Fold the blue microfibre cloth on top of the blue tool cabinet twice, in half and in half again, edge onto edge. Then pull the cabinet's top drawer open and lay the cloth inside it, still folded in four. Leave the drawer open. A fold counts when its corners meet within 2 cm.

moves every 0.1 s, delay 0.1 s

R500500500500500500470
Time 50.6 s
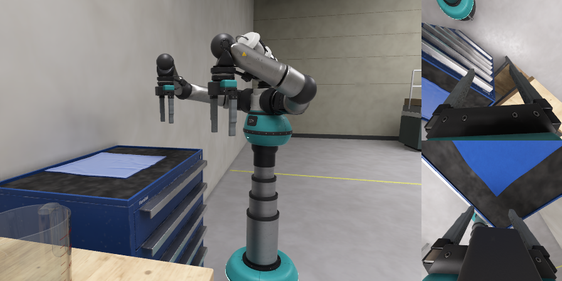C509 R456532539500600500448500586080e467497601 L510530450500600501552501415080e569499466

R496503499500501501500
R489507497499503503500e500497502
R479514494497506505500e500492504
R469520492496509508500e500495504
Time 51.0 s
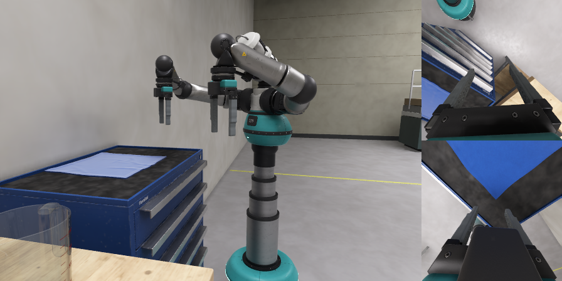C509 R451536537496600498453500588052e467496602 L510530450500600501552501415080e569499466

R462524491496510510500
R460526489496511510500
R462528489496510510500
R466530491496509509500
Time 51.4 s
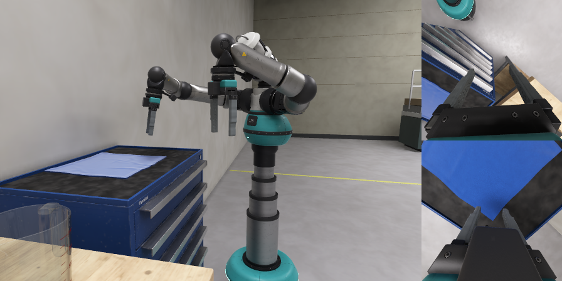C509 R434547533481598494467499594050e466500600 L510530450500600501552501415080e569499466

R477529494497507506500
R490525497498503503500
R498516499
R500506500
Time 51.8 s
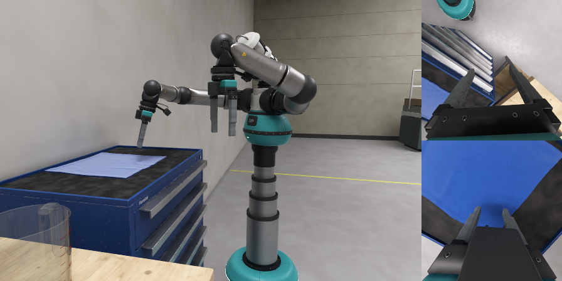C509 R428557531475597493473500596050e466505599 L510530450500600501552501415080e569499466

hold
hold
R501510500
R502520501
R501522501
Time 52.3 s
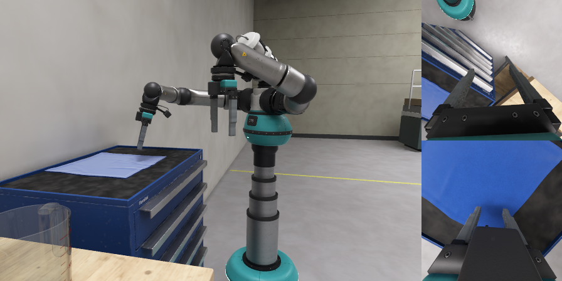C509 R429561531475597493473500596050e466507600 L510530450500600501552501415080e569499466

R500517501
R501514500
R501511500
R500507500
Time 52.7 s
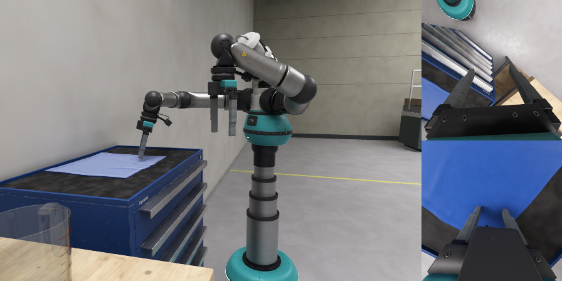C509 R429568532475597493473500596050e466510600 L510530450500600501552501415080e569499466

hold
hold
hold
R500502500
R500503500
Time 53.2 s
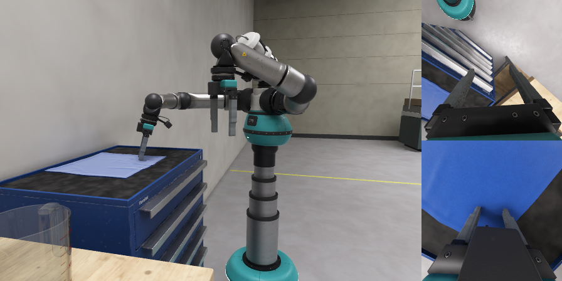C509 R429569532475597493473500596050e466511600 L510530450500600501552501415080e569499466

hold
hold
R506502505
R514502510
R521503516
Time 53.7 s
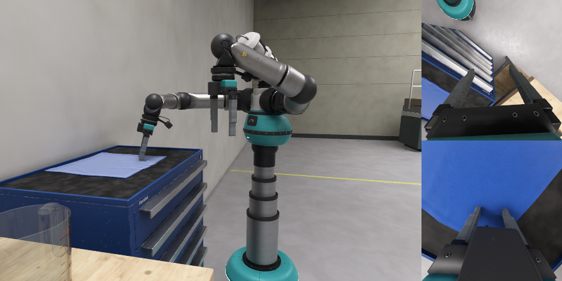C509 R431569533475597493473500596050e465511603 L510530450500600501552501415080e569499466

R526503520
R528503523
R528503523
R528503522
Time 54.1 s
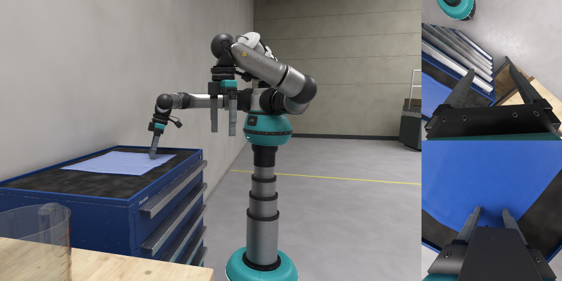C509 R442569541475596492472501596050e464511615 L510530450500600501552501415080e569499466

R528503522
R528503522501500499500
R526503521
R520503516
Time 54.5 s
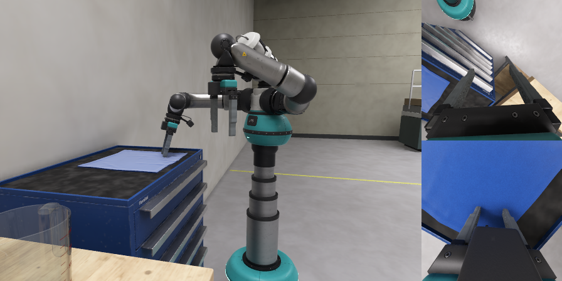C509 R455569551474596492472500596050e465511623 L510530450500600501552501415080e569499466

R513503510
hold
hold
hold
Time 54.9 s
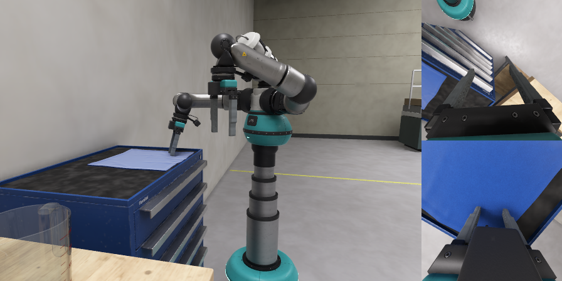C509 R458569553475596492472500596050e466511625 L510530450500600501552501415080e569499466

R502493501 L497501505500501500470
R500481501501501500500 L494502511500503500500e499497501
R492470499500502501500e500483497 L489504519500506500500e498493502
R483467497500505502500 L485506527500508500500e496490503
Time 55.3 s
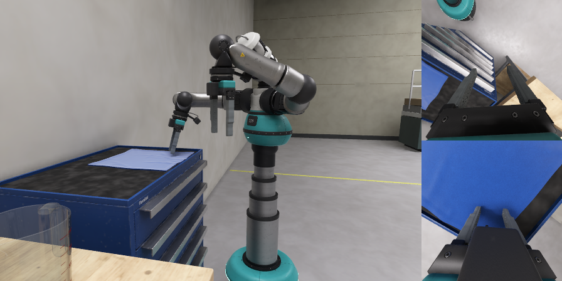C509 R457564554475597493473500596050e466507625 L508531453500600501549501413060e568498466

R469475494500509504500 L479508536500510500500e490491504
R457487492500512505500 L476509542500512500500e484495505
R452495491500513506500 L474510544501513500500e479498507
R451497491500513506500 L474511544501513500500
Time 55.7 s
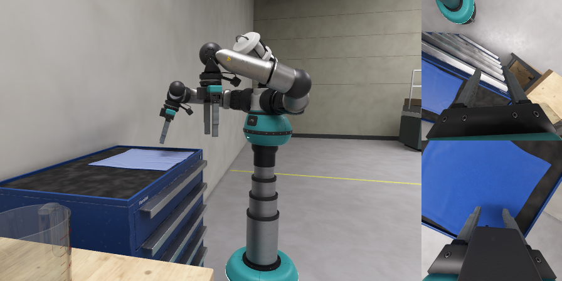C509 R440555550467594498490498600050e465503618 L497535472500600500532500405050e562495468

R451498491499513506500 L474509545500513500500
R451498491499513507500 L475509545500513500500
R452499491500513507500 L475510545501513500500
R454499490500513507500 L475511544501514500500
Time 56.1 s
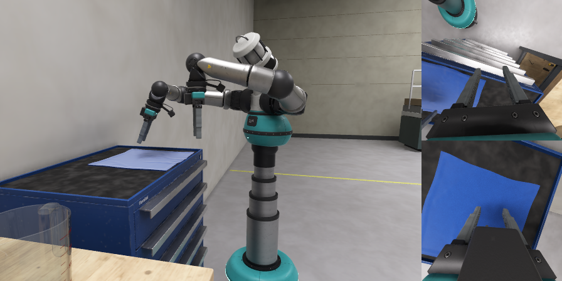C509 R418554546460591506511499599050e465503606 L486539492500600500513500401050e549496474

R461500492500511506500 L474510543500513501500e469499520
R471500494500508504500 L474510544500513501500e469498523
R482500497500505503500 L475511545500513500500
R489500498 L475513544500513500500
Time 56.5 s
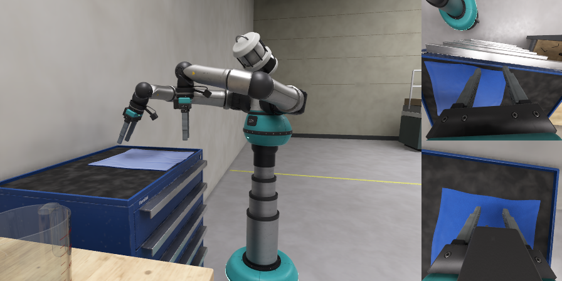C509 R405553544456589512524499597050e467503594 L475544511501600500492500400050e535497484

L475514543500513501500
R498500499499500501500 L477516540500511501500
R500500500 L486520526500507500500
L494520510
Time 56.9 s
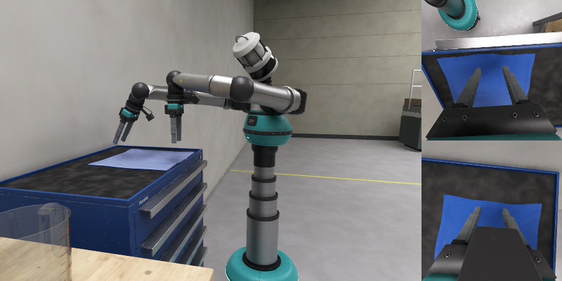C509 R403553544454588511524500597050e467504594 L465551527501600499476500403050e524500496

L499513502501501501500
R500500499 L500504500
hold
hold
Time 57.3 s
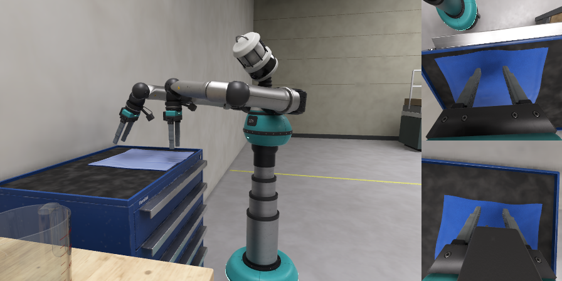C509 R403553543454588511524500597050e467504594 L465554528500600500475500403050e524502496

hold
hold
R500509500 L499507501
R499518501 L498515501
R498524502 L498520502
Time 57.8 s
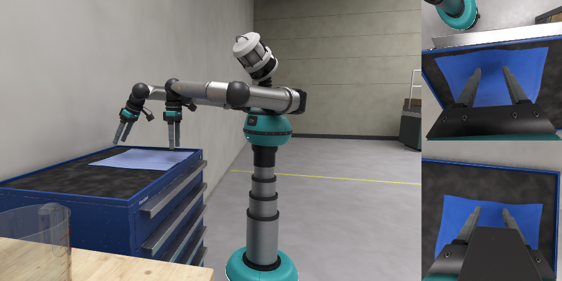C509 R403557544454588511524500597050e467505594 L465558528500600500476500403050e523504496

R499524501 L498520502e499507501
R500520501 L499517502
R499514501 L499512501
R499511500 L499511500
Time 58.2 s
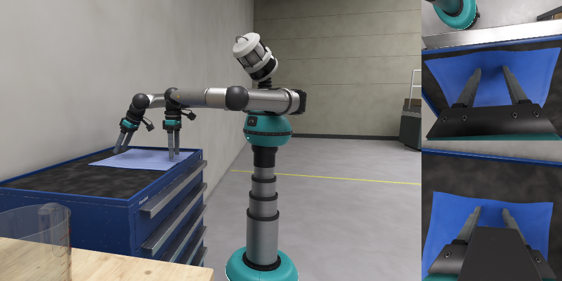C509 R403566544454588511524500597050e467510594 L464565529500600500476500403050e523507496

R500510500 L500510500
L500506500
R500502500 L500502500
hold
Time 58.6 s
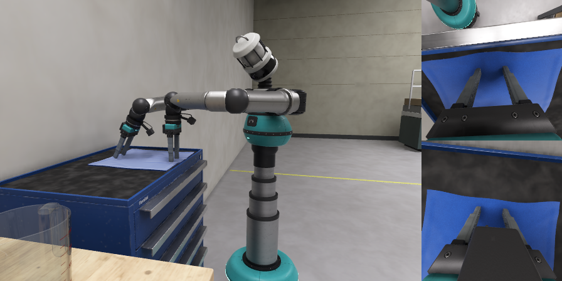C509 R403569544454588511524500597050e467511594 L464567529500600500476500403050e523509496

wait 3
R500502500
R500503500
hold
hold
R500502500501500500490 L500502500500500499490
R500502500500500500490 L500502500500500499490
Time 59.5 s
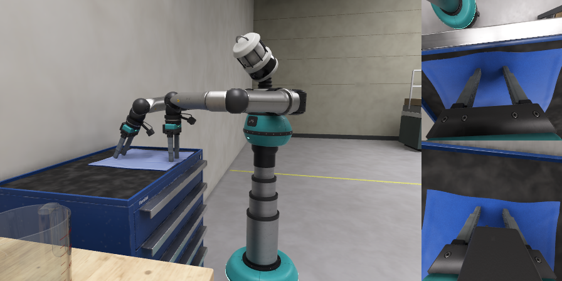C509 R403569544454588511524500597050e467511594 L464567529500600500476500403045e523509496

R500503500500500499490 L500502500500500500490
R499503501500500499490 L500502500500500500490
R499502500500500500490 L500502500500500500490
R500502500500500500490 L500502500500500500490
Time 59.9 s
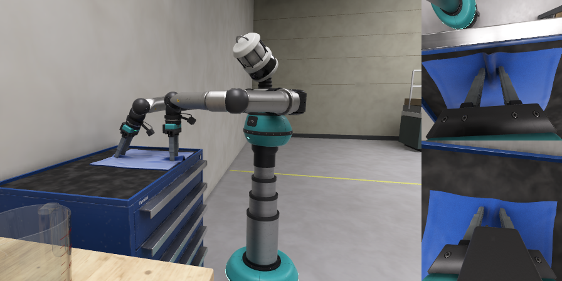C509 R403569544454588511524500597030e467511594 L464567529500600500476500403026e523509496

R500502500500500500490 L500502500500500500490
R499502501500500500490 L500502499500500499490
R499503501500500499490 L500502500500500499492
R500503500500500499494 L500502500500500500495
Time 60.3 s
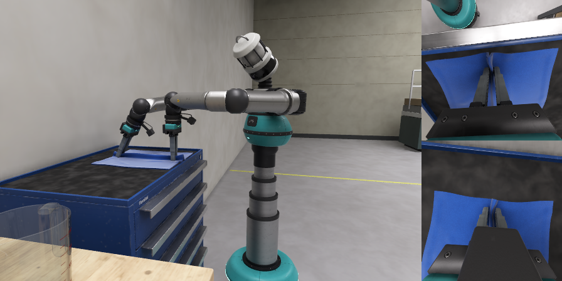C509 R403569544454588511524500597011e467511594 L464567529500600500476500403006e523509496

R500502500501501500495
hold
R499503501500500500500
hold
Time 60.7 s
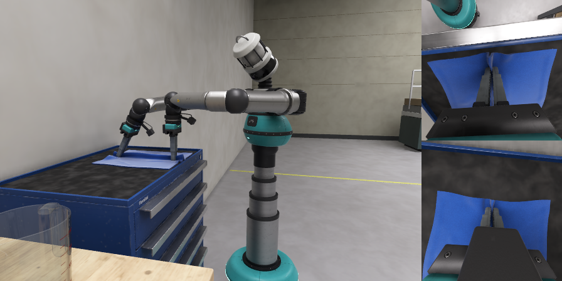C509 R403569544454588511524500597006e467511594 L464567529500600500476500403005e523509496

R500503501500500499490 L500502500500500499490
hold
L500502500500500500500
hold
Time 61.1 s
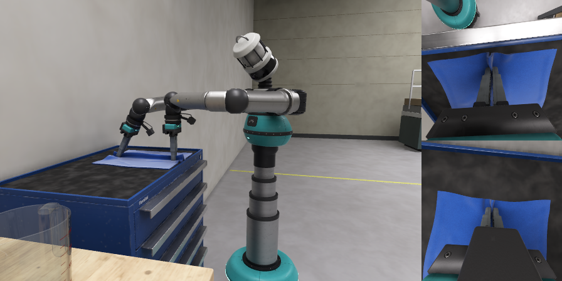C509 R403569544454588511524501597005e467511594 L464567529500600500476500403004e523509496

hold
hold
R500492501 L500491500
R500480501 L500479499
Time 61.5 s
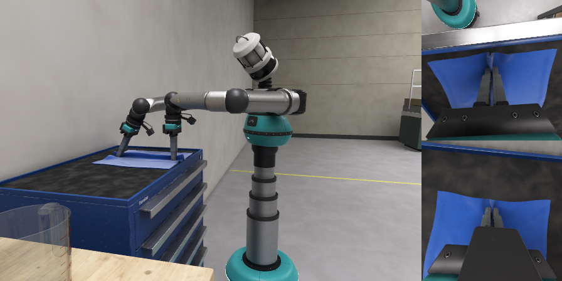C509 R403566544455588511524500597004e467511594 L464565529500600500476500403004e523508496

R499467499 L500466499
R500459497499500501500 L500459496499500500500
R502459488496500501500 L501459488495500501500
R502463478492500502500 L502463478492500502500e504474499
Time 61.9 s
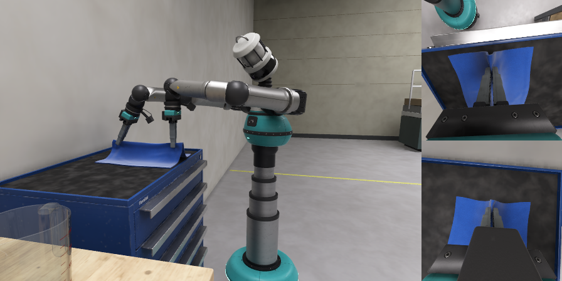C509 R403551542454588509524503597004e468503593 L464550527499600497476497403004e523500497

R502468469489500503500 L502468469489500502500e509474496
R503473463487500504500 L503473463486499503500
R503478461485500504500 L503478461485499504500
R502480460485499504500 L503480460485500504500
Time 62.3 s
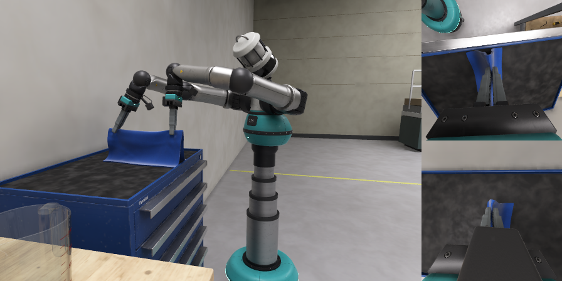C509 R405538524449586490524525594004e470498588 L465536509494597476477475406004e528490494

R503481460485499504500 L503481460484500503500
R503482461485500504500 L503482461484500503500
R502483463485500504500 L502482464486500504500
R502485466487500504500 L503484466487500503500
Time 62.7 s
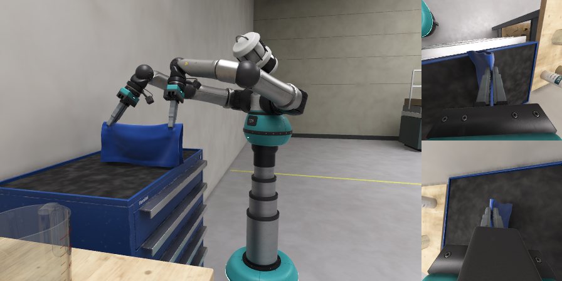C509 R406531509445580474522544587004e473497582 L467529494489590457479456413004e533486490

R501489476491500503500 L502489476491500502500
R500493487495500502500 L501494487495500501500
R500497495 L500497495497500501500
R500500498499499500500
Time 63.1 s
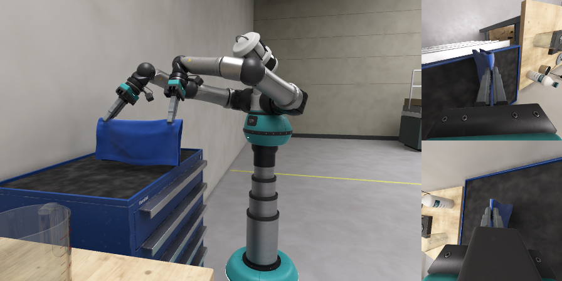C509 R406528502443575467520552583004e474497579 L467526487487585449480448417004e535484489

R500500500
R499500501499500500500
hold
hold
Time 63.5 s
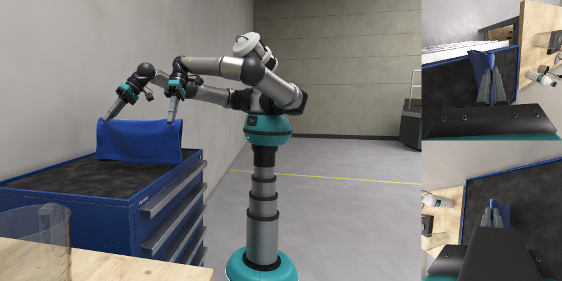C509 R406528502443575466520552583004e474497579 L467526487487585449480448417004e535484489

hold
hold
hold
hold
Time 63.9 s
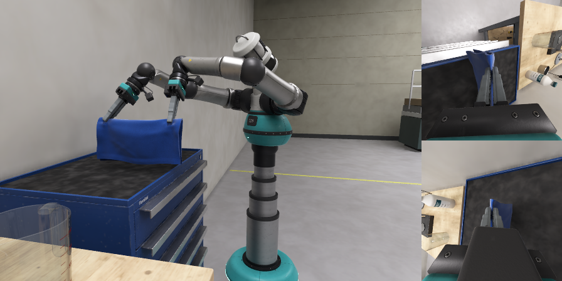C509 R406528502444575466520552583004e474497579 L467526487487585449480448417004e535484489

hold
hold
hold
R501507506499500501500 L501507506499500500500
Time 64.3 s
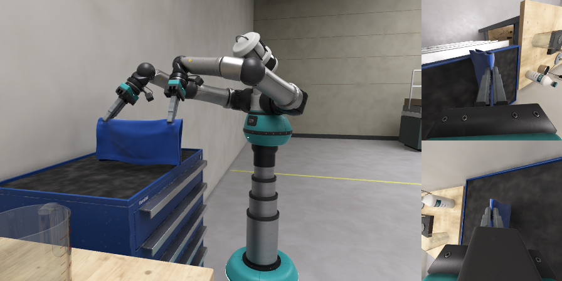C509 R406528502443575466520552583004e474497579 L467526488487585449480448417004e535484489

R503514512498500501500 L503514513
R503520519497500500500 L504519520497500501500e497503502
R505523522497500500500 L506523522497500501500e496499505
R506525524497500501500 L507525524498500500500e494497508
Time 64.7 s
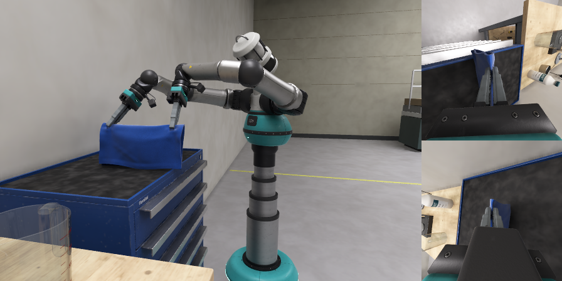C509 R408536510443574464520555581004e468502593 L469534495487583446480445419004e533485490

R506525524497500501500 L506524524498500500500e492501509
R505524524497500500500 L506523524497500501500
R506524524497500500500 L507523524496500501500
R506523525496500501500 L507522525496500501500
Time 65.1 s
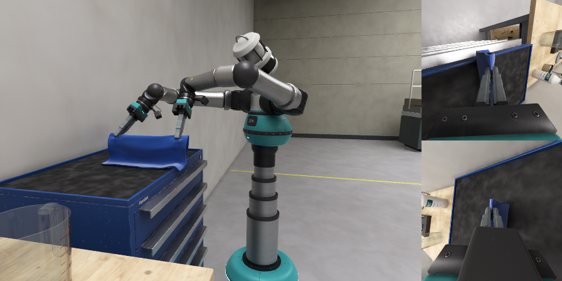C509 R411548522442571460519559578004e465508609 L472546507486580442481440422004e529487494

R505523526495500501500 L506521526496500501500e486503518
R505521526494500501500 L506519526495500501500e486496524
R506520526494500502500 L507518526494500501500e485499526
R506520526494500502500 L508517527494500501500e485499530
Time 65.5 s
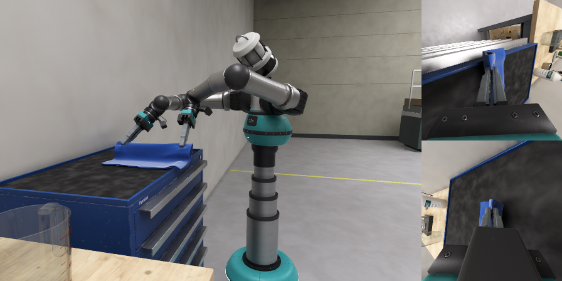C509 R414556532441567455518565573004e466514625 L474553517484576437482435426004e522488504

R506519525494500502500 L507516525494500501500e487499530
R504515520495500501500 L505512519496500501500e490502523
R502509512497500501500 L504509513497500501500
R501504505 L502505506
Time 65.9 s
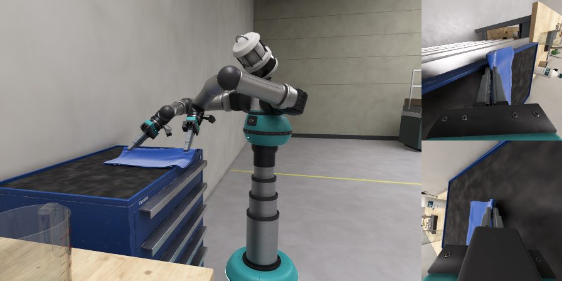C509 R416563541439562451517571569004e468518636 L477559526483571431483429431004e518489514

R500502502
hold
hold
hold
hold
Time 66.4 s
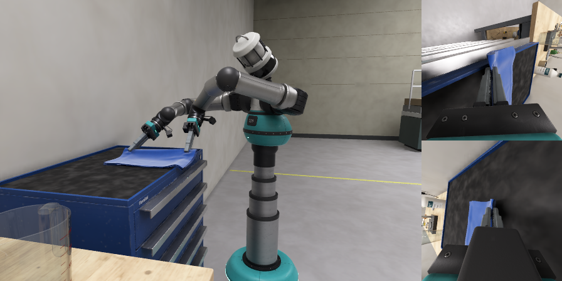C509 R416563541439562451517571569004e469519636 L477559526483571431483429431004e517489514

hold
R500500500500500500526 L500500500500500500526
hold
hold
hold
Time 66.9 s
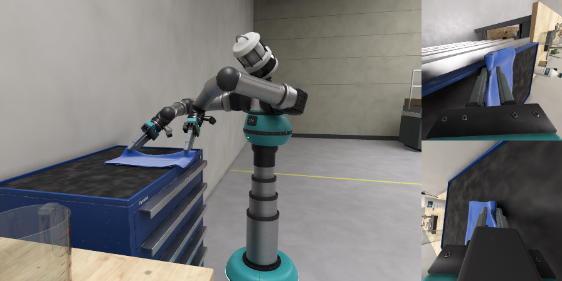C509 R416563541439562451517570569030e469519636 L477559526483571431483429431030e518489514

R500500500
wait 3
R507493505 L502491508
R512484510 L504481514
R512473509 L503469512500502500500e507474510
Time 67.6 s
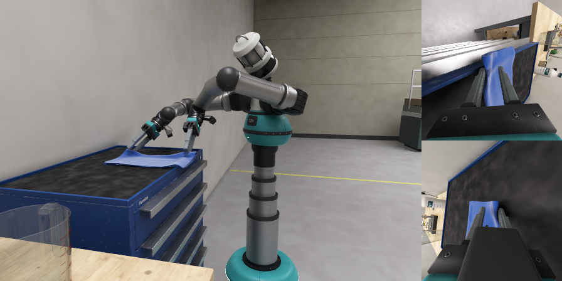C509 R418561543439562451517570569030e470517639 L477557528483571431483429431030e518487516

R509467503502498501500 L502464503500504500500e513467503
R510471490511490505500 L502473493501512500500e517475485
R512479480521483509500 L503487485502520499500e521483468
R513489474525480510500 L503496481502523499500
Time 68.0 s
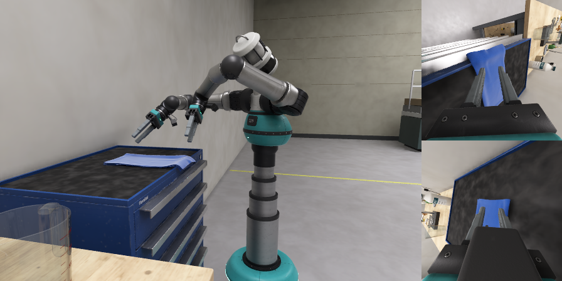C509 R422549542441564452506563577030e468510635 L478544529474571435474430434030e525476510

R513495476524481510500 L503500482502524499500
R508498487515488507500 L503502484502524499500e527504456
R504499494507494503500 L503503483502523500500
R508500490511490504500 L503504483502523500500
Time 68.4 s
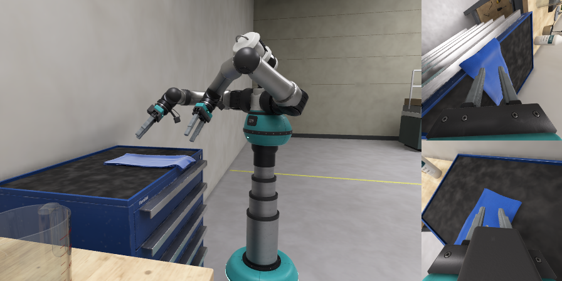C509 R427546534443570458480538590030e466506626 L480544520454574451451432445030e537476492

R517500483520483509500 L503503483502524499500
R526499480524480511500 L504503482503524499500
R534500482525480511500 L504503482503523500500
R541501486524480511500 L504503483502524500500
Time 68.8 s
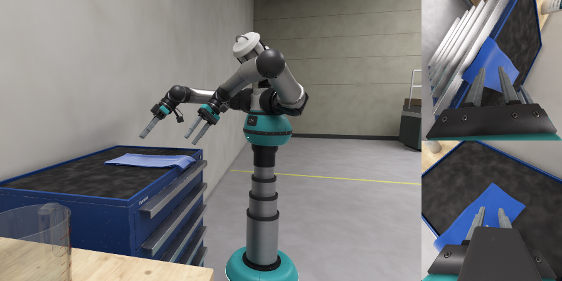C509 R438546526443575466450501587030e465500614 L481546512439575476432434467030e557482475

R546502490523481511500 L503503483502524499500
R549502493522482510500 L503503482502524499500
R549502495521483509500 L503503482501524500500
R548503497519484508500 L503504483501523500500
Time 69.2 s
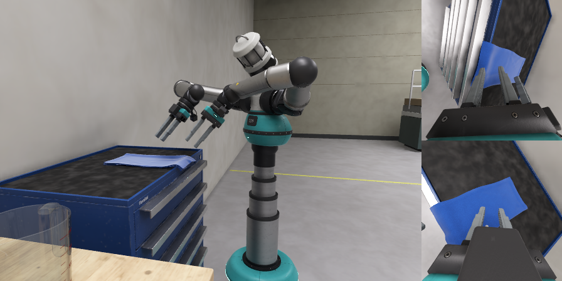C509 R456547522440575473432470567030e468493599 L483547505436577498424436488030e577489467

R547504498518485508500 L503506483502523500500
R547505497518486508500 L504511482502522500500
R548507496518486507500 L506518483501520500500
R546512496516487506500e527485458 L507522489500514500500
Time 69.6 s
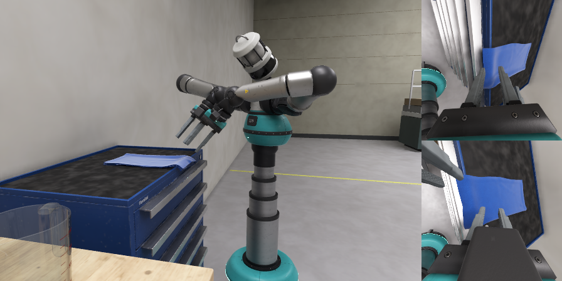C509 R480549521435574480425443534030e475489582 L485553496440576524424436514030e585496464

R540519498513490506500e528489461 L506522496
R526521498508494504500 L504514500500501500500e501502500
R512520498
R503513499 L500500501
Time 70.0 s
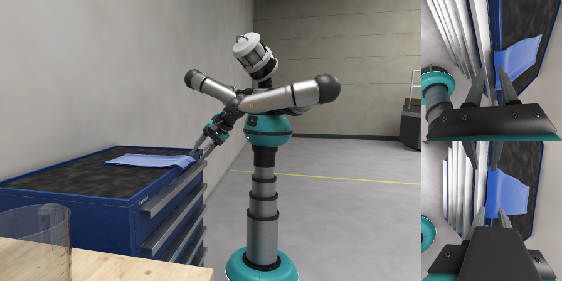C509 R492558520432572483426435518030e484488569 L486559495441576527425436518030e586498464

R501505500
hold
hold
hold
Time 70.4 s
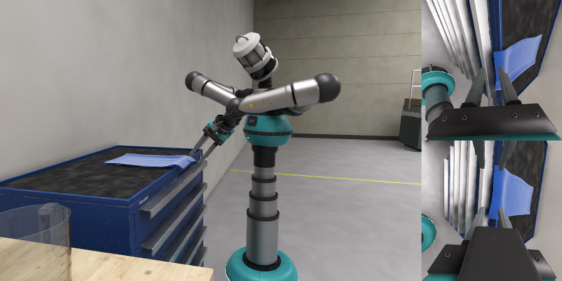C509 R493559520433572483426435518030e484489569 L486559495441576527425436518030e586499464

hold
R499502500501500502532e504497496 L499502500501500503532
R498504500501500506500e511493490 L497503501501500506500
R498505500502500509500e515493486 L498505501502500509500
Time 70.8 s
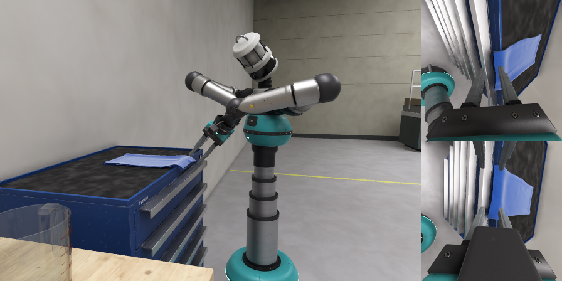C509 R492560520431571484427434518036e486487567 L486559495439574528427434518036e587500464

R497506502503500510500e516499484 L497505501503500510500
R496507502503500511500 L497505501503500511500
R496507501502500511500 L496505502503500511500
R497507501502500510500 L496505501503500511500
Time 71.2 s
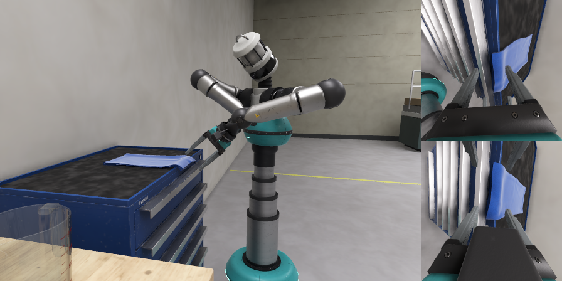C509 R491563521421559486439422515062e493488560 L485562496428563530439423515062e591505464

R497507502503500510500 L496505502503500511500
R496507502503500511500 L495505502503500511500
R495506502503500511500e509515489 L494505502503500511500
R492506502503500510500e506514492 L492504503502500510500
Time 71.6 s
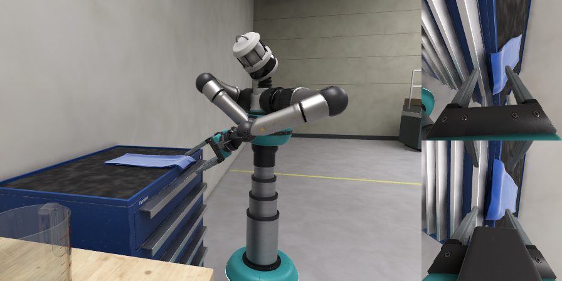C509 R489565522412546488453413512062e498494554 L482564496419549533452413511062e592511464

R490506503502500508500e505511494 L490504502502499509500
R486503504502500508500e502507497 L486503502502499508500
R482502505502500507500 L483503504501500507500
R481501505501500506500 L481502505501500506500
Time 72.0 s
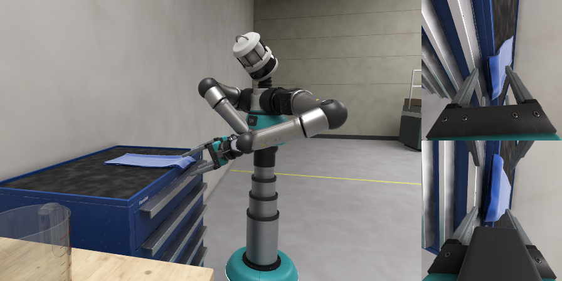C509 R482568523406534489466406508062e499497552 L476566498413536534465407509062e591522464

R483500505501500505500 L483500505501500505500
R490497502 L490497503501500503500
R497493500 L498493500
R502489500 L502489500
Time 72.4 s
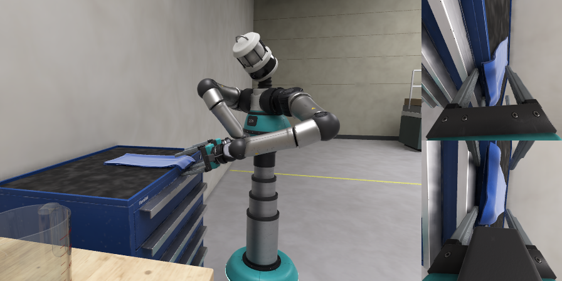C509 R478566524405529489470405507062e498496553 L471564499411531534470405507062e588527465

R504487500 L503487500
R504486499 L503486499
R502487499 L502487499
R501492500 L501492500
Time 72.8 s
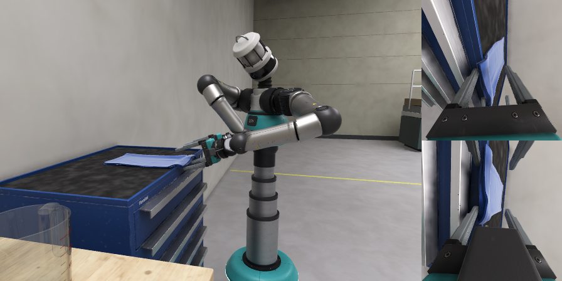C509 R479561524405530489469405507062e498491554 L473559499411531534470405507062e589521464

hold
hold
hold
R497497501 L497498501
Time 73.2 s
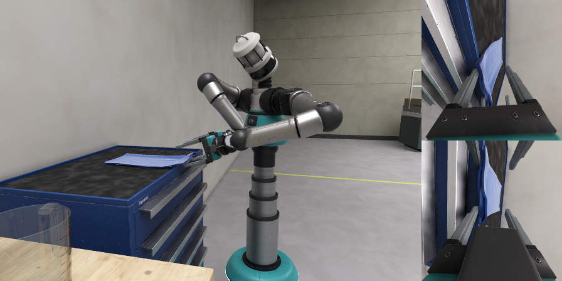C509 R479560524405530489470405507062e498491555 L473558499411531534470405507062e589520464

R494495502 L494496502
R493495502 L493496502
R493496502 L494497501
L497498500
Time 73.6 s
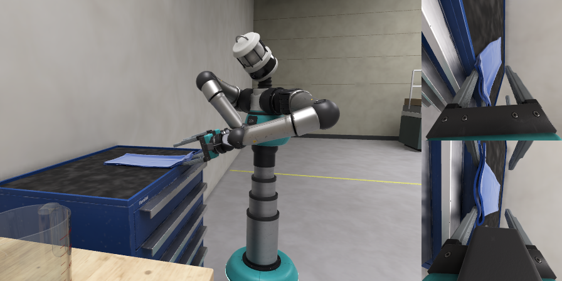C509 R476558525405529489470405507062e496489557 L470556499411531534470405507062e586518464

hold
L500500500
hold
hold
R501503500500500500460 L501504500500500500460
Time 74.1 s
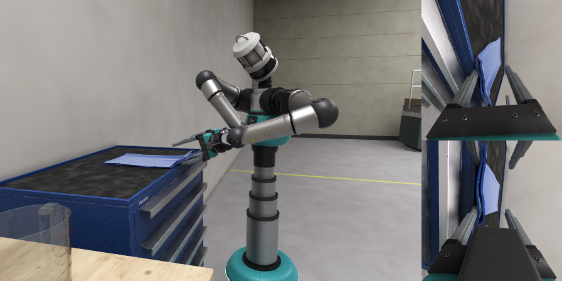C509 R476558525405530489470405507062e496489557 L470556499411531534470405507062e585517464

R502507499500500500460 L502507500500500500460
R502508499500500500460 L503508499500500500460
R502508499500500500460 L503508499500500500460
R503508499500500501460 L502508499500500500460
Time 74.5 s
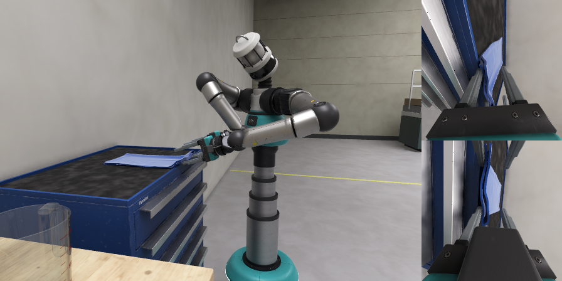C509 R477561525405529490470405507030e497491555 L471560499411531534470405507029e587521464

R503508499500500500466 L502508499500500500467
R502508500 L503508500
R502507500500500500500 L503507500
hold
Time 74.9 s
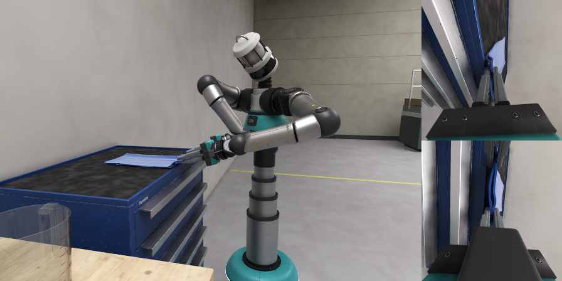C509 R478564525405529490470405507005e498494554 L472563499411531534470405508005e588525465

hold
hold
hold
R501496500499500498500 L500495500499500498500
R501491500499500495500 L501491500499500496500
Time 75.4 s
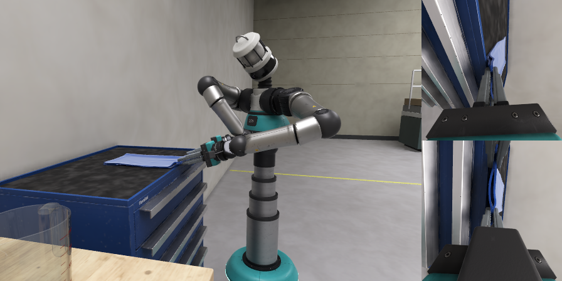C509 R478564525405529490470405507005e498494554 L472563499412531534469405507005e588522464

R501488500499500493500 L501488500499501494500
R502487500498500493500 L502488500498501492500
R502486499498500493500 L502487499498500492500
R501486500498500493500 L502485498498499492500
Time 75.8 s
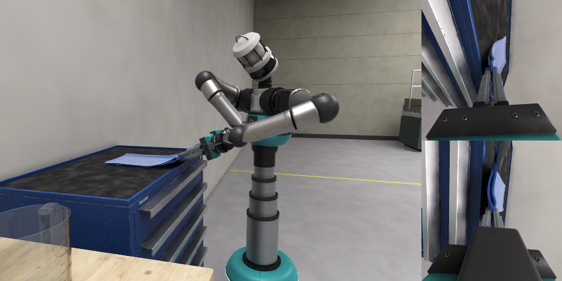C509 R479559525408538489461409510005e494486559 L472557499415540534461408510005e584506463

R502484500498500492500 L502484498498500491500
R503475499497500488500e493471524 L503475498497500488500
R504466499497500486500e493464532 L504466498496500486500e502475505
R505459500497500486500 L504460498495500486500e503487503
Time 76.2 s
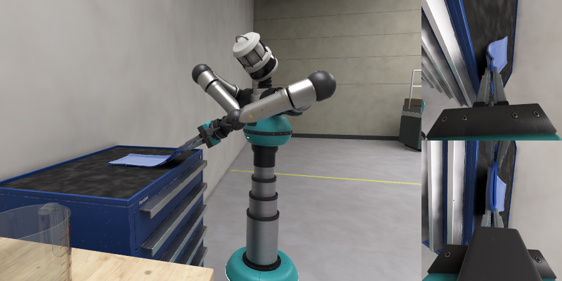C509 R480549524415551487447416513005e491474570 L474547499422553532448416512005e583492465

R506457499497500487500 L504458497496500487500e500488503
R505456499497500489500 L504456497497500489500e497483505
R505456500498500491500 L505455498498500490500e495479507
R505455500498501492500 L505455498498500492500e494477509
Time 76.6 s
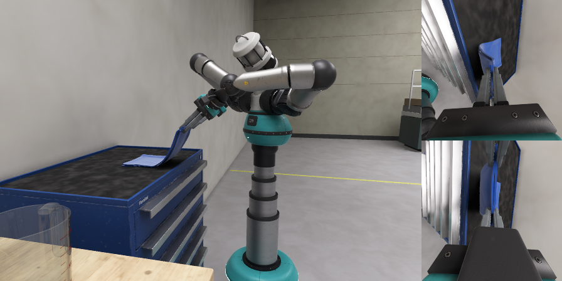C509 R482530524426565484433427516005e488465584 L476528498432568529434427516005e582486467

R505454499499501493500 L504454497498500493500e493476510
R506455499499500494500 L504455497498500493500e491477511
R506455500498500494500 L504454497498500493500e489477512
R505455500498500493500 L504454497497500493500e487477514
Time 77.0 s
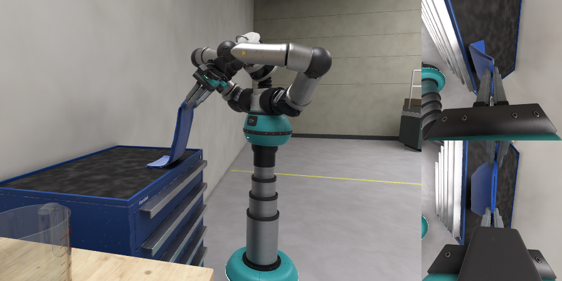C509 R485510523433572482426435518005e490459592 L479508498440575528426435518005e579476472

R505456500499501493500 L503456496497500493500e485478515
R504463501500501495500e515485508 L502463496498499494500e486481514
R504471501500500496500e515485507 L502471496499499496500e489485512
R503481501 L501482497499500497500
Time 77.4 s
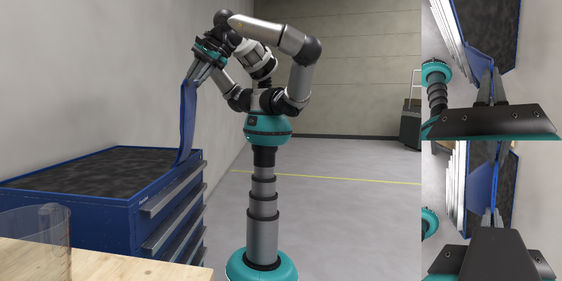C509 R487492522439577481421442519005e495453595 L481490498448581526421442519005e574467478

R501490501500501499500 L499490497
L498496496
R500500501 L499500496499499500500
hold
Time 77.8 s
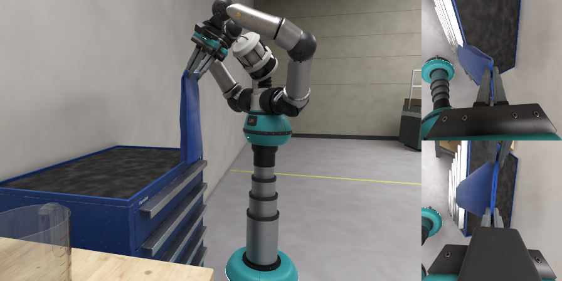C509 R487487522441578480419444519005e496452595 L481486498449582526420444520005e572466479

hold
R499501501
hold
hold
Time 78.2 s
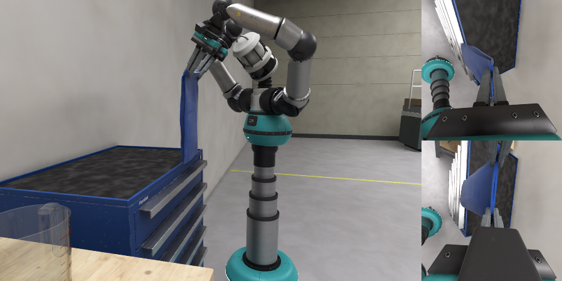C509 R487487522441578480419444519005e496452595 L481486498449582526419444520005e572466479

L498501497
hold
hold
hold
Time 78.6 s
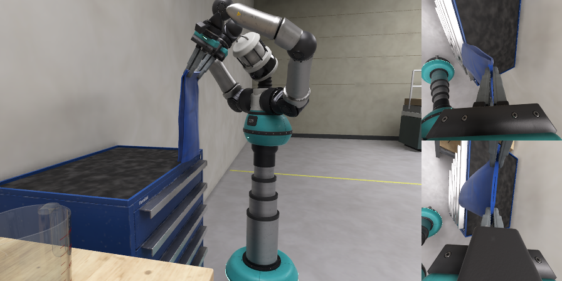C509 R487487522441578480420444519005e496452595 L481486498449582526419444520005e572466479

hold
hold
hold
hold
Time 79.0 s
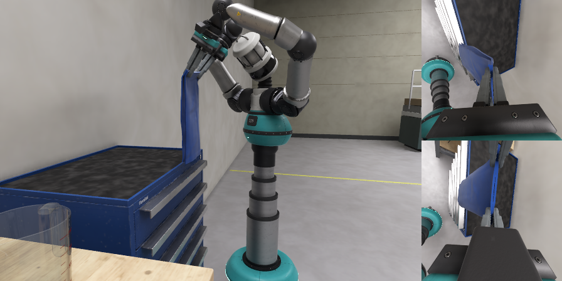C509 R487487522441578480420444519005e496452595 L481486498449582526419444520005e572466479

hold
hold
hold
hold
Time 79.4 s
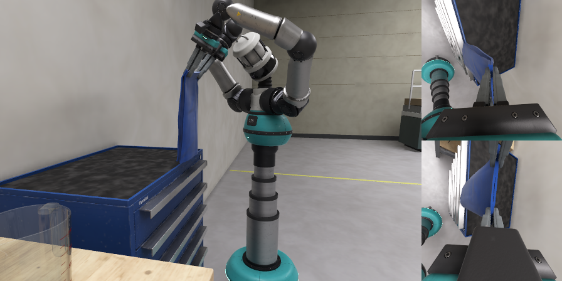C509 R487487522441578480420444519005e496452595 L481486498449582526419444520005e572466479

hold
hold
hold
hold
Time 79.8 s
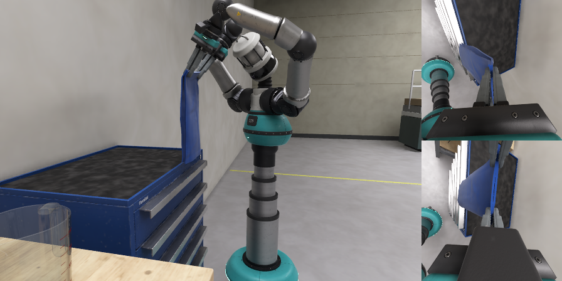C509 R487487522441578480420444519005e496452595 L481486498449582526419444520005e572466479

hold
hold
hold
hold
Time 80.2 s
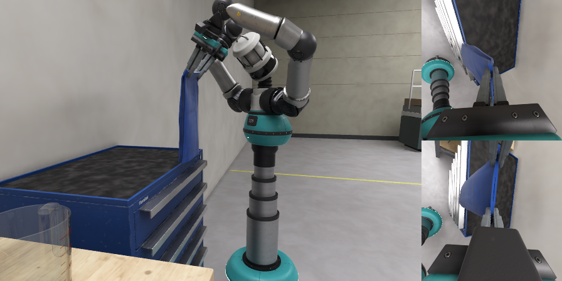C509 R487487522441578480420444519005e496452595 L481486498449582526419444520005e572466479

hold
hold
hold
hold
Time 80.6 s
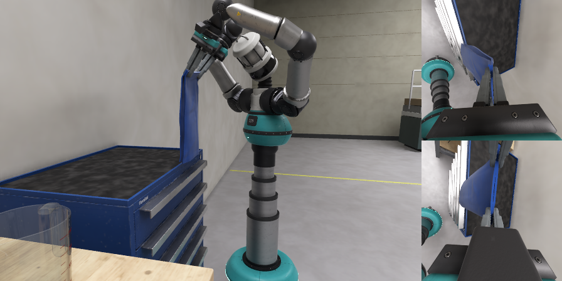C509 R487487522441578480420444519005e496452595 L481486498449582526419444520005e572466479

hold
hold
R495511502 L495511498500500501500
R490520504501501502500 L490521499500500503500
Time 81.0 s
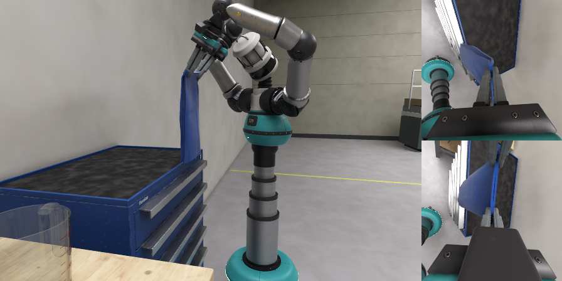C509 R487489522441578480420444519005e496453596 L481487498449582526420444520005e572467479

R482522505502501505500 L481523501501500505500
R475518507502501507500 L475519503501499507500
R470514509502501508500 L470515505501499508500e491506498
R468512509503501508500 L468512506502500509500e488505500
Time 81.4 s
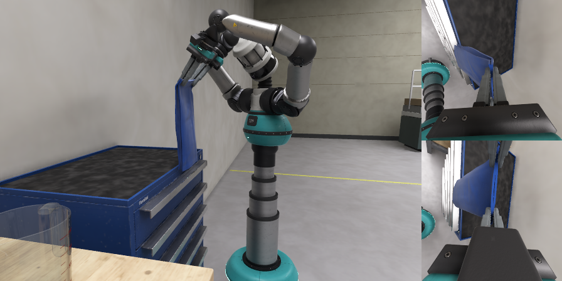C509 R479496524435574482424437518005e491456598 L473494500443577527424437518005e570470477

R470515508503501508500 L469515505502500509500
R472519507502501508500 L472519504501500508500
R475521507502501507500 L474522504501500507500
R476523507502501506500 L476523504501500507500
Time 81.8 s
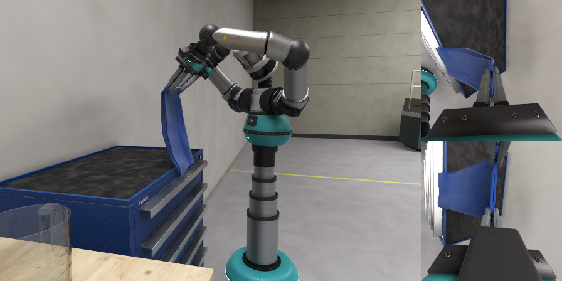C509 R465503528427566484432428517005e486459601 L459502503434569529432428517005e564474476

R477525506502500506500 L477525504501500506500
R478525506502500506500 L478526503501499506500e488511498
R478526507501501506500 L478526504501499506500e488511499
R478526506501501506500 L479525504501500506500e487512499
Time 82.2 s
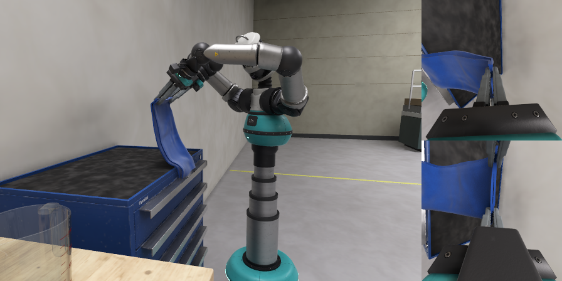C509 R456514530422560485438423515005e482464602 L450512505429563530438423515005e558479475

R479525506502500506500 L479525504501500506500e487513500
R481523505502500505500 L481523503501500505500e487513500
R486518504501500504500 L486517502501500504500e490511500
R491512503 L491510501
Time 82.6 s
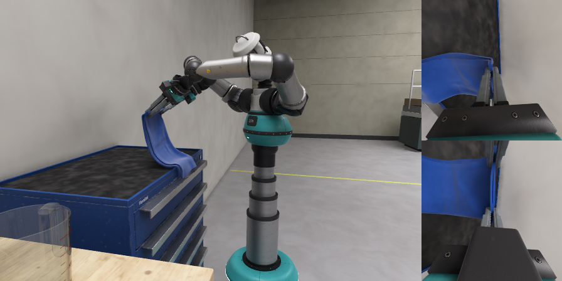C509 R448523532418556486443419514005e478469602 L442522507425558531443419514005e553484475

R496506502 L496505500
R498503501501501501500 L499501500500500501500
hold
hold
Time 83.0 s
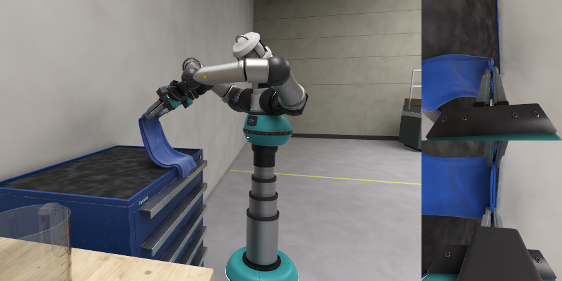C509 R447524532418555487444419514005e478470602 L441523507424557531444418514005e552485476

R500501501500500501500
hold
hold
hold
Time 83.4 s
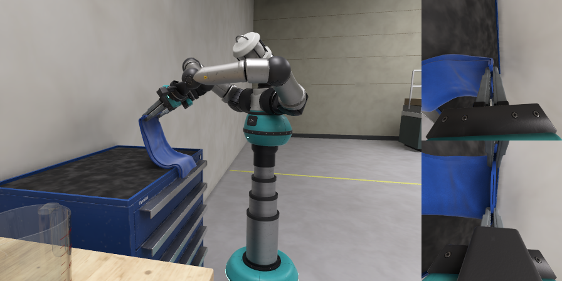C509 R447525532417555487444418514005e478470602 L441523507424557532444418514005e552485476

R494507502501500502500 L494507501500500502500
R488514504501500503500 L488514503501500503500
R482520505501500504500 L482520505501499504500
R480523505501500505500 L481521505501499505500
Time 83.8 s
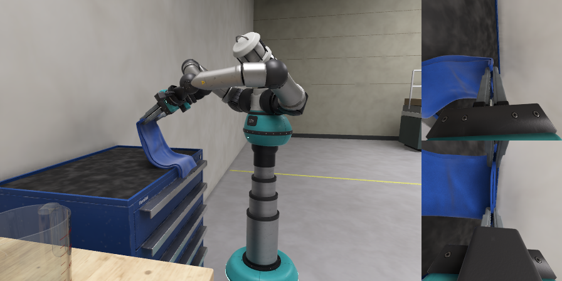C509 R442530533415552487447416513005e476473602 L436528508422555532447417513005e548489476

R481522505501500505500 L481521506501500505500
R482520505501500504500 L482519505501500505500
R483517504501500503500 L484516505501500504500
R485514504500500503500 L485513505501500503500
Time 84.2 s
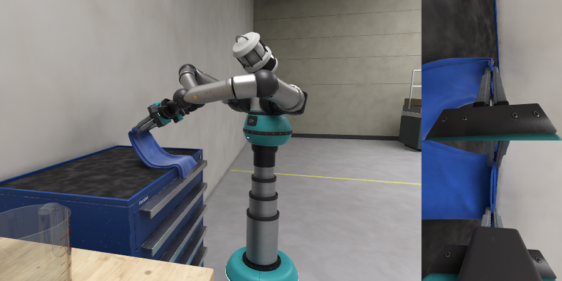C509 R433540536412547488452413512005e473478601 L427538511419549533452413512005e542497478

R486512504500500503500 L486512503501500503500
R488510503 L488511503
R493505501501500501500 L493506502e495504504
R498501501 L498501501e499497502
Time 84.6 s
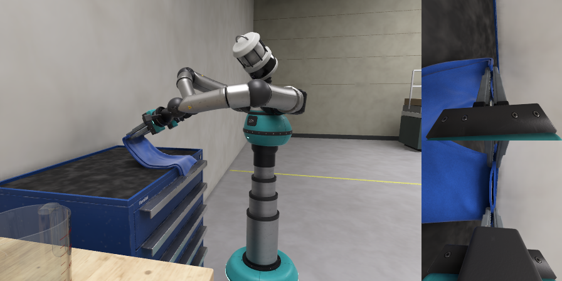C509 R429543537412545488454412511005e471481601 L423541512418547533454412511005e538502480

R501500500500500501500 L500499500500500501500
L500500500
hold
hold
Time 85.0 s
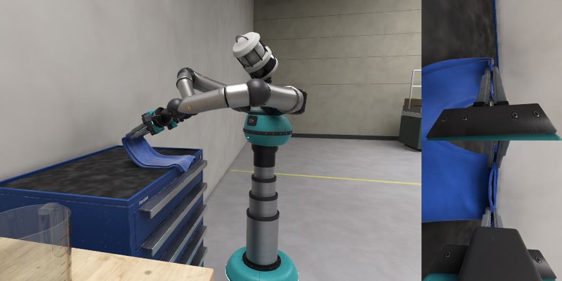C509 R429543537411545488454412511005e471482601 L423541512418547533454412511005e538502480

R500499500
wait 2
R511494497500500500500 L511494497500500499500
R523489494500500499500 L524489494
R534487491500500498500 L534487491499500498500
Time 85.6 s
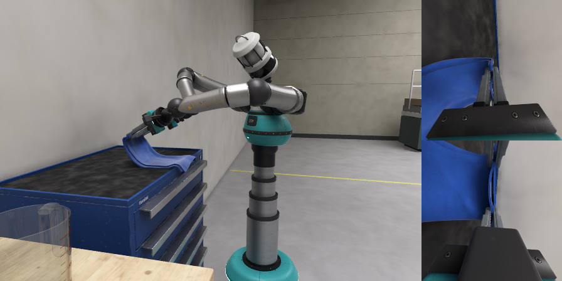C509 R432542536412545488454412511005e473479600 L426540511418548533453412511005e542498478

R539490491499500497500 L539491491499500497500
R541496490499500497500 L542497490499500497500
R543502489 L544502490500501498500e537487486
R542509489 L542508490e536494487
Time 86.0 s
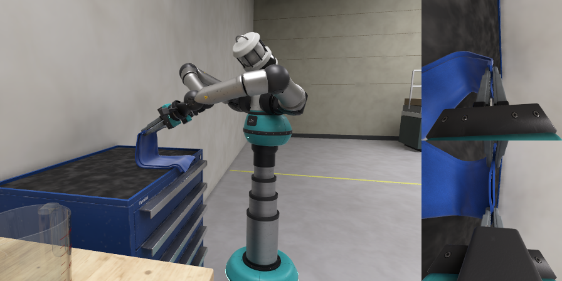C509 R452539531414549487450414512005e476476591 L446537506420551532450414512005e557489472

R538515490 L539514491e534501488
R535520491500500502500e516506463 L536519492501500501500e532506489
R533522492501500503500e523502460 L533521492501500503500e530510491
R528521493501500504500e525503462 L529521494501500504500
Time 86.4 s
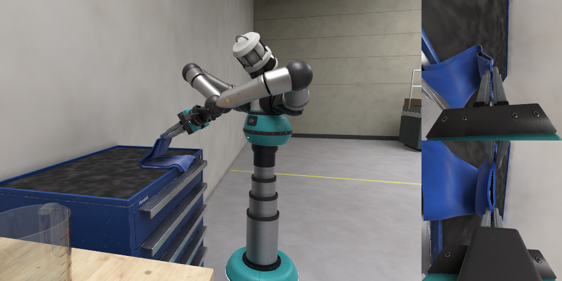C509 R467546528413547487452413512005e484479575 L460544502419550532451413512005e571491467

R522519494501501505500e526504465 L524519496501500505500
R518519495502500506500e524510468 L520519496502500506500
R517519495502500506500e520517472 L518519497502501507500e527540491
R515517496502500506500 L515517498502501506500
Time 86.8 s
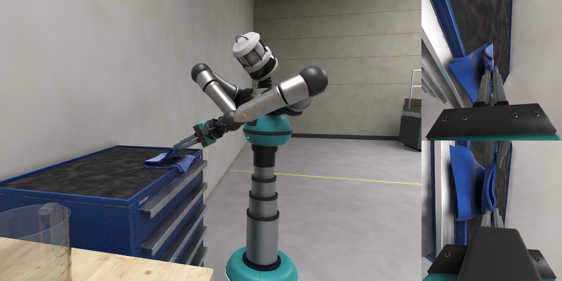C509 R476554525409540489459410510005e494483561 L471552500416543533458410510005e582501464

R511513497501500505500 L512513497502500505500
R506508499e506508491 L507507498501500503500e519532500
Re501504497
hold
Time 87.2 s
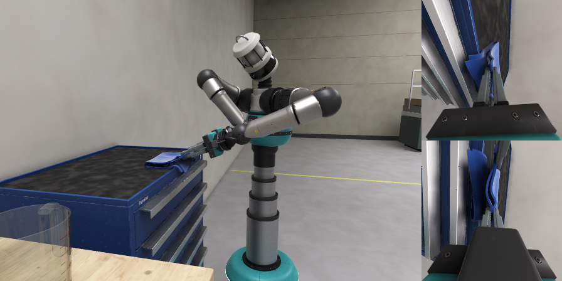C509 R481559524407536489463407509005e497488556 L475558499414538533463408509005e589513463

hold
hold
L501500500
R500500500500500501500 L500500500500500501500
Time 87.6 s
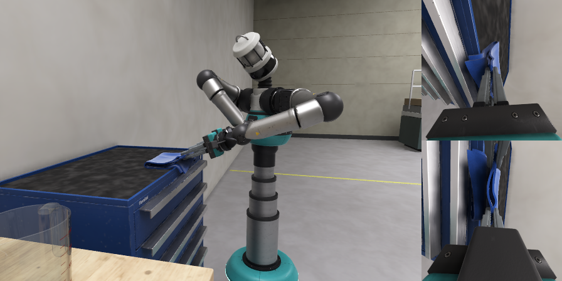C509 R480559524407536489463407509005e497488556 L475557499414538534463407509005e589513463

R500502499 L500503500
R501506498 L500507499
R501509498e501504497 L501511498e502513501
R500511498e502508496 L501512498e503516502
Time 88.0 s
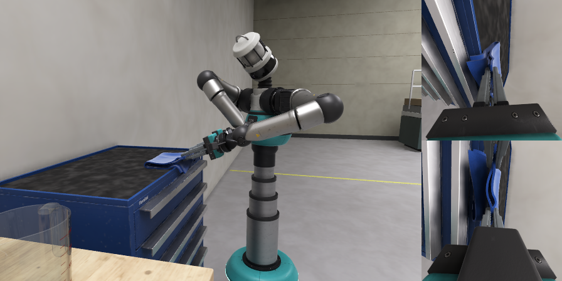C509 R481561524407535489464407509005e498490555 L475560498413537534464407509005e589516464

R500509499 L501510498e503511501
L500505499e501507501
hold
hold
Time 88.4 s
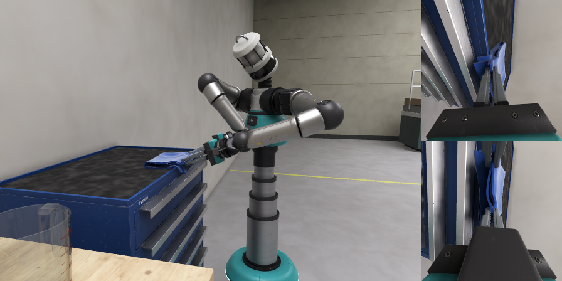C509 R481564524407535489464407509005e498492554 L475563498413537534464407509005e590519464

hold
hold
R499498500501500500529
R499496500
R498496500500500500500
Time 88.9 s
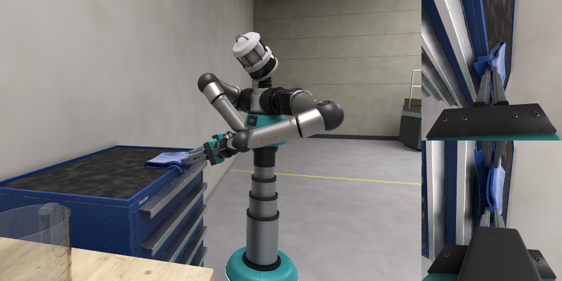C509 R480563524407536489464407509021e498491554 L475563498413537534464407509005e590519464

R498496500
R499497500
R501498500
R508498498500500499500
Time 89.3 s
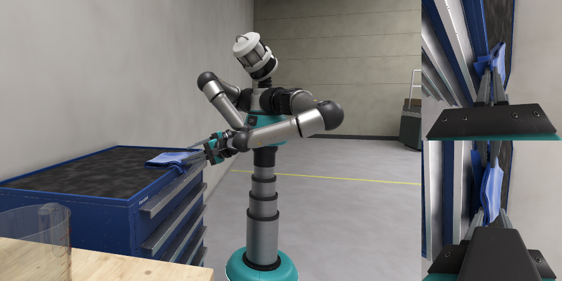C509 R480562524407535489464407509034e498490555 L475563498413537534464407509005e590519464

R516499496499500498500
R520496494499500496500
R517491494499500494500
R504483494498500491500
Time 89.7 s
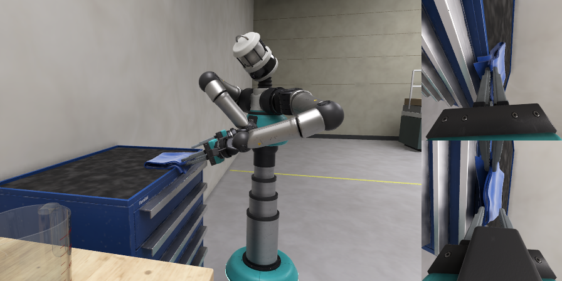C509 R488559521409541489458410510034e500488554 L475563498413537534464407509005e590519464

R490478495497500488500
R476484495497500488500
R468495494497500489500
R467502494497500491500
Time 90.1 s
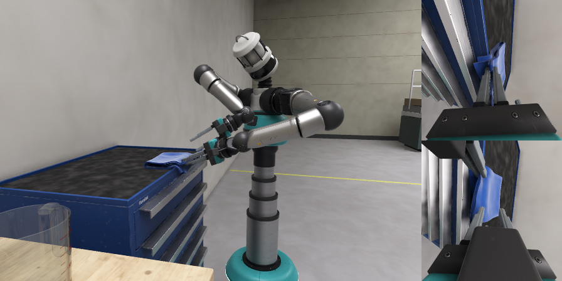C509 R479553519418556487443419514034e489481566 L476563498413537534464407509005e590519464

R471505496498500493500
R479509498499500495500
R486512499499500497500
R490513500499500498500
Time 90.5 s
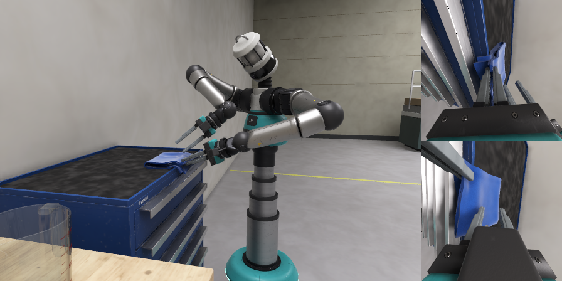C509 R469557517423562486437424516034e483482573 L475563498413537534464407509005e590519464

R493513501499500498500
R496508501
hold
hold
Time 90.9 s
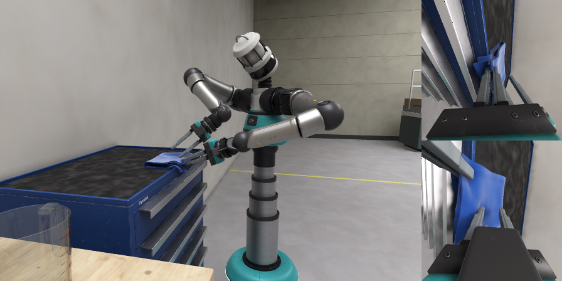C509 R467560518424563485435426516034e482484574 L475563498413537534464407509005e590519464

hold
L499498501500500500529
L498496501
L498495501
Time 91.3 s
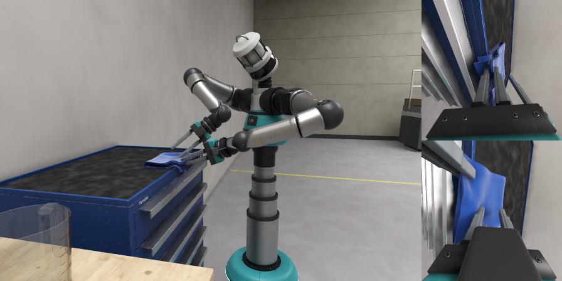C509 R467560518424563485435426516034e482484574 L475562498413537534464407509022e589518464

L498495501
L498496501
L500498501
L509498498
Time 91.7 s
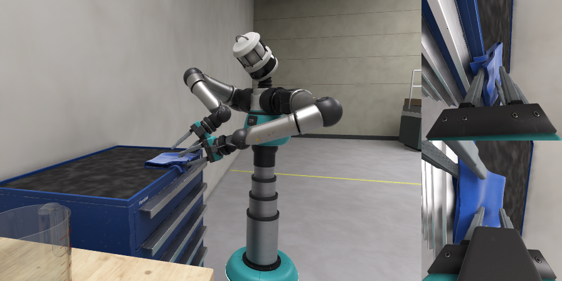C509 R467560518424563485435426516034e482484574 L474560498413537534464407509034e588516464

L519499494500500499500
L525498492500500497500
R500499500 L524495491499500496500
R502491500 L518493490498500494500
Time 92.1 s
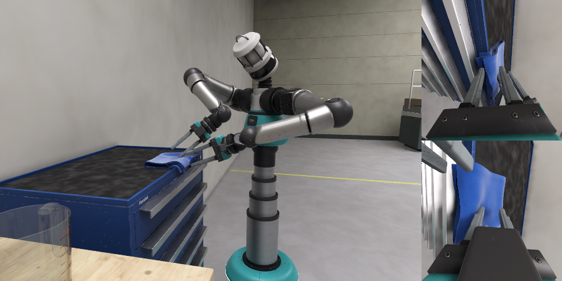C509 R467560518424563485435426516034e482484574 L485559495415542533459409510034e599516465

R506483500 L512492491498500493500
R515483503 L506495494
R525488507
R532493509 L500500499500500499500
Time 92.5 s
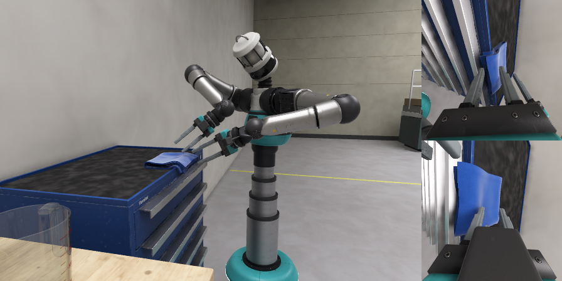C509 R475553520424563485435426516034e484480574 L488557492418546533455412511034e602514466

R534498510 L500500500
R527500508
R518500505
R508500503
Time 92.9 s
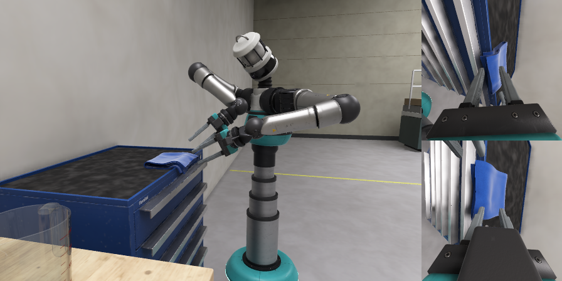C509 R486553523424563485435426516034e488479570 L488557492418547533454412511034e602514466

hold
R500500500
hold
R499500498 L500500500500500501526
R496500490 L500503498500498502500
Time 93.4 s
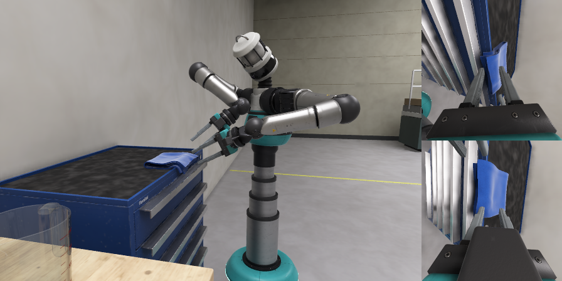C509 R486553523424563485435426517034e488479569 L487557493418546533455412511039e602514466

R493500482 L501506495500496503500
R493500481 L501507494500494504500
R493500483 L502506495500494504500
R494500484 L501505497500495504500
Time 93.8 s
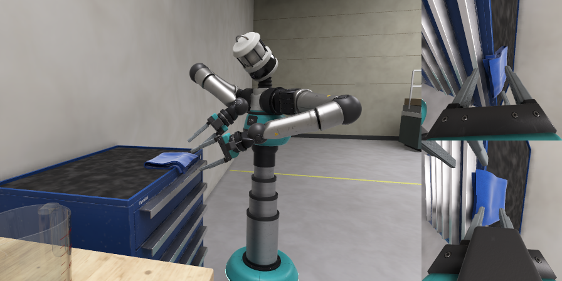C509 R483553515424563486435426516034e489480567 L488560490413542526459409508060e604515466

R494500484e502502496 L501506496500496504500e505509502
R494500484e500507496 L501506496500496504500e507513503
R494500486 L501506497500495504500e507516504
R494501487 L501505497500495504500
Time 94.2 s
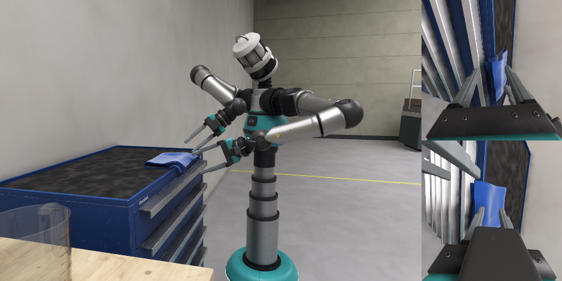C509 R480553508424563486435426516034e490483565 L488563488409536519464407505060e606519467

R495501487500499500500 L501505496500495503500
R495501487 L501505495500496503500
R495501488 L501505495500496504500
R494503488 L501507495500494505500e508522509
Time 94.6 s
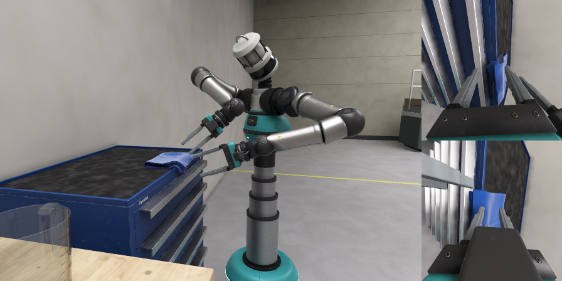C509 R478553503424563485435426516034e491485563 L489564487406532514468405503060e609527470

R494507487 L501509493500493506500
R493510486 L500510492500492507500
R493510487500500500500 L500514491500492509500
R493509492 L498520492499493512500
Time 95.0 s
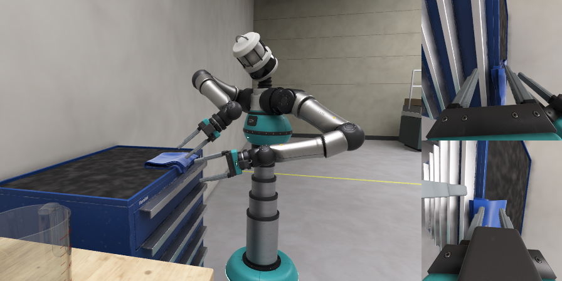C509 R475557497424563485435426516034e492489560 L489569483402521503479402500060e614542478

R494509496 L494525494499495514500
R494509499 L490525497500497513500
R495507500 L485520500500499511500
R497503501 L480511501500500507500
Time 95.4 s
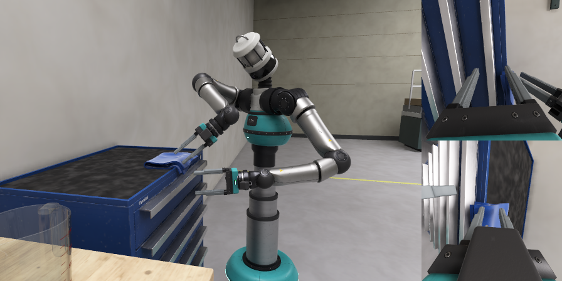C509 R472561496424563485435426516034e492491559 L484580482400501498499400500060e610566496

L477505500
L477501499
L478500500
L481500500
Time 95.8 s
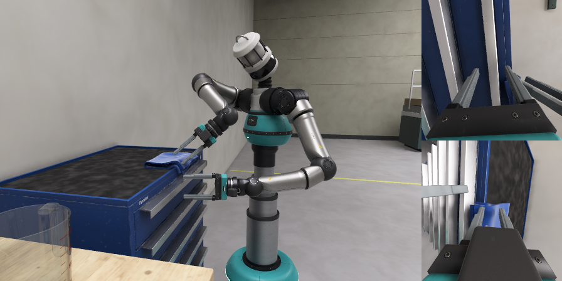C509 R472561496424563485435426516034e492491559 L475581481400500498500400500060e600569496

L486500500
L493500500
hold
hold
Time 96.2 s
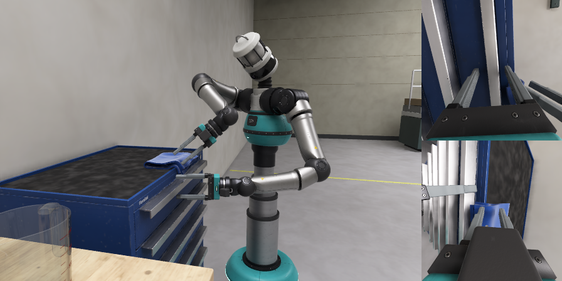C509 R472561496424563485435426516034e492491559 L471581481400500498500400500060e597570496

L501500500500500500460
L501500500500500500460
L500500500500500500460
L500500499500500500460
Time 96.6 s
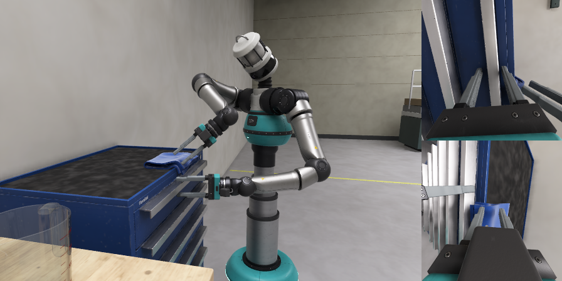C509 R472561496424563485435426516034e492491559 L471581481400500498500400500035e597570496

L500500499500500500465
hold
hold
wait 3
L505504498
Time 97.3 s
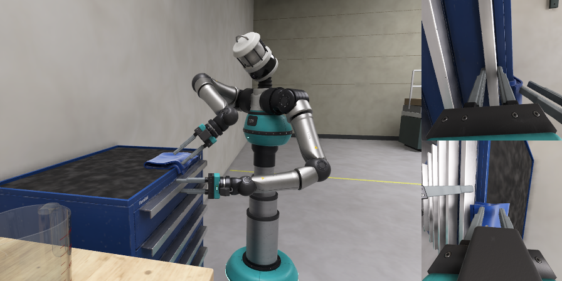C509 R472561496424563485435426516034e492491559 L471580481400500499500400500024e597569495

L512504497
L524504494
L535504491
L544504489
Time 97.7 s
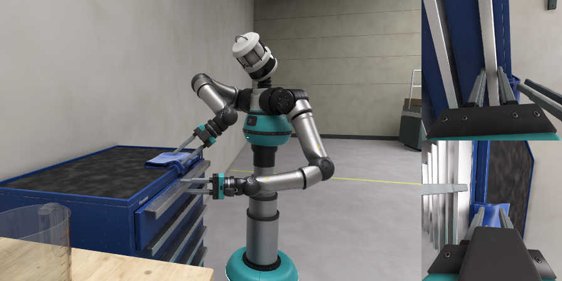C509 R472561496424563485435426516034e492491559 L482580479400499498501400500024e604568496

L546504488
L547504488
L547504488
L547504488
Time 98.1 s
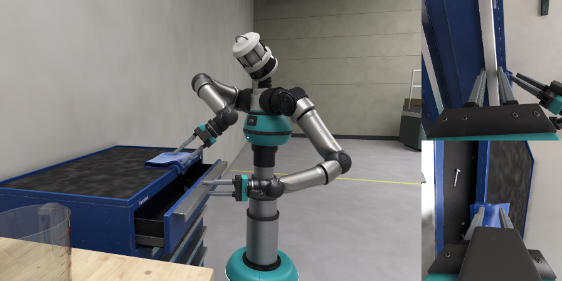C509 R472561496424563485435426516034e492491559 L499580475400499498501400500024e620562500

L547504488
L547504488
L547504488e525486514
L547504487
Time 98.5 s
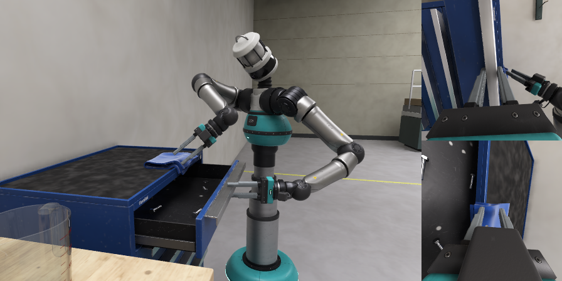C509 R472561496424563485435426516034e492491559 L519580470400499498501400500024e632555505

L547504487
L547504487
L547504487500499499500
L546504487
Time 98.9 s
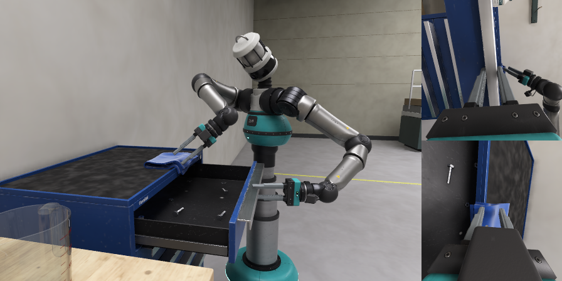C509 R472561496424563485435426516034e492491559 L539580465400499499501400500024e640549510

L543504488
L531504491
L519504494
L511504496
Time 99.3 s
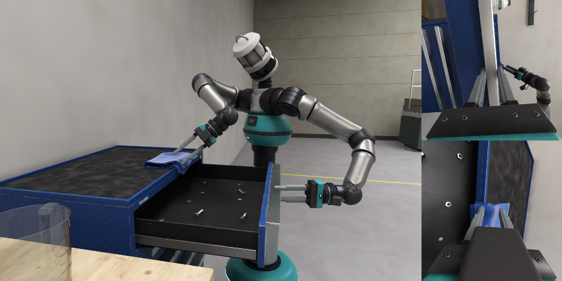C509 R472561496424563485435426516034e492491559 L552580462400499499501400500024e643545511

L510504496
L508504497
hold
L503504498
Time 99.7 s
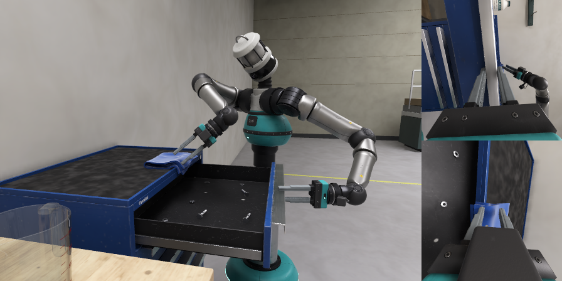C509 R472561496424563485435426516034e492491559 L554580461400499499501400500024e644545512

hold
L503504498500499499540
L503504498500499499540
L502501499500499500539
L500500500
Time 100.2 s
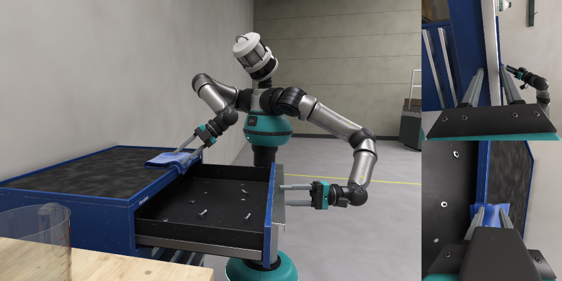C509 R472561496424563485435426516034e492491559 L555581461400500498500400500047e644545512

hold
hold
hold
hold
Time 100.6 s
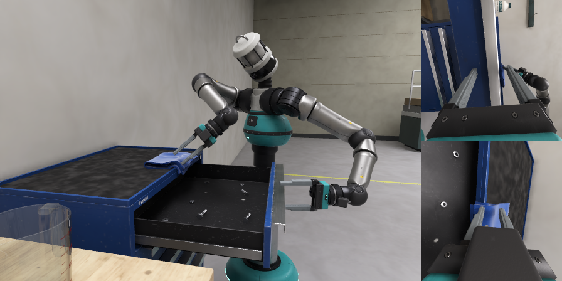C509 R472561496424563485435426516034e492491559 L555581461400500498500400500068e644545512

L502500500
L511500500
L521498500
L522487501500502499500e508489507
L517474501500504497500e509487508
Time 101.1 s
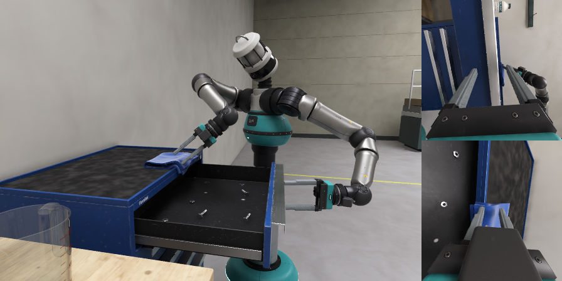C509 R472561496424563485435426516034e492491559 L561580461400500498500400500068e646542514

L507462502500506496500e508488507
R501500500 L496456503500507496500e506490505
R504495500 L482461511500509495500e502497502
R509491501 L470471519500509494500e498505499
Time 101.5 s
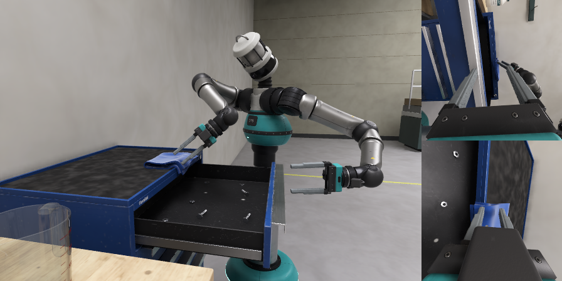C509 R472561496424563485435426516034e492491559 L562563462400506507494400500068e649538516

R515491508501500502500 L462482524499509495500e494512496
R520495516501500504500 L459490527499508495500e490516493
R523499522501500506500 L457495528500507495500e486518490
R523502526502500507500 L457497526500507496500e486513483
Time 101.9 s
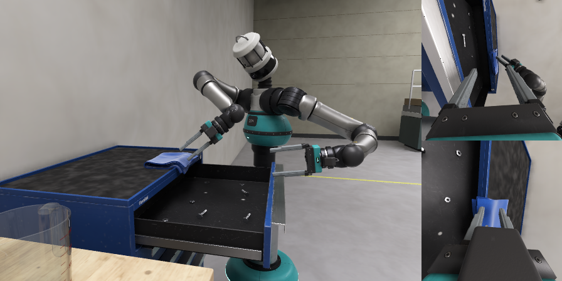C509 R481558502421559486439422515034e494488558 L542556475404516522484401503068e644544513

R520507529502500509500 L456499525500507496500e487503474
R517510531503501511500 L455501523500506496500
R513512529503501511500 L455503521500504497500
R510513525503500510500 L455506518500503498500
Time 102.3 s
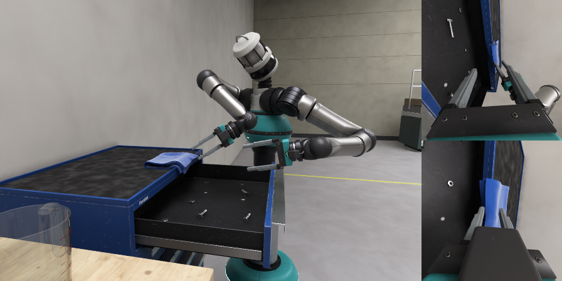C509 R489562516413547488452413512034e500490554 L522556485407521530480402504068e638544500

R507513517502500508500e508517490 L454508516500503498500
R504512511502501506500e501523493 L454510514
R501507505501501504500e498517497 L458511510500501499500
L463511508e466500475
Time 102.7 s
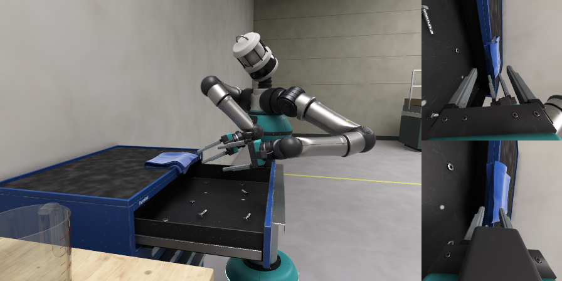C509 R491566521408538489460409510034e501497551 L502559492409522534478403505068e624540483

R500500500 L464510507499500499500e465508483
L463510507499500498500e464513488
L469509506e470511492
L481507504500500499500e481506495
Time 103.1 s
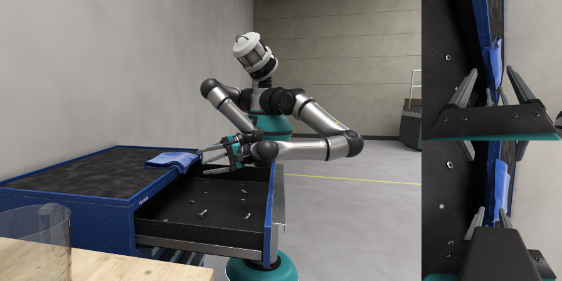C509 R491566521408538489461409510034e501497551 L488562495409524535477403506068e609545477

L492504502
hold
hold
L500501500
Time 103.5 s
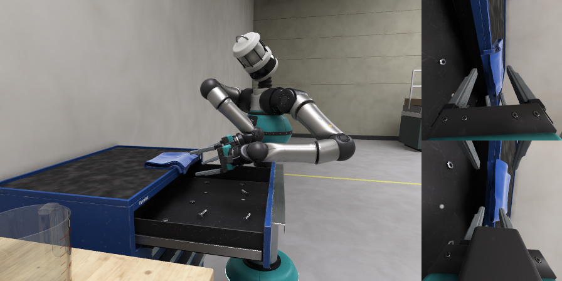C509 R491566521408538489461409510034e501497551 L485563496409524535477403506068e607546477

hold
R495501501501500500532 L496503501501500501500
R486503504501500502500 L489508503501500504500
R480503505501500503500 L482509504501500505500
R478502505501500504500 L479506505501500503500
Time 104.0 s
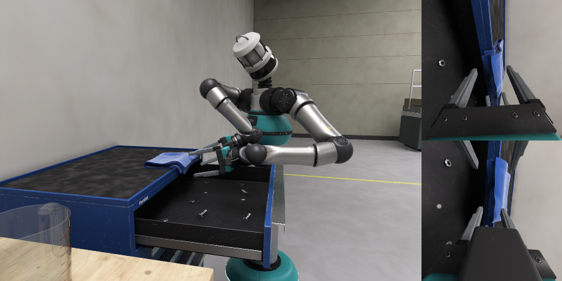C509 R486567522407536489463408509054e499497552 L480566497408519535481402505068e603553480

R478501505501500505500 L478503506500500502500
R481501505501500505500 L479501505500500501500
R486499504501500504500 L485498503
R494496502 L495494501
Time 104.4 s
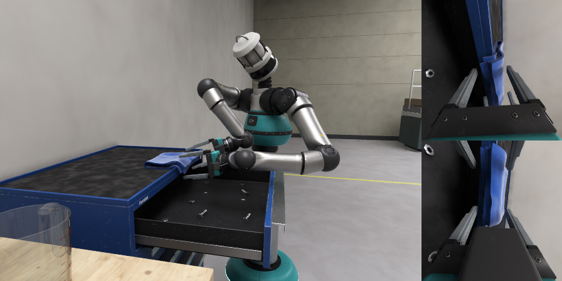C509 R478567524405530490469405508066e498497553 L472567499408518535483402504068e595556480

R499493500 L502492500
R501491500 L504490499
R501491500 L504489498
R501490500 L505488498
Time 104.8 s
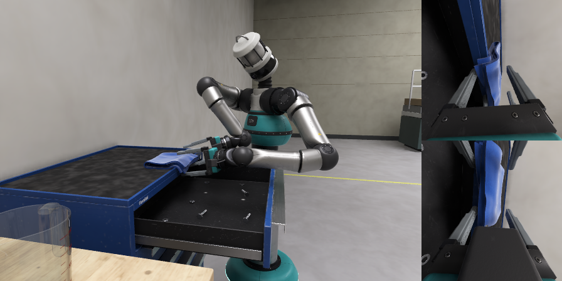C509 R477564524405529490470405507066e497494554 L473563499408518535483402504068e596553478

R501489500 L504487499
R500489500 L502487500
R499490500 L499489500
R498492501 L496491501
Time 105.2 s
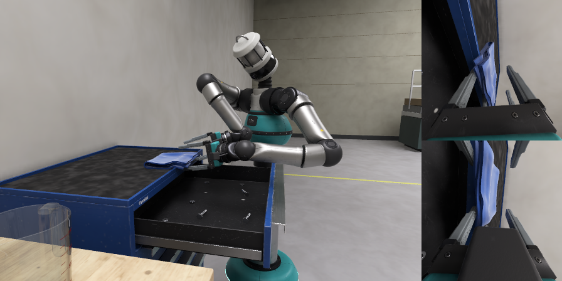C509 R477559524405529490470405507066e497490556 L474557498408518535483402504068e597550476

R496493501 L493493502
R493494501 L491495502
R494497501 L492496501
R497499501
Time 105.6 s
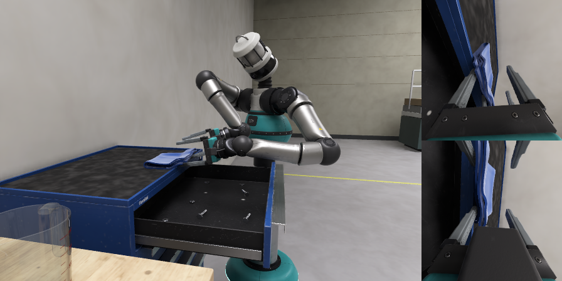C509 R475557525405529490470405507066e496488557 L471554499408518535483402504068e593549475

hold
hold
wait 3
R501503500500500500460 L501504500500500500460
R502507500500500500460 L501507500500500500460
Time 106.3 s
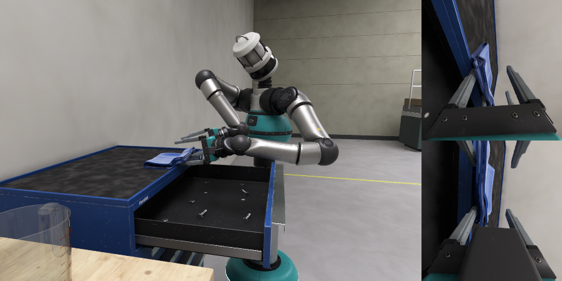C509 R475557525405529490470405507063e496488557 L471555499408518535483402504068e593549475

R502508499500500500460 L501508500500500501460
R502508499500500500460 L501508500500500501460
R502508499500500500460 L501508500500500500460
R502507499500500500464 L502507500500500500460
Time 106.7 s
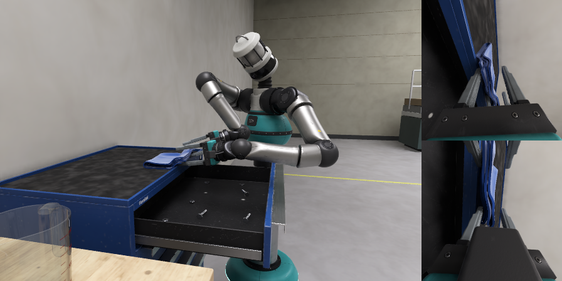C509 R476560525405529490470405507032e497491555 L471558499408517535483401504037e594552477

R502504500 L501504500
hold
hold
hold
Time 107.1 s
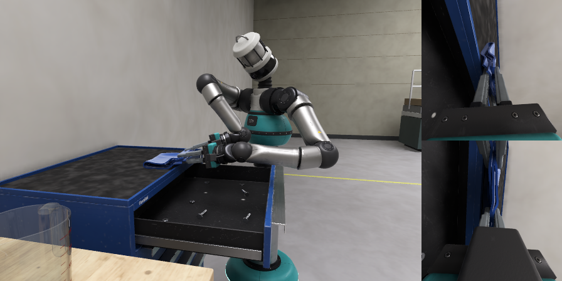C509 R476562525405529490470405507009e497492555 L471559499408517535483401504009e594552477

hold
R501496499499500497500 L501496500499500496500
R502491499498500494500 L502491499498500492500
R504486499498500491500e488484515 L503486498497500488500
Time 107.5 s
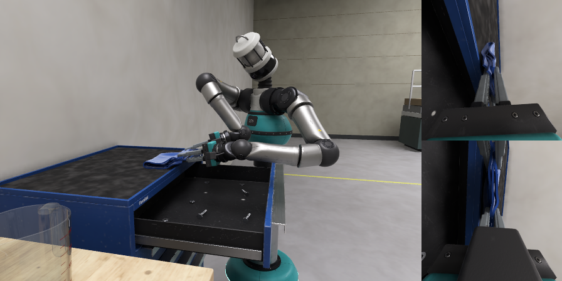C509 R477559524407535489464407509009e496489557 L472557499410525535476403506009e594548474

R505482497497500488500e486481520 L504483497496500485500
R506479497497500486500 L505481495496500483500
R508477497497500486500e492472524 L507478495496500483500
R512473495496500485500e498468524 L510473494495499483500
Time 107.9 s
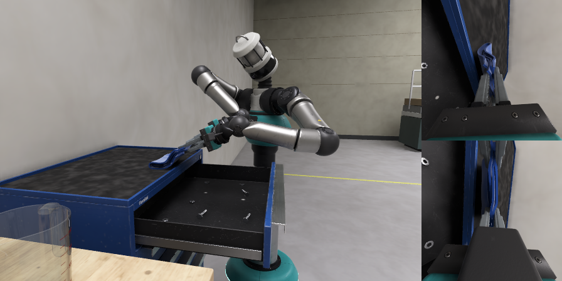C509 R480551523414550488449415512009e491479566 L474549498417544534456411511009e589538469

R516469494496500484500 L514469492495499483500
R519465493496500484500 L518466491496500484500
R519465493496500485500 L519465491497500486500
R516472494497500488500 L516472492497500489500
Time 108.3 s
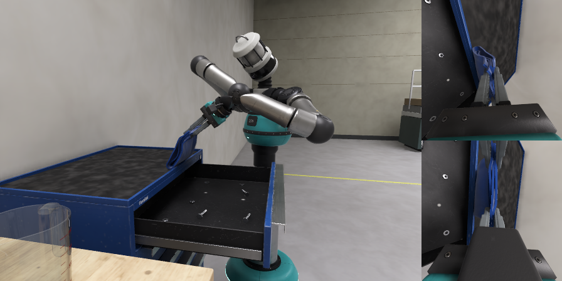C509 R487536520428567484431430517009e489469576 L481534495429564530438423515009e583527465

R511481496499500492500 L510481494498500493500
R505491498500501496500 L504491496499500496500
L501498498
hold
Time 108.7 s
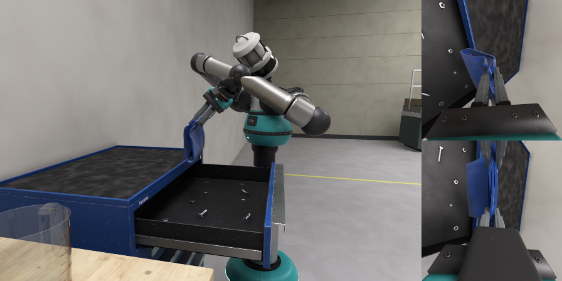C509 R490530518433572483426435518009e489468578 L484528494434569529433428516009e580523464

hold
R500501501500500499500
hold
hold
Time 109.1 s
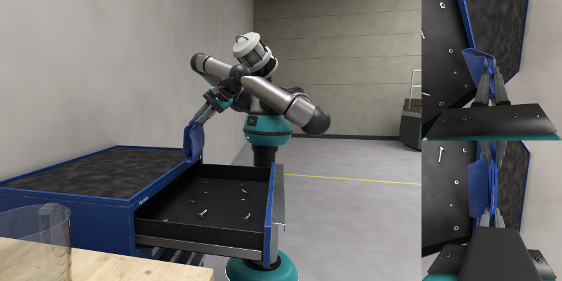C509 R491530518433573482425436518009e489468579 L484528494434569529433428516009e580523464

hold
hold
hold
hold
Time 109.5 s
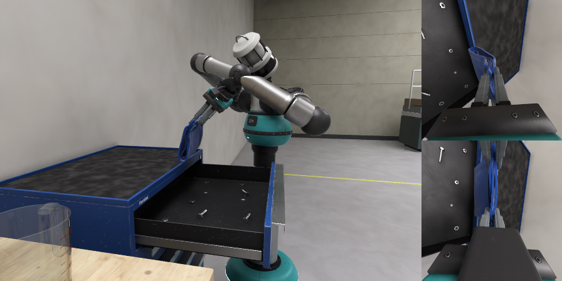C509 R491530518433573482425436518009e489468579 L484528494434569529433428516009e580523464

R499501501
hold
hold
hold
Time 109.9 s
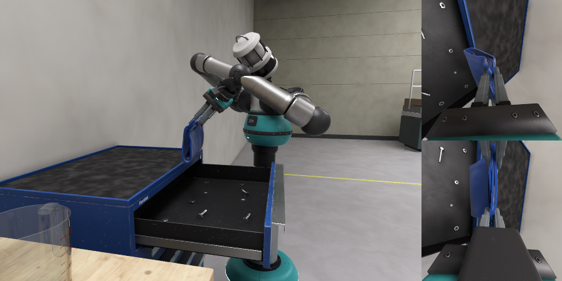C509 R491530518433573482425436518009e489468579 L484528494434569529433428516009e580523464

hold
hold
hold
hold
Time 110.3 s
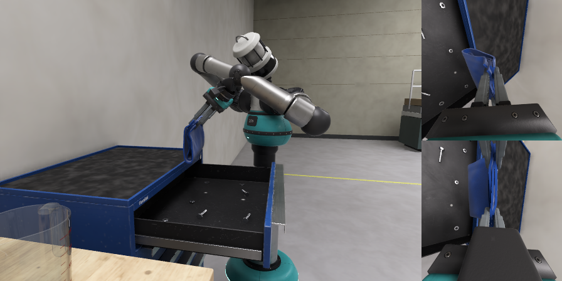C509 R491530518433573482425436518009e489468579 L484528494434569529433428516009e580523464

hold
hold
hold
hold
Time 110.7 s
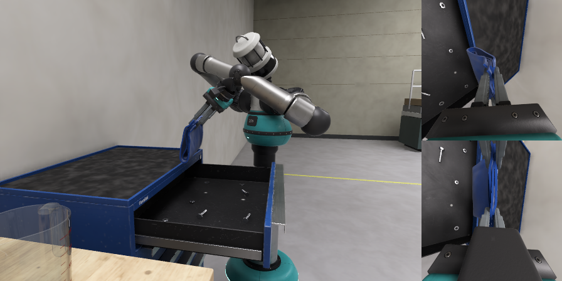C509 R491530518433573482425436518009e489468579 L484528494434569529433428516009e580523464

hold
hold
hold
hold
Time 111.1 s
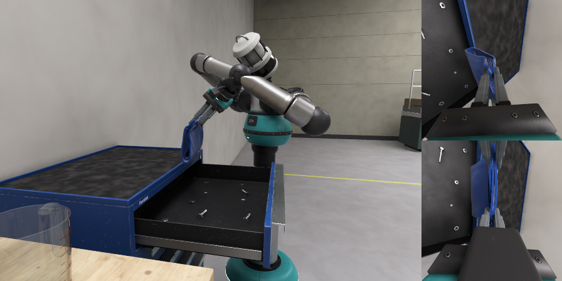C509 R491530518433573482425436518009e489468579 L484528494434569529433428516009e580523464

hold
hold
hold
hold
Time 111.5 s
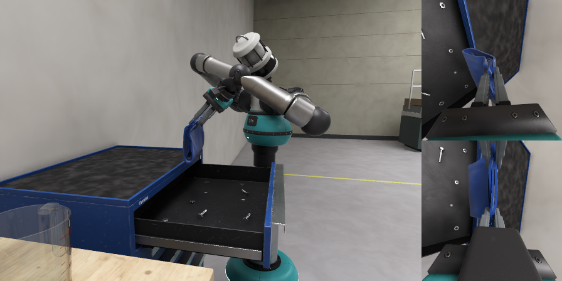C509 R491530518433573482425436518009e489468579 L484528494434569529433428516009e580523464

hold
hold
R504511498500501498500 L504511496499500499500
R509523495499501496500 L509522493499500498500
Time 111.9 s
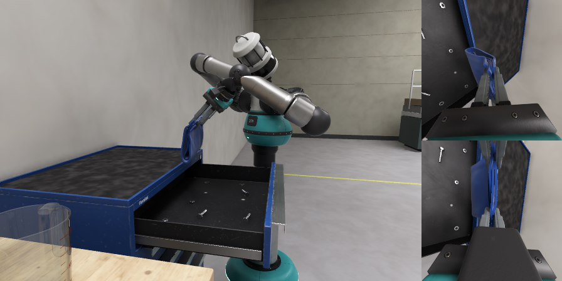C509 R492533517435574482424437519009e489468578 L486531493434570529432429517009e582524464

R510533494498500494500 L510533492499500497500
R507541496498500494500 L508540494499500497500
R502545498499500494500 L503545497499500497500e516507502
R501547499499500494500 L501547499e511509503
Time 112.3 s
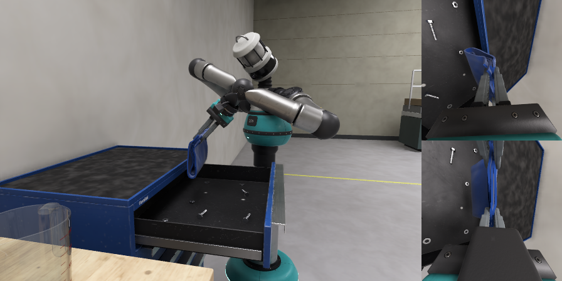C509 R494548516440578481420443520009e487476573 L488546491437572528429431517009e589527465

R501547500499500495500 L502546500500501499500
R503547500499500496500 L504545500500501499500
R507542499 L508541499
R510537498 L511536498500500500500
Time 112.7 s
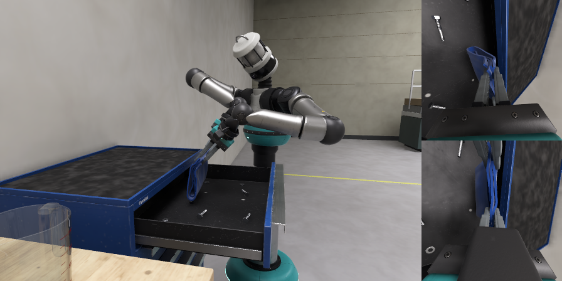C509 R496567515444581480417448520009e485488568 L490566490437573528429432518009e594531467

R514532496500500500500 L515531497500500501500
R517530496500500502500 L517529496500500502500
R517527496500500503500 L518527496
R517525496501500503500e515526481 L518525497501500501500
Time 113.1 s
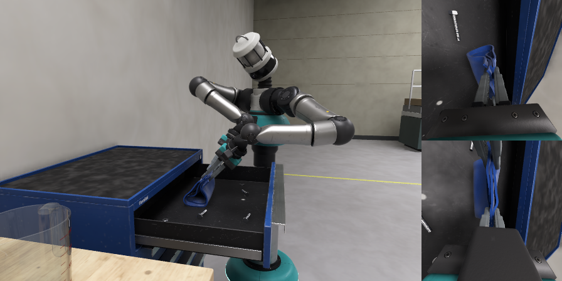C509 R504582514441579481419445520009e491497558 L498580488435571528431430517009e603531469

R517523496501500503500e512530485 L517522497501500501500
R516521496501500504500e514533486 L517521496500500501500
R516519495501500504500e514533488 L517519496501500501500e506496502
R516518496501500505500e516532490 L516518496501500501500
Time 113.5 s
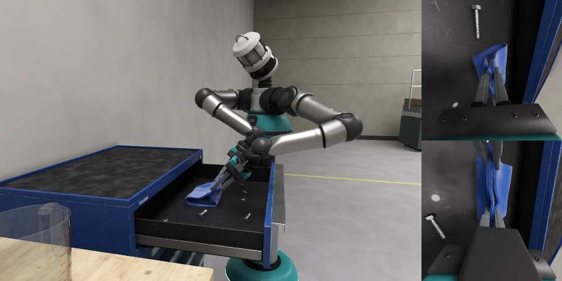C509 R511591512437575482423439519009e497511552 L505589487433569529433428516009e609528470

R514516497501500504500e514529493 L514516497500500501500
R511512497501499503500e509528498 L511512498500500501500
R506507499500499502500e504521501 L507507499
hold
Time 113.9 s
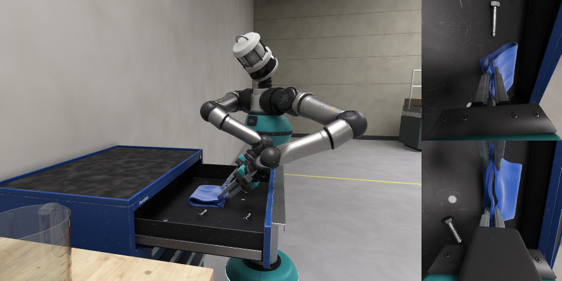C509 R515595511434573483425436518009e501522551 L509593486432568529434427516009e611526470

R499500500500500501500
R499500500
hold
R501500500 L501500500
R506497499500500498500 L505497499500500499500
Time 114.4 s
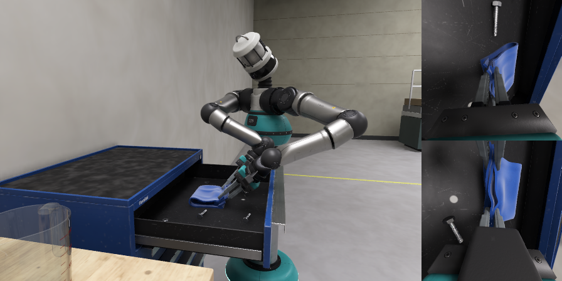C509 R515596511433572483426436518009e501523551 L509594486432568529434427516009e612526470

R511494497499500496500 L511494497500500498500
R513493496499500496500e501503500 L514494496499500497500
R514495496499500496500e501509501 L514495496499500496500
R514499496499500496500e502513502 L514498497499501495500
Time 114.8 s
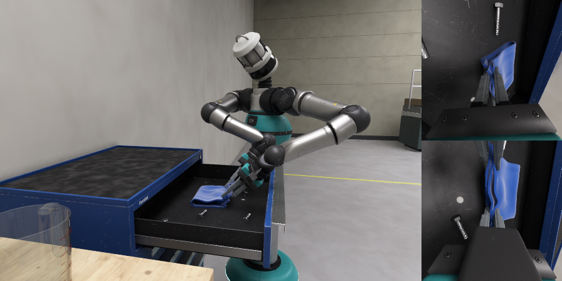C509 R520593510437576482422440519009e502524551 L514591484434570528432429517009e614520470

R513501497499500497500e504516502 L514501497499501494500
R512503497499500497500e505517502 L513503497499500494500
R510503498e505516502 L510503497499500495500
R506502499e502509502 L506502498499500497500
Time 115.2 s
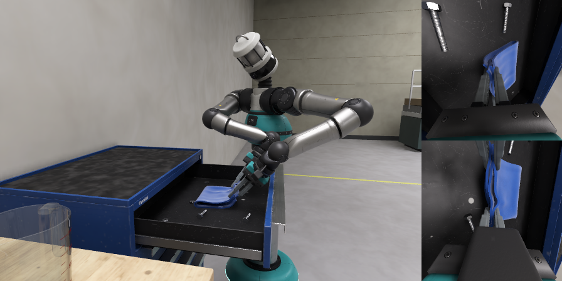C509 R526594508440578481420443519009e504531551 L520592483440575528426435518009e616517471

R502501499499500499500
hold
R500500500500500499500
R500500500500500500523 L500500500500500500523
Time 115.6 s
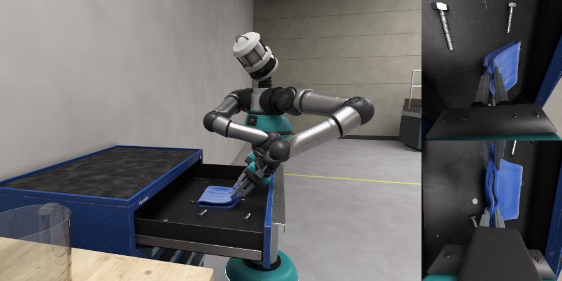C509 R526594508441578481420444520009e504532552 L520592483441576527426436518009e616516471

hold
hold
R500500500500500499500
hold
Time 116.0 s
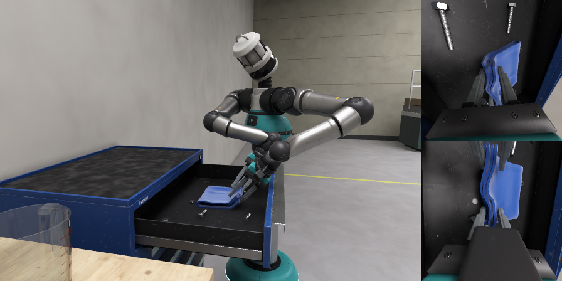C509 R526594508441578481420444520032e504532552 L520592483441576527426436518032e616516471

hold
hold
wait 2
R502499500500500499500 L502500499499500498500
R505499499500500498500 L505501499499500496500
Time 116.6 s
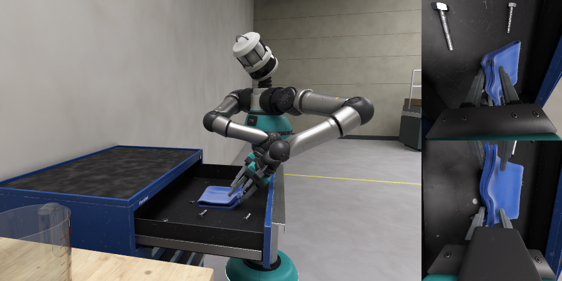C509 R526594508441579481419445520032e504531552 L520592483442577527425437519032e616516471

R506499498499500497500 L506501499499500495500
R506498498499500496500 L506501498499500495500
R505498498499500497500 L505500498499500495500
R505498498499500497500 L505500498498500495500
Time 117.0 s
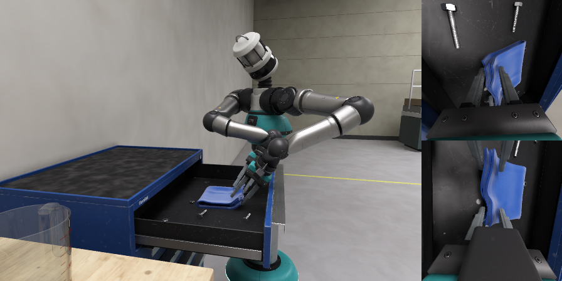C509 R529593507446581480416449521032e504531552 L523592482449582525420444520032e616516471

R506498498499500497500 L506501498498500495500
R506497499499500497500 L506499498499500495500
R506493498499500497500 L506493499499500495500
R506488498500500497500 L506486499499500496500
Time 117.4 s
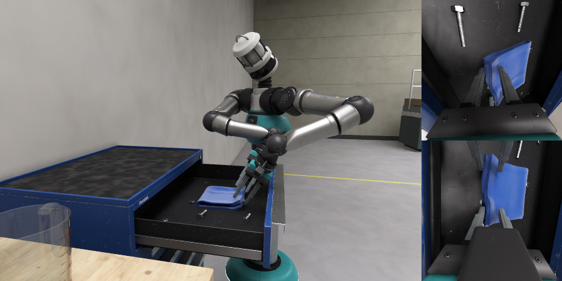C509 R532591506450584479414454521032e503531552 L526590482455586524416450521032e616515471

R504480500500500498500 L504476499
R500472501e495477496 L500467499500500501500
R494465503e491460496 L493461501501500502500
R490462503e490454499 L489460503501500502500
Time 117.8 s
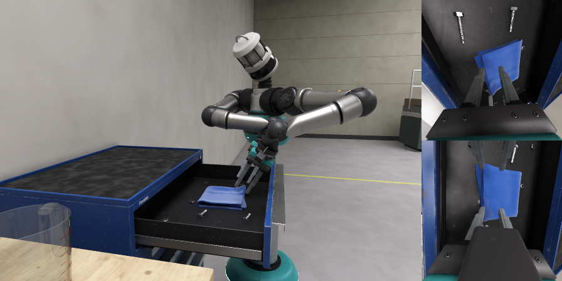C509 R532579507451584478413455521032e501520550 L525578482454586524416449521032e618508471

R490469503e491459501 L490468502501500502500
R493479502e495470503 L492479502e501500500
R496489501e498485502 L495490501500500501500e499502499
Le500500500
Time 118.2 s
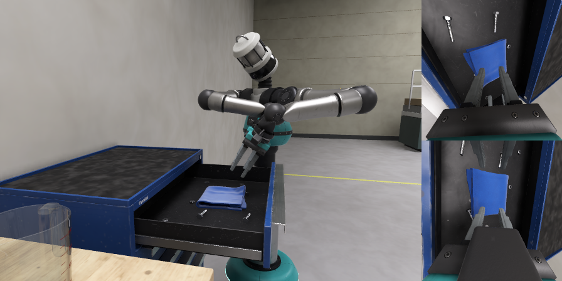C509 R528569508451584479413455521032e498507551 L522567482452584524417447520032e618507471

hold
hold
L497509503500500499500
L493519506500500497500
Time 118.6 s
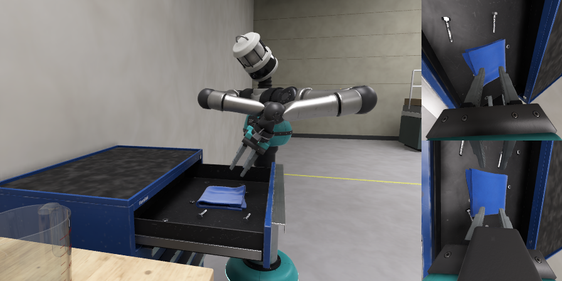C509 R528569508451584479413455521032e498507551 L521569483452585524417448521032e617509471

L489527508499500496500
L488532510498500495500e480536495
L489532510498500495500
L490527508499500496500
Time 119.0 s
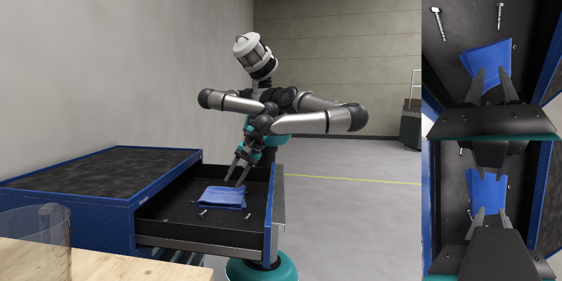C509 R528569508451584479413455521032e498507551 L516582487459588523414454522032e609524469

L494521506
L496516503499500499500
L498513501
L499512501
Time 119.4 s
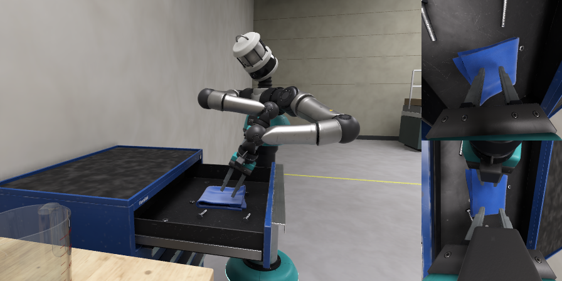C509 R528569508451584479413455521032e498507551 L514590489461589522413456522032e605531469

L501507500
L502502499
L504500499
L506500499
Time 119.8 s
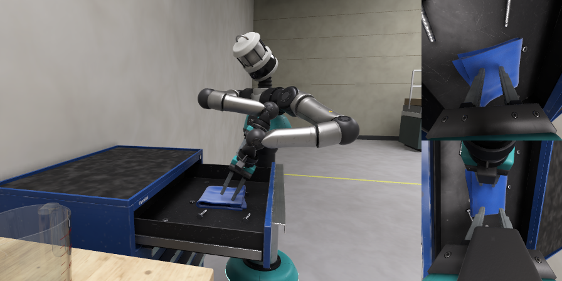C509 R528569508451584479413455521032e498507551 L515592489461589522413456522032e606531470

L506500498
L505500498
hold
L502500500
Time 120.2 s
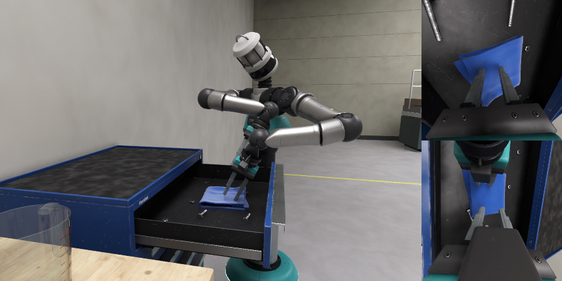C509 R528569508451584479413455521032e498507551 L517592488461589522413456522032e607528470

hold
L500500500
R500499500 L499499500
R499493500e500488501 L500491500
R498485500e500478502 L500482500
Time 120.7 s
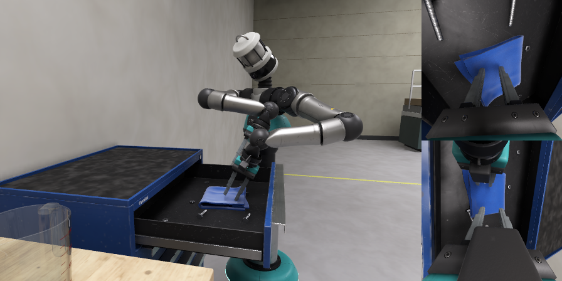C509 R528569508451584479413455521032e499505551 L517591488461589522413456522032e608528469

R498481501e501474503 L500477499
R497479501e500473505 L500475497500499501500
R497478501e501473506 L502470497501500502500
R497478501e501474507 L502462495501500503500
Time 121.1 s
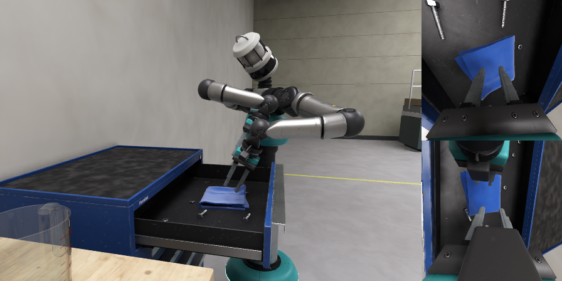C509 R526559508451584479413455521032e499493553 L518578487459588522413455521032e610522469

R498482501e500481506 L503457493501500504500
R498487501 L503456493501500504500
R499493500 L502458494502500504500
L502462494502500503500
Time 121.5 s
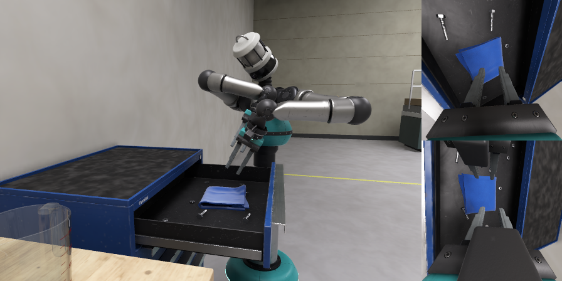C509 R526553508451584479413455521032e499488555 L519562485454586523416450521032e614512470

L501473495501500502500
L500485498
L500494499
hold
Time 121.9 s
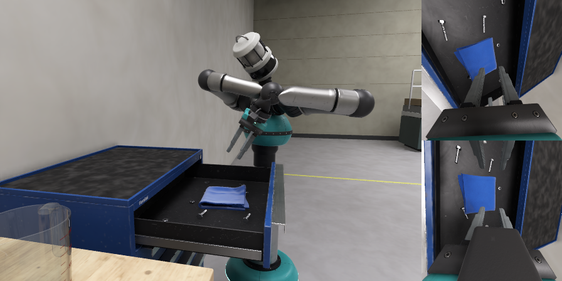C509 R526553508451584479413455521032e499488555 L520551483452584524417447520032e615510470

hold
hold
L501504499500497498526
L502508498500493496500
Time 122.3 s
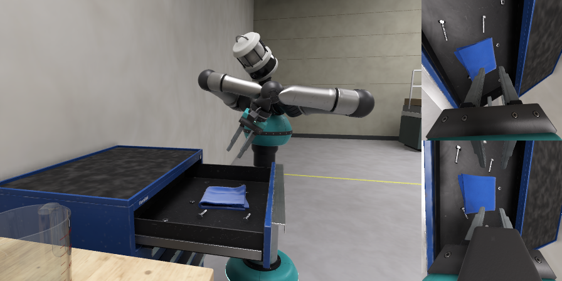C509 R526553508451584479413455521032e499488555 L520552483453585524416448518035e615510470

L504513498499488492500
L505518497499483489500
L506521495499480487500
L506522495499479486500
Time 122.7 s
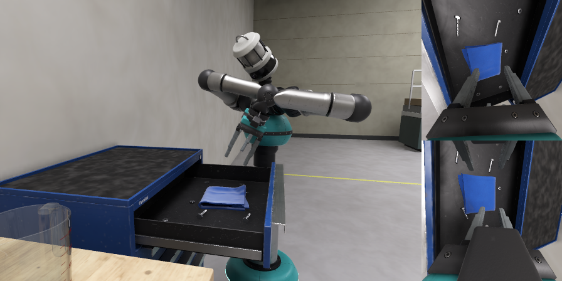C509 R526553508451584479413455521032e499488555 L522559481462592513408462498058e611516469

L506522495499479486500
L506522495499479486500
L507522495499479486500
L506523496499479486500
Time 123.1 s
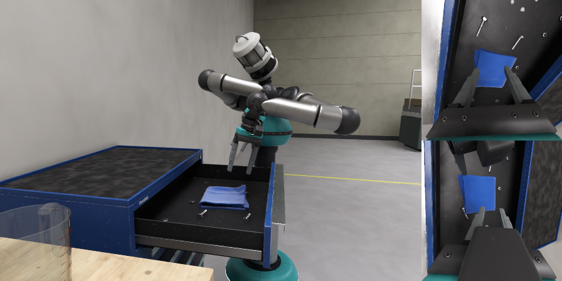C509 R526553508451584479413455521032e499488555 L525569479480598503407482468058e602525467

L506525496499479487500
L506527496500481488500
L505530497500487491500
L503531499499492494500
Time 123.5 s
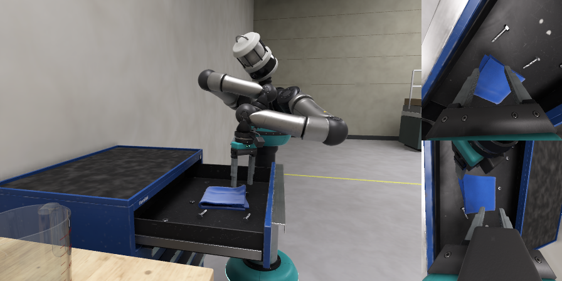C509 R526553508451584479413455521032e499488555 L527583478499600500418499442058e594533468

L501528500499496497500
L500522500
L500512500
L500504500
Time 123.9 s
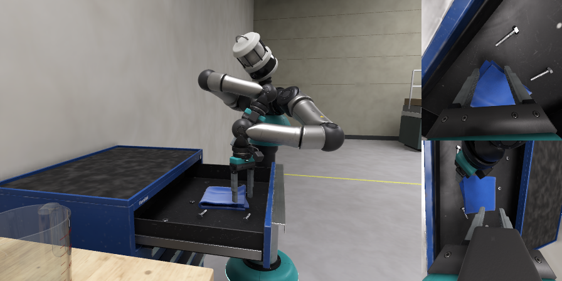C509 R526553508451584479413455521032e499488555 L527591478500600500420500441058e594536469

hold
hold
L500505501
L499510502
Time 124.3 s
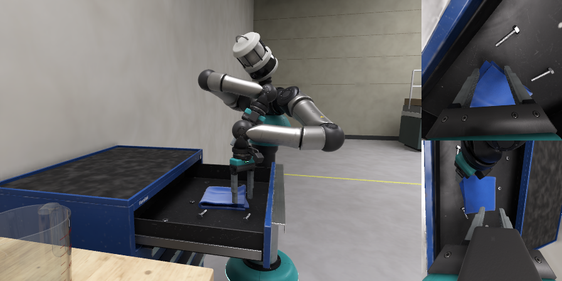C509 R526553508451584479413455521032e499488555 L527592478500600499419500441058e594537469

L499511502
L499510501
L500507500
L500504500
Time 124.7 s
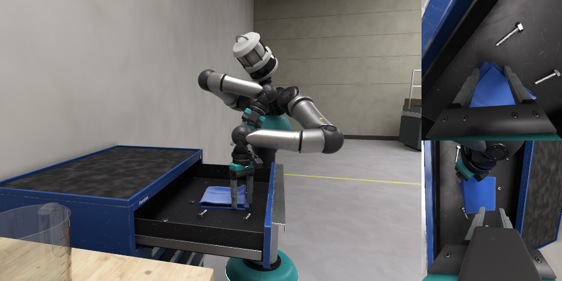C509 R526553508451584479413455521032e499488555 L527596478500600500419500441058e594538470

hold
hold
hold
L500500500501500500460
L500500500501500500460
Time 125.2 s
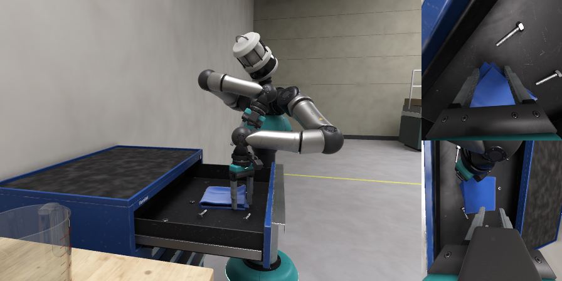C509 R526553508451584479413455521032e499488555 L527597478500600500419500441051e594539470

L500500500500500500460
L500500500500500500490
L500500500500500500490
L500500500500500500490
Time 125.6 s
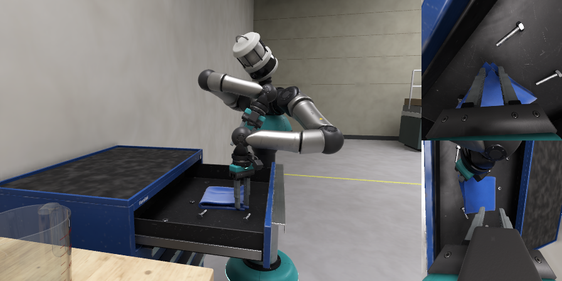C509 R526553508451584479413455521032e499488555 L527597478500600500419500441031e594539470

L500500500500500500490
L500500500500500500490
L500500500500500500491
L500500500500500500492
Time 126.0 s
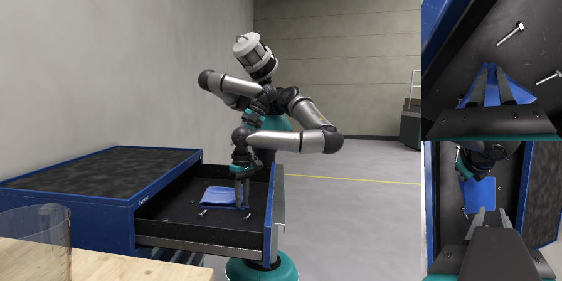C509 R526553508451584479413455521032e499488555 L527597478500600500419500441012e594539470

hold
L500500500500500500495
hold
hold
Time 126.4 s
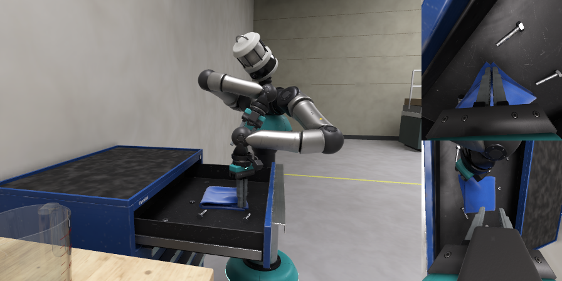C509 R526553508451584479413455521032e499488555 L527597478500600500419500441004e594539470

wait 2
L501496500
L503492499
L505492497
L506494497
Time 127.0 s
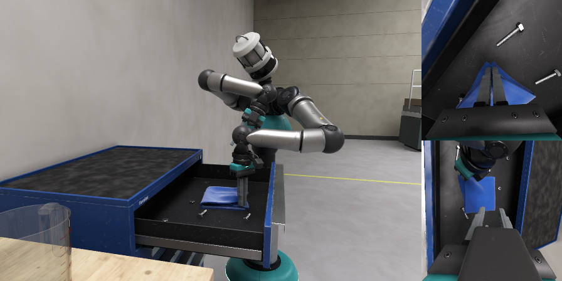C509 R526553508451584479413455521032e499488555 L528595478500600500419500441004e595537469

L504497498
hold
hold
hold
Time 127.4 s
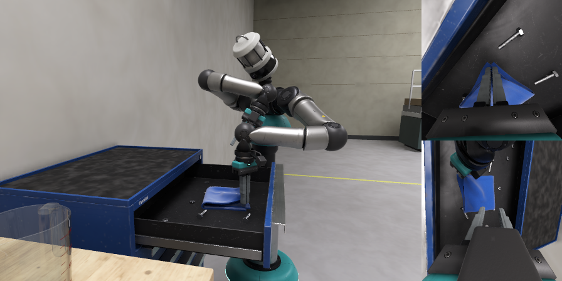C509 R526553508451584479413455521032e499488555 L529593477500600500419500441004e596536469

L503499499
L505497498
L505500498
L504505498
L503507499
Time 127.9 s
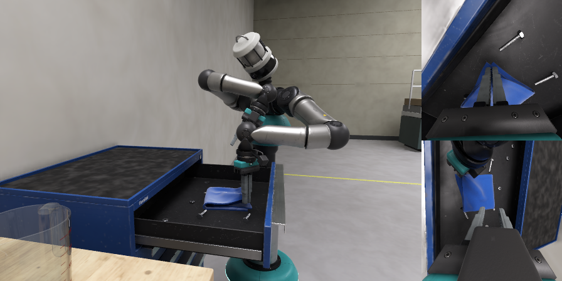C509 R526553508451584479413455521032e499488555 L531593476500600500419500441004e598535469

L501507500
L500505500
hold
hold
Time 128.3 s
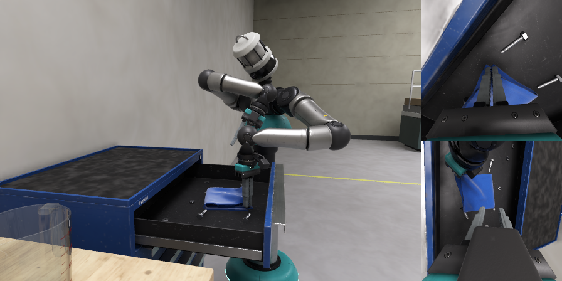C509 R526553508451584479413455521032e499488555 L531596476500600500419500441004e598535469

hold
L500500500500500500540
L500500500500500500540
L500500500500500500540
L500500500500500500535
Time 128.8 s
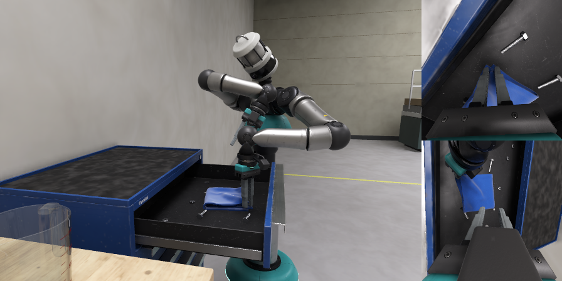C509 R526553508451584479413455521032e499488555 L531596476500600500419500441026e598535469

hold
hold
hold
hold
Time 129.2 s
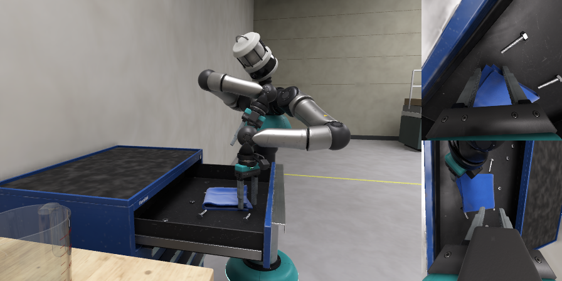C509 R526553508451584479413455521032e499488555 L531596476500600500419500441052e598535469

hold
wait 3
L500495500
L499488501
L499483501
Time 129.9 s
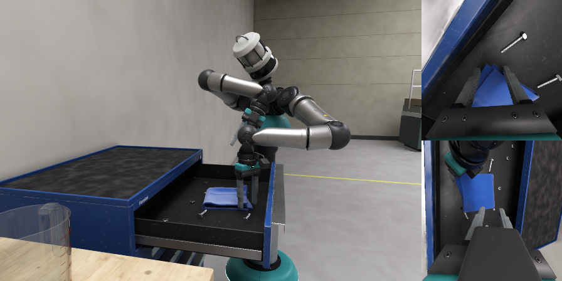C509 R526553508451584479413455521032e499488555 L531593476500600500419500441052e598535469

L498481502
L498482502
L499484502
L499489501
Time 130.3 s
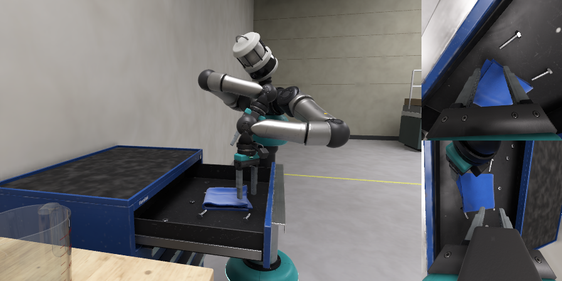C509 R526553508451584479413455521032e499488555 L530586477500600500419500441052e597533468

L499495500
hold
hold
L499508500
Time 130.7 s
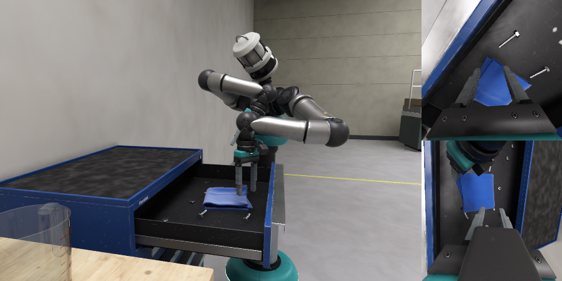C509 R526553508451584479413455521032e499488555 L530585477500600500419500441052e597533468

L498516499
L498518499
L499516499
L499514499
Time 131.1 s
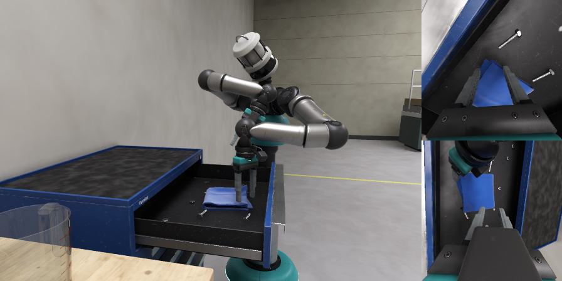C509 R526553508451584479413455521032e499488555 L529592477500600500419500441052e597535469

L500512500
L500510500
L500510500
hold
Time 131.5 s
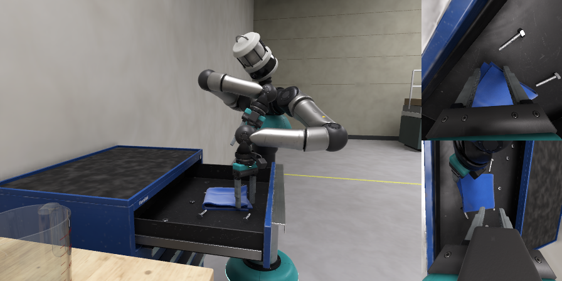C509 R526553508451584479413455521032e499488555 L529597477500600500419500441052e597537469

L500502500
hold
hold
L500500500500500500490
L500500500500500500490
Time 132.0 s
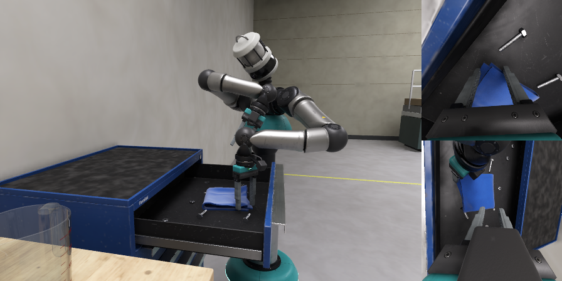C509 R526553508451584479413455521032e499488555 L529597477500600500419500441047e597537469

L500500500500500500490
L500500500500500500490
L500500500500500500490
L500500500500500500490
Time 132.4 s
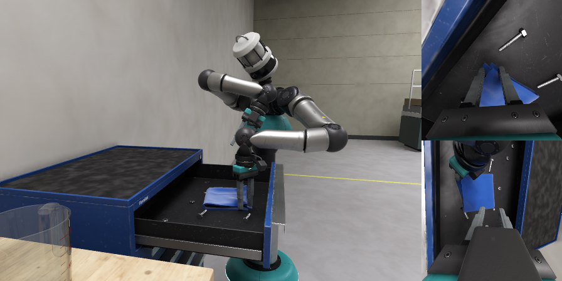C509 R526553508451584479413455521032e499488555 L529597477500600500419500441029e597537469

L500500500500500500490
L500500500500500500490
L500500500500500500490
L500500500500500500494
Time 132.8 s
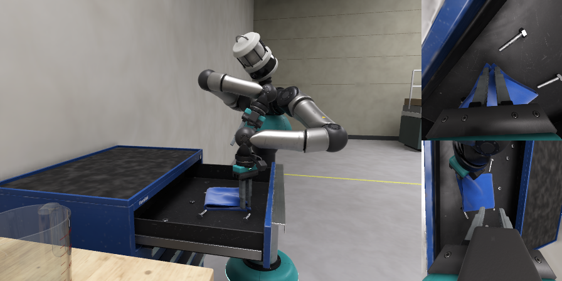C509 R526553508451584479413455521032e499488555 L529597477500600500419500441010e597537469

L500500500500500500495
hold
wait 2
L499494500
L499488501
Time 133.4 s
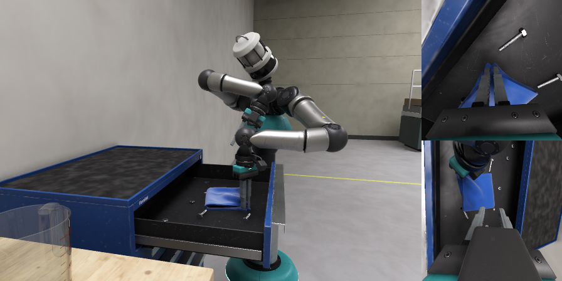C509 R526553508451584479413455521032e499488555 L529597477500600500419500441007e597537469

L500486501
L501486502
L501486503
L502488504
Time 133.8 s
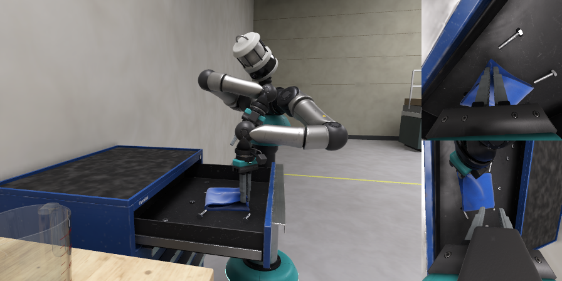C509 R526553508451584479413455521032e499488555 L529590478500600500419500441007e596535469

L505495504
L507501504
L506502503
hold
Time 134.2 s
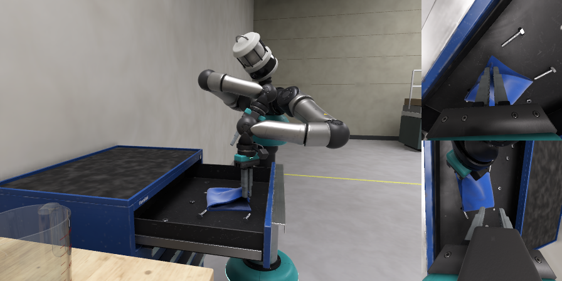C509 R526553508451584479413455521032e499488555 L532589479500600500419500441007e598534468

hold
hold
L501504498
L502508497
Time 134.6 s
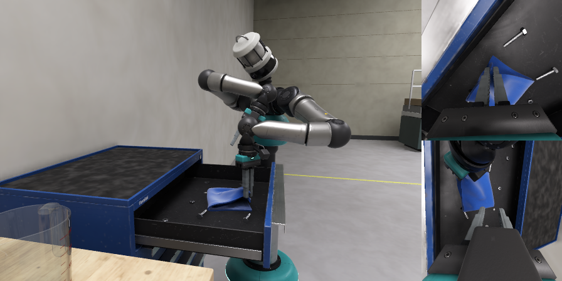C509 R526553508451584479413455521032e499488555 L532589479500600500419500441007e599533469

L503510496
L502509496
L499509496
L497508496
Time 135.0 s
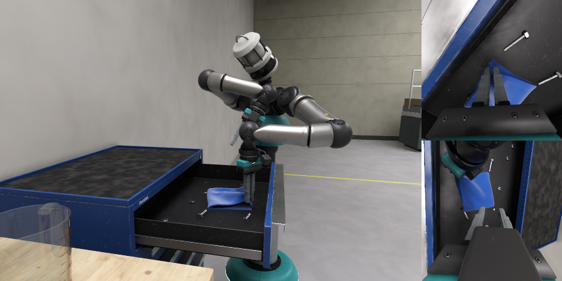C509 R526553508451584479413455521032e499488555 L532593477500600500419500441007e600534469

L496508496e496502500
L496507496e496502500
L497504497e497501500
hold
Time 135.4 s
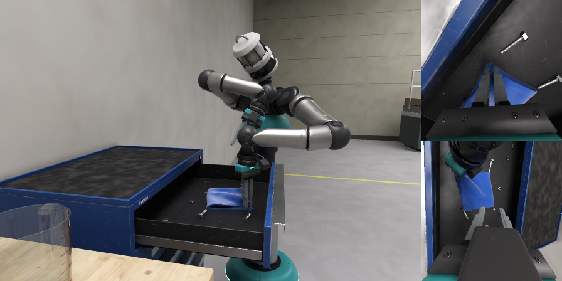C509 R526553508451584479413455521032e499488555 L531596476500600500419500441007e598535469

hold
hold
L503499503500500500539
L507499505
L508500506
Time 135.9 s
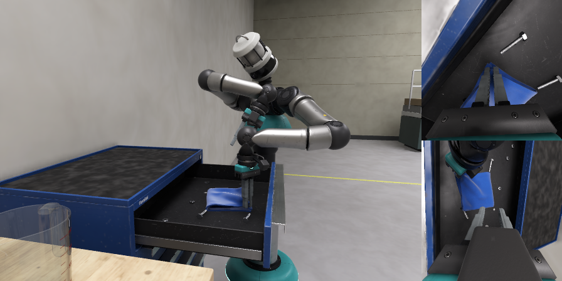C509 R526553508451584479413455521032e499488555 L532596477500600500419500441020e599534469

L506500505
L504500503
L503500502
hold
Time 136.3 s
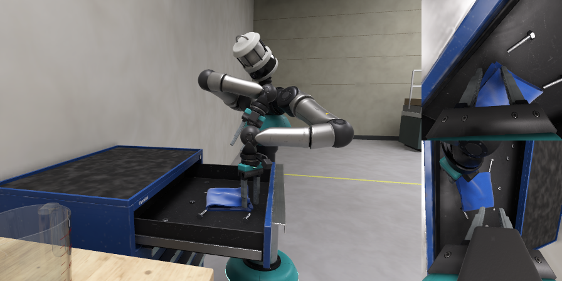C509 R526553508451584479413455521032e499488555 L534596479500600500419500441046e601533469

hold
hold
L498498498
L496497497
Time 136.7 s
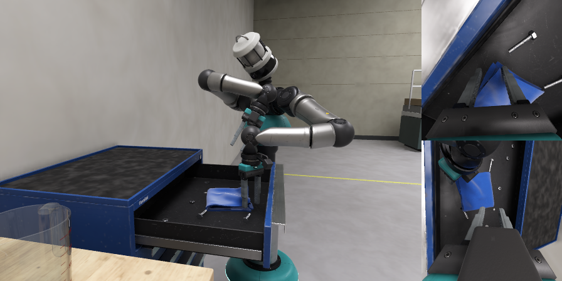C509 R526553508451584479413455521032e499488555 L534596478500600500419500441046e601533469

L495495496
L495494497
L496493498
L497491498
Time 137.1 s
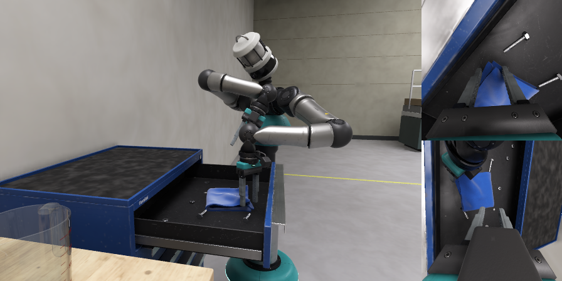C509 R526553508451584479413455521032e499488555 L532593477500600500419500441046e599533469

L497487499
L497484500
L498483501
L498485501
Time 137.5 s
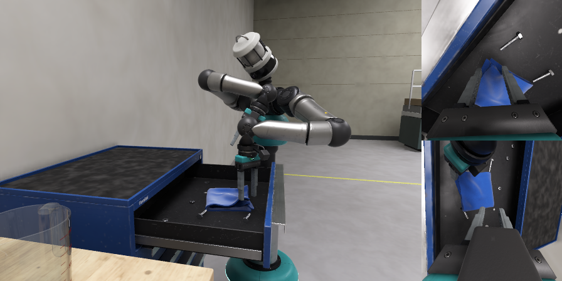C509 R526553508451584479413455521032e499488555 L531586477500600500419500441046e598532468

L499491500
hold
L500500500
hold
L500500500500499500460
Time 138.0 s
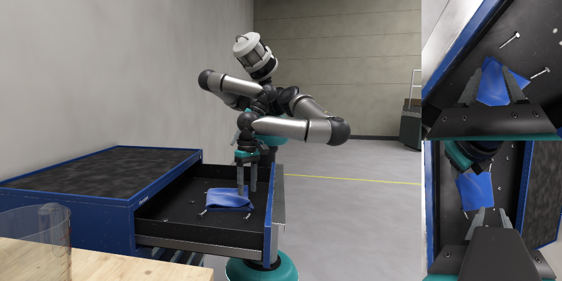C509 R526553508451584479413455521032e499488555 L531584477500600500419500441046e597532468

L500502499500499500460
L500504498500500500460
L500504498500500500467
L500504499
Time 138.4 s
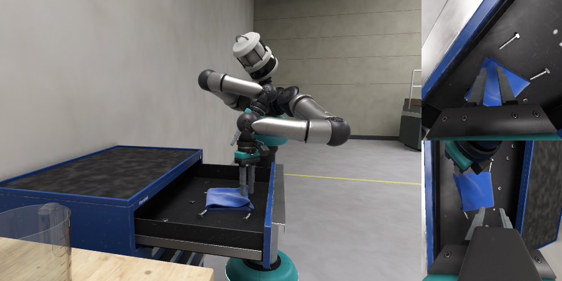C509 R526553508451584479413455521032e499488555 L531585476500600500420500440015e598532468

L500506499
L500507500
L500506500
L501506500
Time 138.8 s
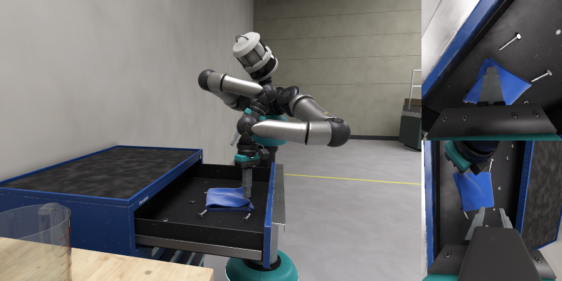C509 R526553508451584479413455521032e499488555 L531588476500600500420500440000e598533468

L501506500
L501506501
L501506501
L501505501
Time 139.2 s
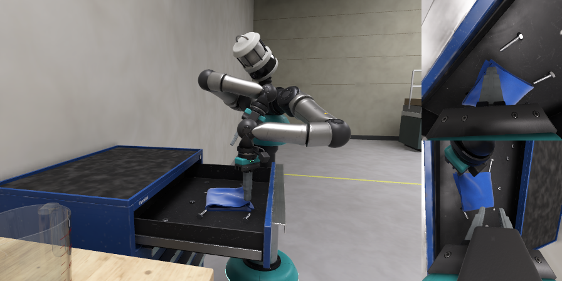C509 R526553508451584479413455521032e499488555 L531591476500600500420500440000e598533468

hold
L501501500
hold
hold
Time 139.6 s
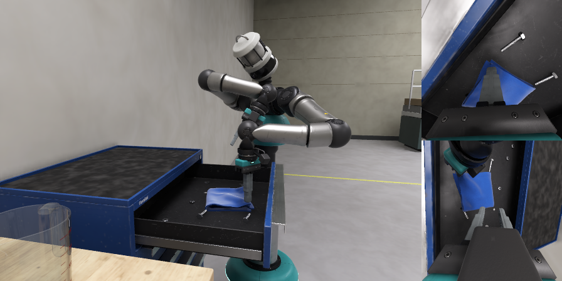C509 R526553508451584479413455521032e499488555 L531592477500600500420500440000e599533469

L500501501
L501502501
L501503501
L502503500
L501502500
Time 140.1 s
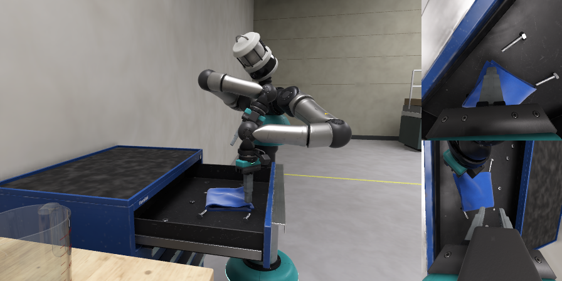C509 R526553508451584479413455521032e499488555 L532593477500600500420500440000e599533469

hold
hold
hold
L500496500
L500491501
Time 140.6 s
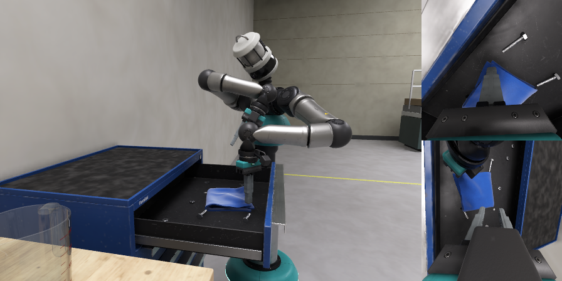C509 R526553508451584479413455521032e499488555 L532592477500600500420500440000e599533469

L499488501
L499486501
L498483501
L499483501
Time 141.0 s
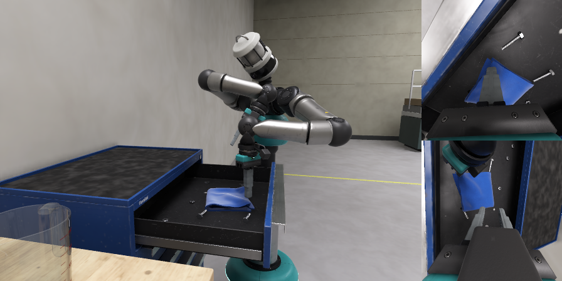C509 R526553508451584479413455521032e499488555 L532585477500600500420500440000e599532468

L499490501
L500497501
hold
hold
L498491499500501500540
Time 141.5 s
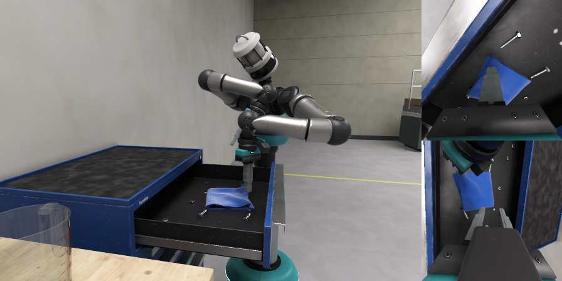C509 R526553508451584479413455521032e499488555 L532583478500600500420500440000e598531468

L495481498
L493471497
L493465496e487490495
L492463494e486483494
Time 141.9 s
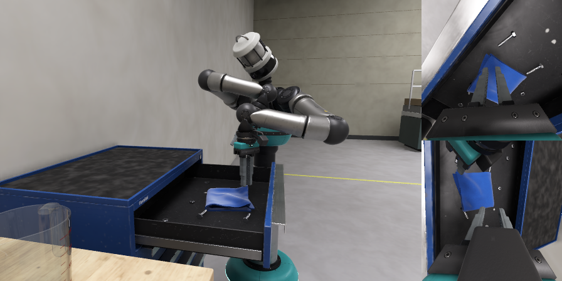C509 R526553508451584479413455521032e499488555 L529573477500600500419500441025e594529466

L491462493e486480494
L492464493500499500500e486479495
L493467493e488480496
L495475494e489485498
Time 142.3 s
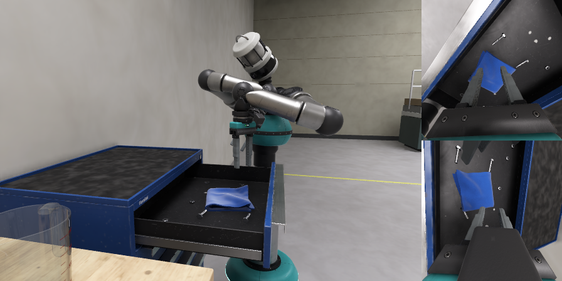C509 R526553508451584479413455521032e499488555 L526557474500600500420500440040e588520464

L496485496e493492499
L498494498e498495499
hold
hold
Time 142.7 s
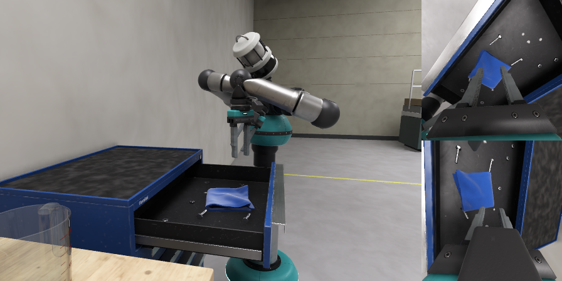C509 R526553508451584479413455521032e499488555 L525551473500600500420500440040e587517463

hold
hold
hold
hold
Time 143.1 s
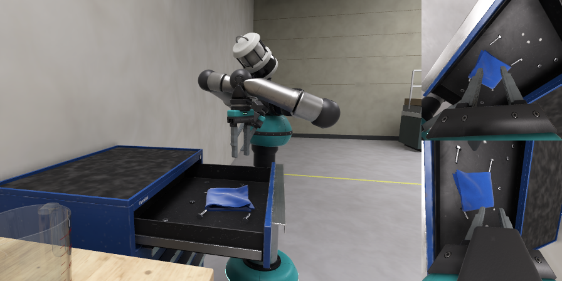C509 R526553508451584479413455521032e499488555 L525551473500600500420500440040e587517464

hold
hold
hold
hold
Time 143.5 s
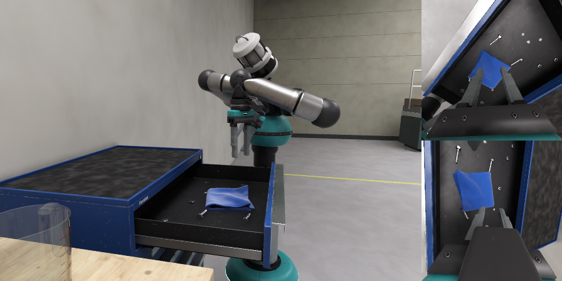C509 R526553508451584479413455521032e499488555 L525551473500600500420500440040e587517464

done
